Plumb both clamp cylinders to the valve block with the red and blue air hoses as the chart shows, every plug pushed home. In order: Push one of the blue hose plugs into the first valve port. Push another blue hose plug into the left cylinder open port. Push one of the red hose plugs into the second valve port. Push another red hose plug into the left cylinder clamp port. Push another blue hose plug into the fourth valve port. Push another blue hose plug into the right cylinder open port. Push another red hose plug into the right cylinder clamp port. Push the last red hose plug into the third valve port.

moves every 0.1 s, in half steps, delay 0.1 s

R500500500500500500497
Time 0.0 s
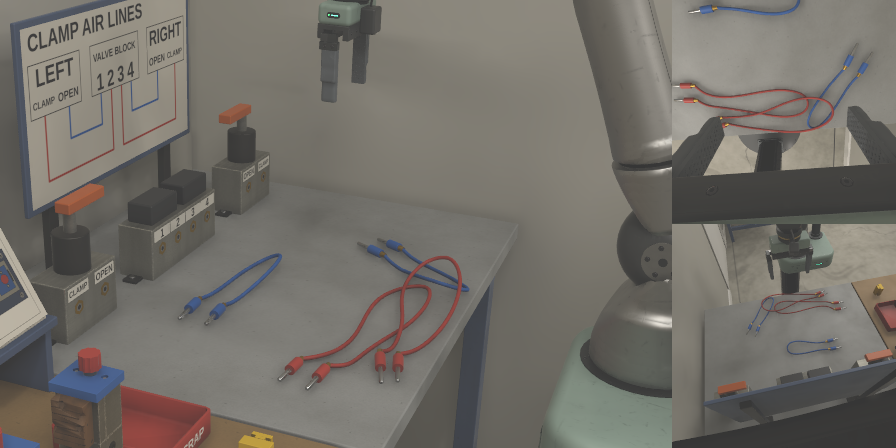C522 R505592616500600500536500593110e572527555

R494506499501496502500
R487514497501490504490
R478526495502482506500
R468538493502474509493
R461544491502470509500
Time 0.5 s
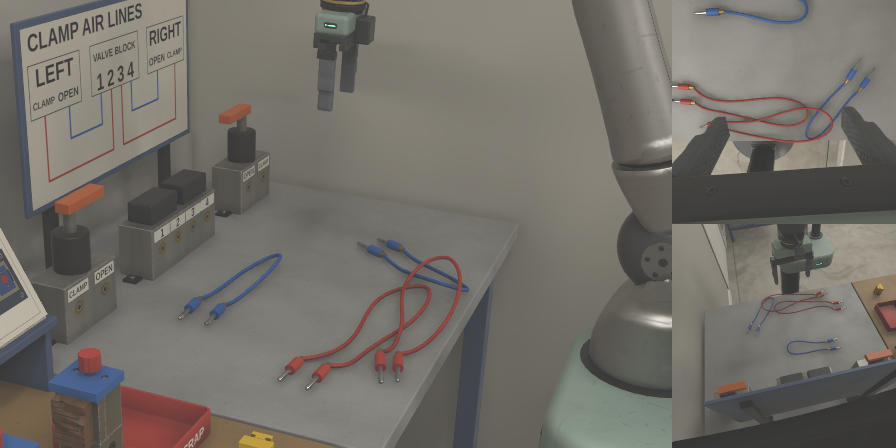C522 R502596615496600501526500596093e572527555

R458546490502466512492
R459550487500466513500
R459550487500466513493
R456550487500466513500
R456550487500466513492
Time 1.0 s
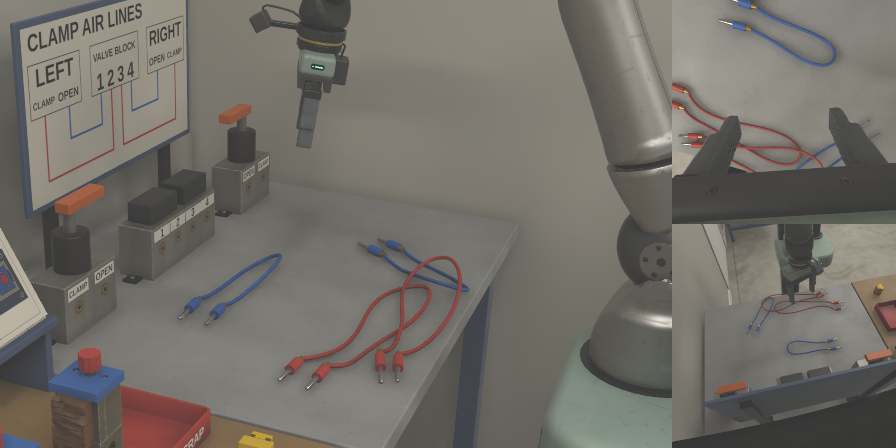C522 R490610612485599499494500600078e567529557

R459548487499464514500
R459548487497464513493
R459548487496466511500
R457550486495466512492
R459550485495466512500
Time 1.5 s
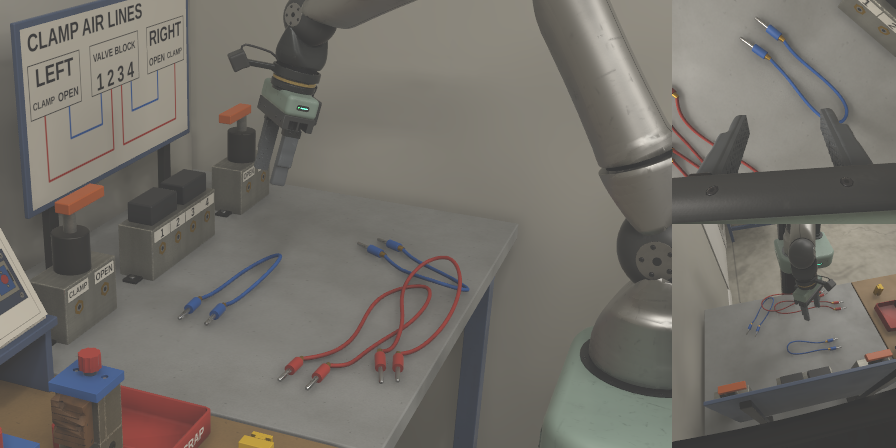C522 R478624608476597489460500592055e561533563

R459550485495466512493
R459548485493466511500
R460548486493466511492
R459548485492466509500
R462548485492466509494
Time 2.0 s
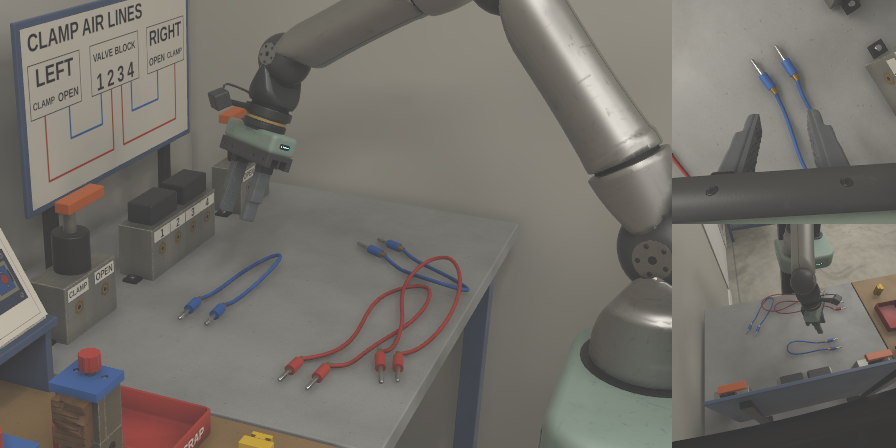C522 R466638603472593474432500574040e552542574

R462550485491466508500
R460550483489466509500
R463548486491466508500
R469544487491470505500
R474534488493476504500
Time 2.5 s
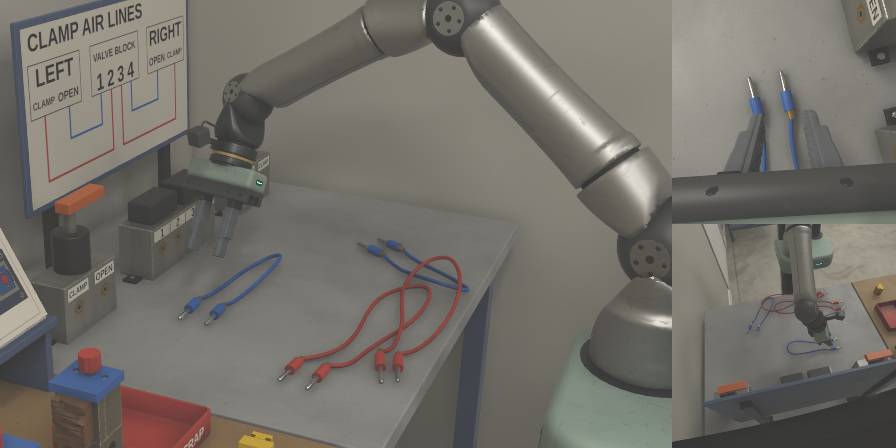C522 R456651599478588458412500547034e542558585

R484524493495484504497
R492512496497492503497
hold
hold
hold
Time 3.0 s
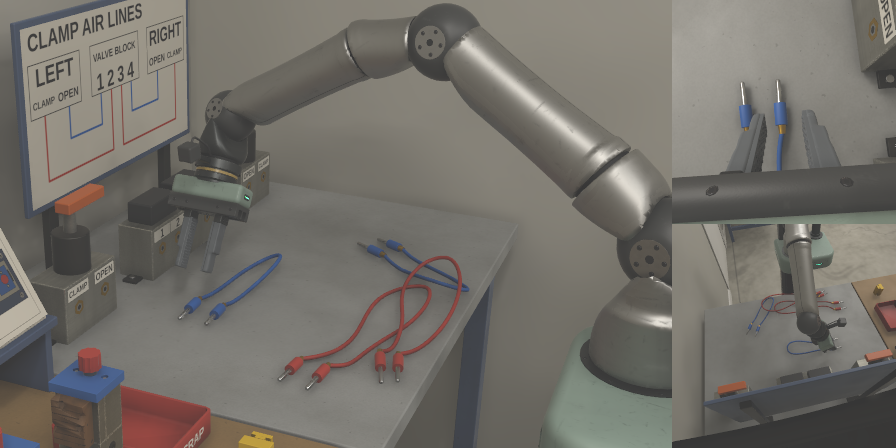C522 R453656598481586452407500538031e537567588

hold
hold
R499516493498498501500
R500534484
R500546484497498500500
R500550487e486522501
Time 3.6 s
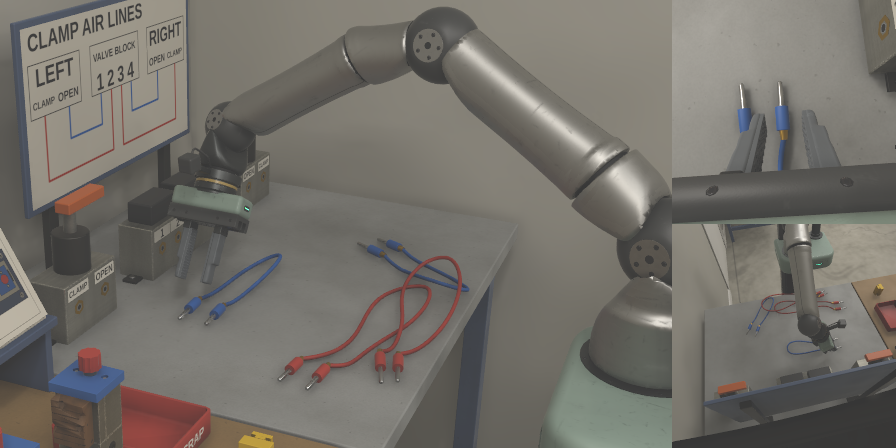C522 R453661596481585451407500537031e536568589

R501546494e487520500
R500530497
R500516500
hold
hold
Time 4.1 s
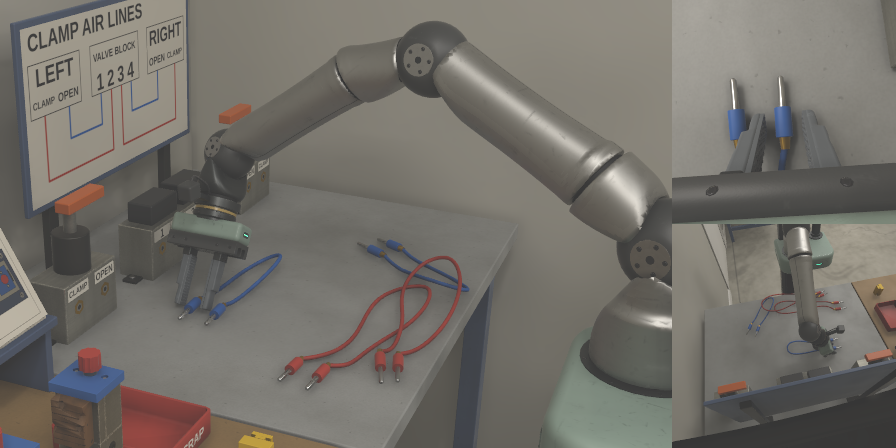C522 R453669595481585451407500536031e534573589

R500500500500500500469
hold
hold
hold
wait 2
R500480500
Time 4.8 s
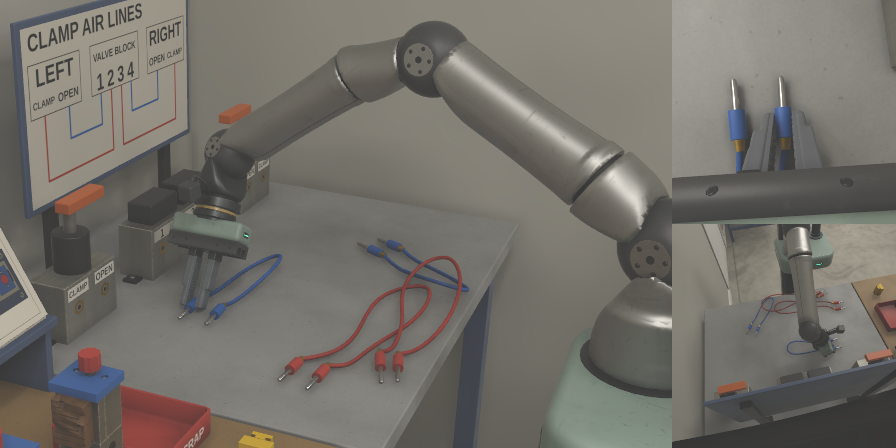C522 R453669594481585451407500536014e534573589

R500458500
R500432500500504500500
R498418501500508500500
R497434500498520501500
R494466499498532501500
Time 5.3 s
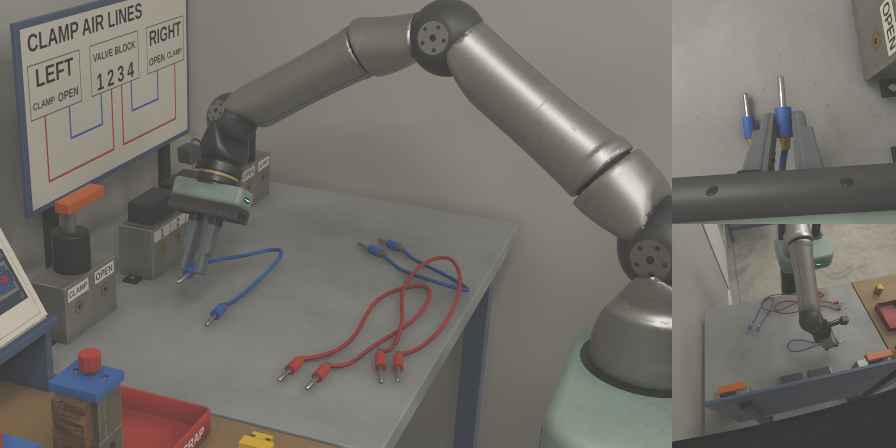C522 R452653595478585452409500541014e537565587

R493486501498536501500
R493496501500536500500
R494500502500538500500
R493500501498538501500
R494498502498536501500
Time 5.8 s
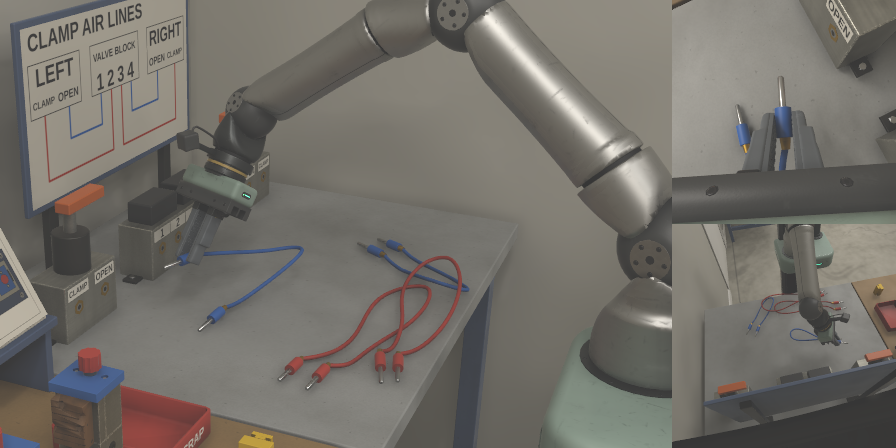C522 R451651595462584462429500571014e543556583

R494500502500536500500
R496500501500536500500
R495500504501536502500
R497500505501538502500
R497498505498538501500
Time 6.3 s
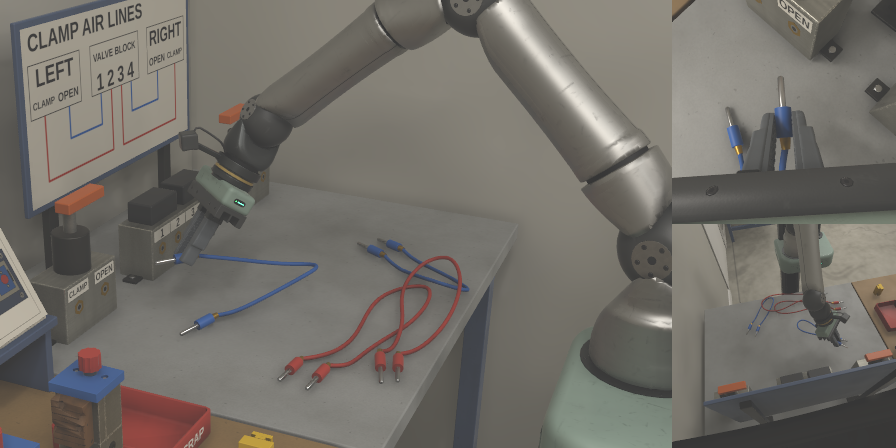C522 R449651596450584477458500591014e545550578

R498500510498536501500e497486471
R499500514500536500500
R501500517501536502500
R505500525501538502500
R509500534500538500500
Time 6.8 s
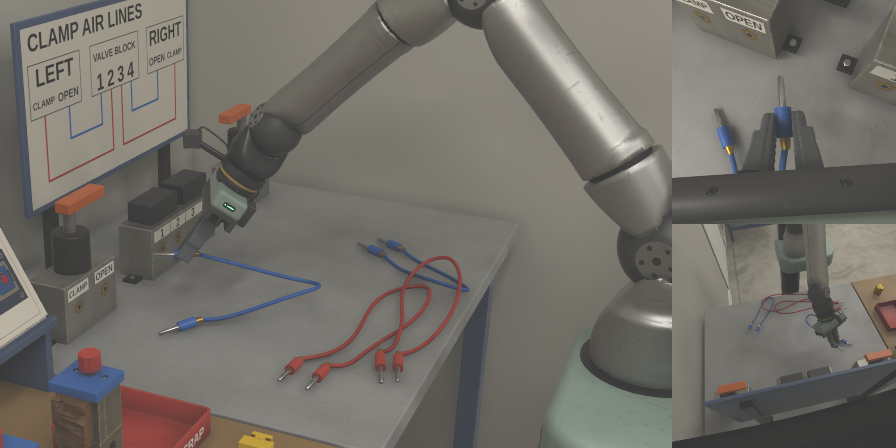C522 R449651599444583496493500600014e545546571

R512500540500536500500
R516500554501536502500
R518504563501536502500
R513526559501532502500
R502546550500524500500
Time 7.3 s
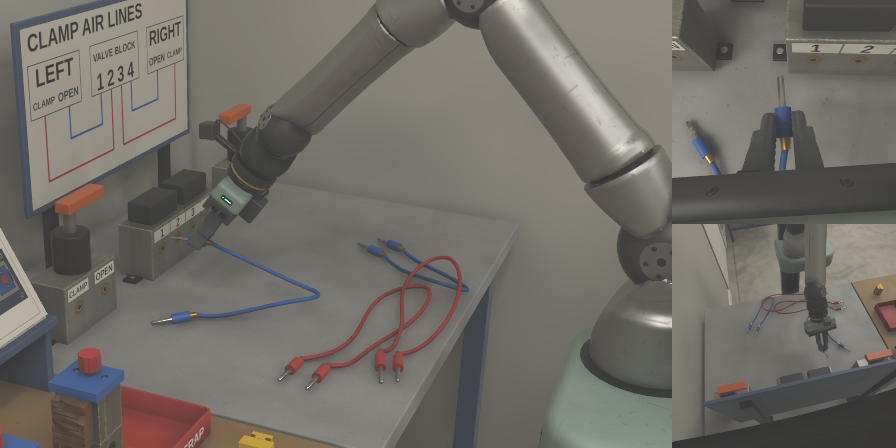C522 R453652613445582516528500596014e544545566

R497546531500512500500
R495534512
R495516504
R497504500500500500500
hold
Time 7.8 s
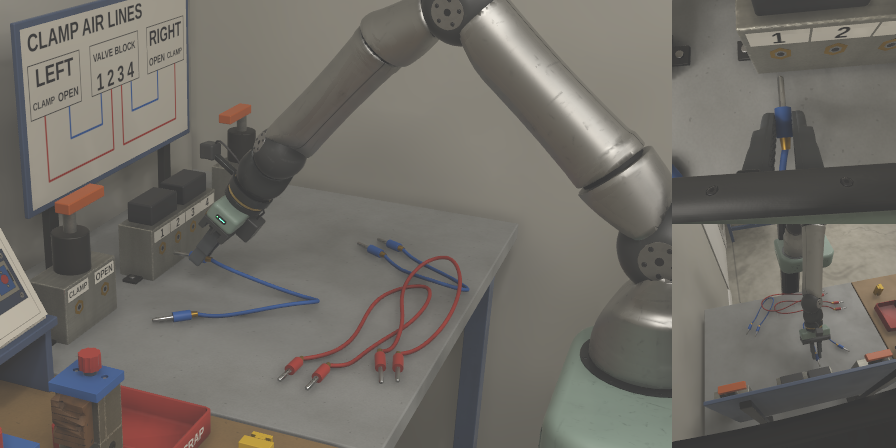C522 R452661619446582521536500593014e539552571

hold
R489498506500502500500
R478496511
R474498509
R475498510
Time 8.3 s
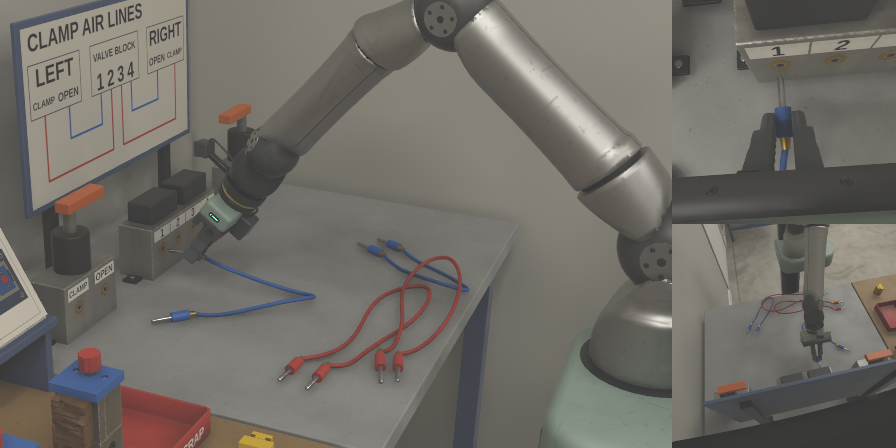C522 R449660621447582521537500593014e537553569

R476500512501500502500
R475500510
R476500509500502503500
R472500510
R472500510501500502500
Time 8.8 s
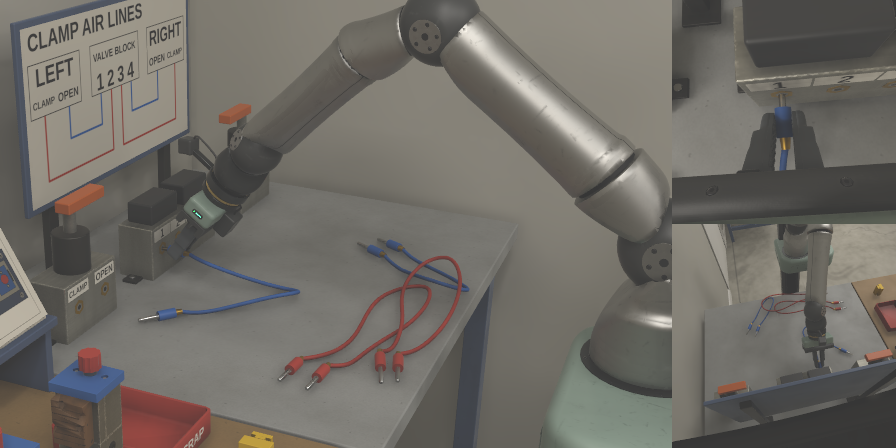C522 R443660623446582521537500593014e533558568

R466500515504500505500
R469500513
R482500507
R494498502501500502500
R503498500500500500500
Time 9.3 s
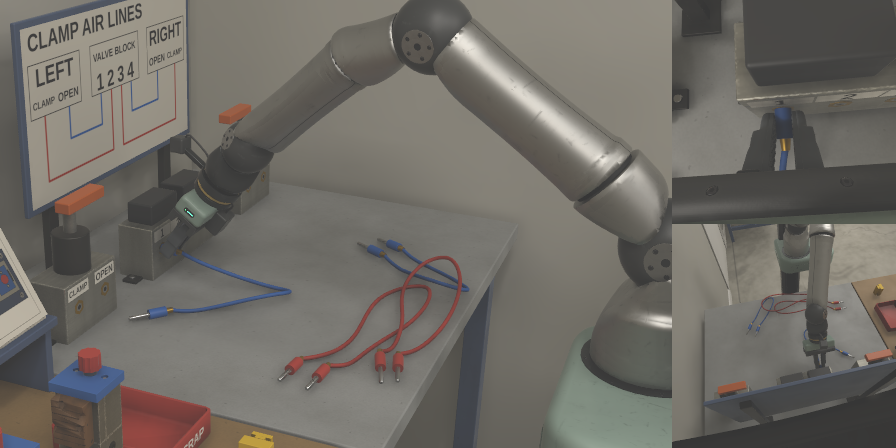C522 R440660624446582521537500593014e530560568

hold
hold
R504498499500500500518
hold
hold
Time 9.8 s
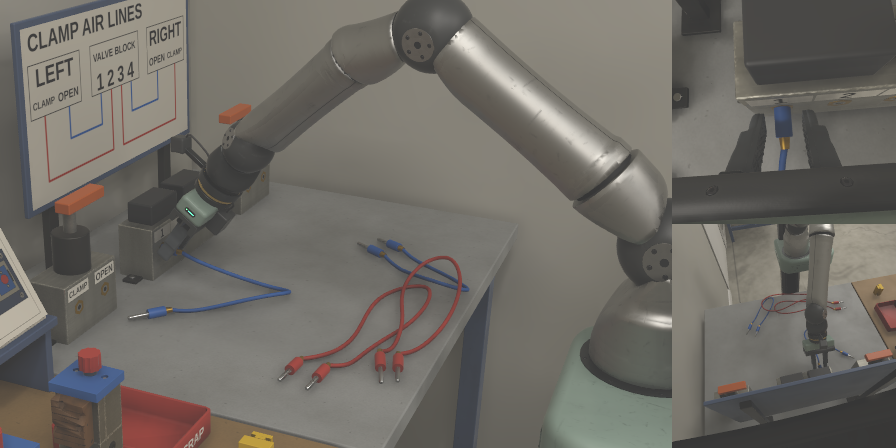C522 R440660624446582521537500593032e531560568

hold
R500498500
R503482497
R508464494
R512448483500492500500e521468478
R513442471499484498500e527462483
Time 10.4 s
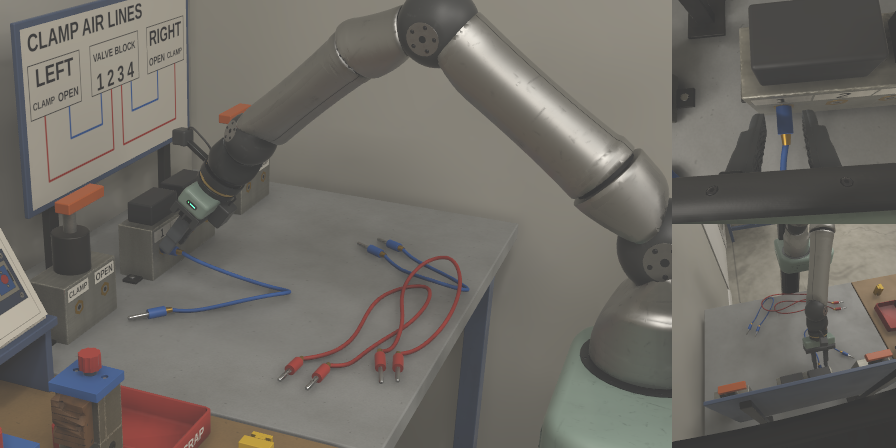C522 R441656623446582521536500593032e532557566

R508462460499474498500
R502490452500466497500
R499504449500462497500
R500502446499462498500
R502502449499462498500
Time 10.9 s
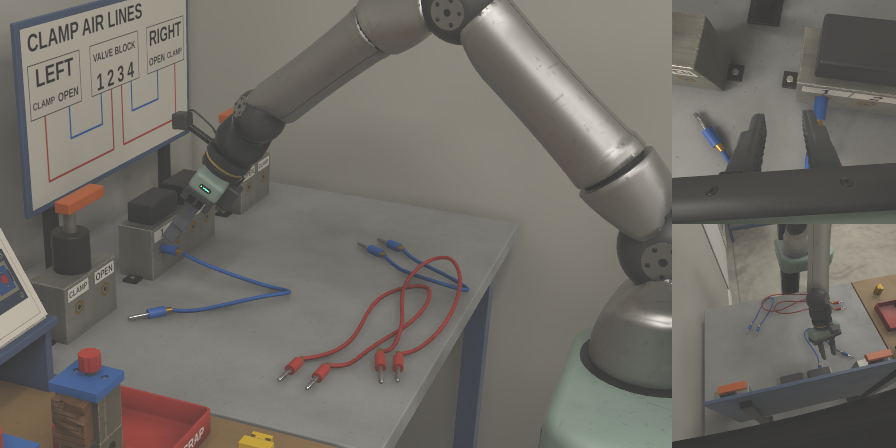C522 R443648612444583506511500599032e539550567

R499506449500462497500
R499508449500462497500
R501512448499462498500
R503520453499466498500
R501526457500470497500
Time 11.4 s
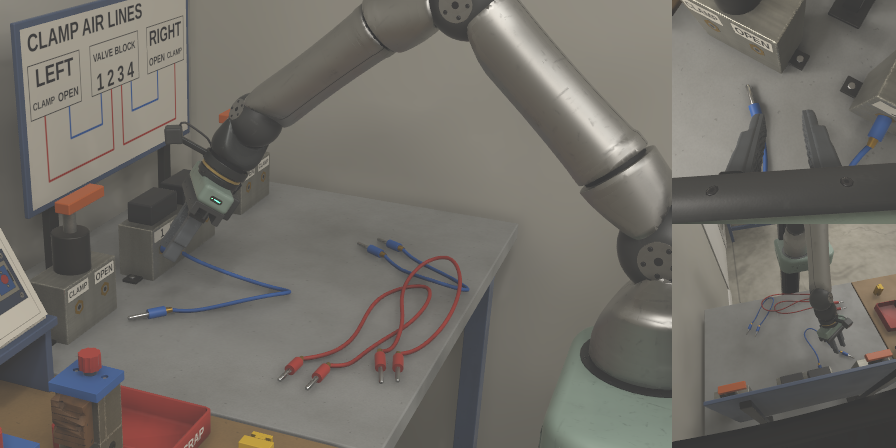C522 R443650597447584486474500597032e541550571

R500524469502478499500
R502518480500486500500
R502510490
R500502497500498500500
hold
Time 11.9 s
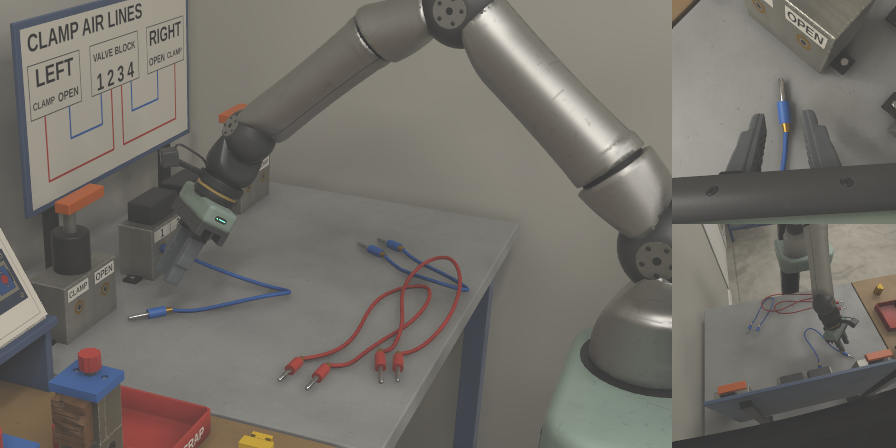C522 R444656590451584477457500590032e539553573

R500500500
R499504498
R492516496498498501500e488514502
R485530494497496503500e482524510
R484546493497496503500
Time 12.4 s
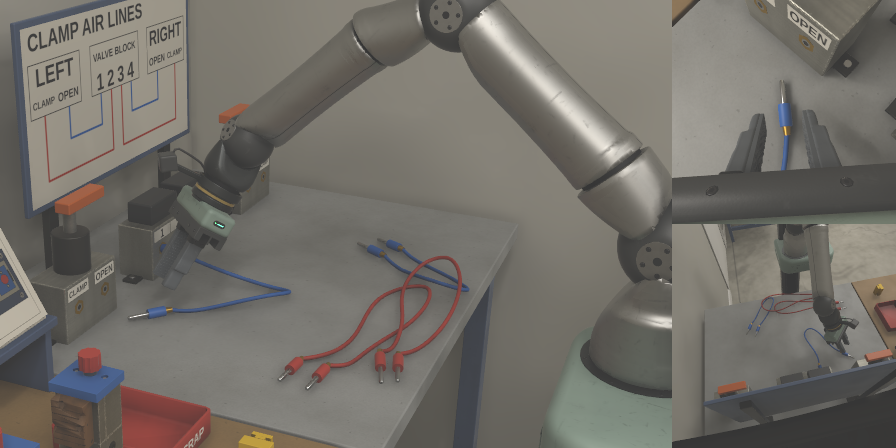C522 R443658589451584476456500590032e538554574

R488552495498496504500
R495546497
R497530500
R500516500
hold
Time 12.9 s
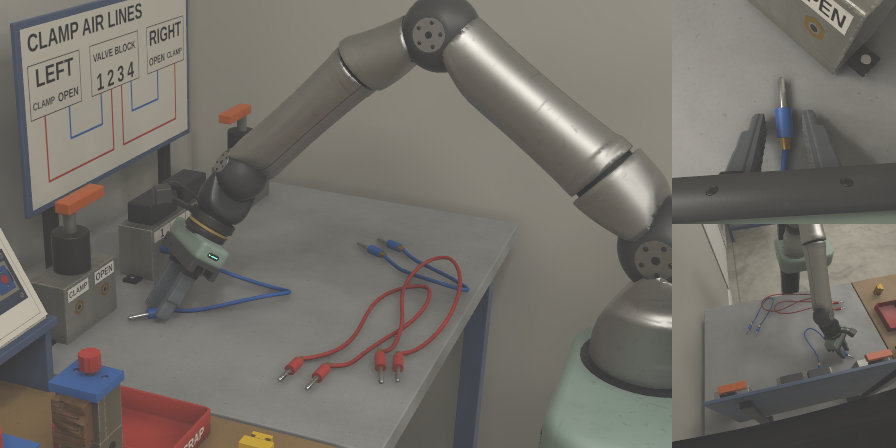C522 R440669588450583474454500589032e534562578

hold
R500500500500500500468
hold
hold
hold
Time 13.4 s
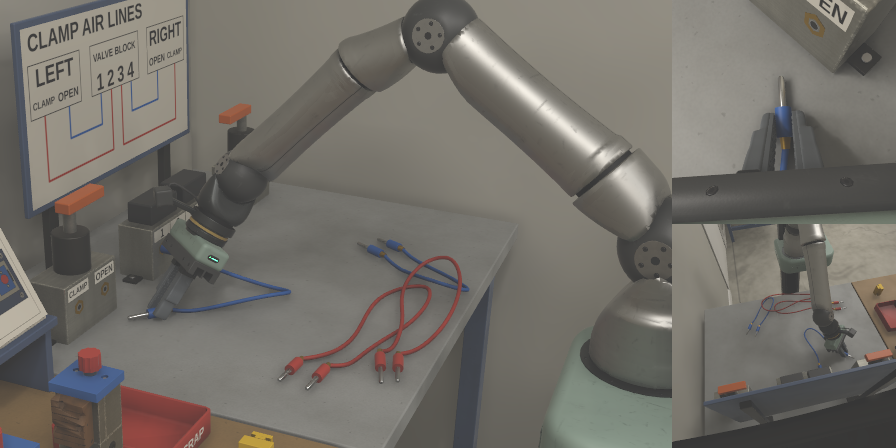C522 R440669588450583474454500589014e534562579

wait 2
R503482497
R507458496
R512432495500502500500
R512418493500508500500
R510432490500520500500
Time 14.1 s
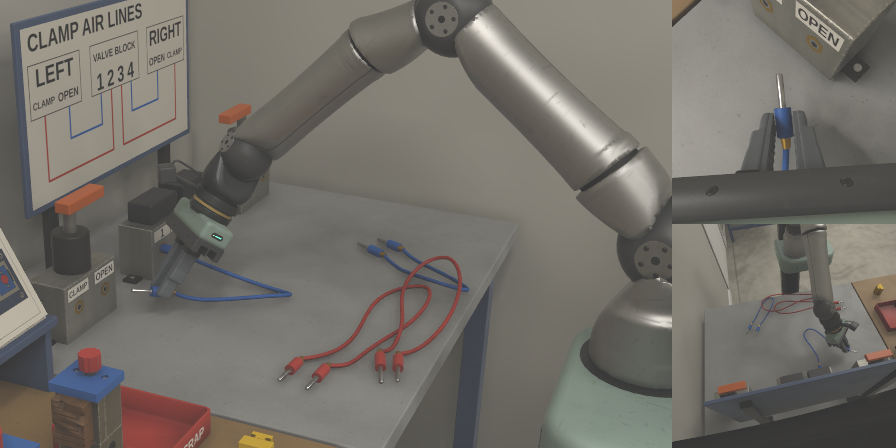C522 R442658587449582475455500589016e538556576

R501458489500532500500
R495482488500536500500
R495494488500536500500
R495500491500538500500
R495500491500538500500
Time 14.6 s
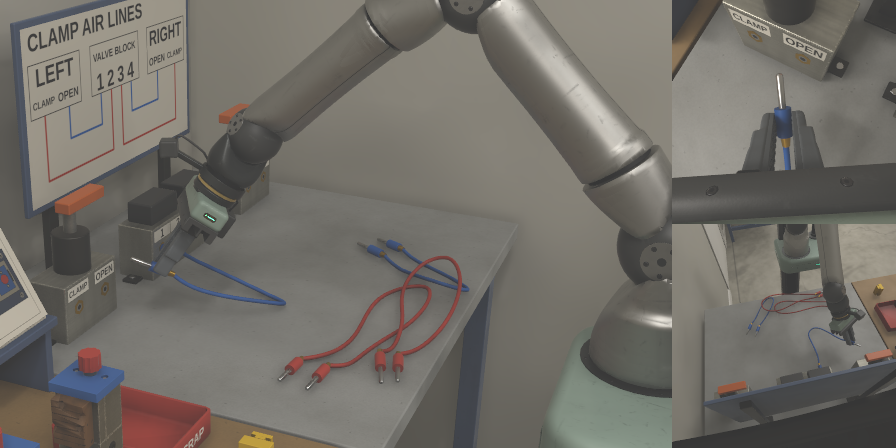C522 R442650584444582491485500599014e542546565

R495500488500538500500
R495500488500538500500
R497500490500536500500
R497506490500536500500
R492526494503532500500
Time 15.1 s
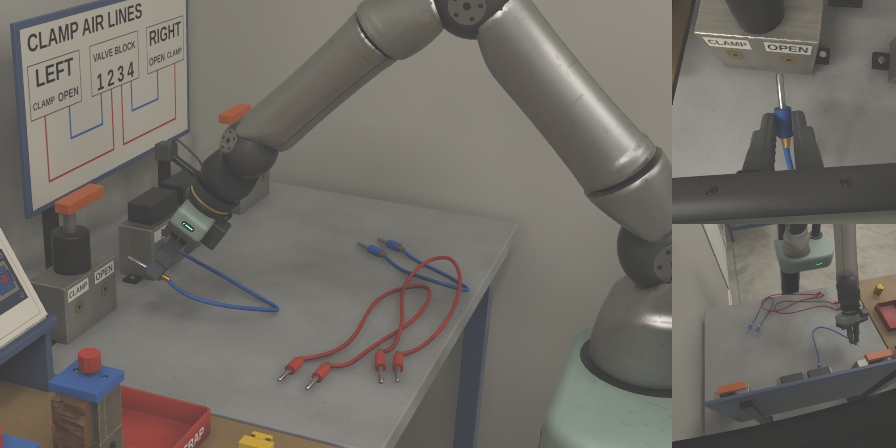C522 R441650581444582511521501598014e539545549

R485546497503526500500
R486546501500516500500
R490534503
R497518503
hold
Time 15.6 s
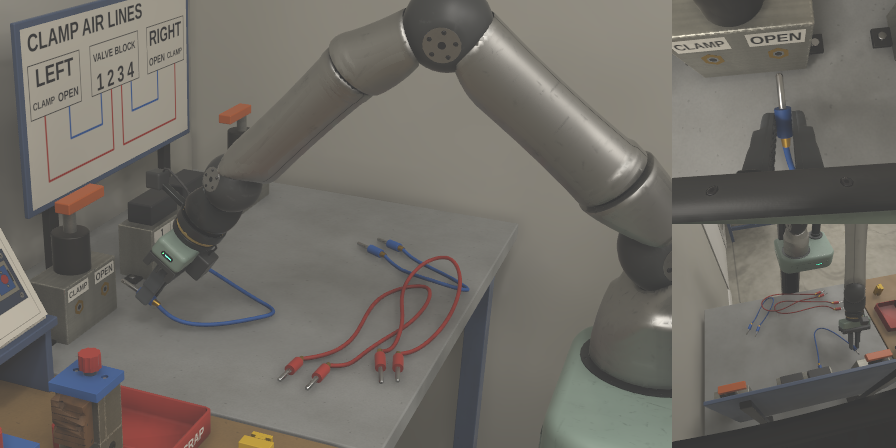C522 R438660581447582521536500593014e531552538

hold
hold
hold
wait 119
R500502500497500497500
R499506498495500491500e486518470
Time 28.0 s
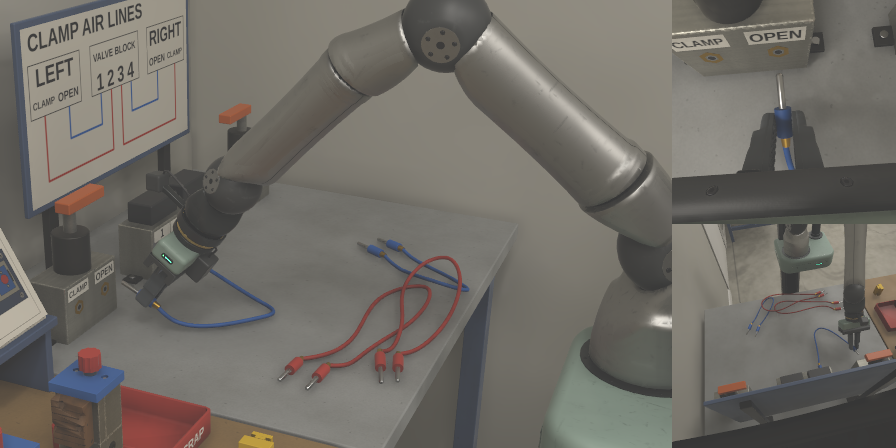C522 R438660581447582521536500593014e531552539

R499510498493500482500
R499512498492500478500
R500512503491500476500
R500512500490500475500
R500512497490500475500
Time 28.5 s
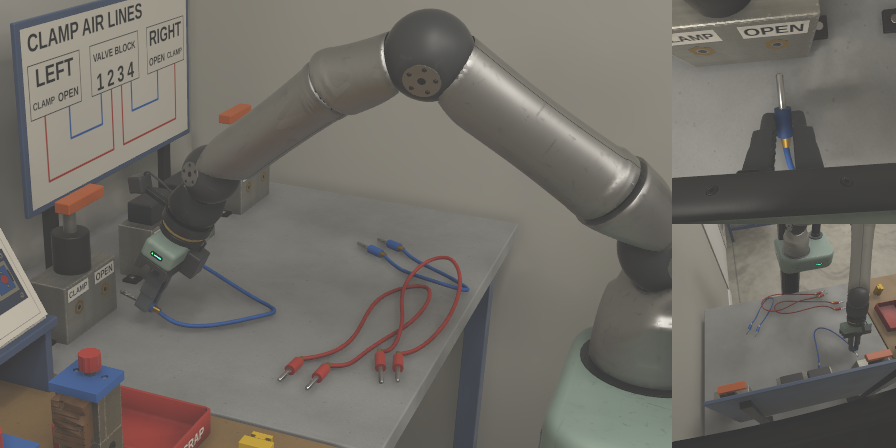C522 R438663581461591515536500593014e525560532

R500512500491502476500
R501512502491502476500
R502514499492500478500
R501518502494500487500
R500522500498500494510
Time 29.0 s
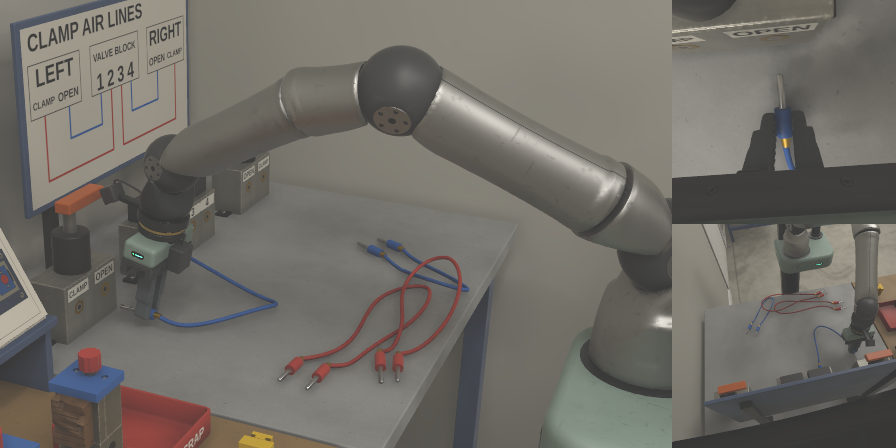C522 R438666581483598507536500593014e519571534

R500514500
hold
R500502500498500501497
hold
hold
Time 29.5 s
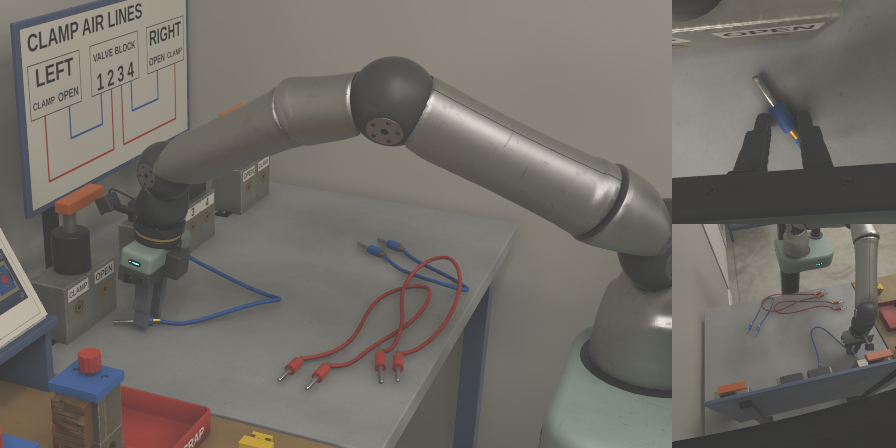C522 R438669581485599505536500593022e517573535

hold
R498502501502500506500
R498502501506500513500
R499502498508500519500
R499500498510500525500
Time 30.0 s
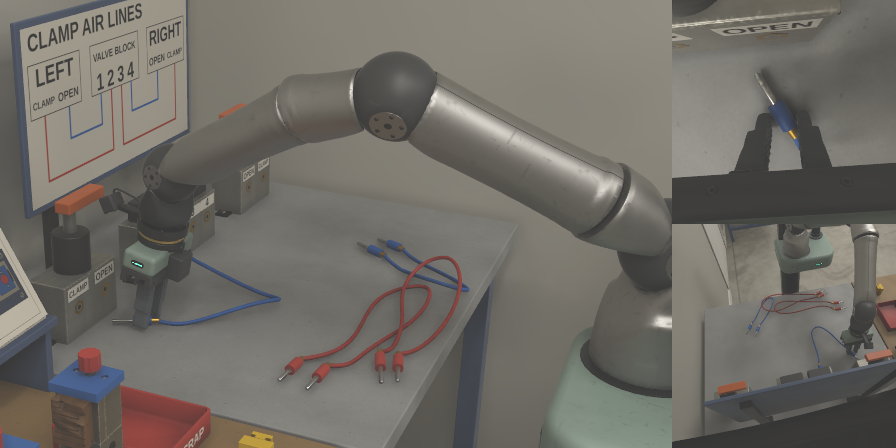C522 R438669581480598507536500593022e518571535

R499502498511500530500
R500502500511500530500
R500500503510500528500
R500500500510500525500
R500500500508500519500
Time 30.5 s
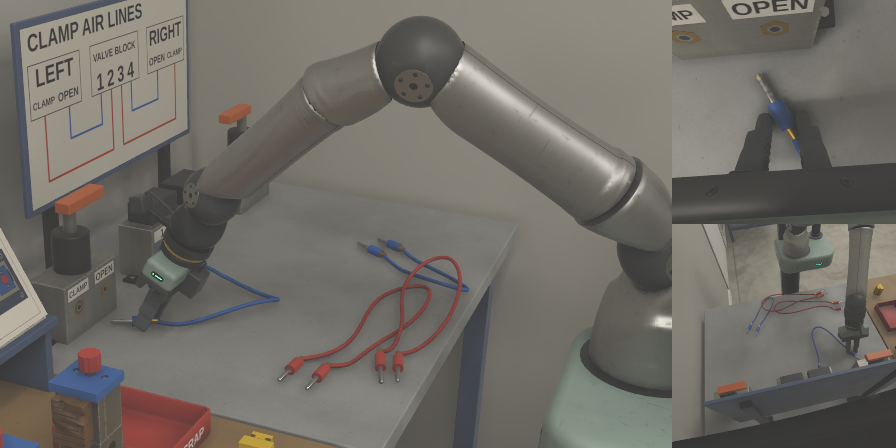C522 R438669581455588516536501593022e525561536

R502500499505500512500
R501500502502502506500
hold
R499500498
hold
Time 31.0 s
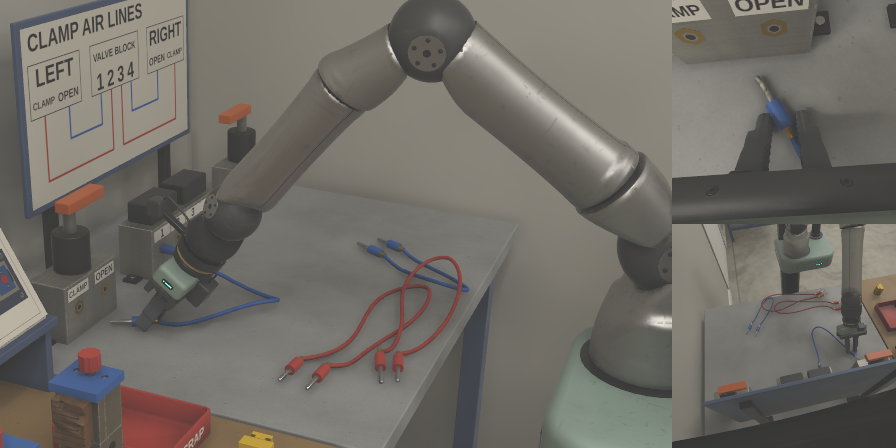C522 R438669581446582521536500593022e528557544

hold
hold
hold
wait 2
R500502500500494500510
R497502500500488500500
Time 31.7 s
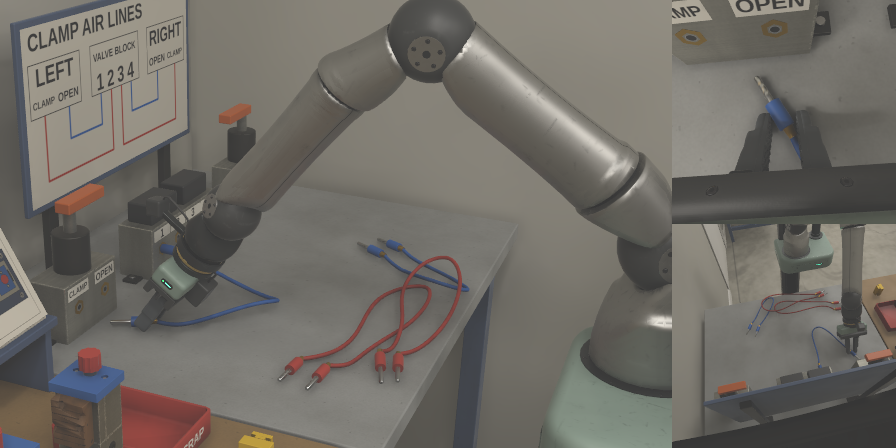C522 R438669581446582520536500593023e528557544

R497500503500482500500
R496500501500476500500
R494500502500474500500
R494500499500474500500
R494500499500472500500
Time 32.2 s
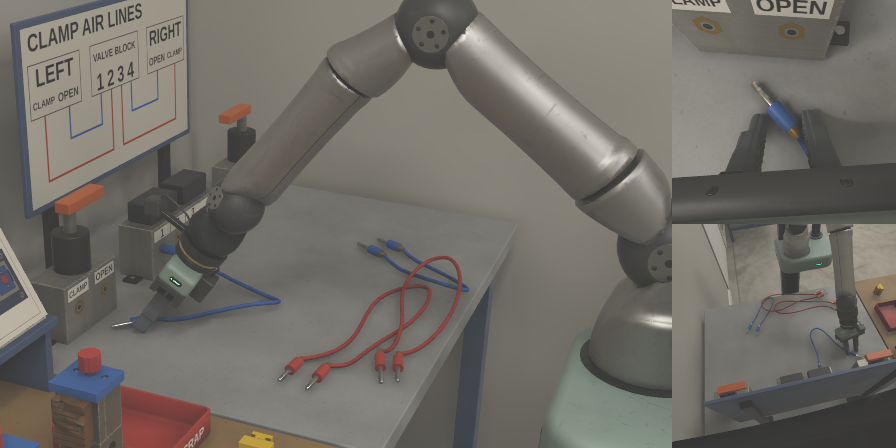C522 R437669581444582509516500599032e530556557

R496500501499472498500
R497500500499474498500
R496500498500476500500
R498500501500482500500
R500500500498490501500
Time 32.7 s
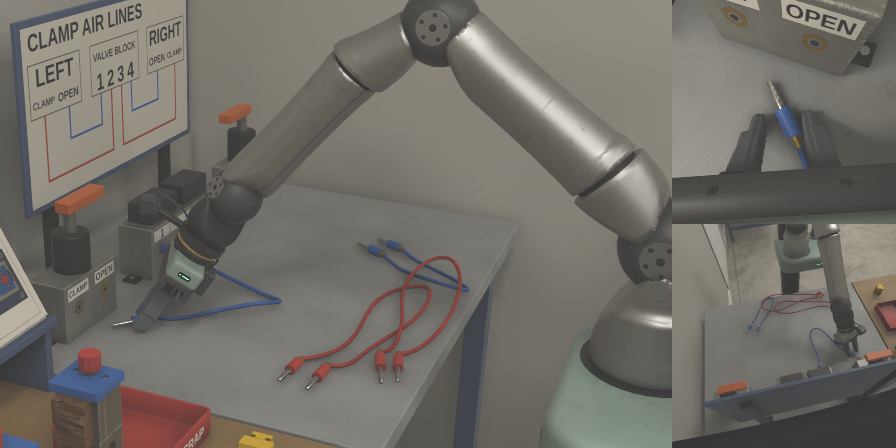C522 R436669581443582496492500600032e533558570

R499500498498496501500
hold
hold
hold
R500500500
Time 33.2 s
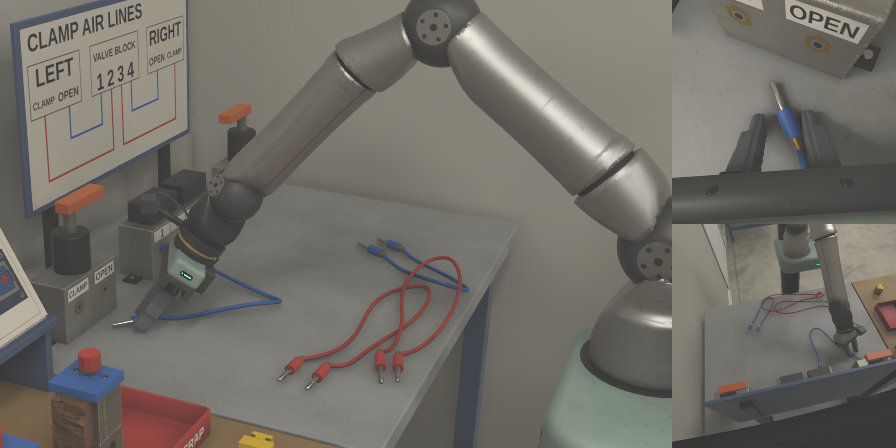C522 R436669581443582493489500599032e534559572

hold
R500500500500498500500e496498493
R500500500500492500500e499502498
R500500500500486500500e503506513
R501500504502480499500
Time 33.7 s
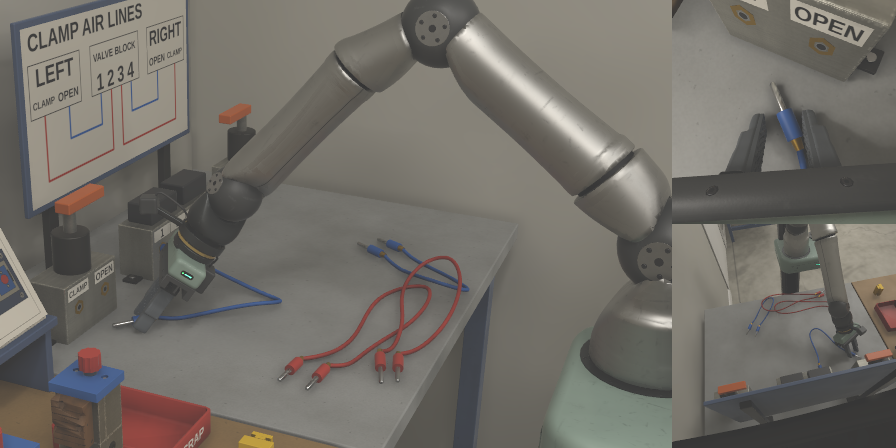C522 R436669581444582491484500599032e533559572

R501500504500474497500
R501500504499472498500
R501500504500472500500
R500500503500478500500
R500500500500486500500
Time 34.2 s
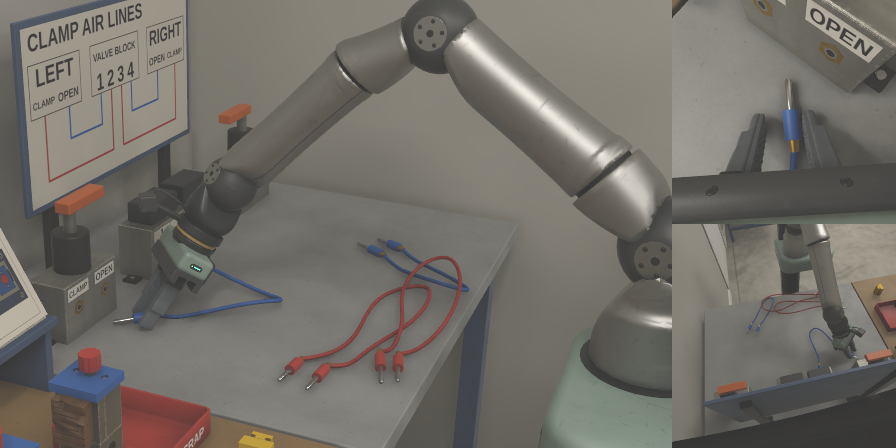C522 R436669582448583478461500592032e534562578

R501500502500494500500
hold
hold
R500500500500500500468
hold
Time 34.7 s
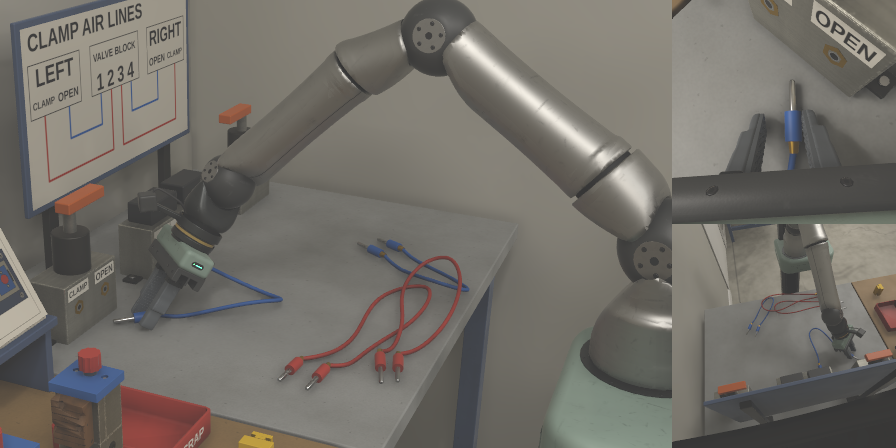C522 R436669582449583476457500590031e534563580

hold
hold
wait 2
R506484498
R513464494500502500500
R521444491500510500500
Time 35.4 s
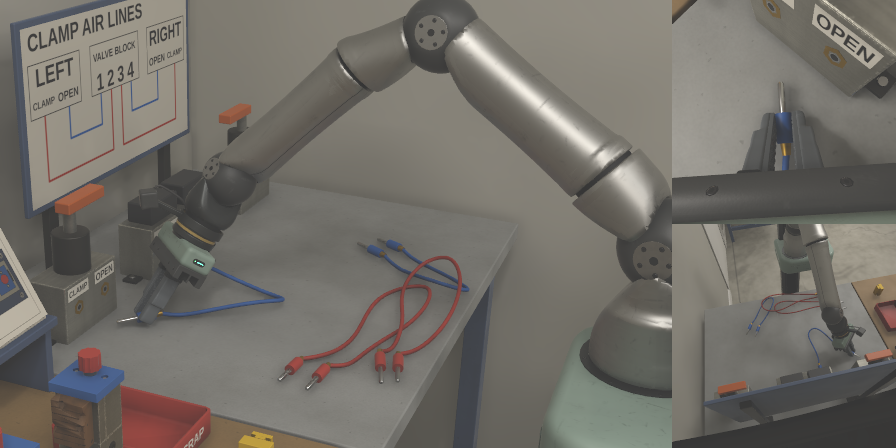C522 R437667582449583476457500590014e535562579

R522438489500518500500
R516456492500528500500
R506484498500536500500
R499498498500536500500
R498498501500536500500
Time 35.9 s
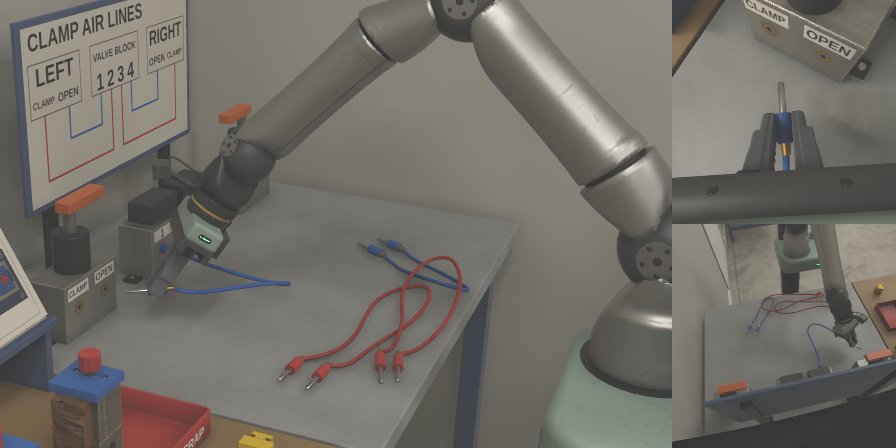C522 R441656580445582489480500598014e541550571

R500500500500538500500
R499500498500538500500
R502500499500538500500
R503502500501538502500
R498506501503536500500
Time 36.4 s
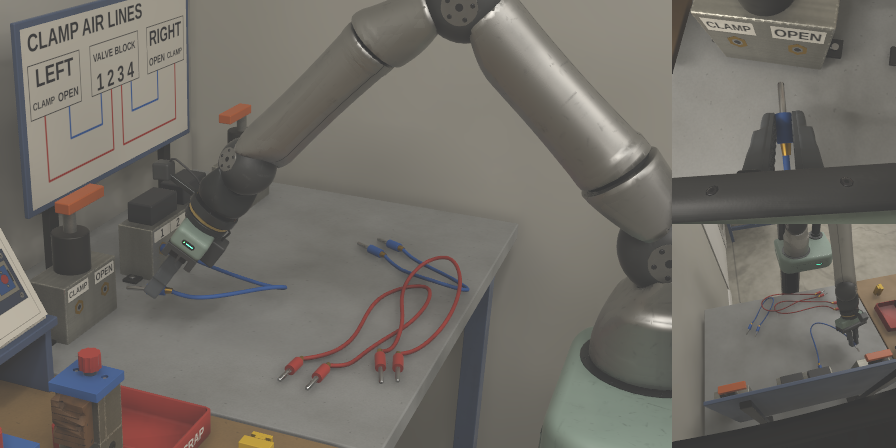C522 R441656580444582509516501599014e538547555

R494510502502530499500
R487514503500520500500
R487518506500510500500
R491514505500504500500
hold
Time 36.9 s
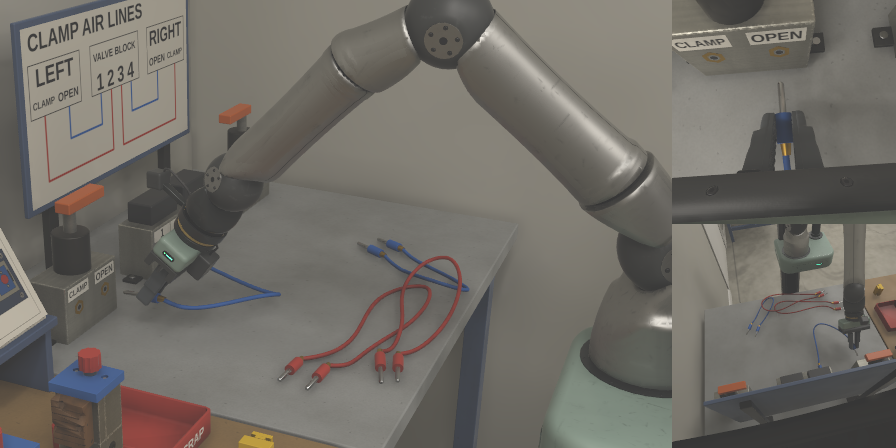C522 R438660581447582520536500593014e532552540

R500500500
hold
hold
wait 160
R490500503501502502500
R481500508
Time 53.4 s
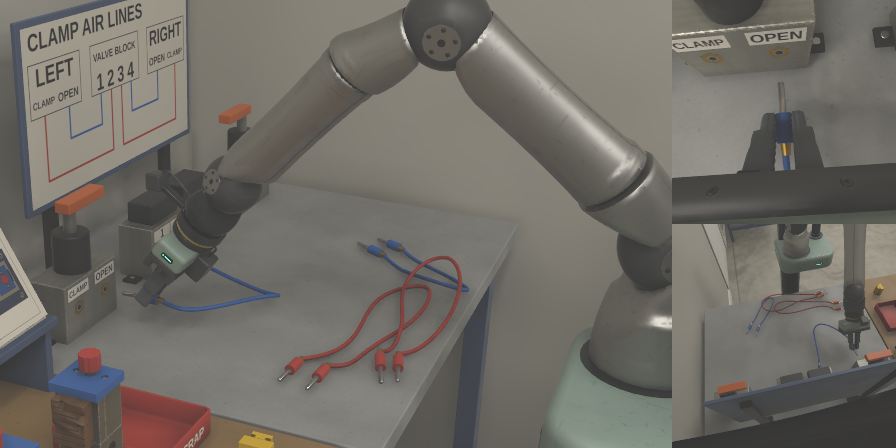C522 R438660581446582520536500593014e531552540

R476500509
R476500509501500502500
R476500509
R478500511
R479500509
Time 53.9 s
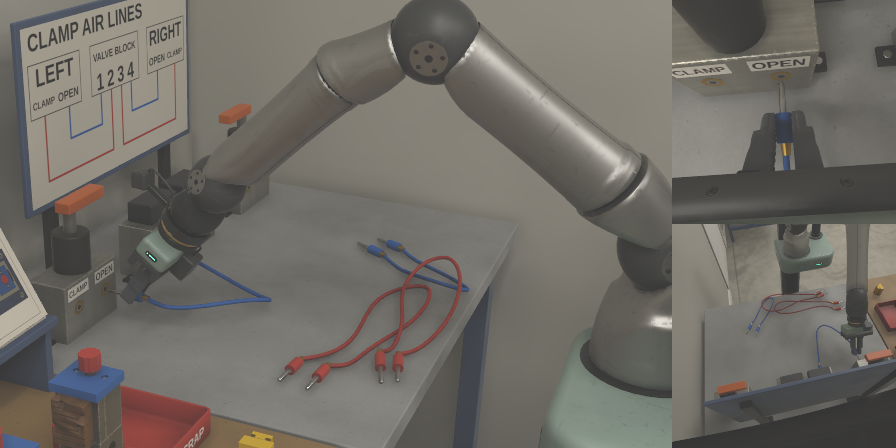C522 R432660583446581522537500593014e528556539

R479500507
R479496507
R481498508
hold
R481498508
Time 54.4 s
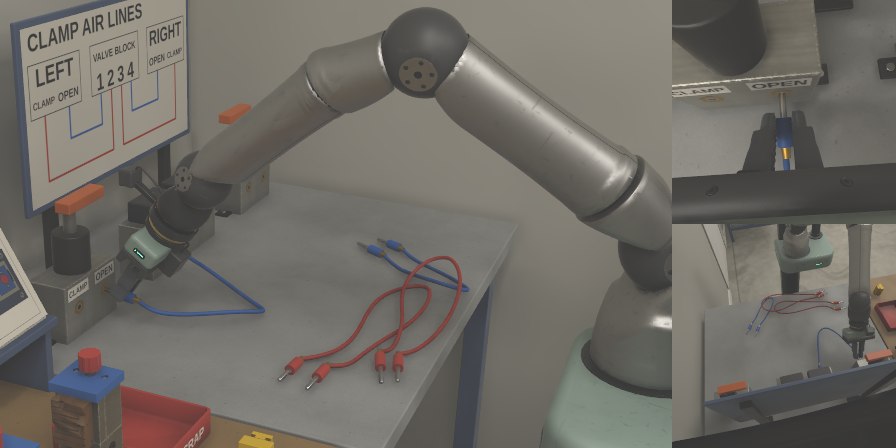C522 R429660585447583521536500593014e525560538

hold
hold
R490498503
R498498501
R500496500497500497500
R503496500493500485500
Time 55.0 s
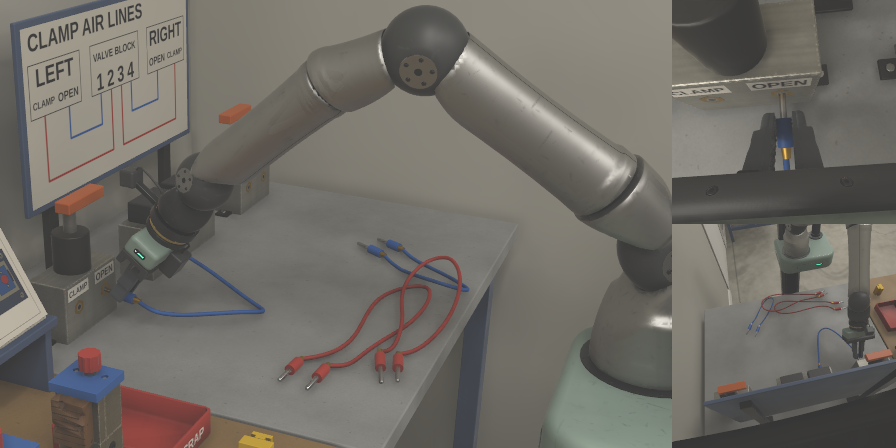C522 R429660585447582521536500593014e526559539

R503496500493500482500e484522477
R503496500493500482500
R502498499495500488500
hold
hold
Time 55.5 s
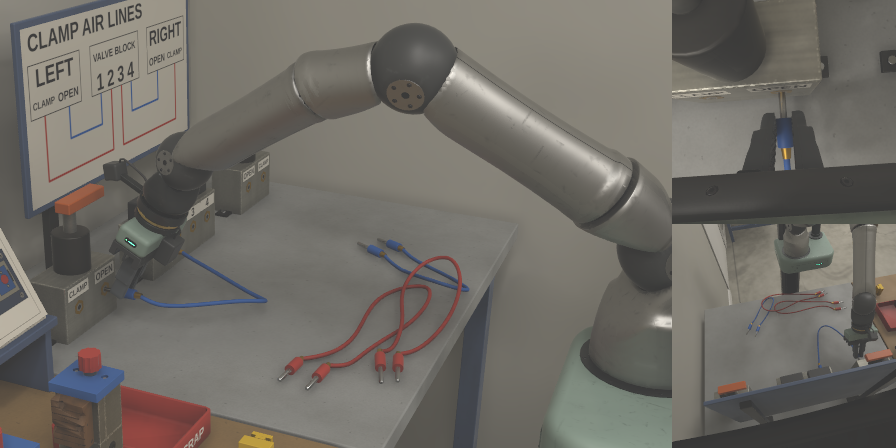C522 R429659585458590516536500593014e523564536

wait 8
R497500503
R493500504
R493500504
R493500504500502500500
R490500503501502502500
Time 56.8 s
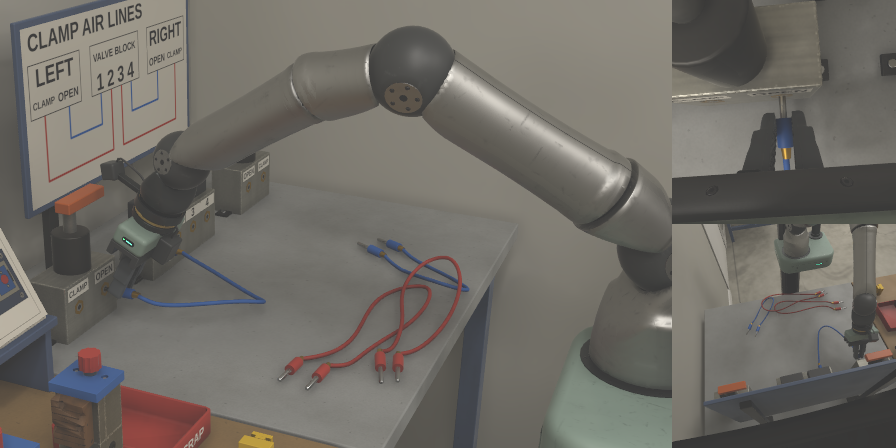C522 R428659585458590516536500593014e522565536

R488500505
R487500506
R491500505
R493500504
hold
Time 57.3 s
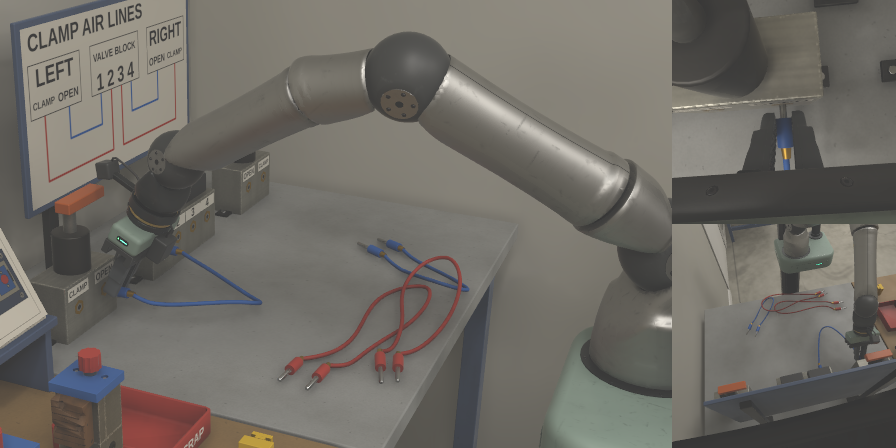C522 R426659586459590516536500593014e521566536

R500500500500500500500
hold
hold
hold
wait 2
R498500501501500502510
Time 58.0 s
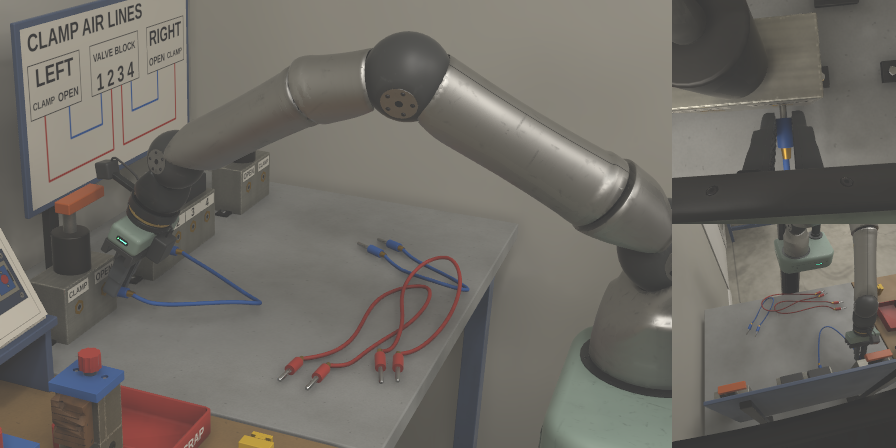C522 R426659586459590516536500593014e521566536

hold
hold
hold
R502502499
R510506497
R518510493
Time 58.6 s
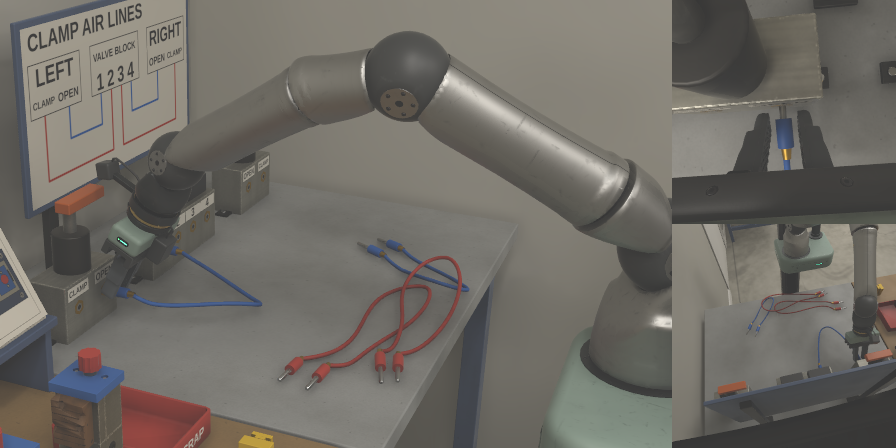C522 R426659586458589516536500593024e521566536

R513506494
hold
hold
R500500500500502500477
hold
hold
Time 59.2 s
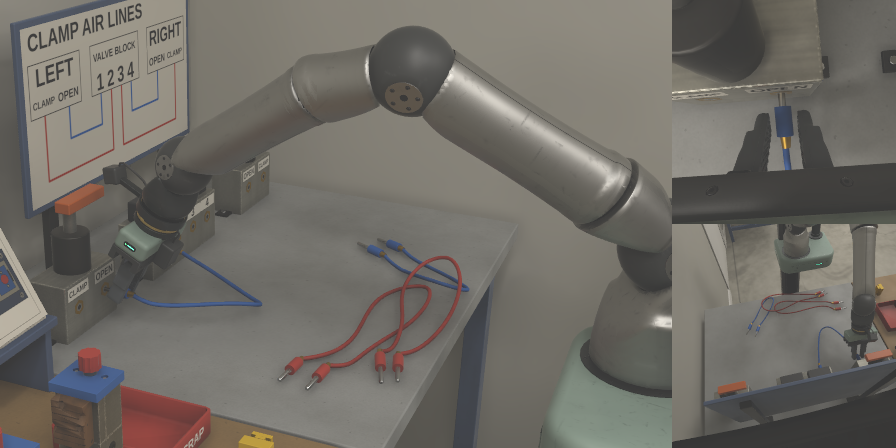C522 R429660585458589517537500593024e522565535

hold
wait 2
R495500504
R487500506
R481500508501500502500
R476500512504500505500
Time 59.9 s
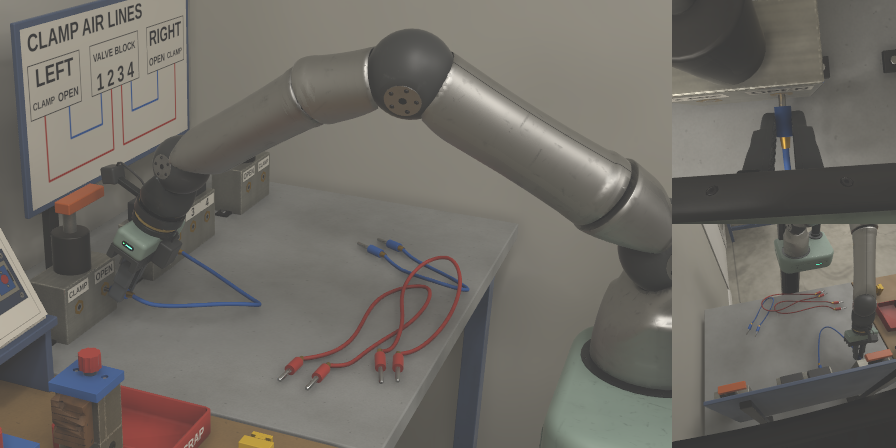C522 R428661585459590516537500593014e521565536

R470500514
R475500510502502506500
R481500508
hold
R493500504501500504500
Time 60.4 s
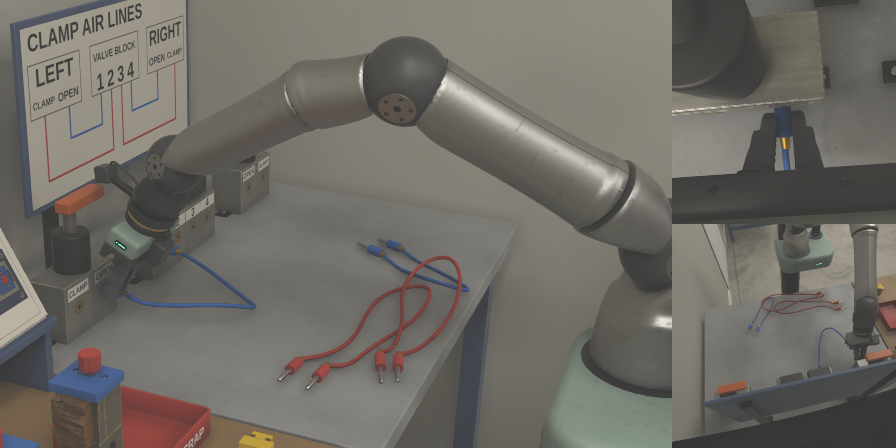C522 R426661586459589517537500593014e520568536

R500500500501500502500
hold
hold
R501500502500500500519
hold
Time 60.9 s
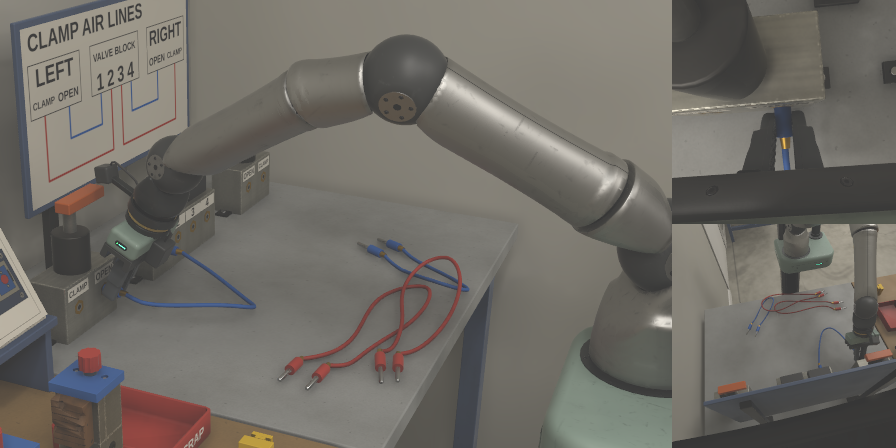C522 R426661586458589517537500593014e520567536

hold
hold
R503490497
R505472496
R515454493500498500500
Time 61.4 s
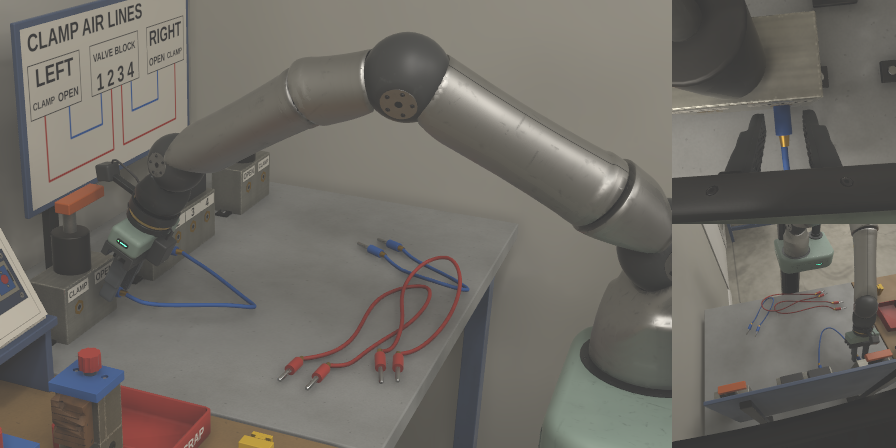C522 R426659586458589517537500593033e521566536

R531442490500490500500
R544448487500480500500
R553476485499470498500
R556496483499464498500
R556500483500464500500e542456533
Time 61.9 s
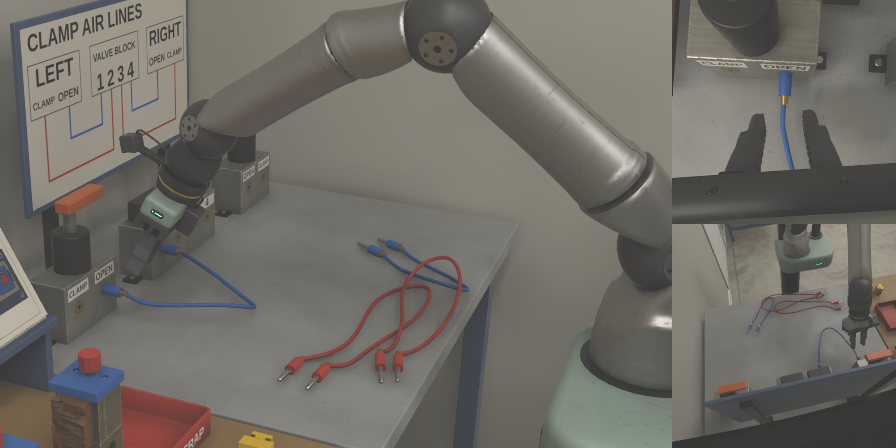C522 R437648582456589509519500598033e531553539

R556500480499464498500
R556502480500464497500
R559500483500464497500
R560500482499462498500
R559502483499462498500
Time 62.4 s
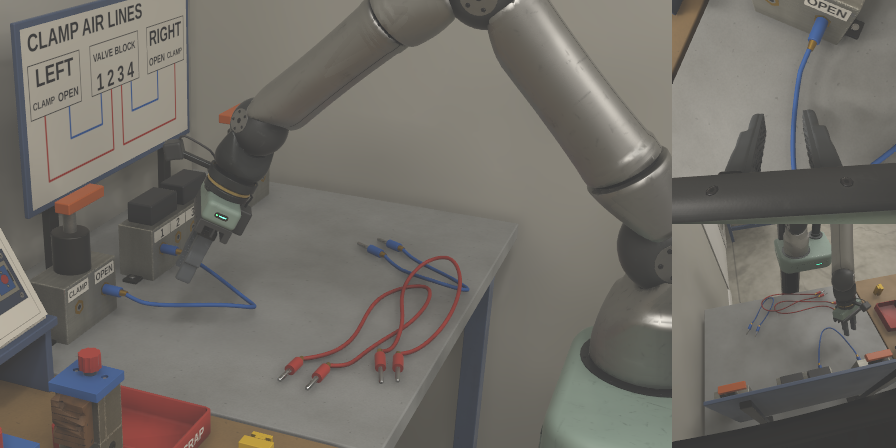C522 R453648577456590494484499599033e543542548

R559502483500464500500
R559502480499464498500
R559500483500462497500
R560500485502462499500
R561502483499464498500
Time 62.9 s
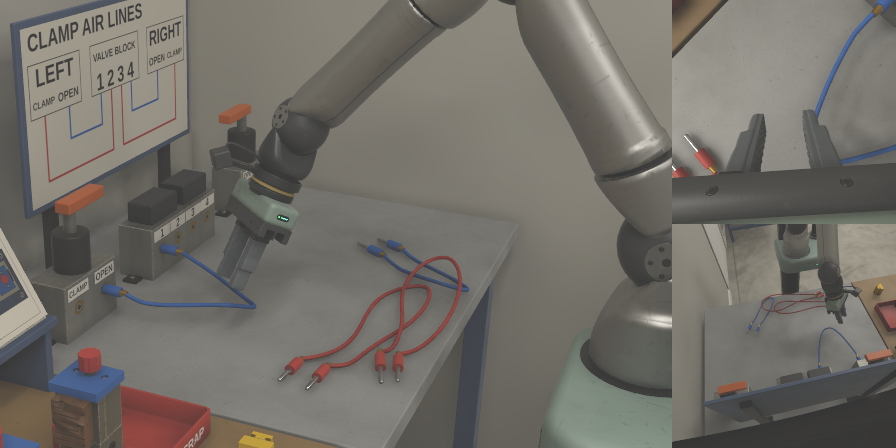C522 R470648572462590479450499586033e553536556

R559502483499464498500
R559502483502464499500
R561500483502464499500
R561500483499464498500
R560502485499464498500e517492496
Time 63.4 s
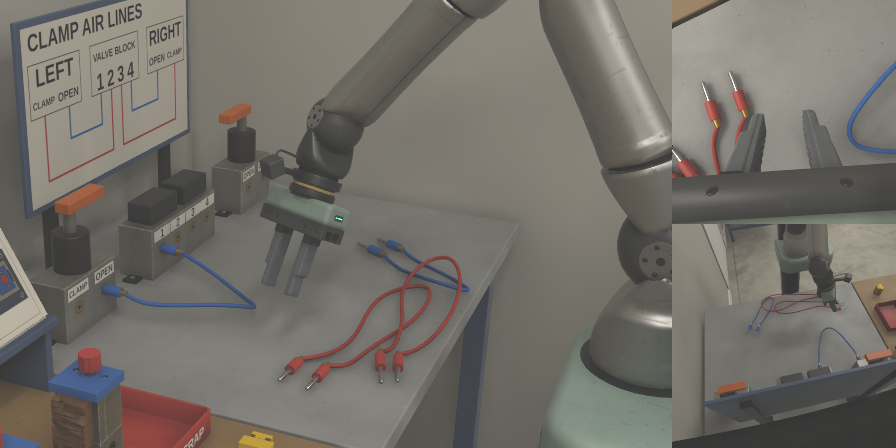C522 R487649568472590468423499564033e561532559

R560502485502462499500
R561500483502462499500
R561500486499464498500
R561504486499464498500
R561508486502464499500
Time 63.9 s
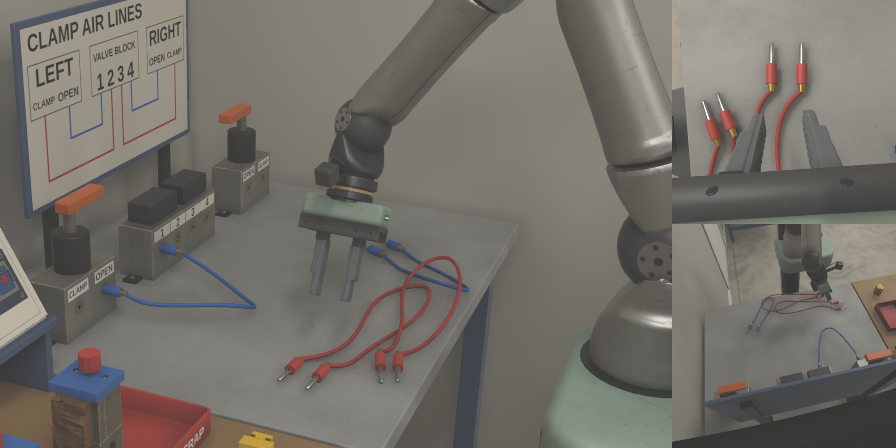C522 R504649564486591460406500533033e566530558

R558514486502466499500
R554524487502468499500
R544526490500472500500
R531520493500482500500
R516512497500492500500
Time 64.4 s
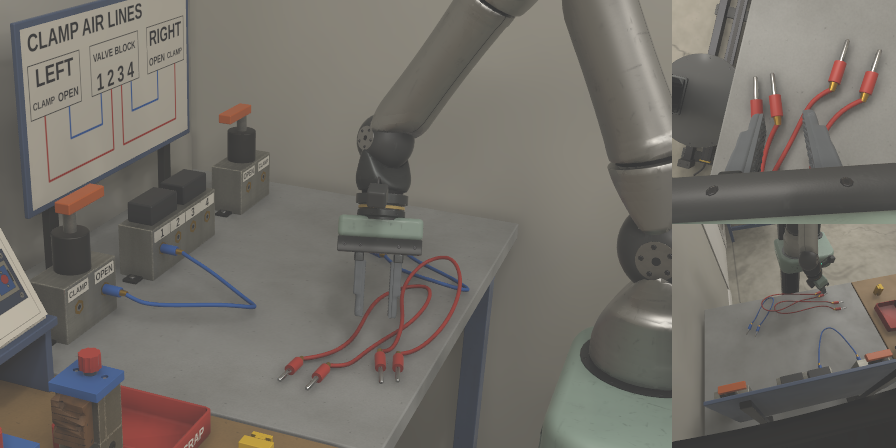C522 R518654560498591459400499504033e568529559

R506506498500496500500
hold
hold
hold
R497508487
R493518469
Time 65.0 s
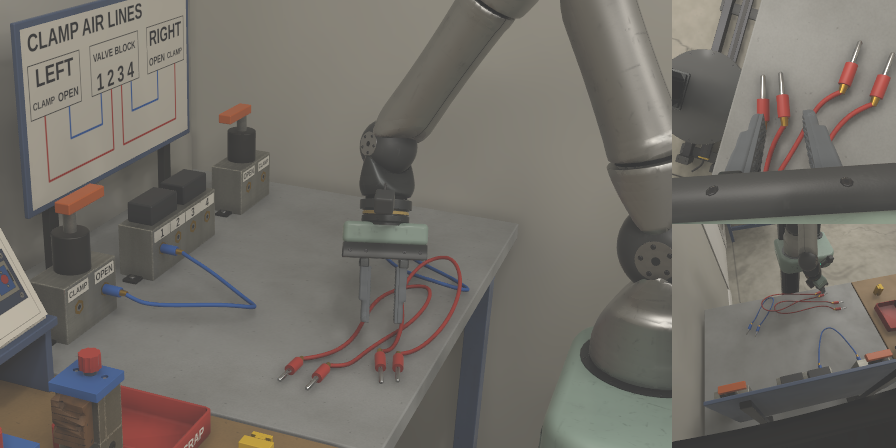C522 R520655560499591459400499501033e568529559

R489530455
R488536450
R492534465500500497500
R496526485
R499516496
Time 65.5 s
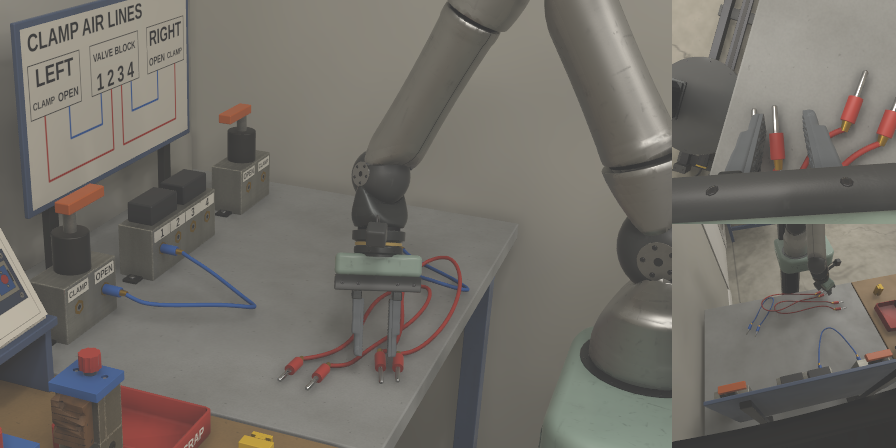C522 R517663550500591459400500501033e561532559

hold
hold
hold
R500502500
R500504500
R500508500
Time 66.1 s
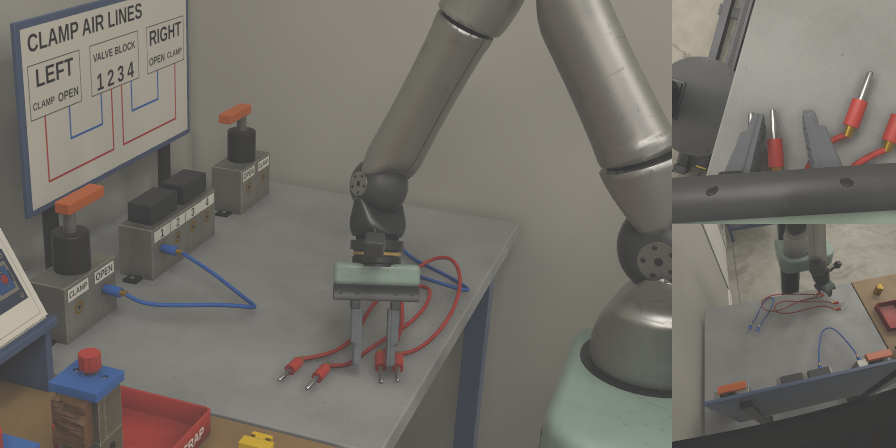C522 R517666549500591459400500501033e560533560

R500508500
R500508500
R500508500
R500508500
R500508500
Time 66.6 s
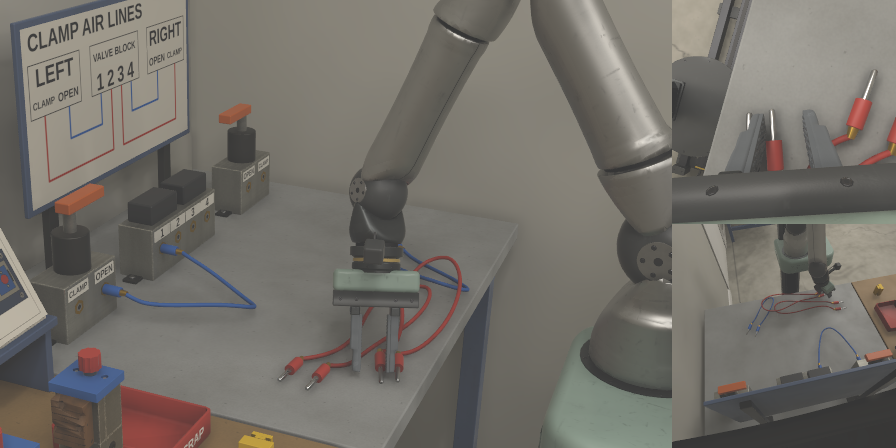C522 R517668549500591459400500501033e558534561

R503508500
R506504501
R508500501
R510500500
R510500500
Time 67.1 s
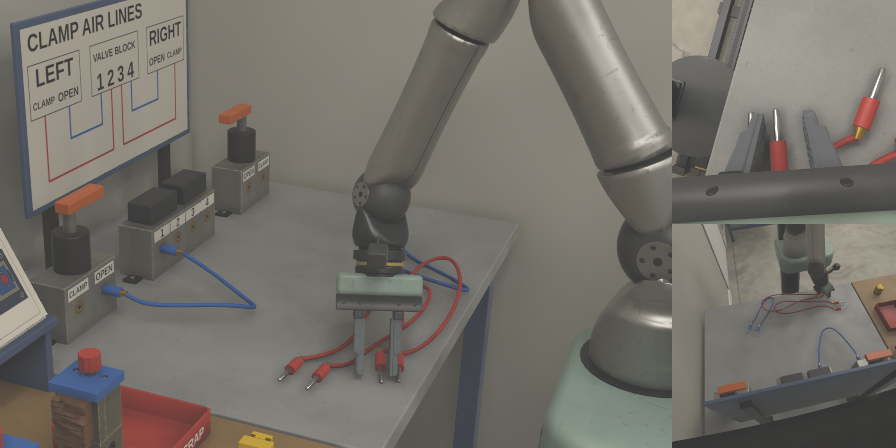C522 R518669549500591459400500501033e557535562

R511500501
R511500501
R510500500
R509500498
R510500500
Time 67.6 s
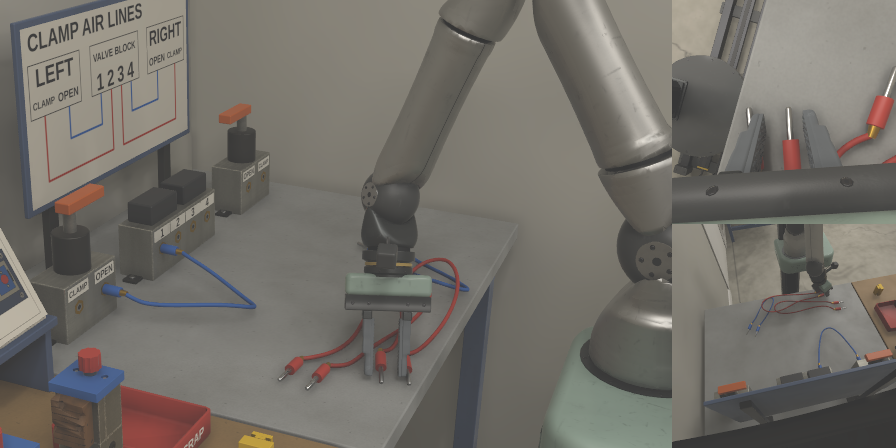C522 R521669549500591459400500501033e559534562

hold
R503500500
hold
hold
hold
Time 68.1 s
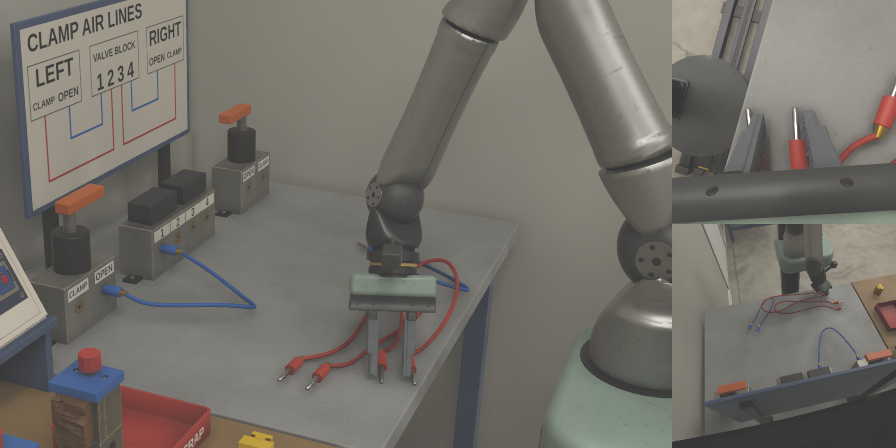C522 R523669549500591459400500501033e560534562

hold
R494498502501500502500
R488496502503502500500
R488494502503504500500
R490496503503502500500
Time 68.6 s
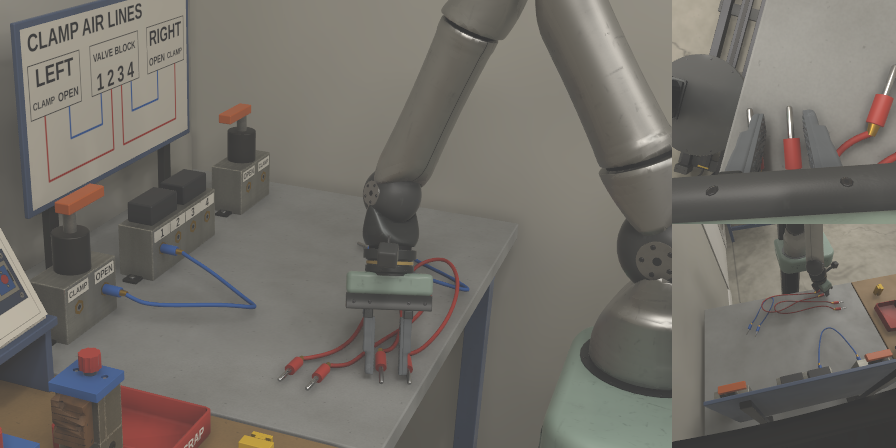C522 R521668549499592460400500502033e560534561

R495498509
R498500517
R501502523
R501502523
R501500520
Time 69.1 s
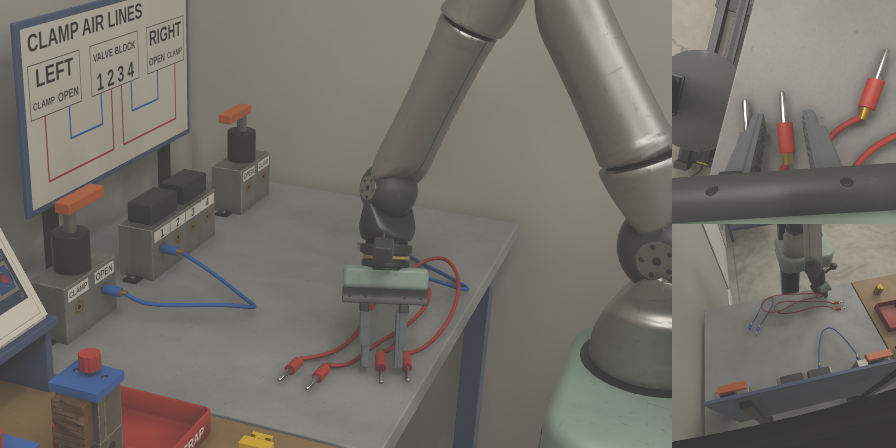C522 R520668553499592461400500502033e560534562

R501500517
hold
hold
R500500500500500500468
hold
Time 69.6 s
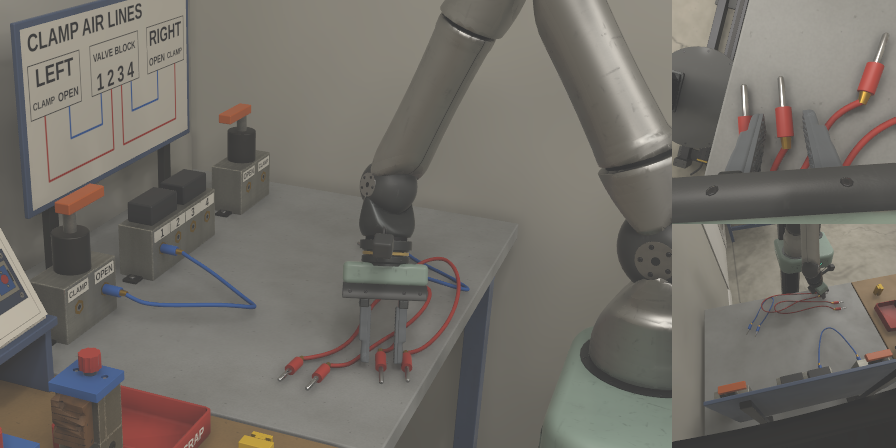C522 R520668556499592461400500502032e560534563

hold
hold
hold
hold
R500482500e509490482
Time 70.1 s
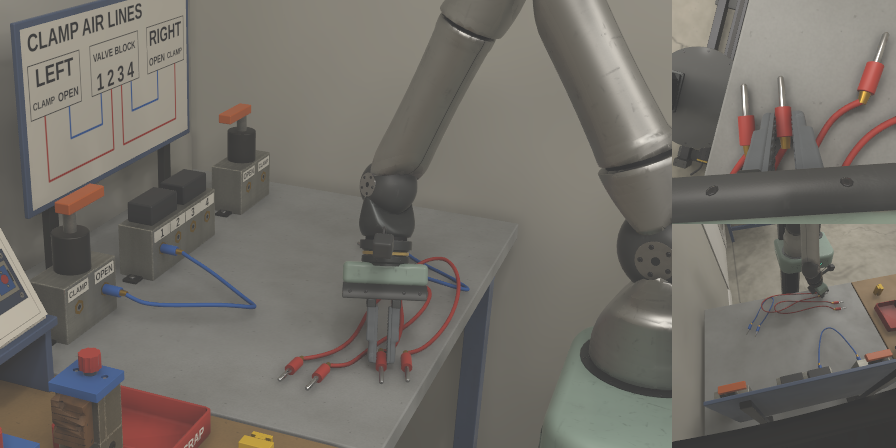C522 R520668556499592461400500502013e560534564

R500462500
R497436503500504500500
R490422510500508500500
R478436523497518500500
R466462538496530501500
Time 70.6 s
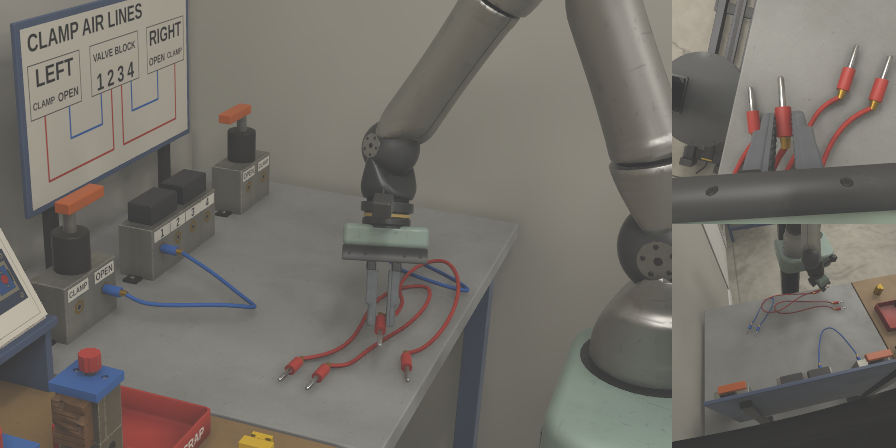C522 R518653558497592461400499507013e569528557

R460484546496536501500
R462496545496536501500
R460500546496536501500
R460500546497536503500
R460500546497536503500
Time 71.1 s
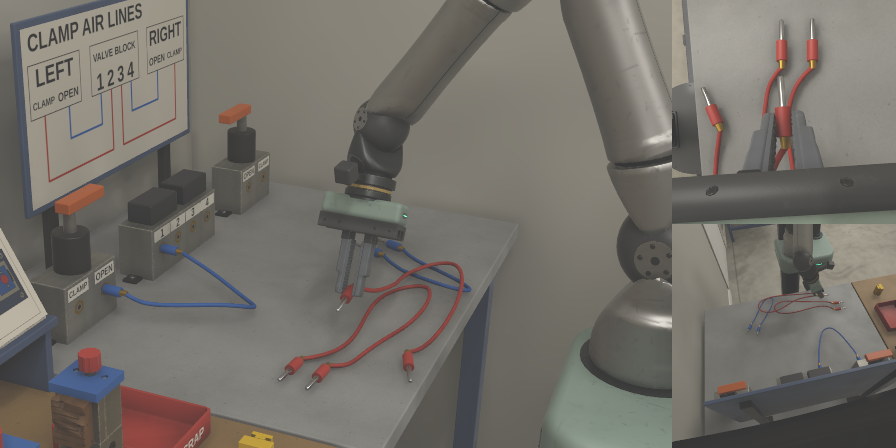C522 R508650570483590460408500540013e568529560

R458500547497536503500
R458500547497536503500
R461500547497536503500
R461500547497536503500
R461500547500536503500
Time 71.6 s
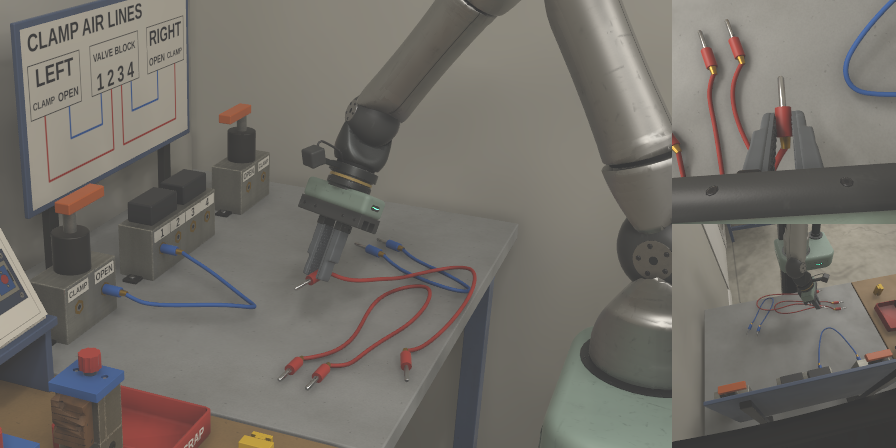C522 R496650583468588466428500569013e565532565

R461500547500536503500
R461500547498536504500
R460500549498536504500
R460500549498536504500
R461500547498536504500
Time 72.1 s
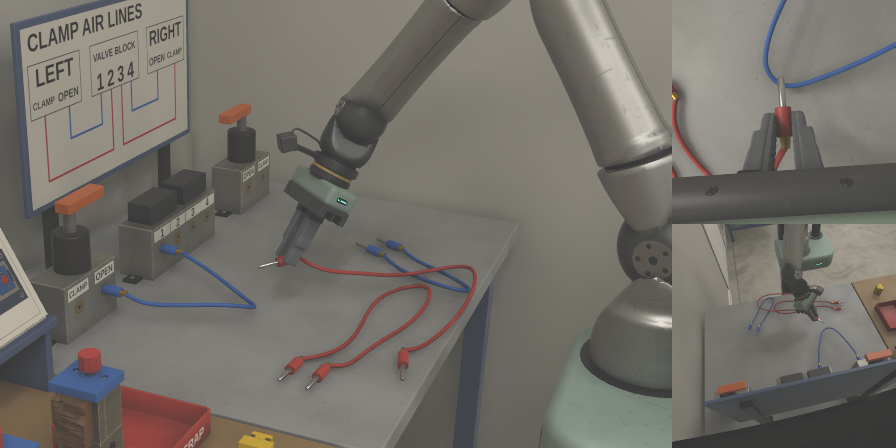C522 R485650597455587478456500590013e561535568

R463500549498536504500e480512501
R463500549501536504500
R463500549501536504500
R464498550501536504500
R464500550501536504500
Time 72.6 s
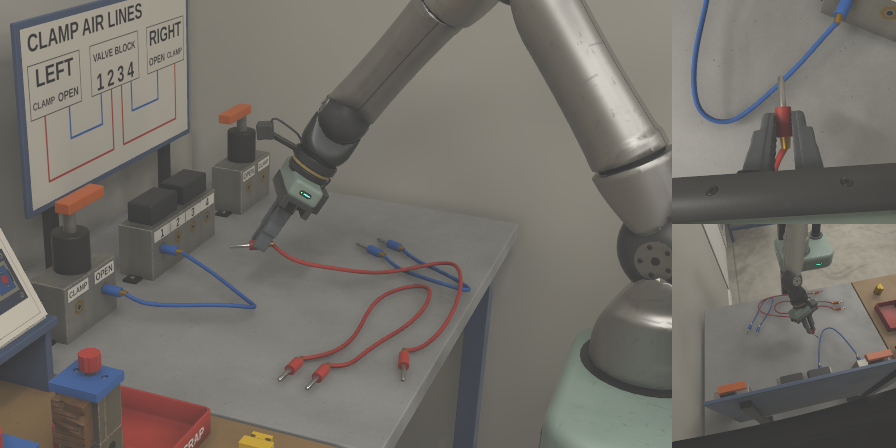C522 R474650611447585494490500599013e555538569

R463500549501536504500
R464500550501536504500
R464500550501536504500
R464504548501534504500
R463526540501528504500
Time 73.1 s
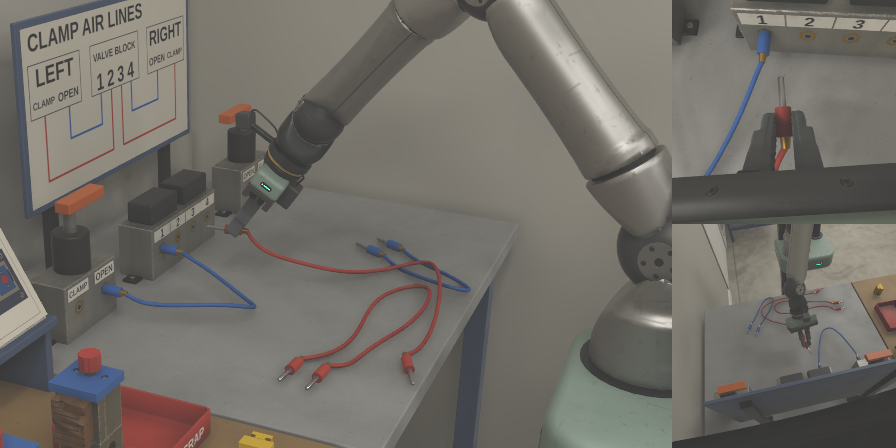C522 R464650624445583513524500597013e548543569

R467546535503520503500
R477544522501512502500
R486530509
R494516502
hold
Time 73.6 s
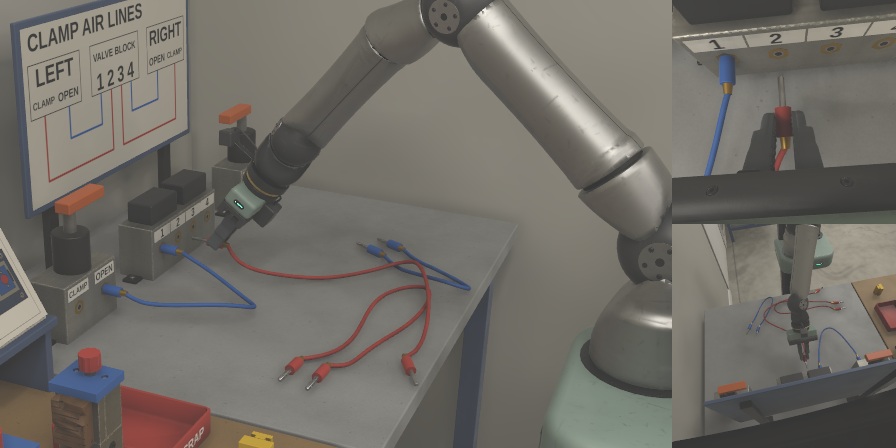C522 R457660631446582521537500593013e539552572

hold
R502498499
R500500500
R490498503
R482498507499500498500
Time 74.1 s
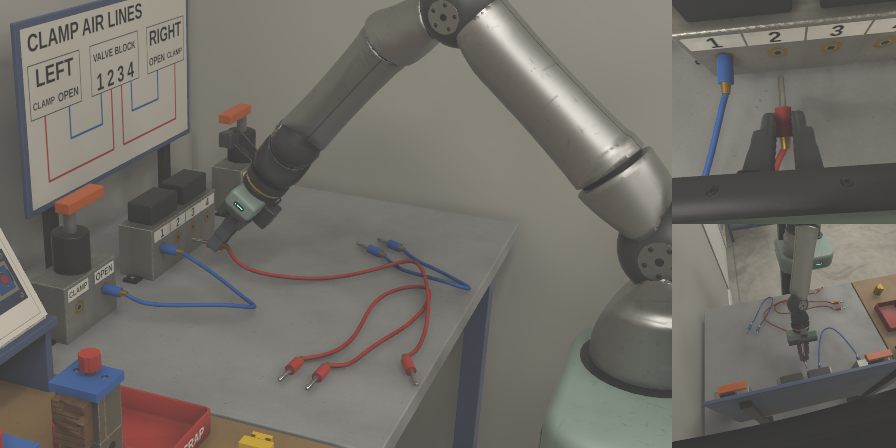C522 R457660631446582521537500593013e539553572

R479498507
R481498505
R482500507
R481500508
R481500508
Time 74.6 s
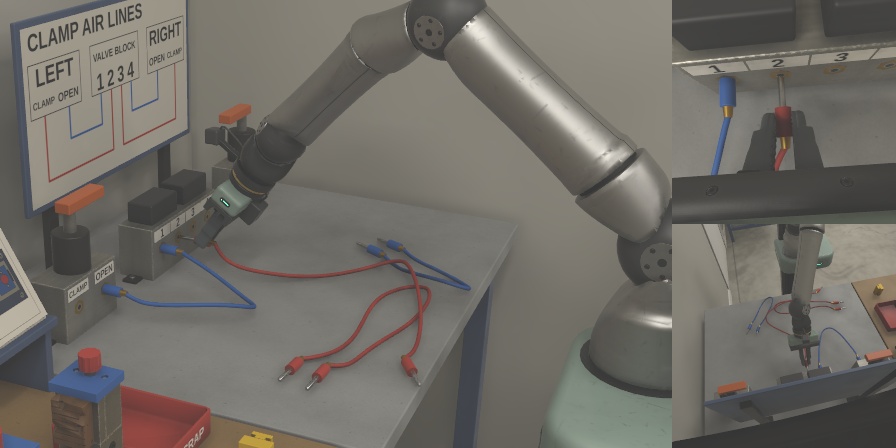C522 R452660633447582521536500593013e535556571

R482500507501500502500
R482500507
R481500508
R478500511
R479500509e485516494
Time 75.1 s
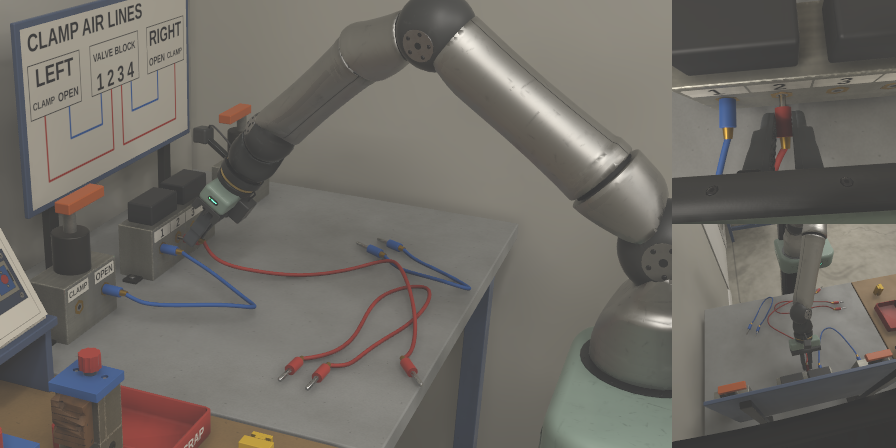C522 R447660635447582520536500593014e532560570

R473500512503502503500
R472500510
R482498507
R488498505
R494498502
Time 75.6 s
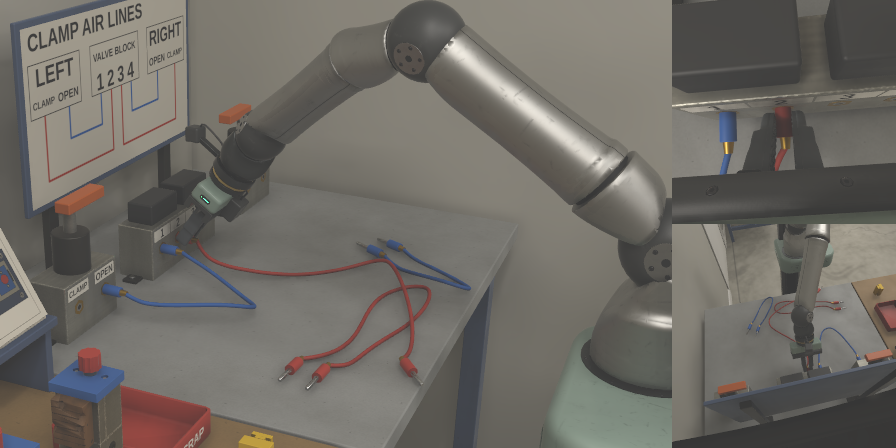C522 R445660636447583521537500593013e529563569

R501498502501500502500
R503498500
hold
hold
R500500500
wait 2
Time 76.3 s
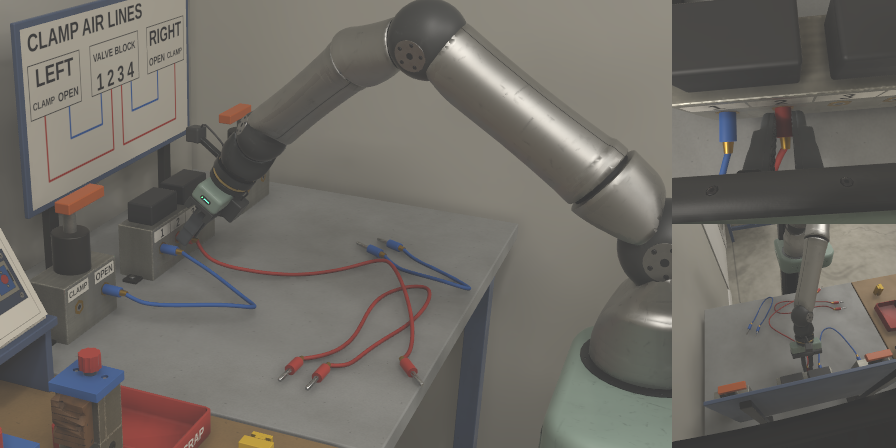C522 R445660636447582521536500593013e529562569

hold
R500500500500500500519
hold
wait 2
R503492500
R507474496
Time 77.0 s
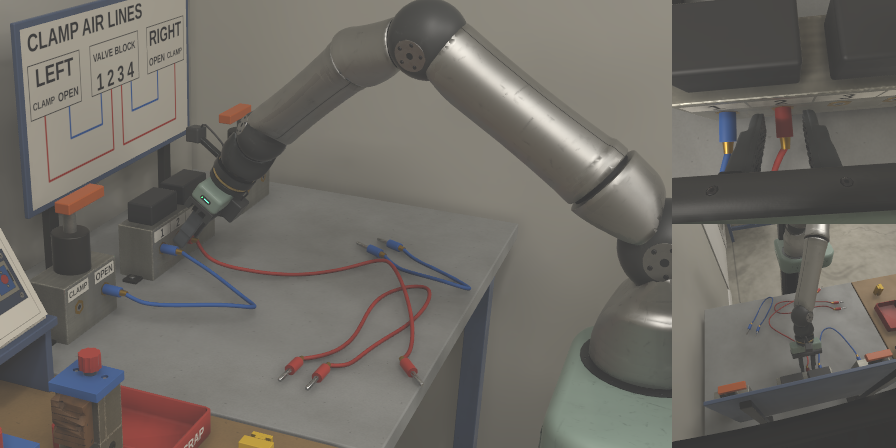C522 R445660636447582521536500593032e529562569

R514456491500498500500
R526444481499490498500
R536446471499480498500
R538470461500470500500
R538494455500464500500
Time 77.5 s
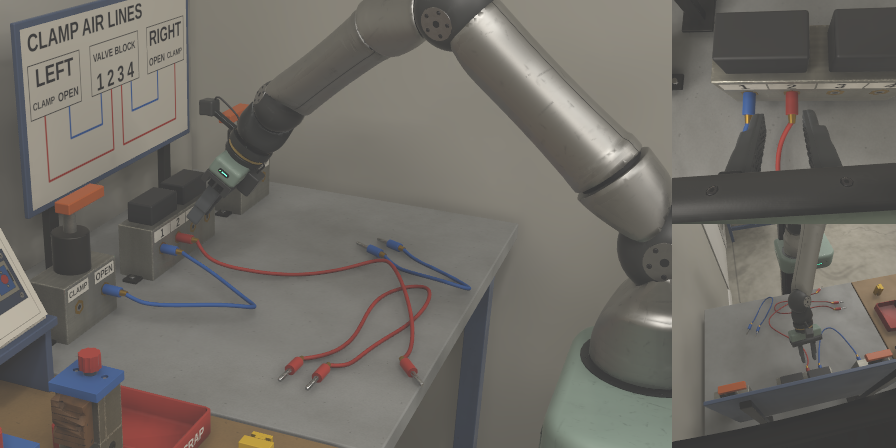C522 R451647630445582515526500597032e537553567

R543502454499462498500
R544502453499462498500e533478512
R542502453499462498500
R542502453499462498500
R543502454499462498500
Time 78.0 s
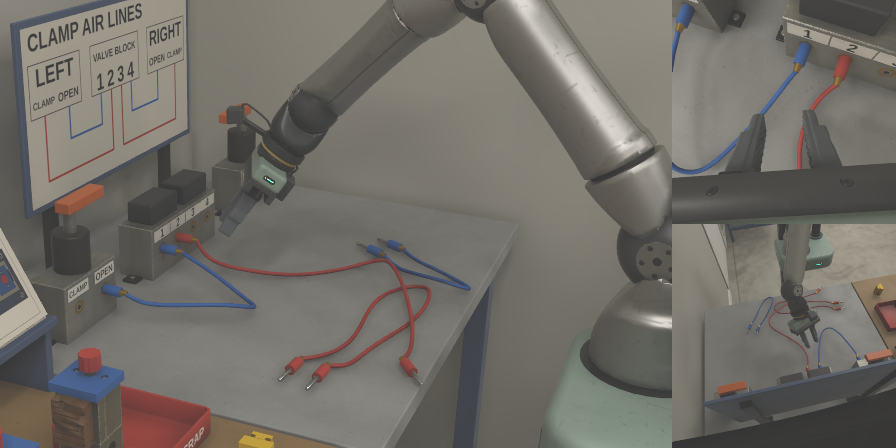C522 R463647617444583494490500599032e548545571

R543502454499462498500
R544502453502462499500
R546502455502462499500
R546502455499462498500
R544500453499462498500
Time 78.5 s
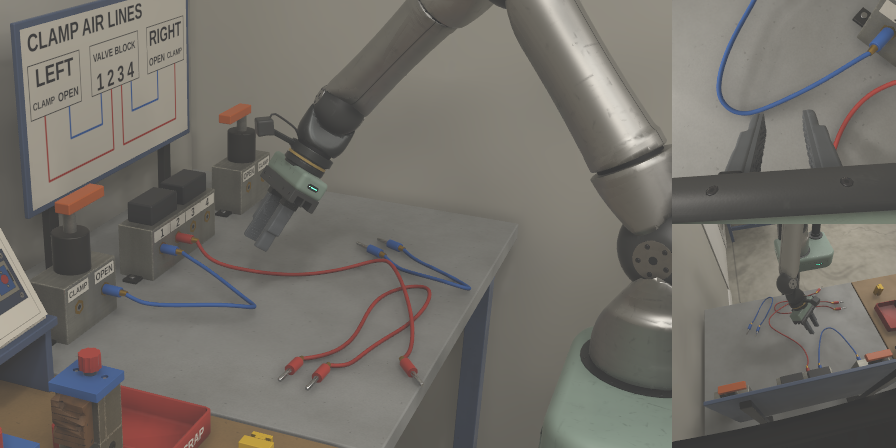C522 R476648605450583475455499589032e555540573

R546500455499462498500
R546502455499462498500
R544502456500462500500
R547502456502462499500
R547502456502462499500
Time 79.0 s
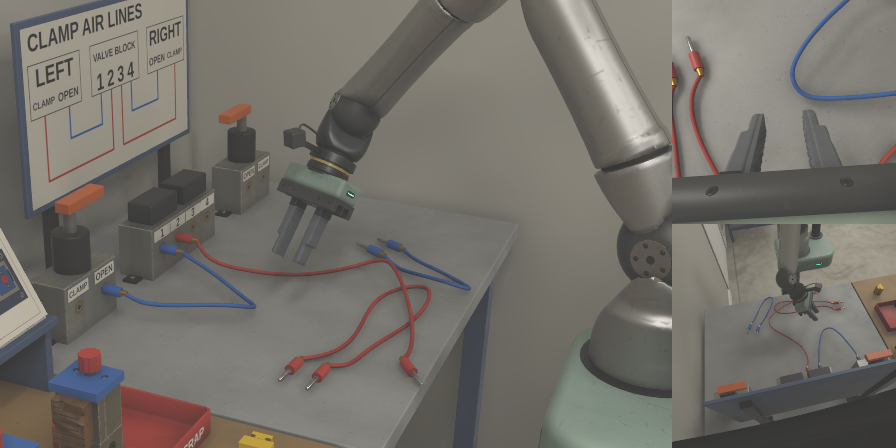C522 R489648592463584459425499567032e559537572

R546502455499462498500e505492488
R547502456499462498500
R547500456502462499500
R548500458502462499500
R548502458500462500500
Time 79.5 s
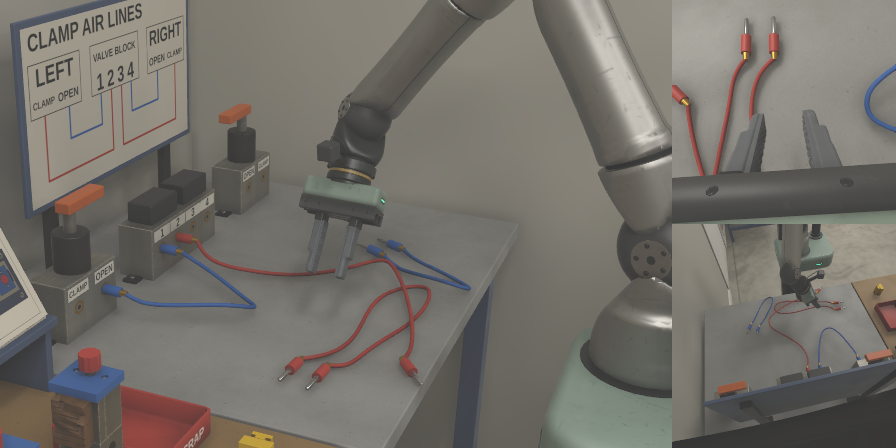C522 R502648580481584450406499535032e562535569

R547502459499462498500
R547500459502462499500
R547502459502462499500
R548502458500462500500
R547506459500462500500
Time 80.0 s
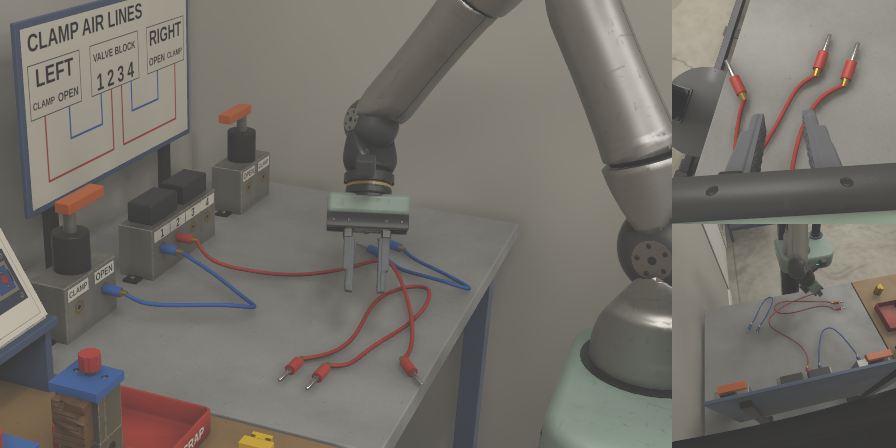C522 R515649568500585447400500499032e565532566

R546514462502464499500
R543522464502466499500
R536524468500470500500
R525522480500478500500
R514516489500488500500
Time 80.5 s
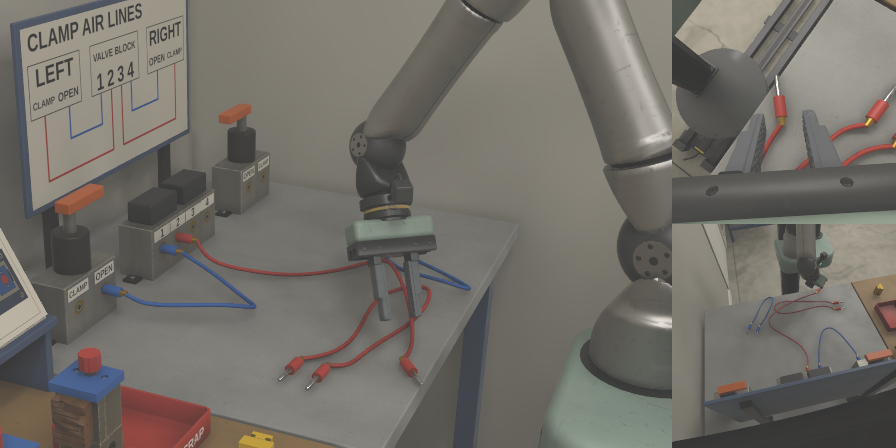C522 R527654558517585450405500468032e565531563

R506506495
hold
R500500500
hold
R502506496
R504522489
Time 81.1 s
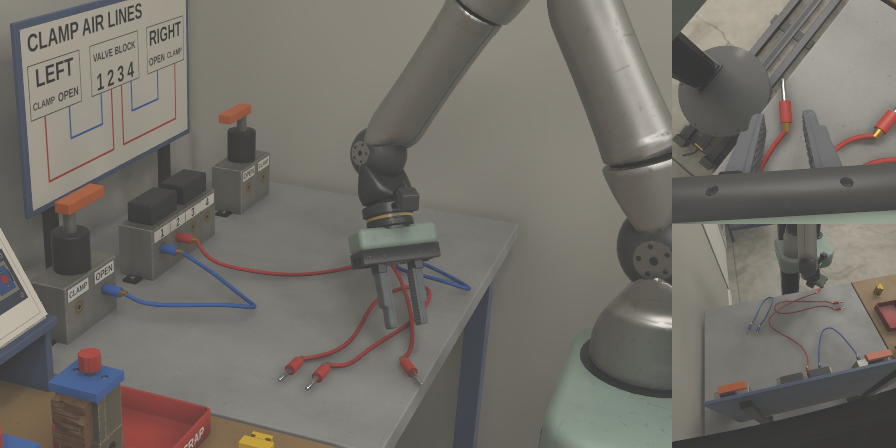C522 R528655557518585451406500465032e564532563

R506538485
R506548485e466518510
R504550489502500499500
R501542494
R499526498
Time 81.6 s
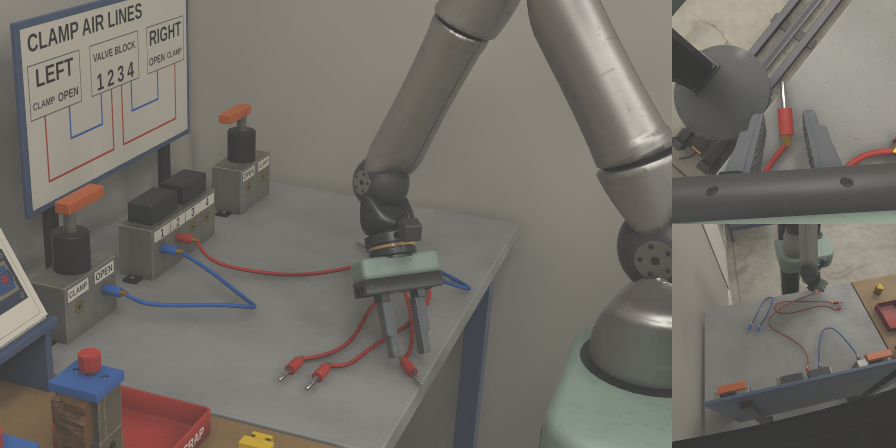C522 R529666554519585451407500464032e557536565

R500510500
hold
hold
R500500500501500502468
hold
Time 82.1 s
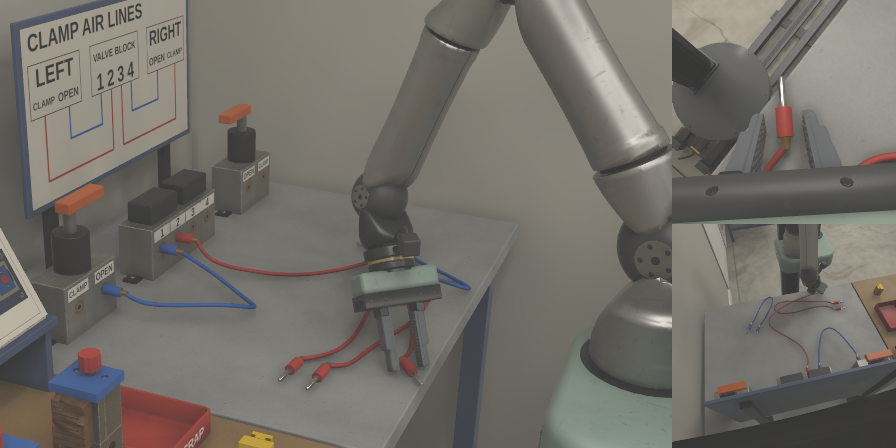C522 R529669554519585451407500464032e555538567

hold
hold
hold
hold
R500482500
R500458500
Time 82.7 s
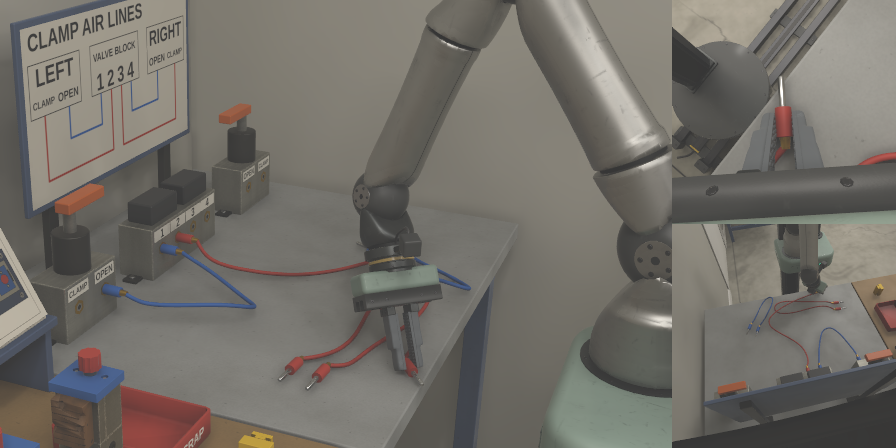C522 R529669554518586452407500464014e555538567

R496432501500504500500
R487418500499508498500
R472432500499520498500
R454460501497532500500
R446484503497536500500
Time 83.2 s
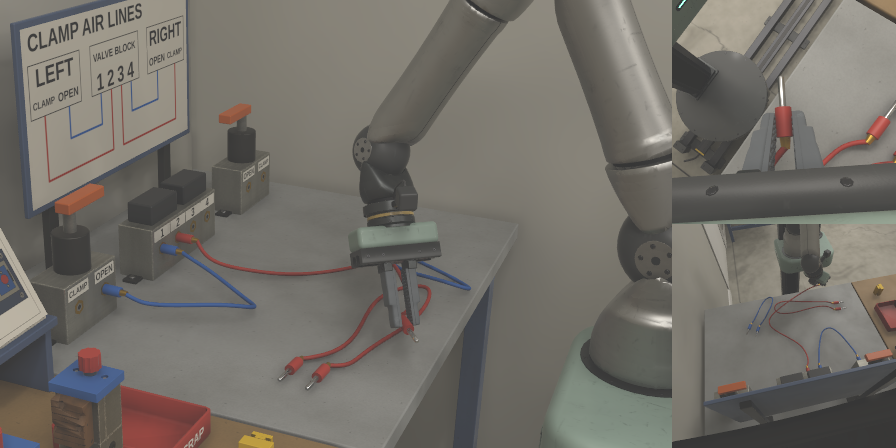C522 R526652554515586450404500472014e567530560

R444496504497538500500
R443500503498538501500
R446500503500538500500
R446500503500538500500
R444500504498536501500
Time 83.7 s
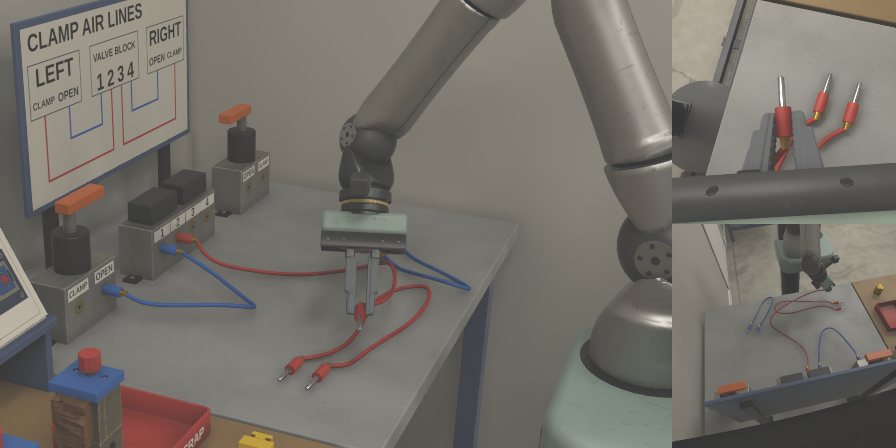C522 R511650555496585447400500508014e565531561

R444500504498536501500
R444500504500538500500
R447500505500538500500
R445500506500538503500
R445500506500538503500
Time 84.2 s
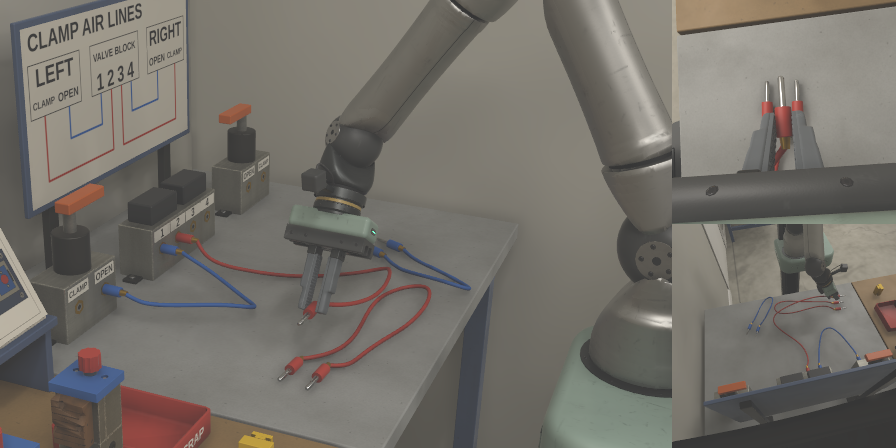C522 R495650556478584451410501543014e562532561

R445500506500538500500e487504487
R447500508500538500500e486504486
R447500508498538501500
R447500508500536503500
R447500508501536502500
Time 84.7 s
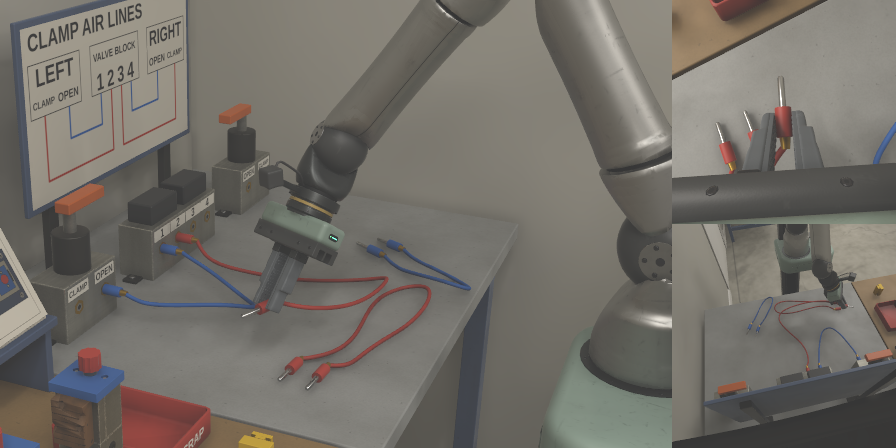C522 R480650558460584462431501573014e559533559

R447498508500538500500
R447498508498538501500
R448500509500538503500
R449500508501538502500
R449498508501538502500
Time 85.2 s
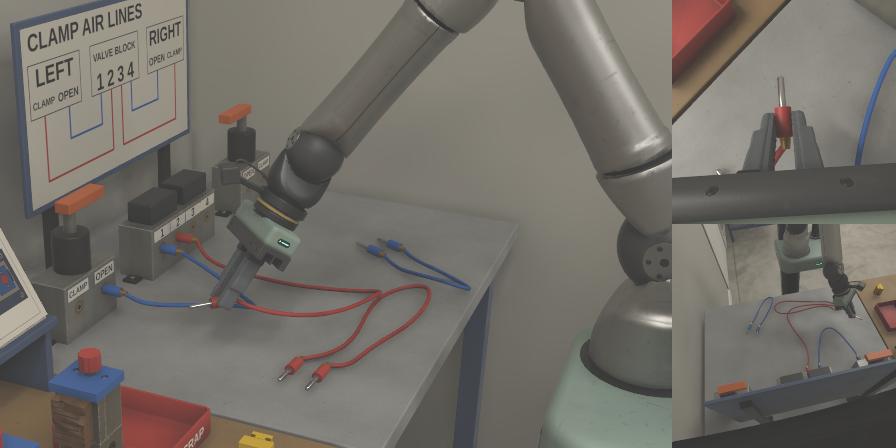C522 R465650560449583478461500592014e554535556

R448500509501536502500
R448500509500536500500
R451500509500538500500
R451500509501538502500
R451500509501538502500
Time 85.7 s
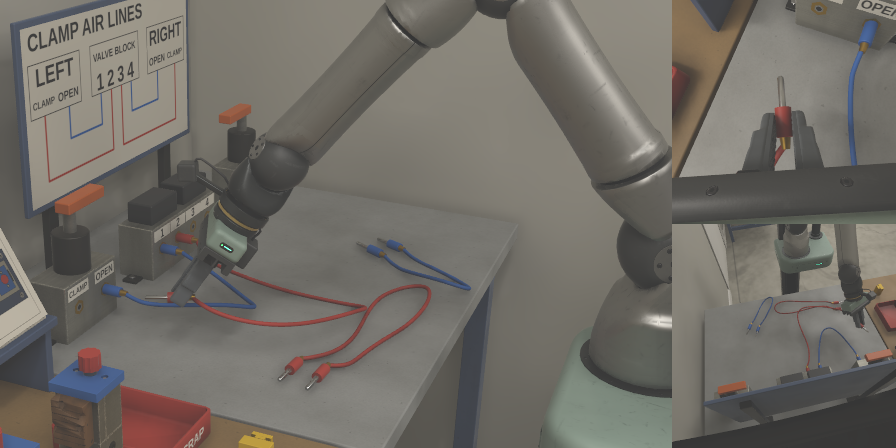C522 R450650562444583498497500600014e546539545

R451502509501538502500
R451504509501536502500
R452524508501532502500
R456544510501526502500
R471546509500514500500
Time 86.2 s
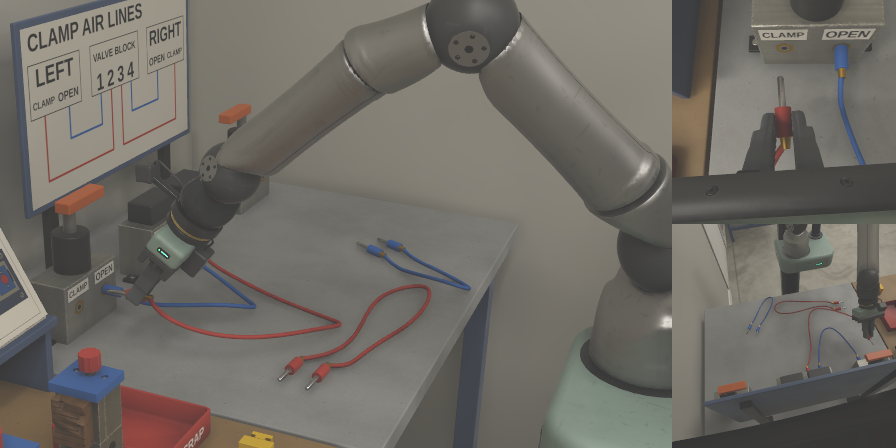C522 R437653565446582518530500595014e534551523

R487534506
R495516504
hold
hold
hold
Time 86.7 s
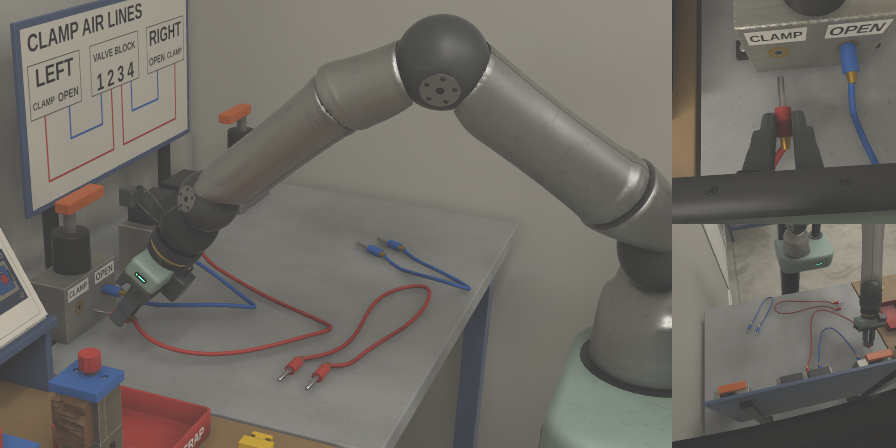C522 R432660566447582521536500593014e528558521

hold
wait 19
R490500503
R482500507500502500500e488518492
R481502508e488520492
R479500507e487518497
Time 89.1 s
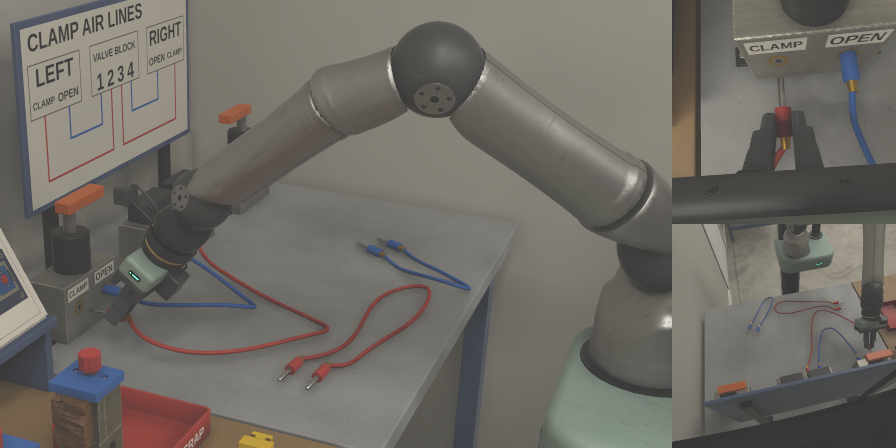C522 R430660567447582521537500593014e527560520

R481500508500500503500e488514502
R482500507e490514503
R482498507e491514505
R482500507
R481500508
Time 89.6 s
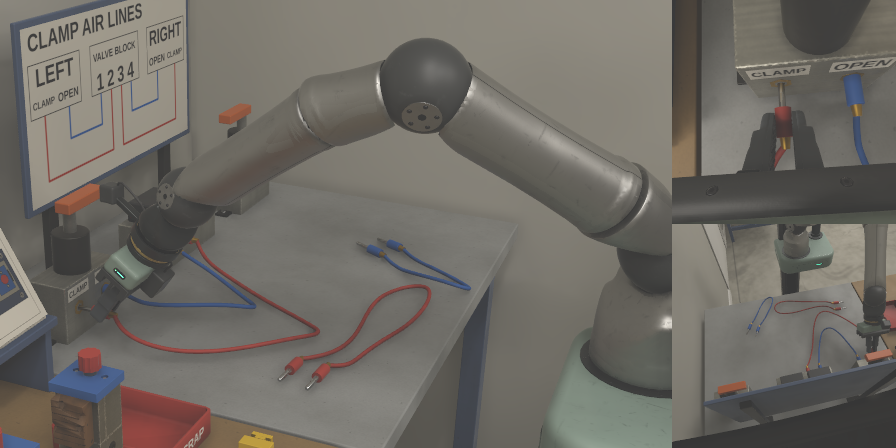C522 R424660569446582521537500593014e524565520

R481500508501500502500
R476500509
R478500508
R473500512501500504500
R475500510
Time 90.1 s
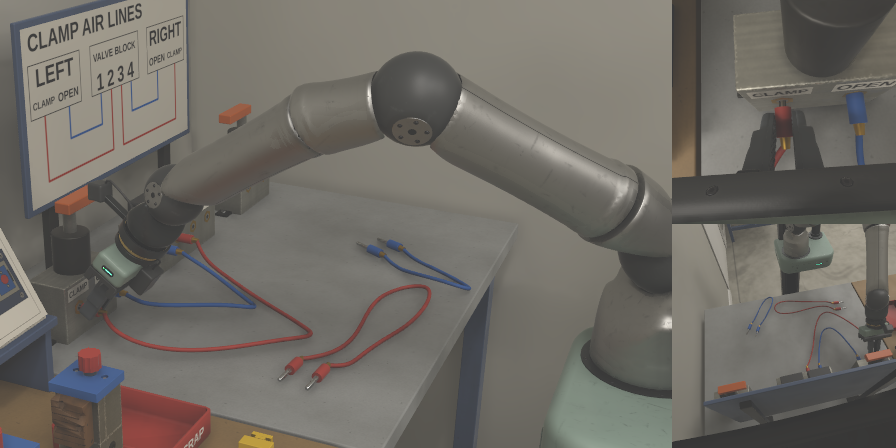C522 R420660571447582521537500593014e522568520

R482500507
hold
R494500502
R500500500501500502500
R502500499500500500500
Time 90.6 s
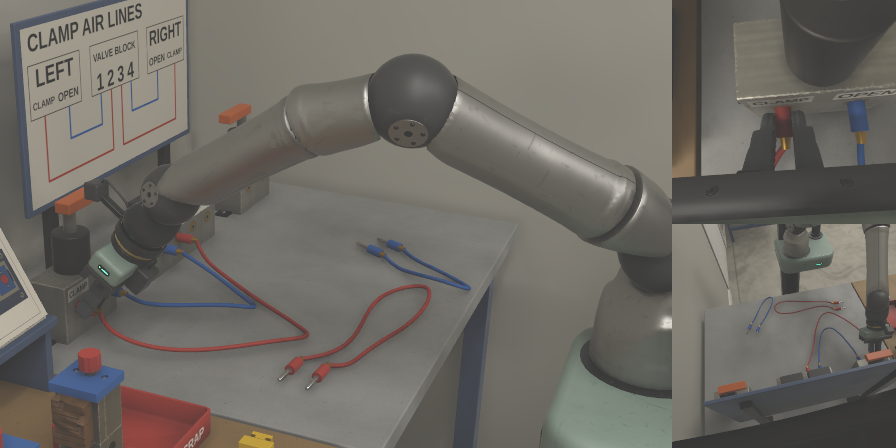C522 R420660571446582521537500593014e521569521

hold
hold
R502500499500500500518
hold
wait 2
R503490500
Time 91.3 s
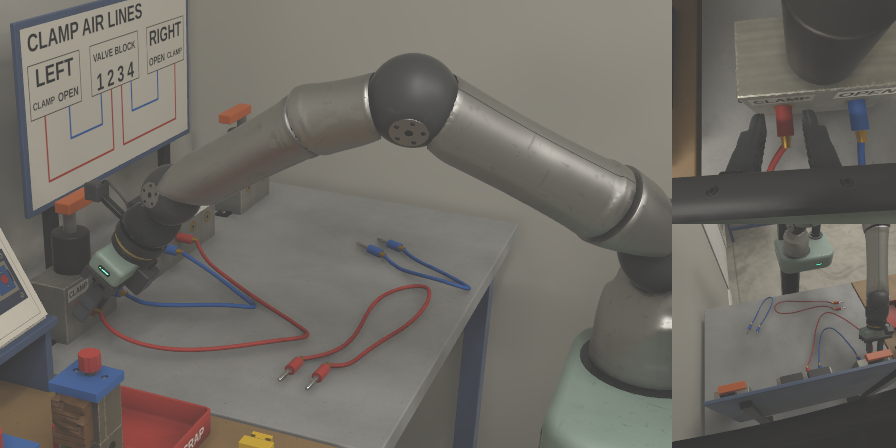C522 R420660571446582521537500593032e521569521

R507472499
R518454503500502500500
R534442513500504500500
R555450530500506500500
R576474551500508500500
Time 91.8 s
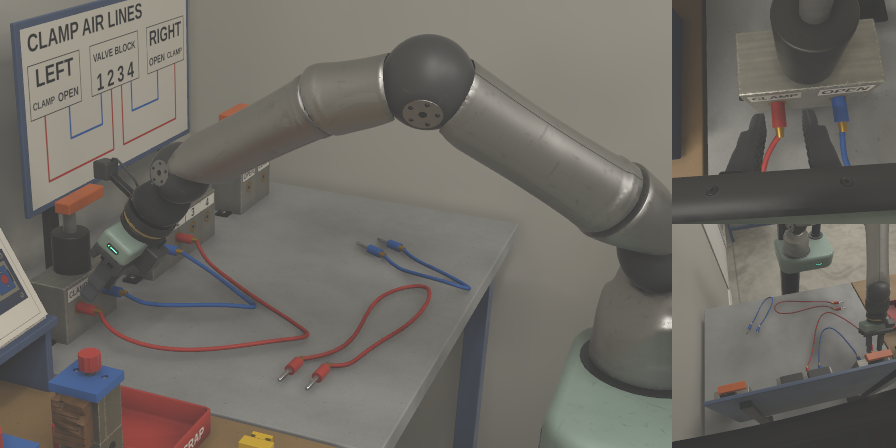C522 R424651572447582522538500592032e526562520

R583496564500510500500e535448533
R586502567500510500500e535452539
R587502565500510500500e538454549
R587502568501510502500e541454557
R587502568501510502500e544458563
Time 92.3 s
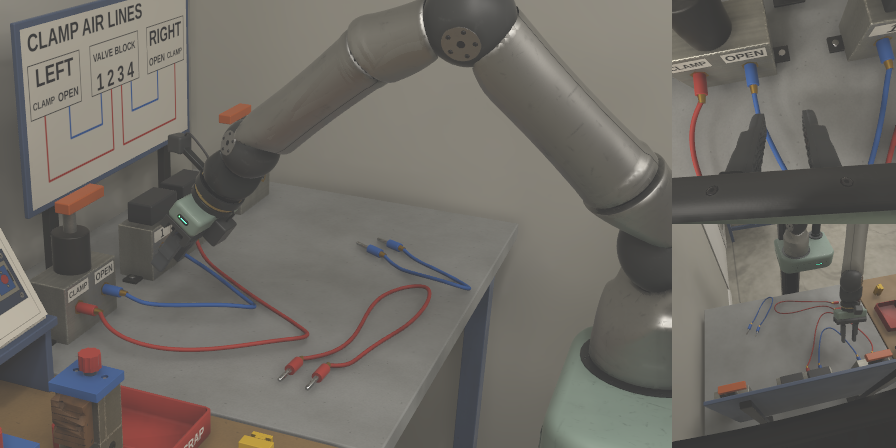C522 R447648589448581527546500589032e537547531

R587502565500510500500e547460570
R586502564500510500500e552464576
R582504562500510500500e557470582
R578504560500510500500e561476584
R571502555500508500500e560482580
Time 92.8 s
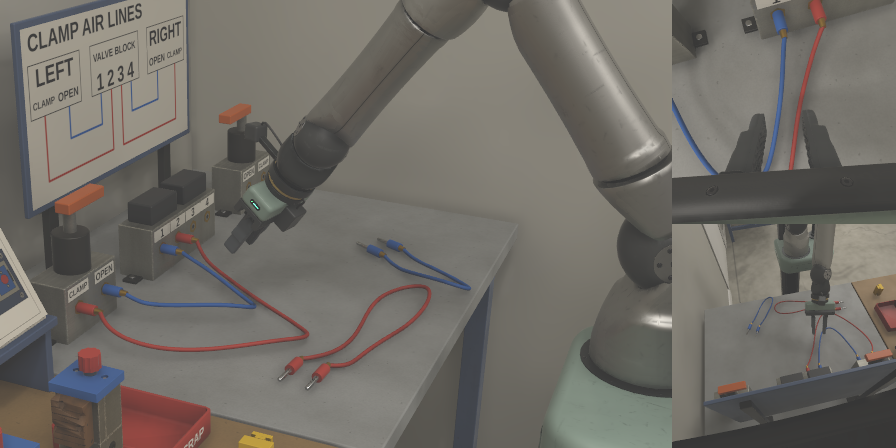C522 R471648607450580532555500584032e551536552

R568502551500508500500
R571502555500508500500
R579502562500510500500
R587502565500510500500
R589502567501510502500
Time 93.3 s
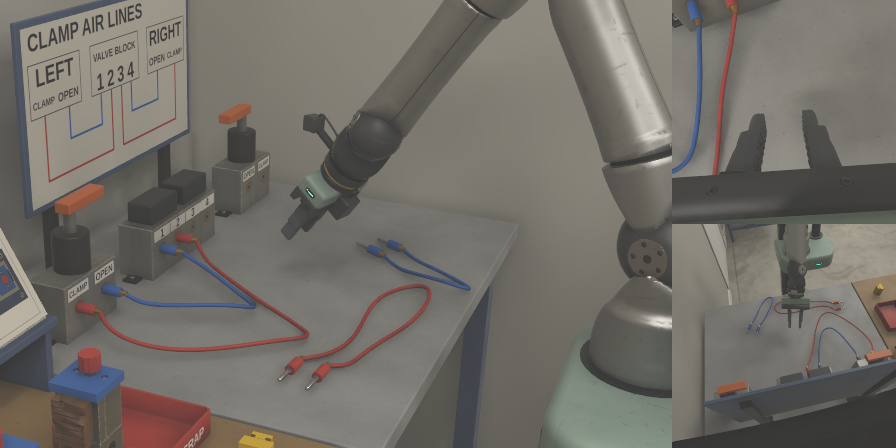C522 R491649623453580537562500579032e568532571

R589504567501510502500
R589510567500512500500
R582518562500510500500
R574526556500508500500
R558526545500508500500
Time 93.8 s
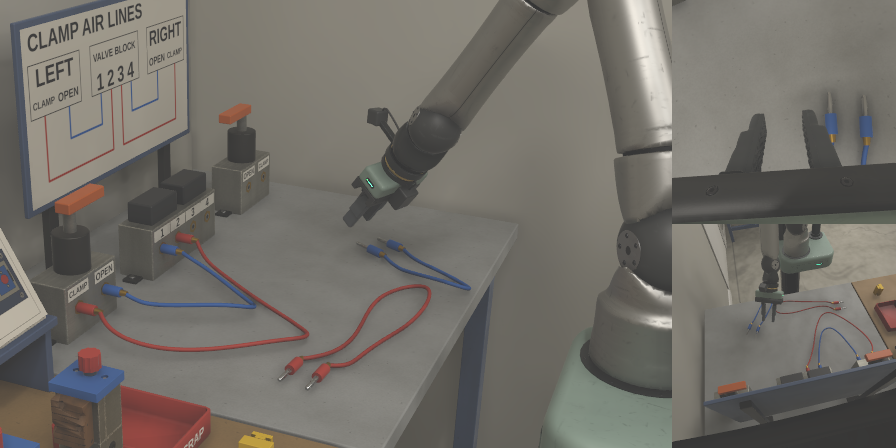C522 R515651641456580542569500573032e586533584

R537518529
R520510515501502502500
R508504506
R501502502
hold
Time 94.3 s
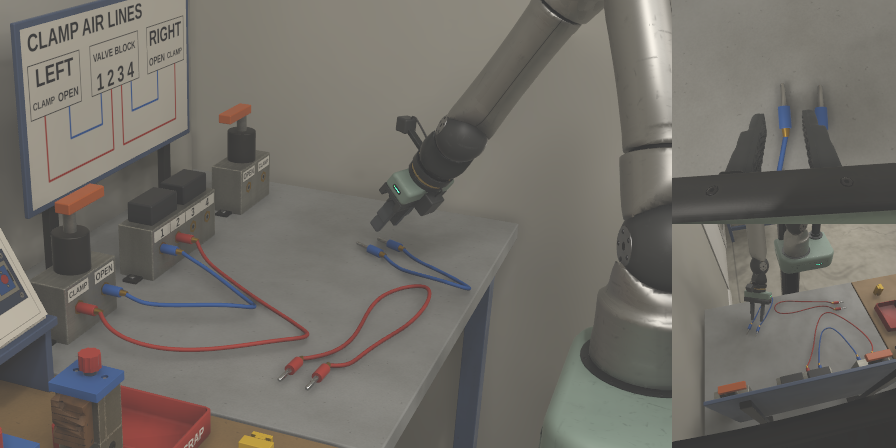C522 R525655649457579544572500570032e594536591

hold
R495510504
R489526509
R487542513
R490550510
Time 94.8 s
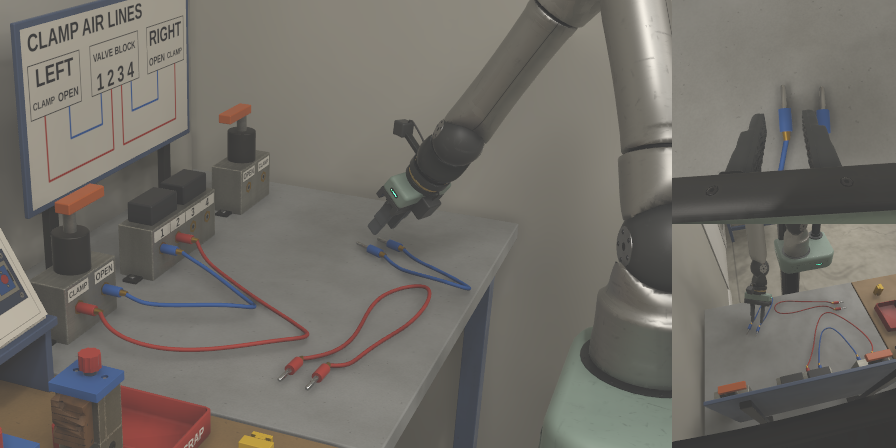C522 R523658649457579544572500570032e593538594

R494548505
R497536503
R500520500
R500508500
hold
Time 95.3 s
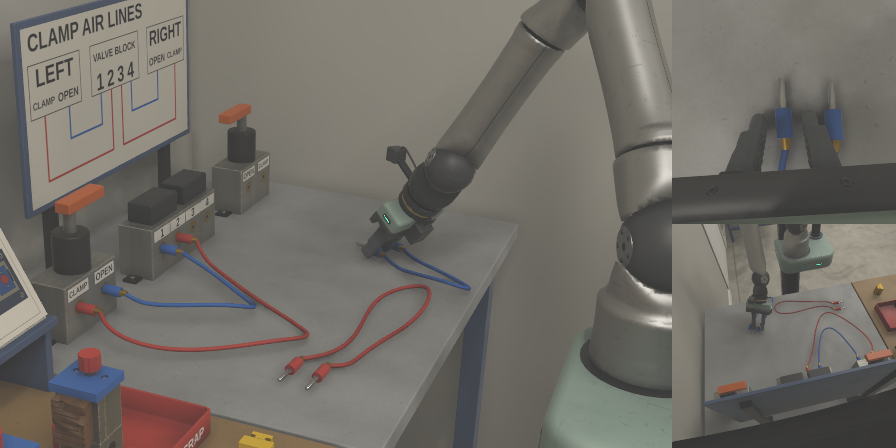C522 R522669651457579544572500570032e592547604

R500500500500500500468
hold
hold
hold
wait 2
R500484500
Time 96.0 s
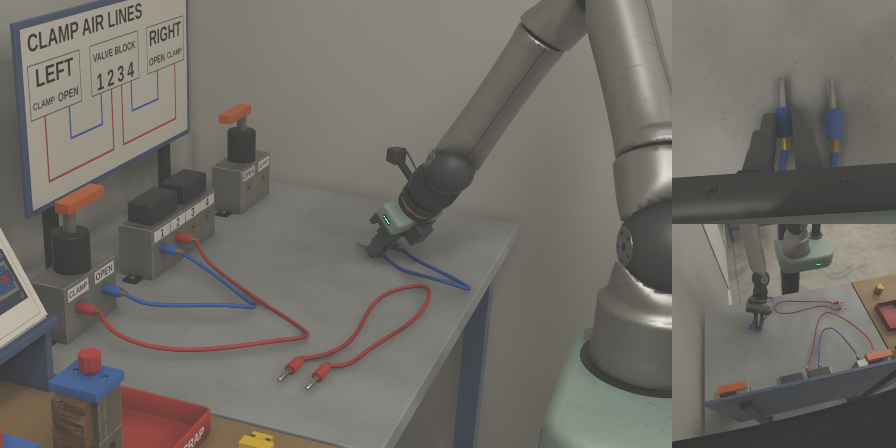C522 R522669651457579544572500570014e592547604

R500464500
R498440501
R489426509499498498500
R468430527499492498500
R443448544499488498500
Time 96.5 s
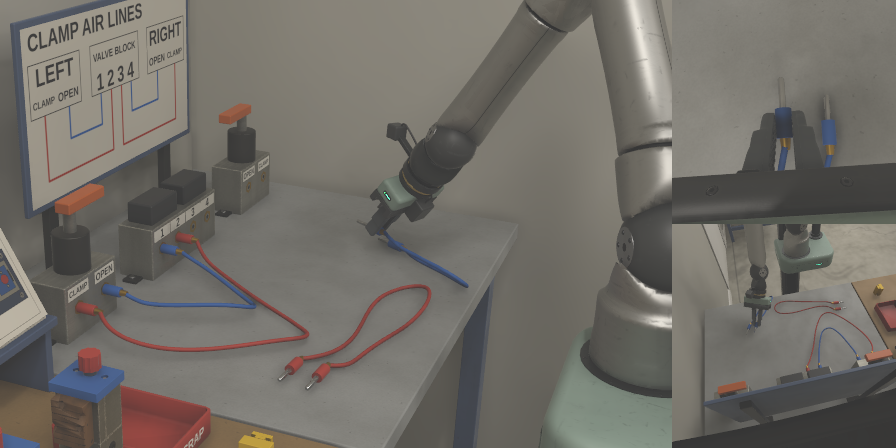C522 R521657652457579543571500570014e590538593

R430474557499484498500
R422492559499482498500
R419500559499482498500
R417500553500480500500
R413500545500480500500
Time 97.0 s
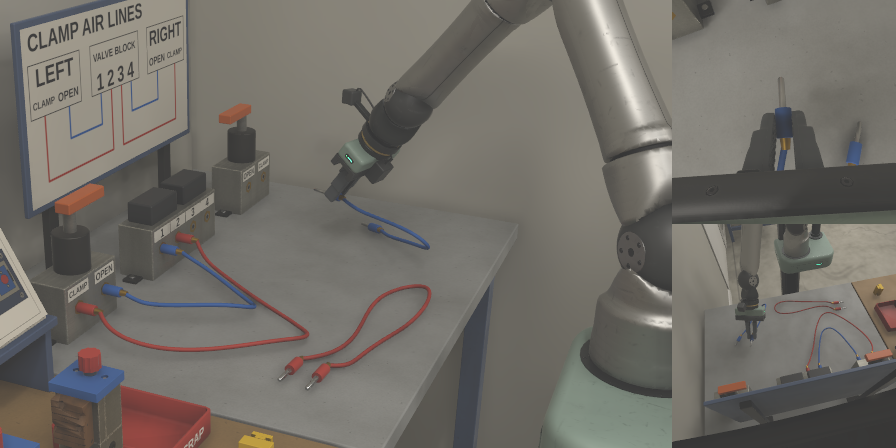C522 R501650666452581535559500580014e575543594

R410500532499480498500e441548523
R411500496500480497500e445536506
R419500461502482499500e458518490
R437500433500486500500e471498477
R451508418500488500500e480488472
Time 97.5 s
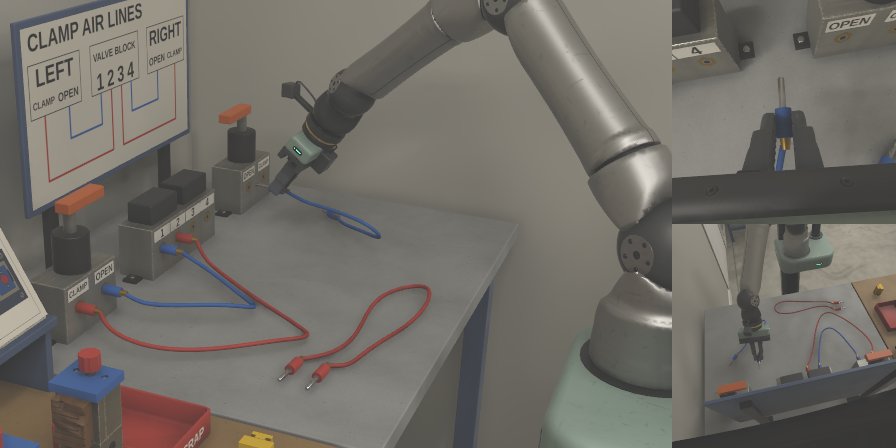C522 R477650669448582525543500590014e560554598

R463528432500492500500
R467544457499496498500
R476544481
R489530496500498500500
R496514501
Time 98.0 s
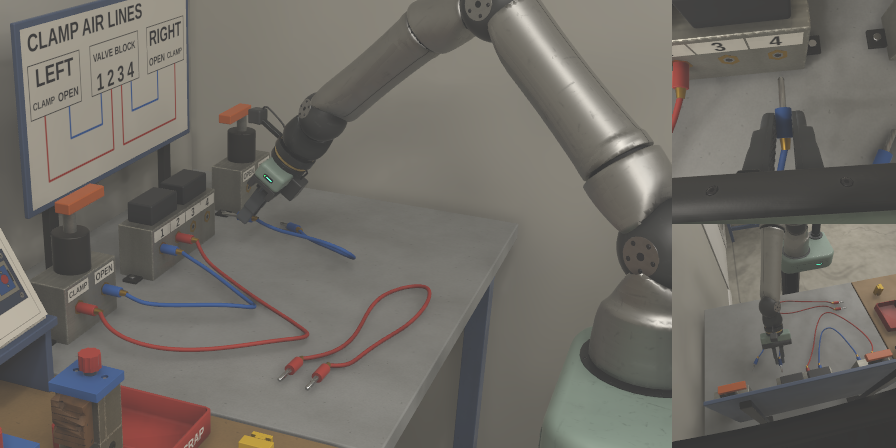C522 R467658654447582521537500593014e554556595

hold
R500500500
hold
hold
R490498503
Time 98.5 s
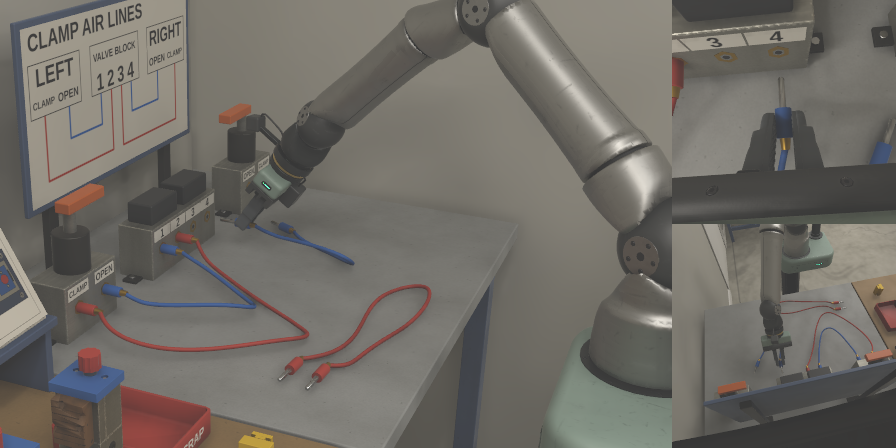C522 R466660654447582521536500593014e554557596

R482498507
R478500508501500502500
R481500508
R482502507
R482500507
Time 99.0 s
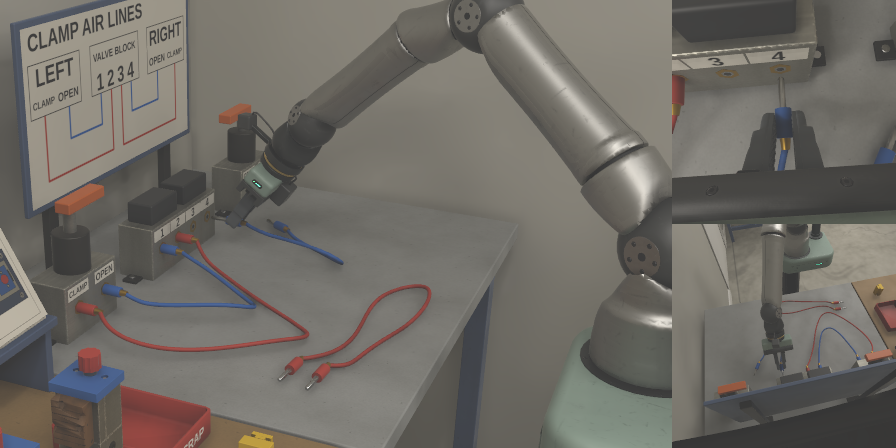C522 R462660656446582521536500593014e551560596

R482500507501500502500
R482500507
R481500508
R481500508
R479500509500500503500
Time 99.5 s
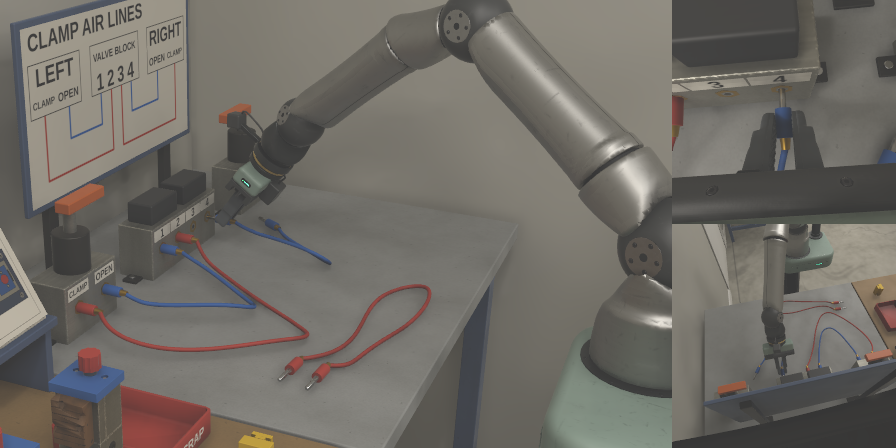C522 R457660657446581521536500593014e548563596

R479500509
R473500512
R473500512503502503500
R482500507
R487500506
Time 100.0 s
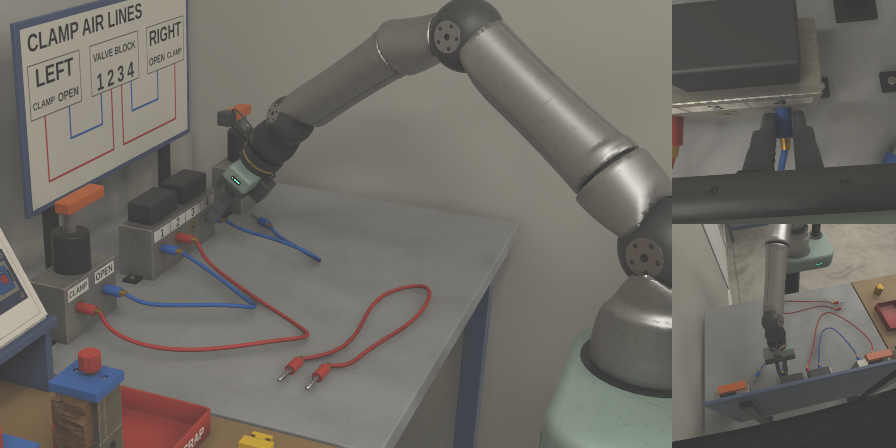C522 R454660659446581521536500593014e545566597

R494500502501500502500
R501500502
R503500500500500500500
hold
hold
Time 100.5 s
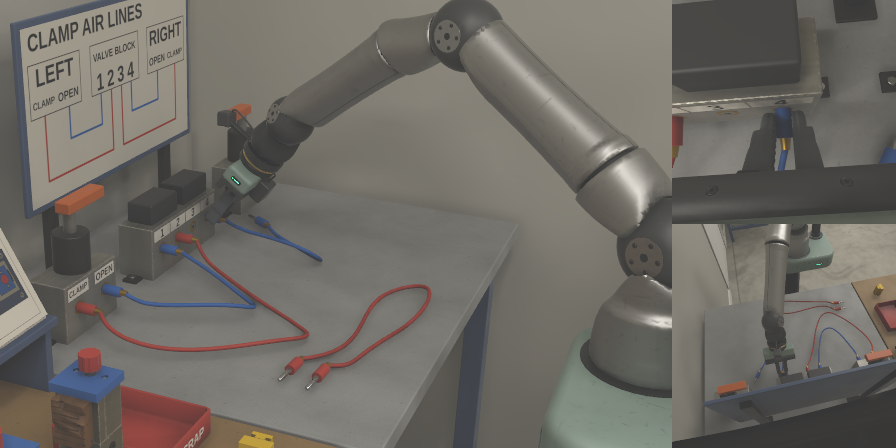C522 R454660659446581521536500593014e545566597

hold
R502500499500502500518
hold
hold
hold
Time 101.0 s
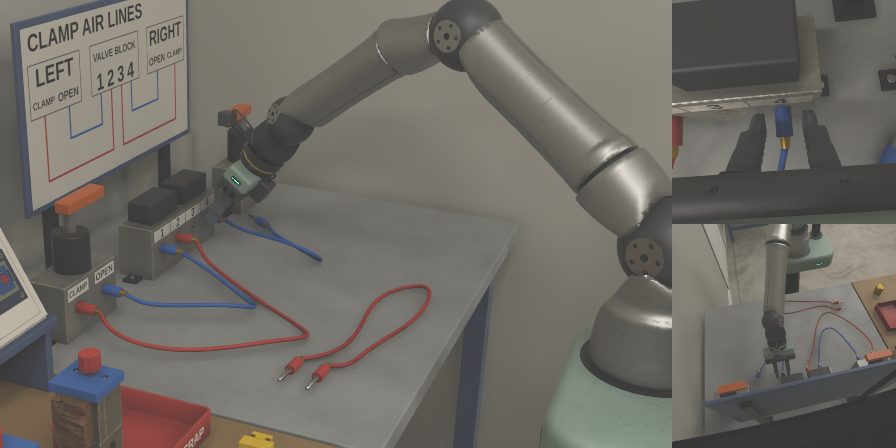C522 R454660659446581521537500593032e545566596

R500496500
R504484499
R509470498
R517450502500504500500
R524442507499510498500
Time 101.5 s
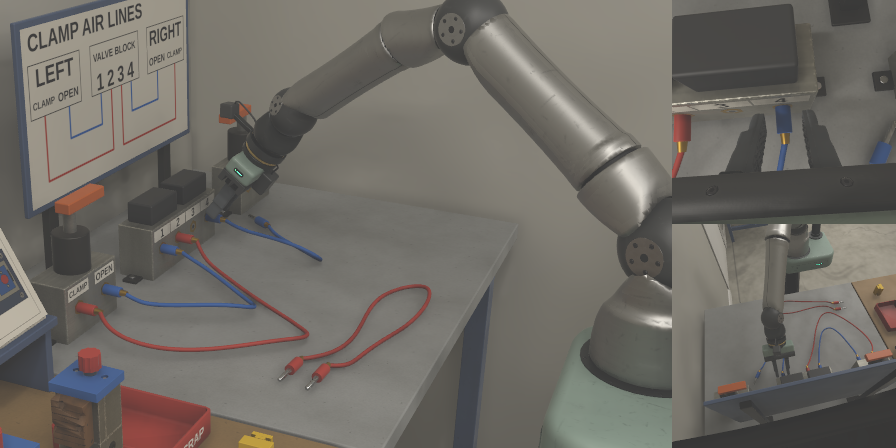C522 R455655659446581521537500593032e546563595

R531462519500520497500
R535488530500528497500
R538502536499532498500
R539506538499534498500
R538512536499534498500
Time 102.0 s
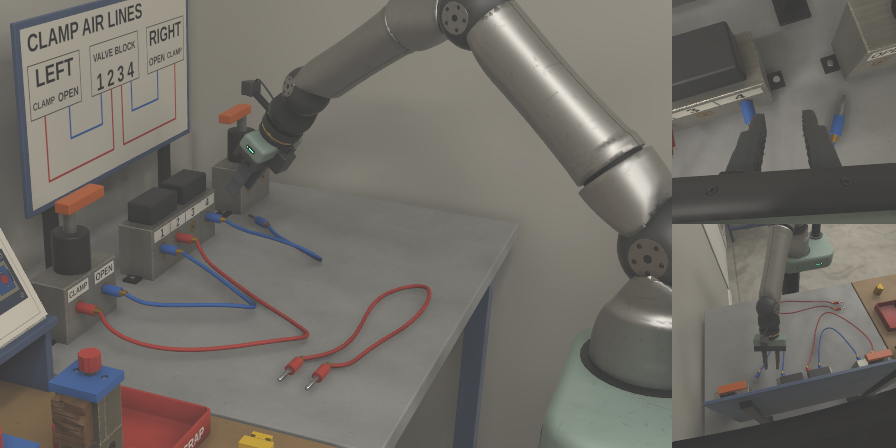C522 R465649666454582533558500581032e546557589

R539518535499532498500
R537522532499530498500
R530526527500526497500
R521522519500518497500
R513514513500510500500
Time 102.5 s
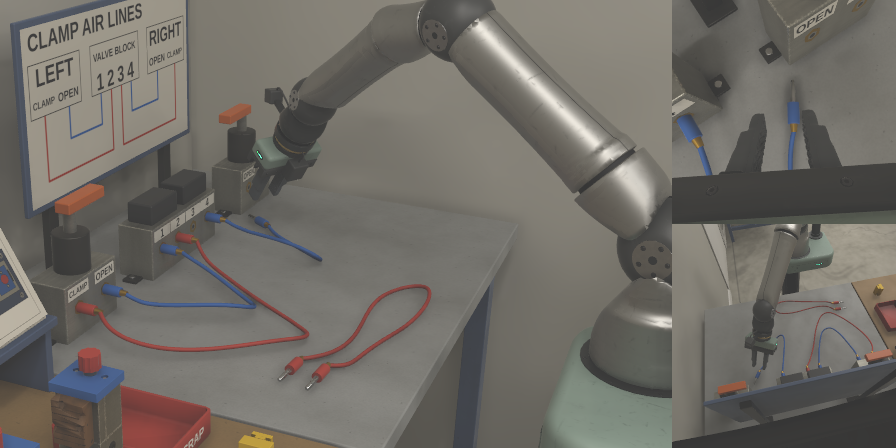C522 R474654675466583543578500562032e540560585

R505508506500506500500
hold
hold
R503498500
R500502500
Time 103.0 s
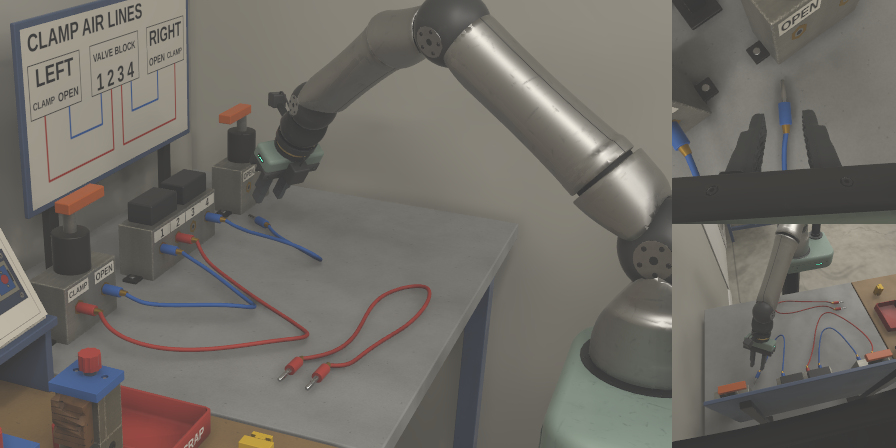C522 R475656676467583544581500559032e539562585

R495516507
R490532513
R490544516
R492552512
R495546507
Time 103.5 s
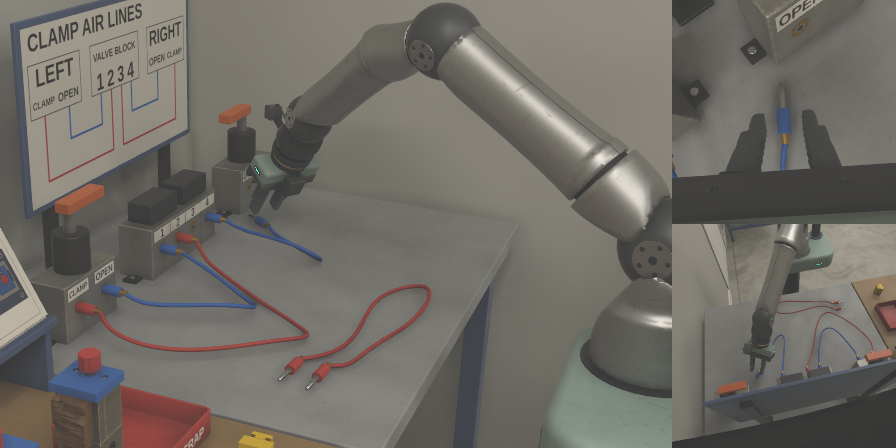C522 R474663679468584544581500559032e537567588

R498532501
R500514500501500502500
hold
hold
R502500499500500500468
hold
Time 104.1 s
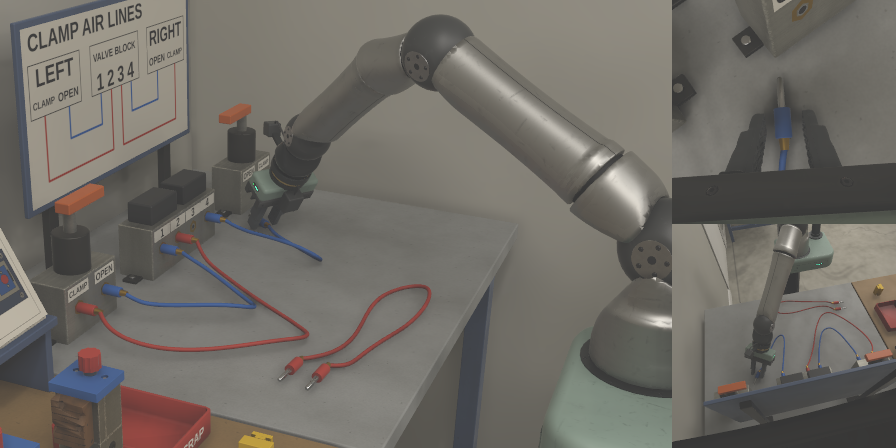C522 R473669679467583545580500559032e536571590

hold
hold
hold
hold
hold
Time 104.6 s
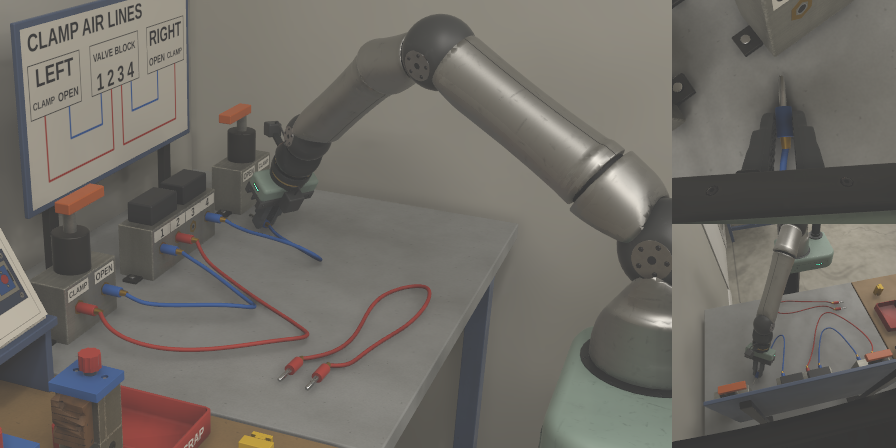C522 R473669679467583545581500559014e536571590

hold
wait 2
R503484497
R509466495
R516442494
R523428497500496500500
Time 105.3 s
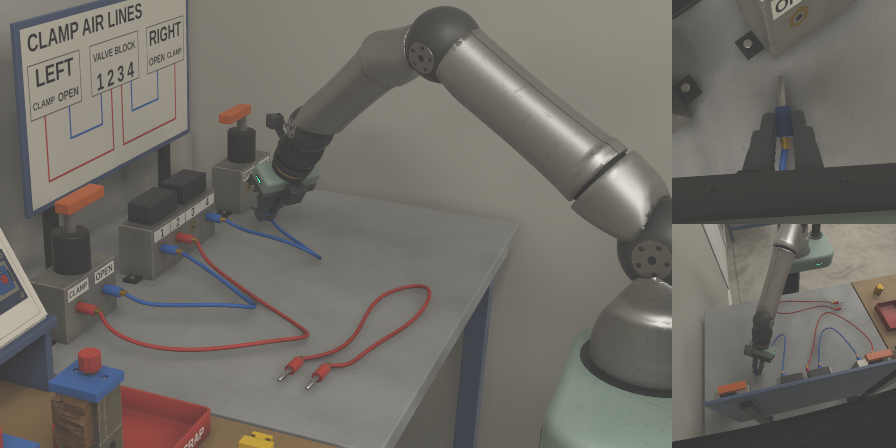C522 R475664678467583545580500559014e537568589

R525430505502486496500
R524444514503476495500
R518470522505470496500
R514490527506468495500e539500541
R510500531506468495500e534510542
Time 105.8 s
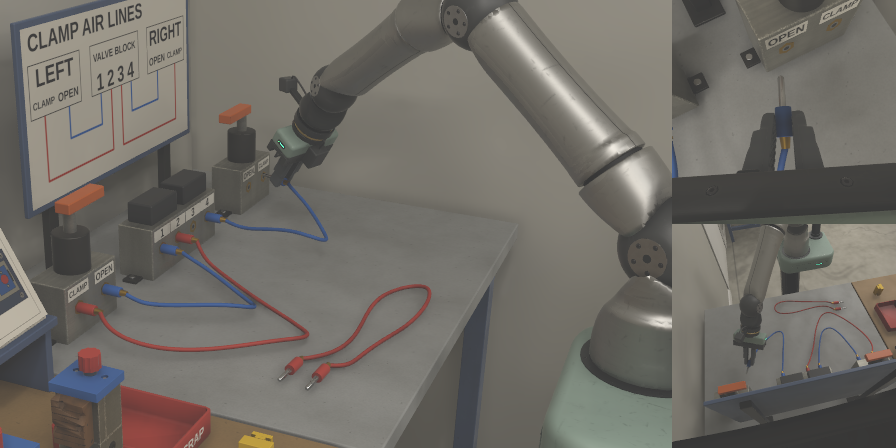C522 R481650682461583541567495574014e548558591

R510500528506468498500e540512545
R513502531507466499500
R508508529509468498500
R500526526506474498500
R494546521504482499500
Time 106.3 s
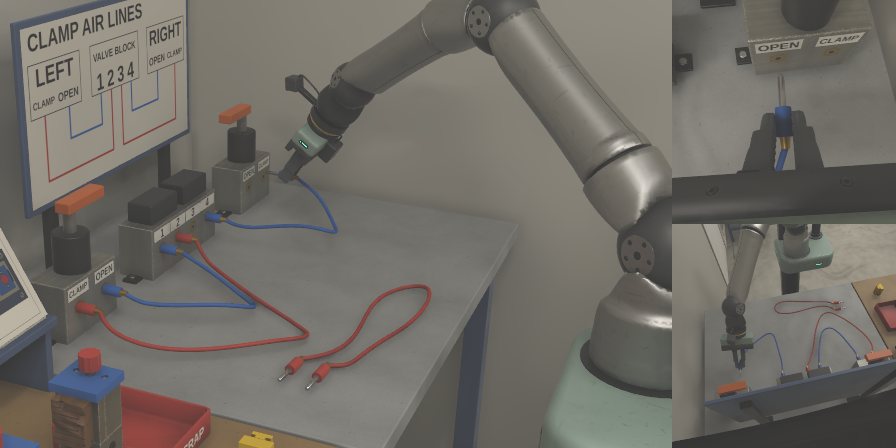C522 R483651690453582533542488590014e558562604

R491546515503490500500
R494530505
R496514501
hold
hold
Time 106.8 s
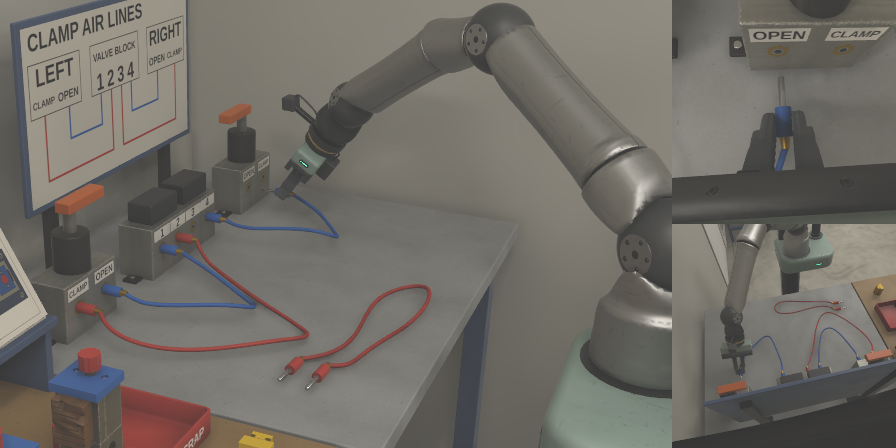C522 R481660692451581531536486592014e559570610

hold
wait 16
R491500505
R482500507
R479500507
R481498508
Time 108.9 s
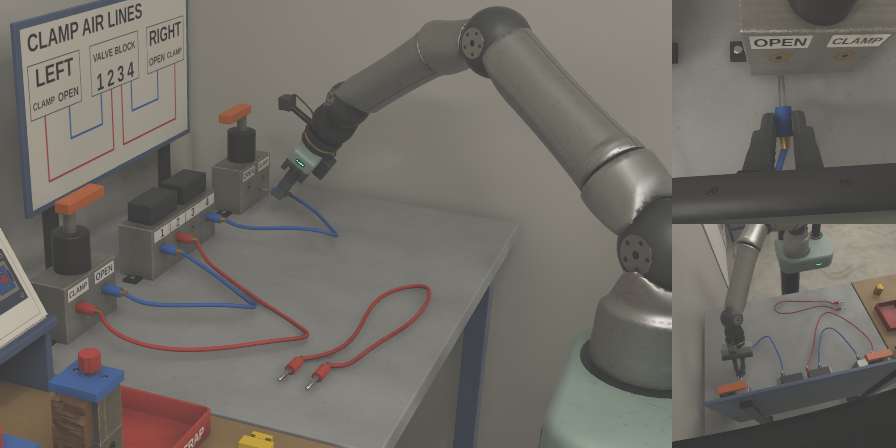C522 R479660693451581531536486592014e557571610

R481500508
R482500507
R482500507
R482500507
R481500508501500502500
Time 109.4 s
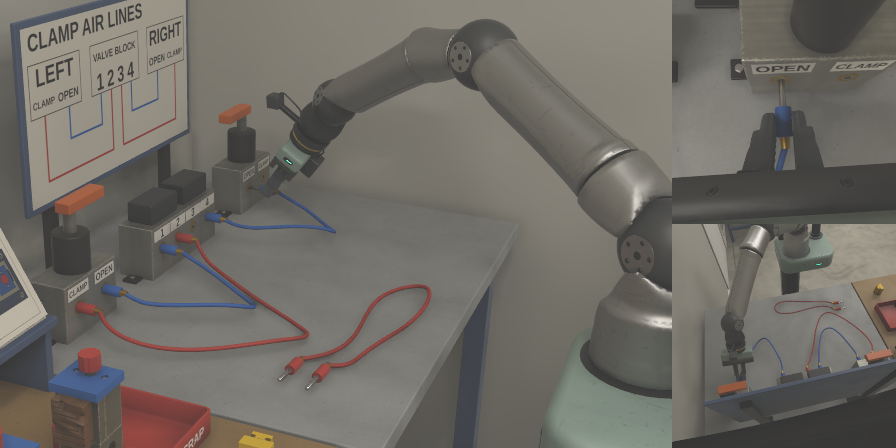C522 R474660695451581531536487592014e553576610

R481500508
R478500511
R479500509501500502500
R475500510503500503500
R473500512
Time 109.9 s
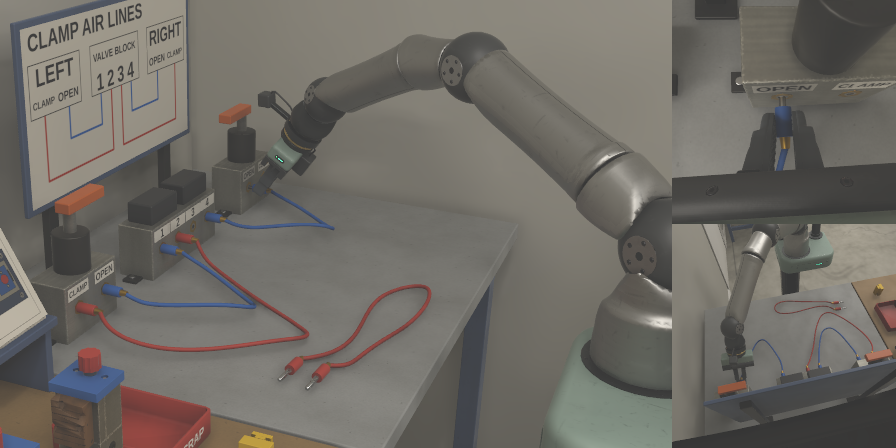C522 R471660696451582531536487593014e551581611

R482500507
R488500505
R494500502
R503500500503500500500
R503500500502500499500
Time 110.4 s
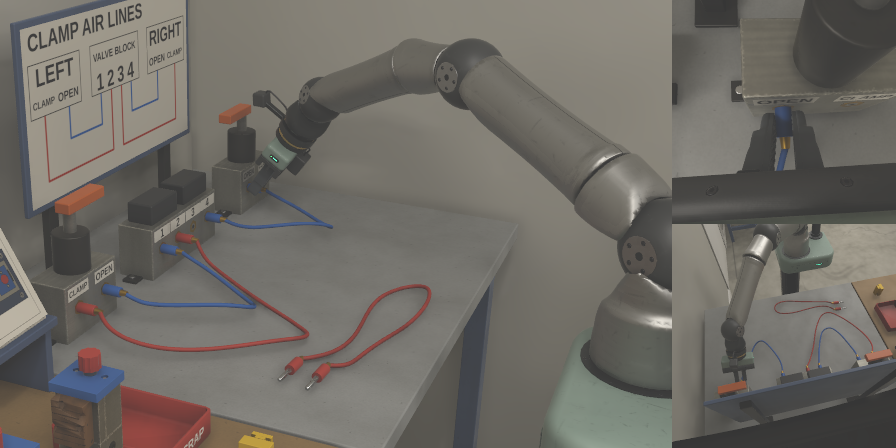C522 R469660697451581531536486592014e550582611

hold
hold
hold
R502500499500500500518
hold
hold
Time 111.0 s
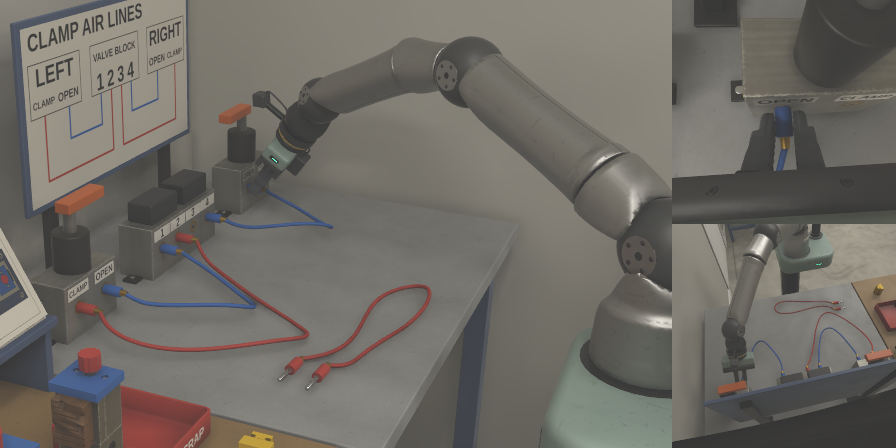C522 R469660697451581532536486592030e549582611

hold
R502496499
R504482499
R508464494
R513448479498496501500
R517442458497488500500
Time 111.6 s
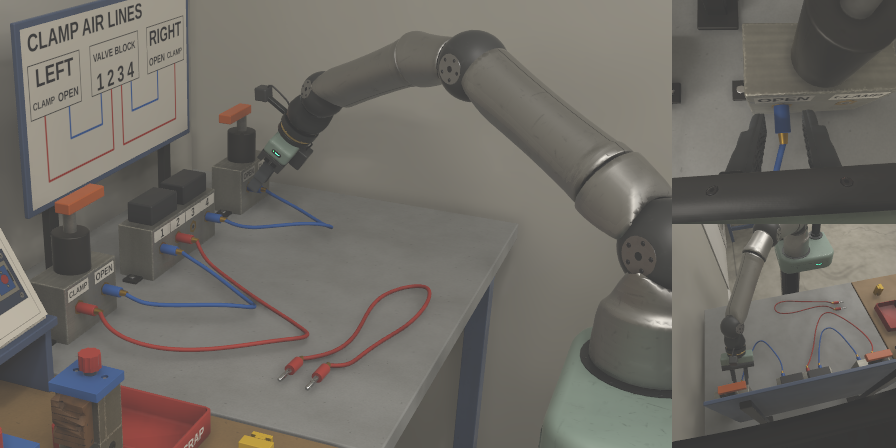C522 R470656696451581532536486592032e551578610

R517462426497478500500
R514486400497470500500
R512498392496466501500
R511502390496466501500
R514504390497466500500
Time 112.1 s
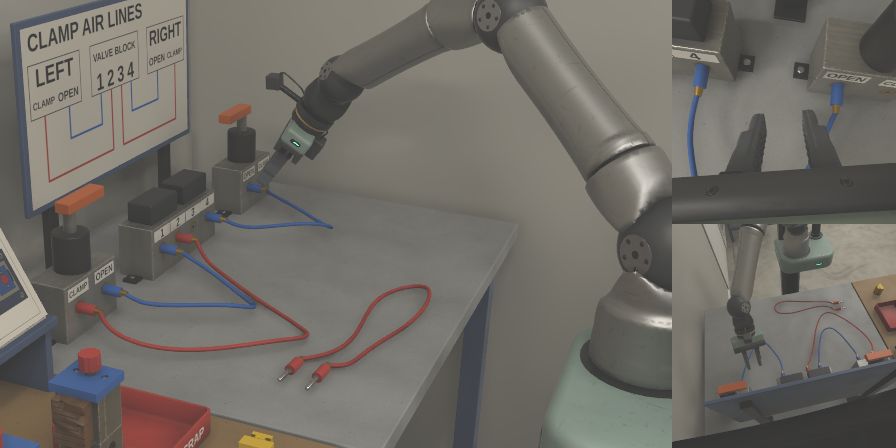C522 R474647675445581518515488598032e562560605

R514502388497464500500
R512502389494464499500
R514502390494466499500
R515502389494466499500e524474485
R515502389496464498500
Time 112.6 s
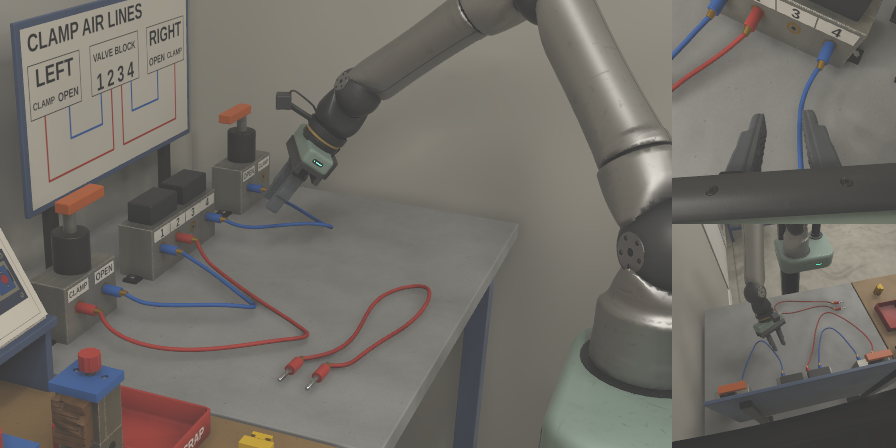C522 R478648644442582497482491598032e573550602

R515504389496464498500
R516502391496466498500
R516502391496466498500
R516502391496466498500
R516502391496466498500
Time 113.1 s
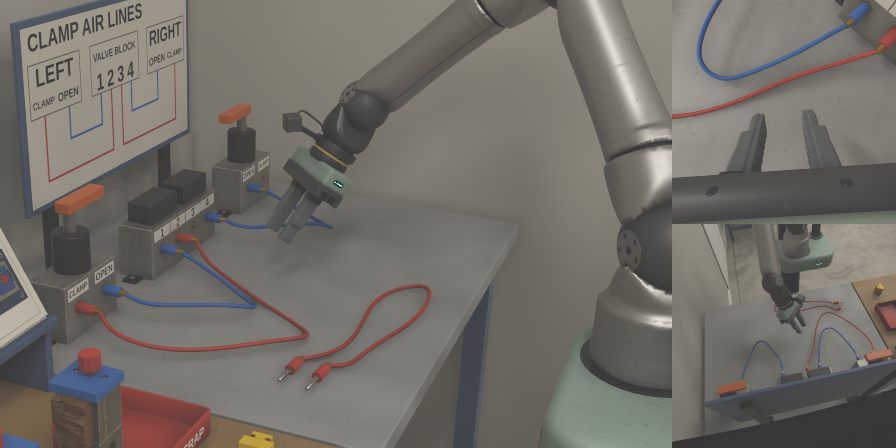C522 R483649613448582477451494587032e578544597

R516502391496466498500
R516502391496466498500
R518502392496464498500
R518506392496464498500
R519514394497468497500
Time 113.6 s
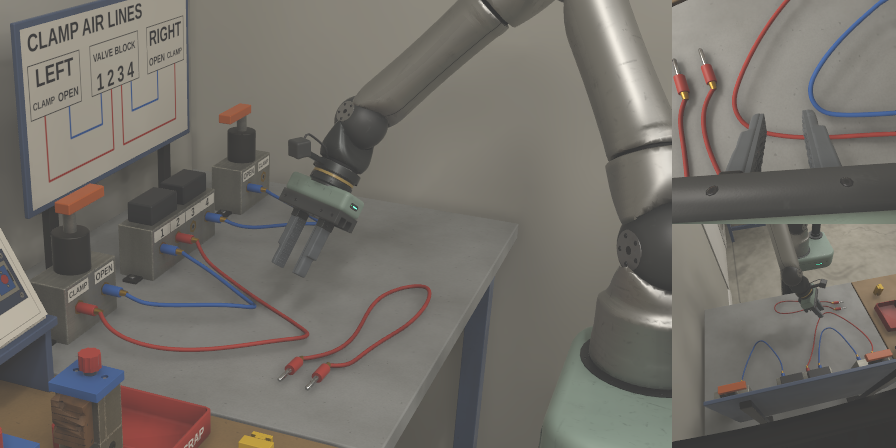C522 R488649583460582459425497566032e578541593

R518520405499470498500
R515524418499474498500
R511522441497482497500
R506516464499488498500
R503508485
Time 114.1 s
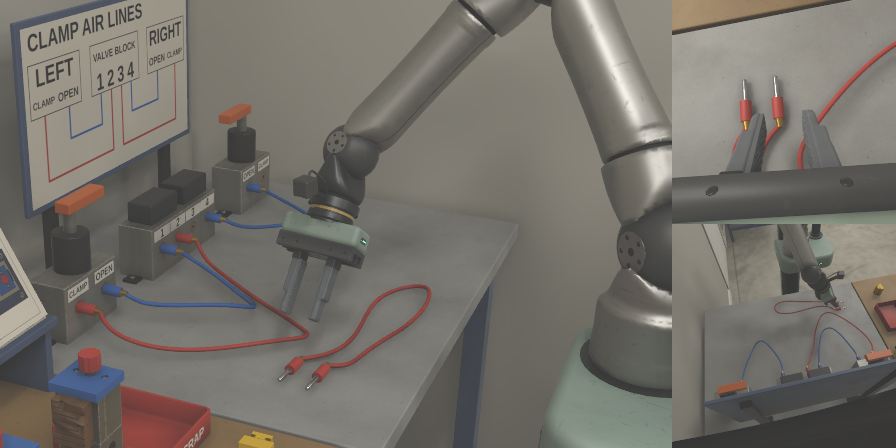C522 R492654558474582449411500545032e572543592

R500502497500498500500
hold
hold
R496516493
R493532485
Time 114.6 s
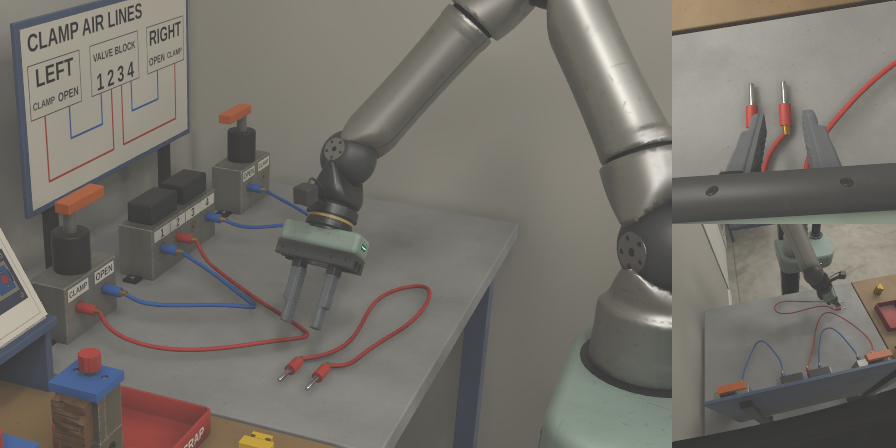C522 R493655556476582448409500542032e571543592

R492546484
R494552487500502500500
R496544493
R500530500
R501516502
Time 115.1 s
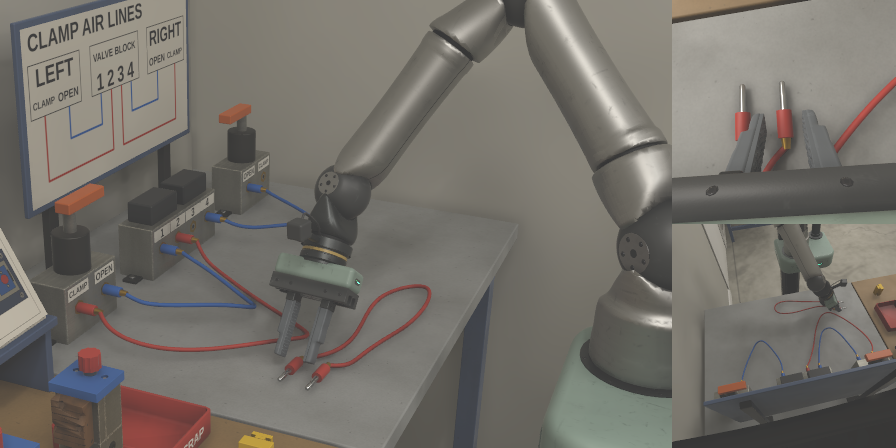C522 R491667553475582448410500543032e563551597

hold
hold
R500500500500500500468
hold
hold
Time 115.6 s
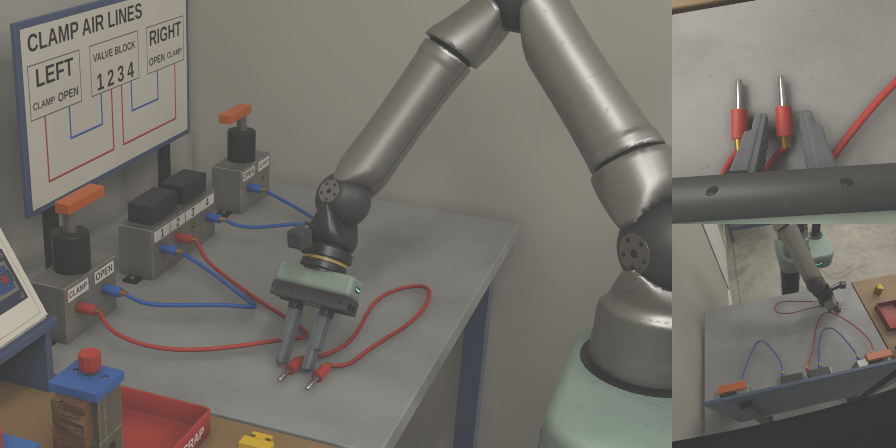C522 R491669553475582448410500543014e563552598

hold
hold
hold
R500482500
R498460501e514468473
R499436506503502500500e528452462
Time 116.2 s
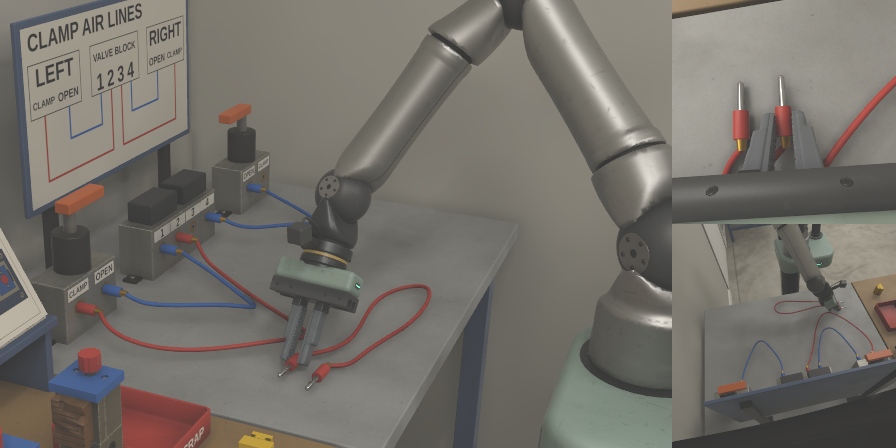C522 R491666553475582448410500543014e563551597

R498422517501504502500e542450463
R498432548503514503500e549460475
R497454578504522505500e549474491
R496476599502528506500e541488505
R495494605505530506500e531500513
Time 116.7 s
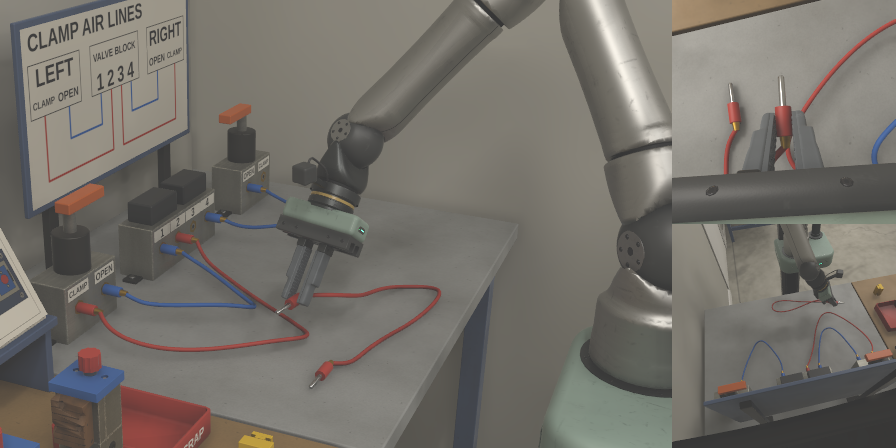C522 R490650566466582454416496554014e575540590

R496502609508530506500e527504517
R496502609508532506500e523504515
R496500609507532505500
R496500609507530505500
R496500609508530506500
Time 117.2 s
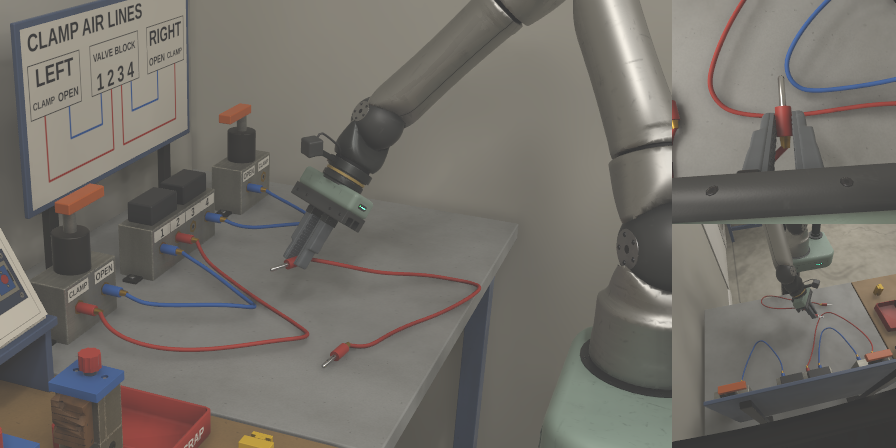C522 R489650597451582471436488576014e582540594

R498502611509532505500
R499500609508532504500
R499500609508532504500
R501500611511530504500
R501500611510530502500
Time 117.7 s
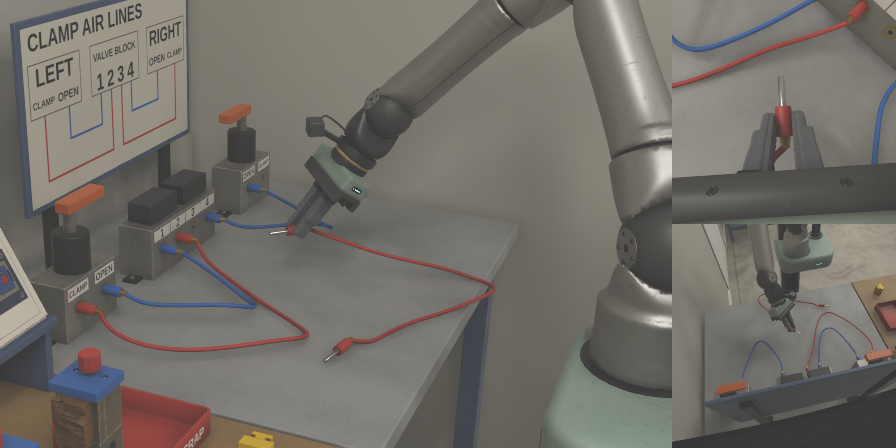C522 R489650627442581494462480590014e584543598

R499500609510532502500
R499500609510532502500
R501498611510530502500
R502500610510530502500
R502500610511532501500
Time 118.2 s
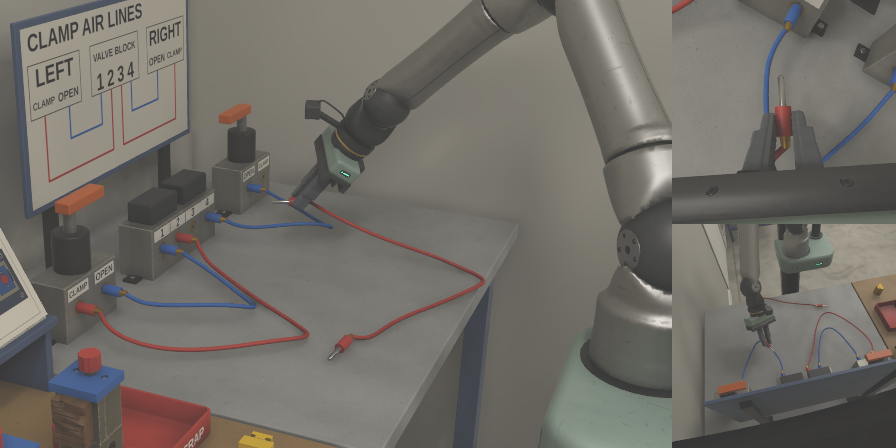C522 R489650659442579518491471595014e580548602

R502498610510532500500
R502498610510530500500
R504500608510530500500
R504502608510532500500
R500508604510530500500e429552502
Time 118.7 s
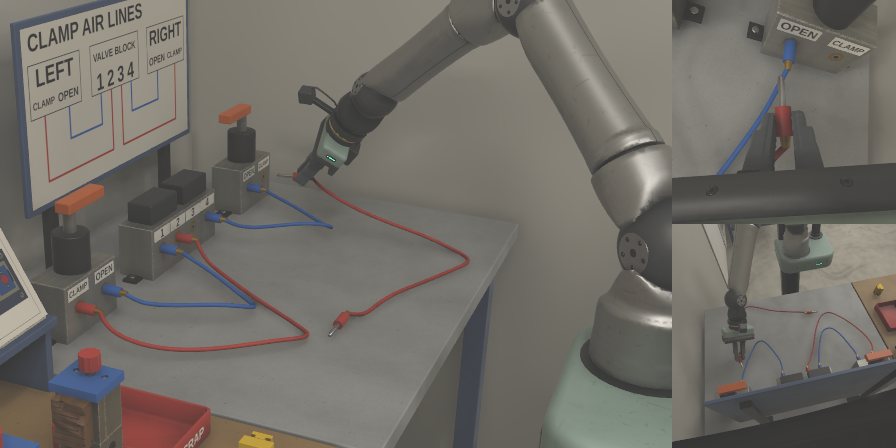C522 R489650690451576541518463591014e567556604

R495526585509524498500e434560508
R488542561506516498500e449564513
R488544533503510500500
R490534510
R497516503
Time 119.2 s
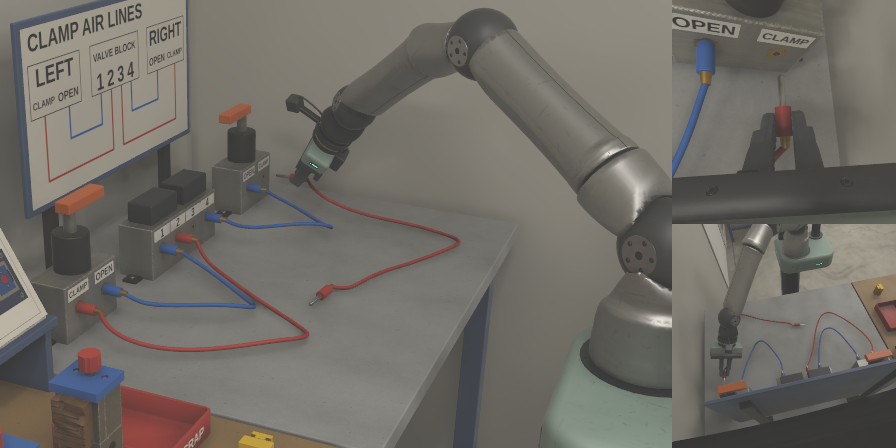C522 R487658707459574553533458585014e553571607

hold
hold
hold
R490500503
R481500505502500499500
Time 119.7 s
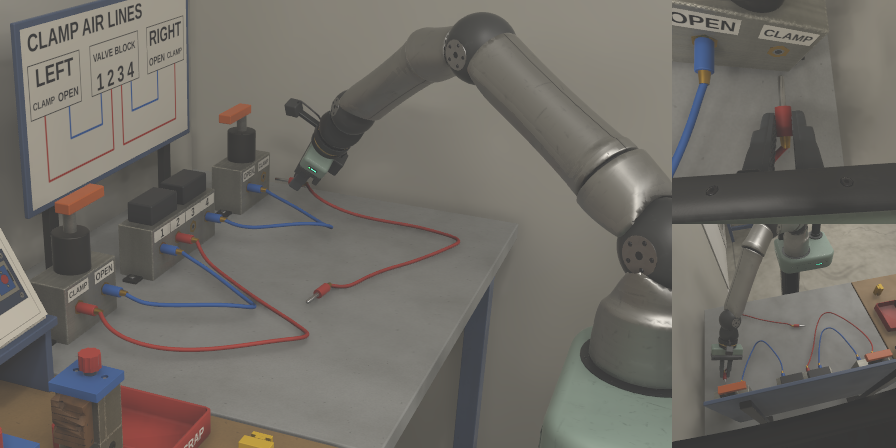C522 R487660707459574553533458585014e552573608

R479502507
R479500507
R481498508
R482500507
R482502507501500502500
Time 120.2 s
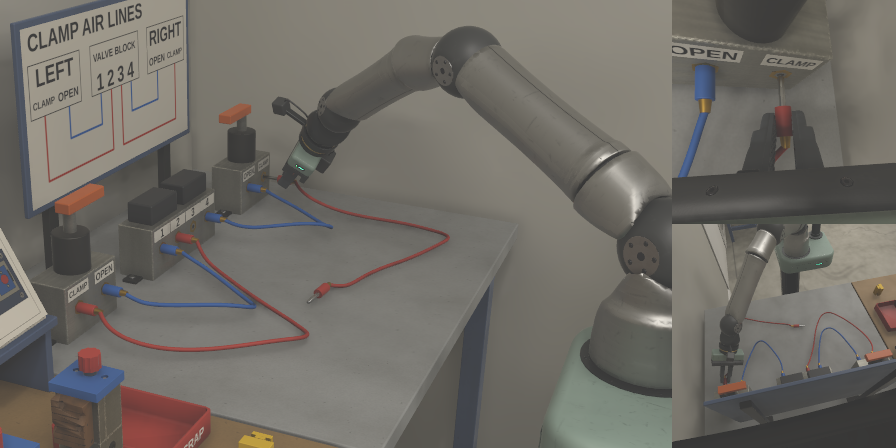C522 R481660709460574553533457584014e548578607

R482500507
R482500507
R482500507500498503500
R476500509
R478500508
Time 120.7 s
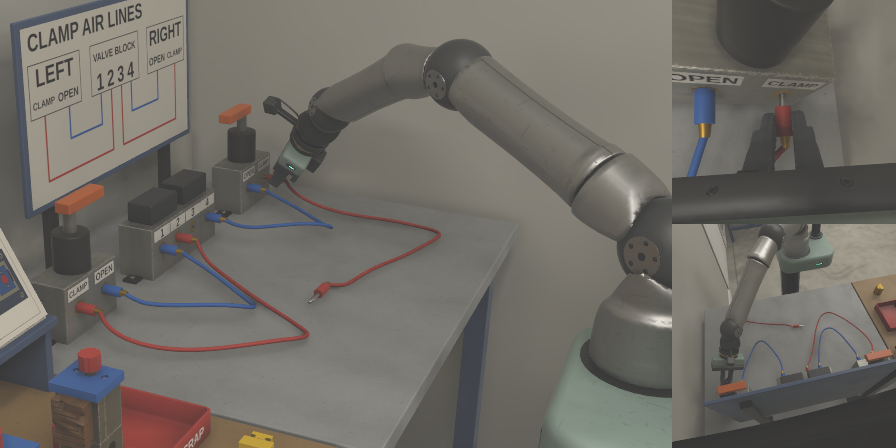C522 R477660711458574553533458584014e546582608

R474500509
R472500510
R482500507
hold
R496500501501500502500
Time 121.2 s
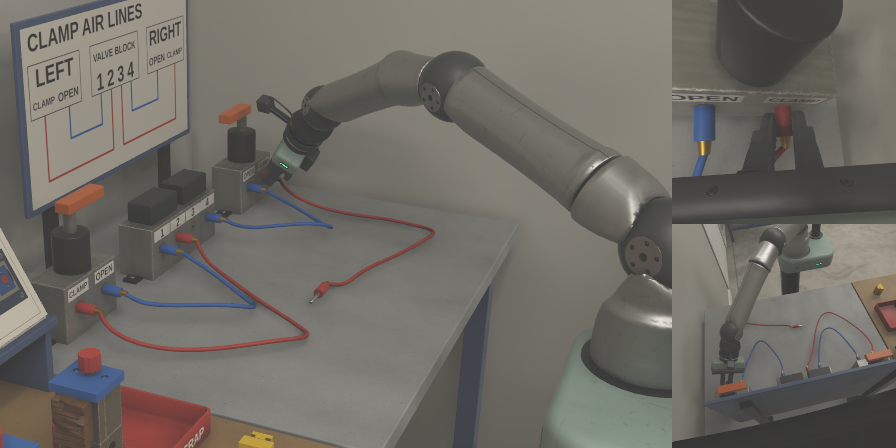C522 R475660712459574553533458585014e544587609

R502498499502500499500
R503498497
R503498497500500500500
hold
hold
R500500500500500500500
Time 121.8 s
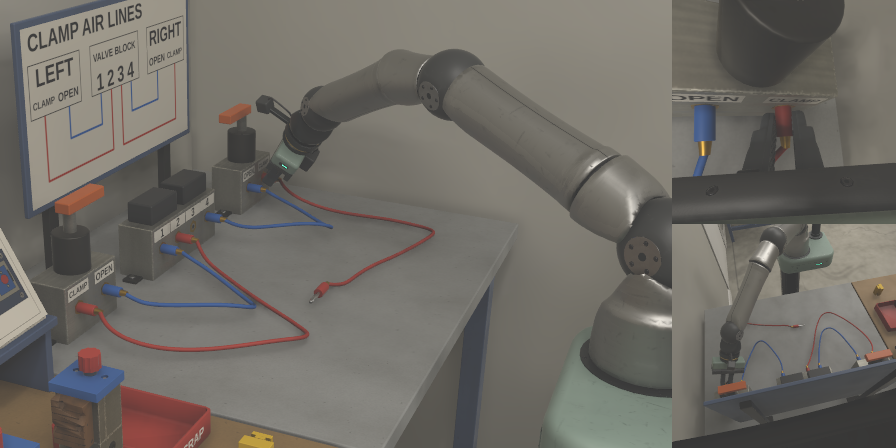C522 R475660712459574554533457584014e544586608

hold
hold
hold
R500500500500500500518
hold
hold
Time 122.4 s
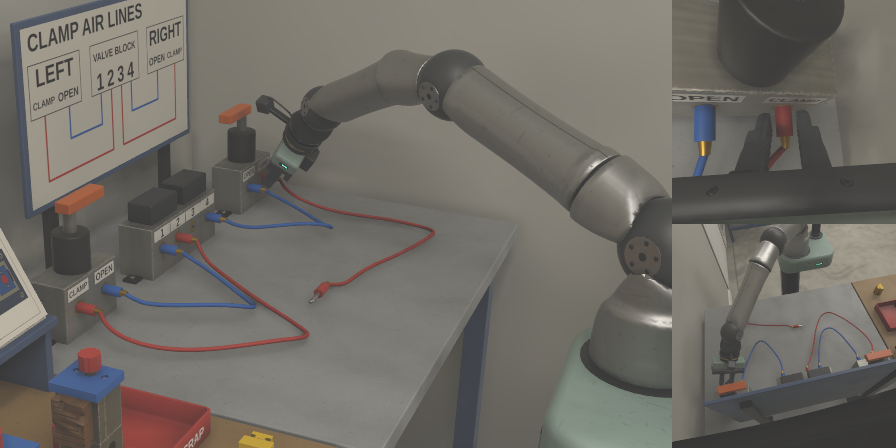C522 R475660712459574554533457584032e544586608

hold
R502492499
R507478496
R512460490497498500500
R518446478497492500500
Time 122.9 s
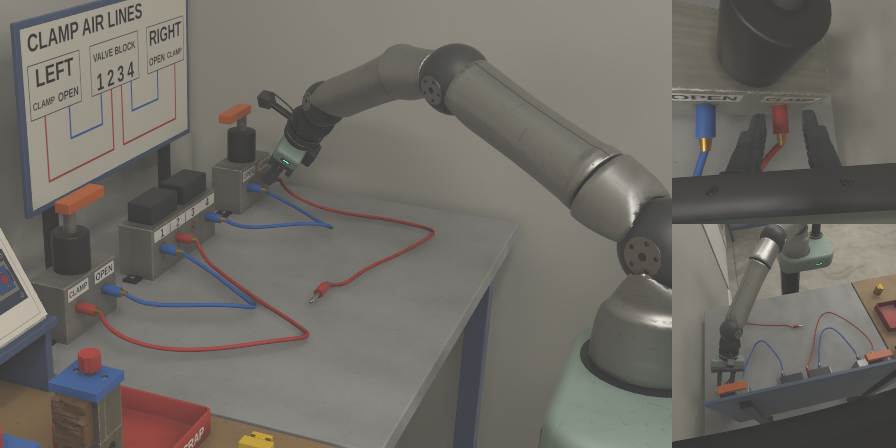C522 R476656711459574553533457584032e544584607

R519446461496484501500
R517468442493474501500
R515494430489468499500
R513502425489466499500
R512502423489466499500
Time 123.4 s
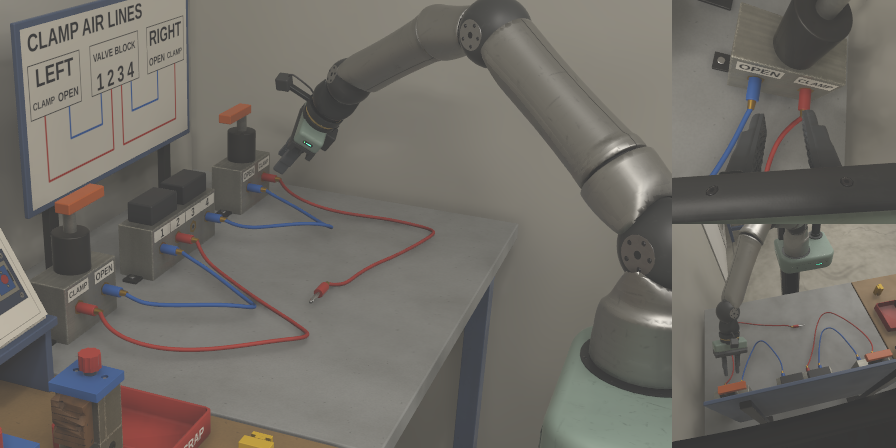C522 R480648697449577539514463592032e556567606

R513502425489464499500
R515502423489464499500
R516504425490466498500
R516504425489464496500
R517504424489464496500
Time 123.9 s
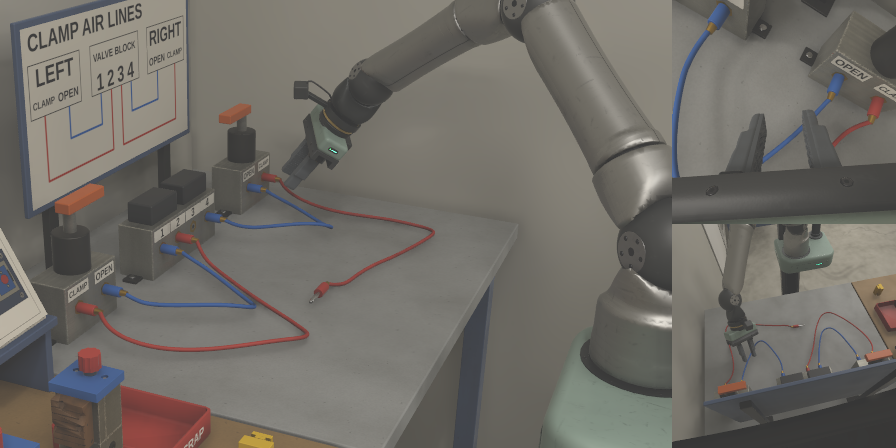C522 R484648676442580513482471594032e570558608

R517502424489466496500
R517502424489466496500e513488494
R519504425491464495500
R520502427491466495500
R520502427489466493500
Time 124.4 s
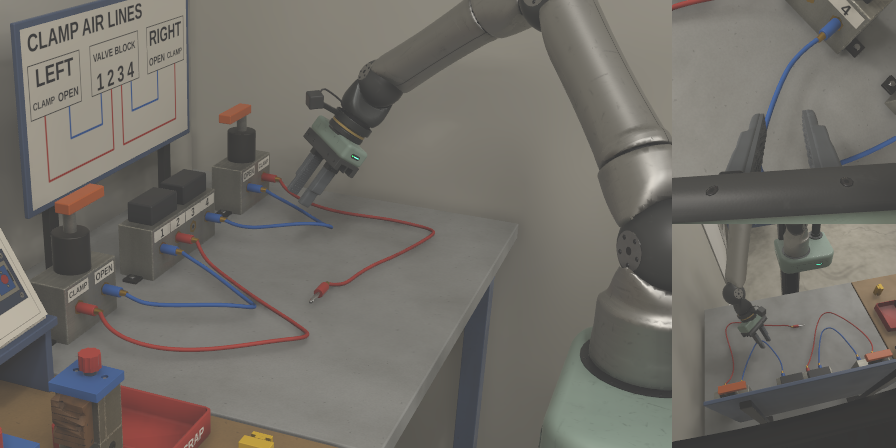C522 R489648654446583487451481585032e576554607

R519504425491464492500
R519504425492466494500
R522502425494466492500
R523504427494466492500
R520512427492466491500
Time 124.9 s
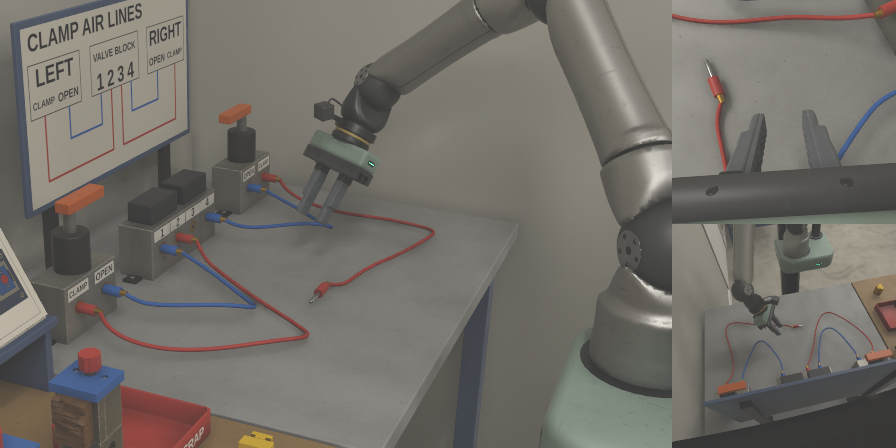C522 R495649634459584465425490565032e577551604

R521518431494466492500
R520522437494468492500
R518522449496474493500
R511518463498482494500
R505512478497490497500
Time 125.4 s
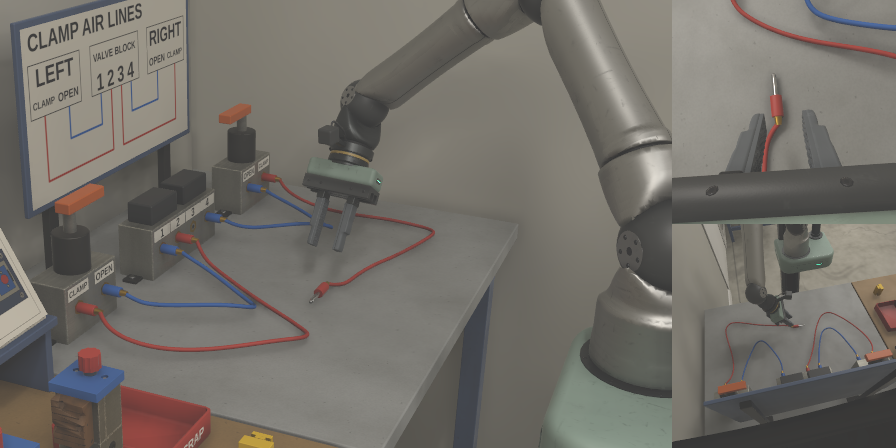C522 R501654617477585452409499541032e574551603

R504506492
hold
hold
hold
R496516493
R494534484503502500500
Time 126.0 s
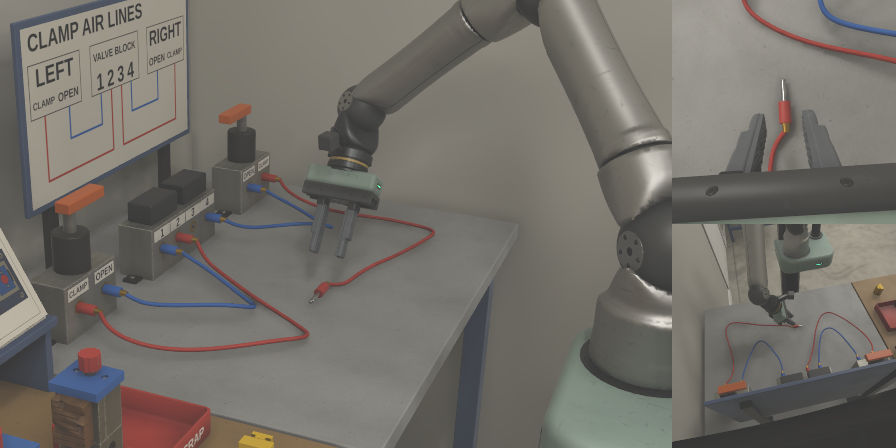C522 R501655615479585451408500539032e573551603

R493548482
R494550487
R496544495
R499532498
R500516500
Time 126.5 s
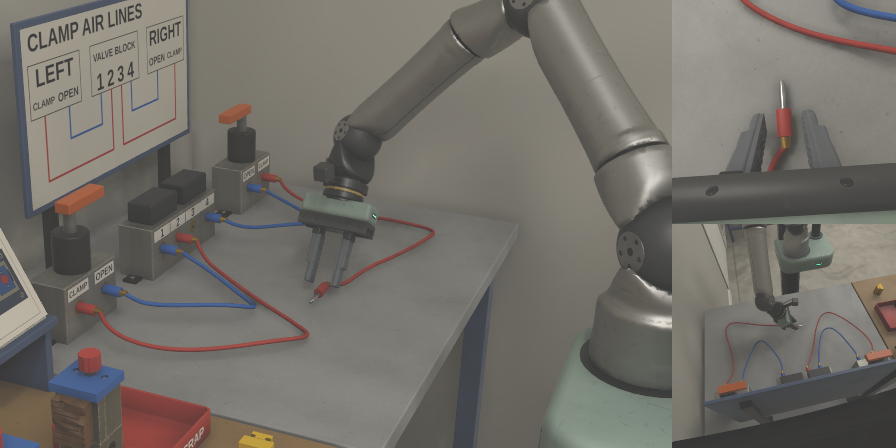C522 R500667611479585452408500539032e570556606

hold
hold
R500500500502500499468
hold
R500500500500500500500
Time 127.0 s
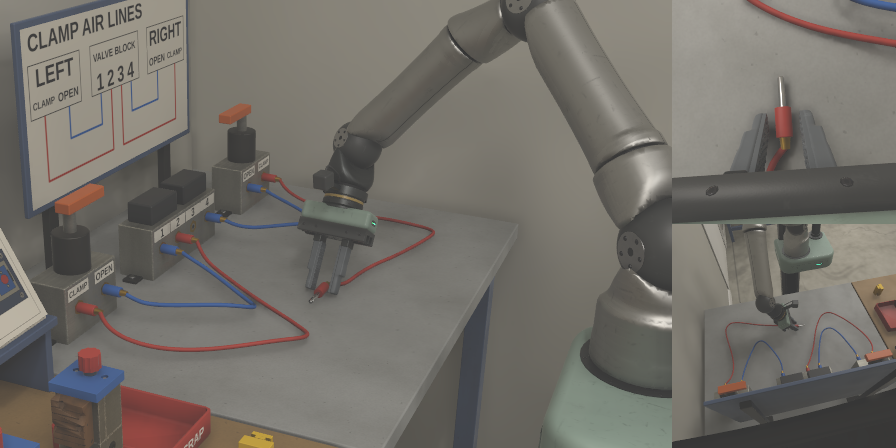C522 R500669611479585452408500539014e570557607

hold
hold
hold
R500482500
R500460500
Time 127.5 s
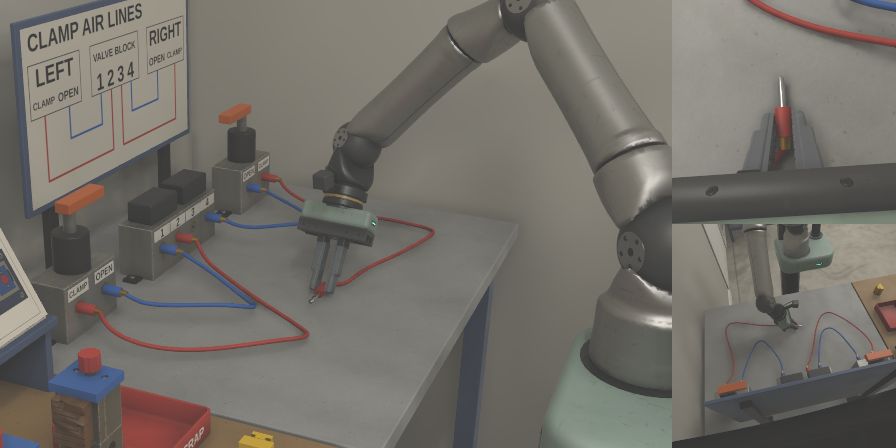C522 R500669611479585452408500539014e570557607

R498434501500502500500
R494420505500508500500
R483432511498520501500
R474458519497530500500
R469480523497534500500
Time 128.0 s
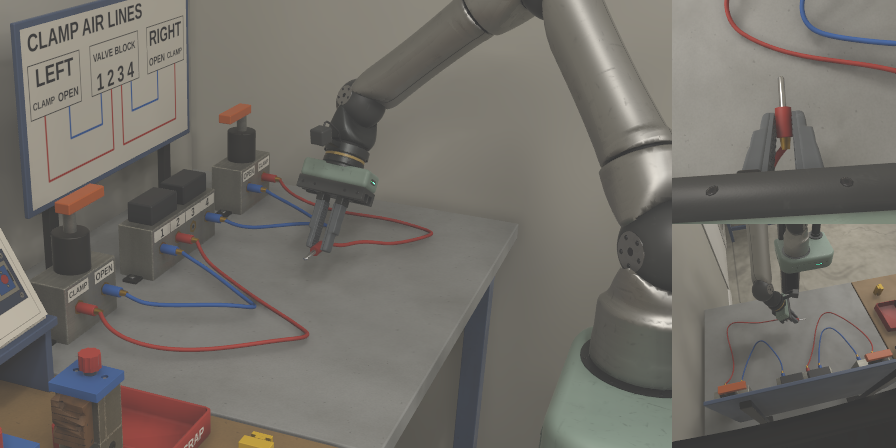C522 R497652613474585455413499550014e574548600

R468494521498536501500
R468500524500538503500
R469500525500538503500
R471500524500536500500
R471500524500536500500
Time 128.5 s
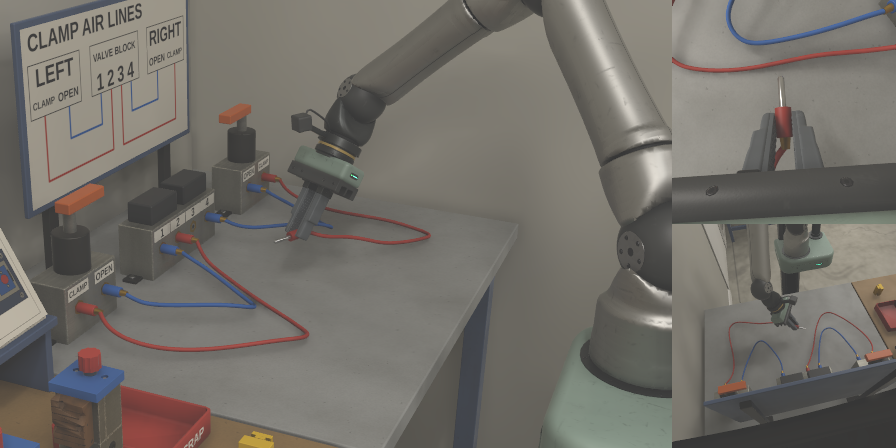C522 R488650620458584465436500577014e573547599

R469500525498536501500
R472500526498536501500
R472502526501536502500
R471500524501538502500
R472500526500538503500
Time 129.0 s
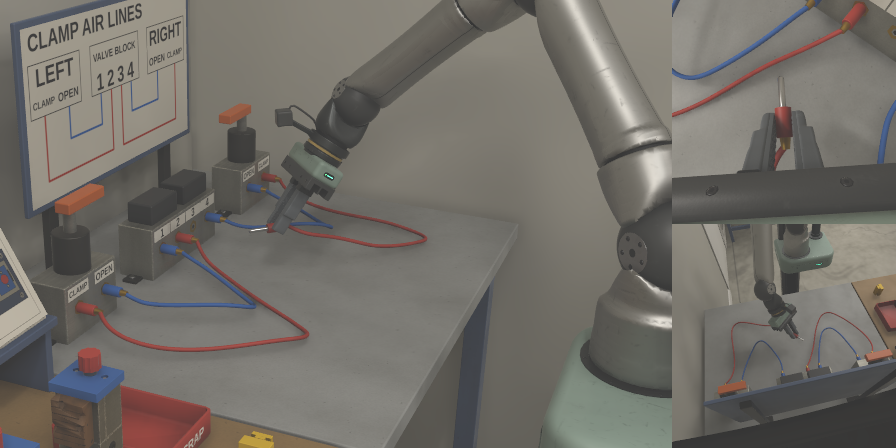C522 R480650627448584481466500594014e570547597

R472500526500536503500
R472500526500536500500
R472498526500536500500
R472498526501536502500
R473500527501538502500
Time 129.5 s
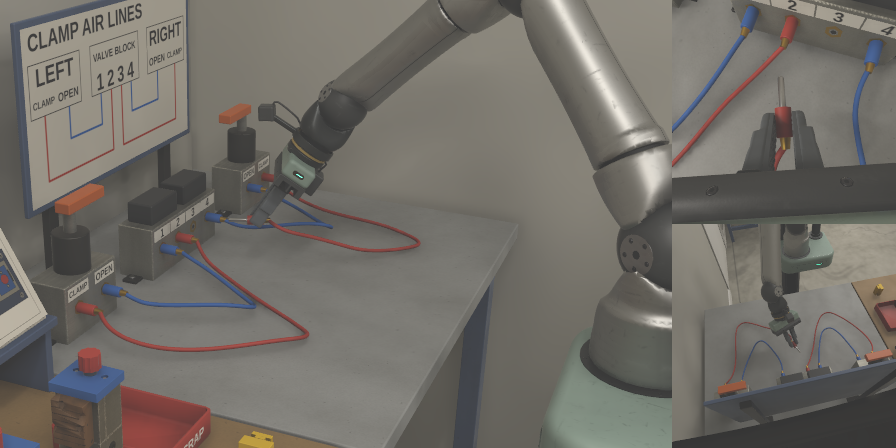C522 R472650634444583500501500600014e565547593

R473500527501538502500
R475504526501536502500
R472526523501530502500
R470546520501522502500
R479546515500512500500
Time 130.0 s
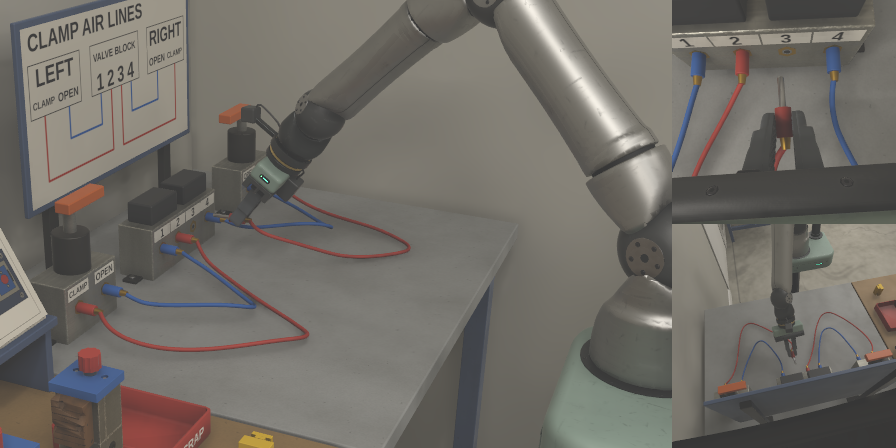C522 R464654641446582519533500595014e554549587

R489534506
R497516503500502500500
hold
R500500500
hold
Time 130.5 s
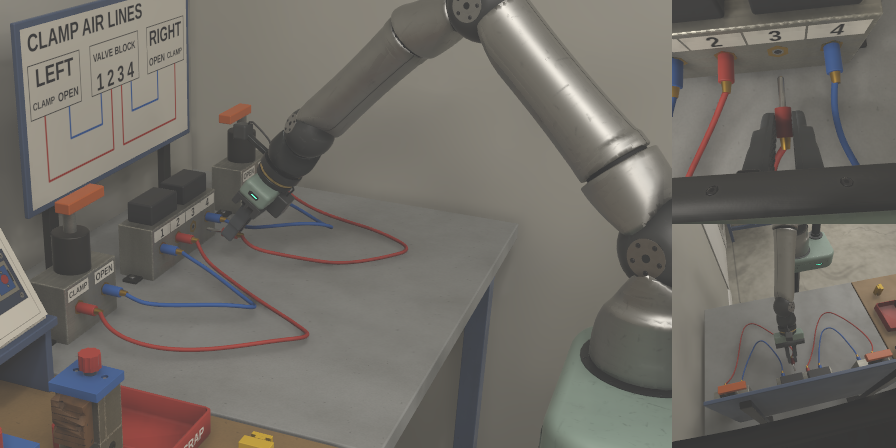C522 R462660643447582521537500593014e549554588

hold
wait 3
R491500502
R481500505
R477500506
R481498508501502502500
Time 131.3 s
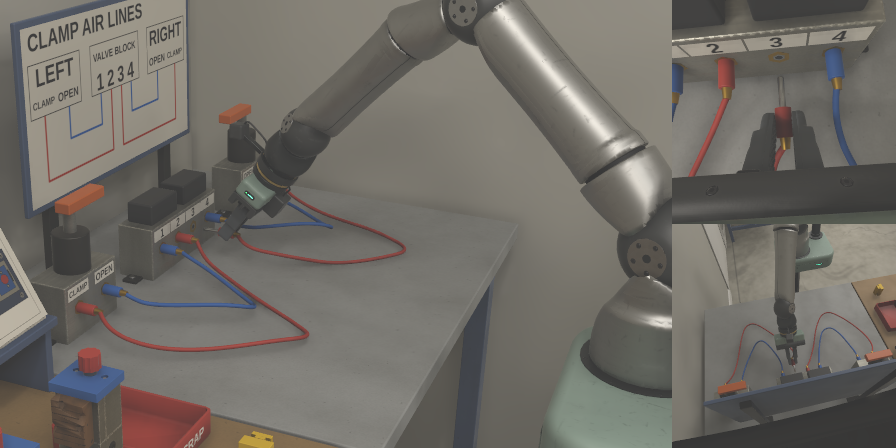C522 R460660643447582521536500593014e547555588

R481498508
R481500508
R484500508
R482500507501500502500
R482500507
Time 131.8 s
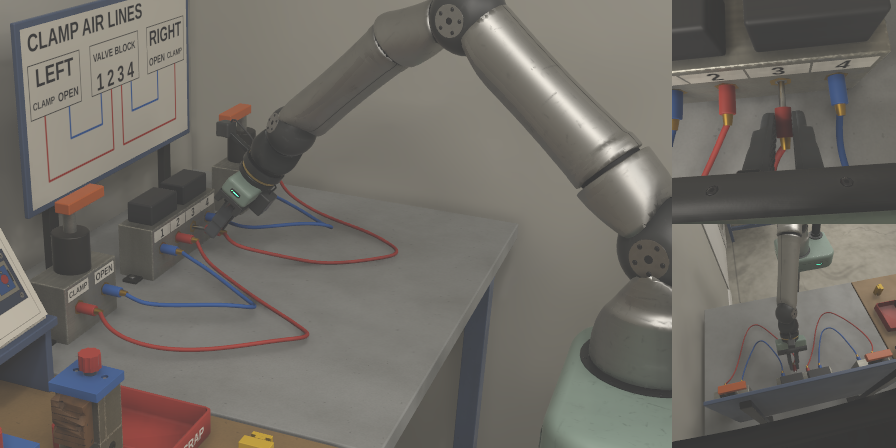C522 R455660645446582521537500593014e543559587

R481500508
R476500509501500502500
R479500509e485514497
R475500510e485516497
R472500510e487516500
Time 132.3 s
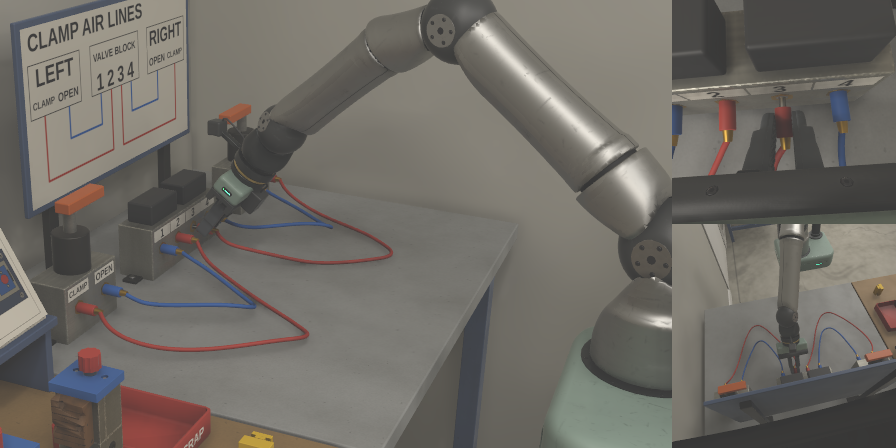C522 R451660647446582521536500593014e540561587

R482500507501500504500e491510502
R488500505e496504501
R494500502501502502500
R500500500502502499500
R502500499
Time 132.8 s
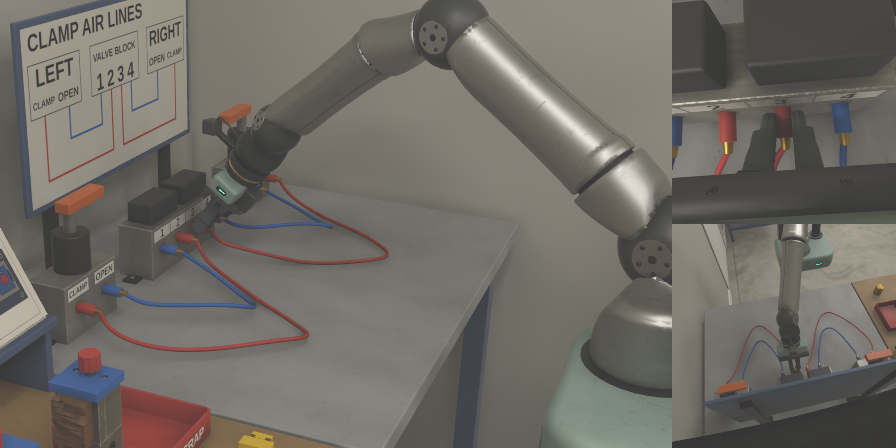C522 R449660647446582521537500593014e538563586

hold
hold
R502500499500500500518
hold
hold
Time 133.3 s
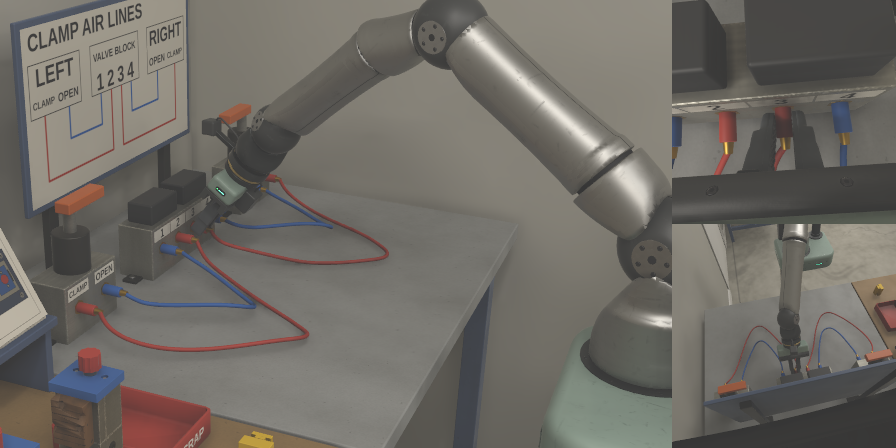C522 R449660647446582522537499593028e538562585

hold
R503492500
R504478499
R512458495
R519442492
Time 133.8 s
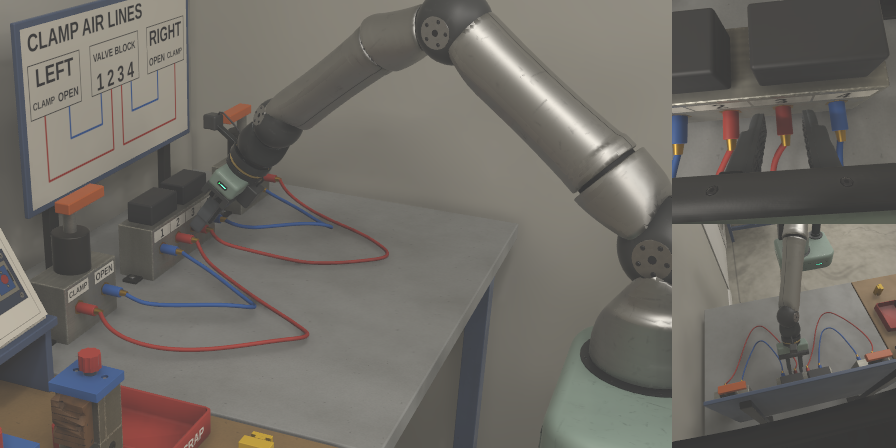C522 R450657647446582522537499593032e539561585

R532432489
R547434482
R561436476
R567438474
R565444475
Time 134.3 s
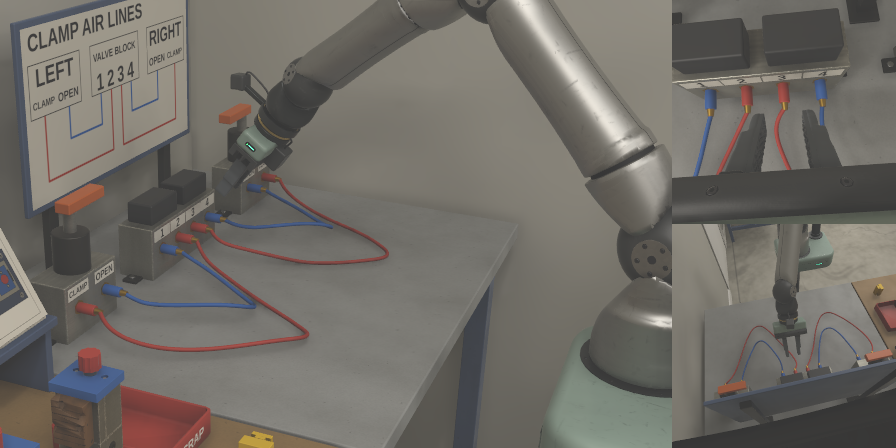C522 R463638642446581522537499593032e550546578

R556452477
R544464482
R530476489
R516486494
hold
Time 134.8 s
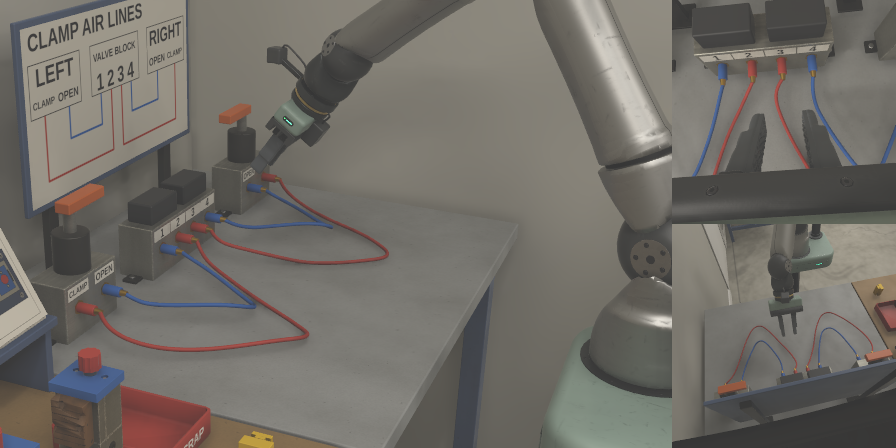C522 R475628637446581522537499593032e563535570

hold
hold
R500500500
hold
hold
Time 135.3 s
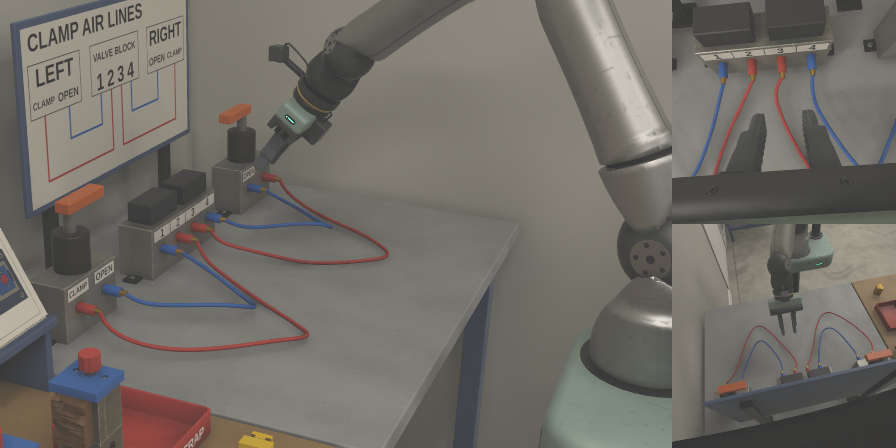C522 R476627637447582522537499593032e564534570

hold
hold
hold
hold
hold
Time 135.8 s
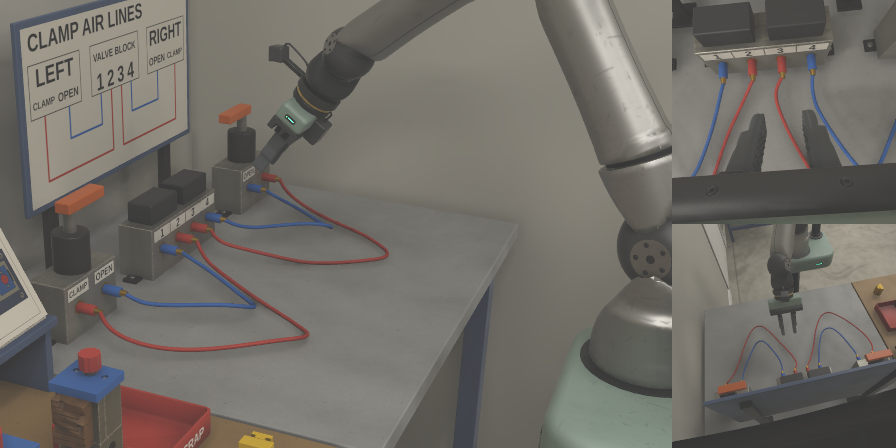C522 R476627637447582522537499593032e564534570

done
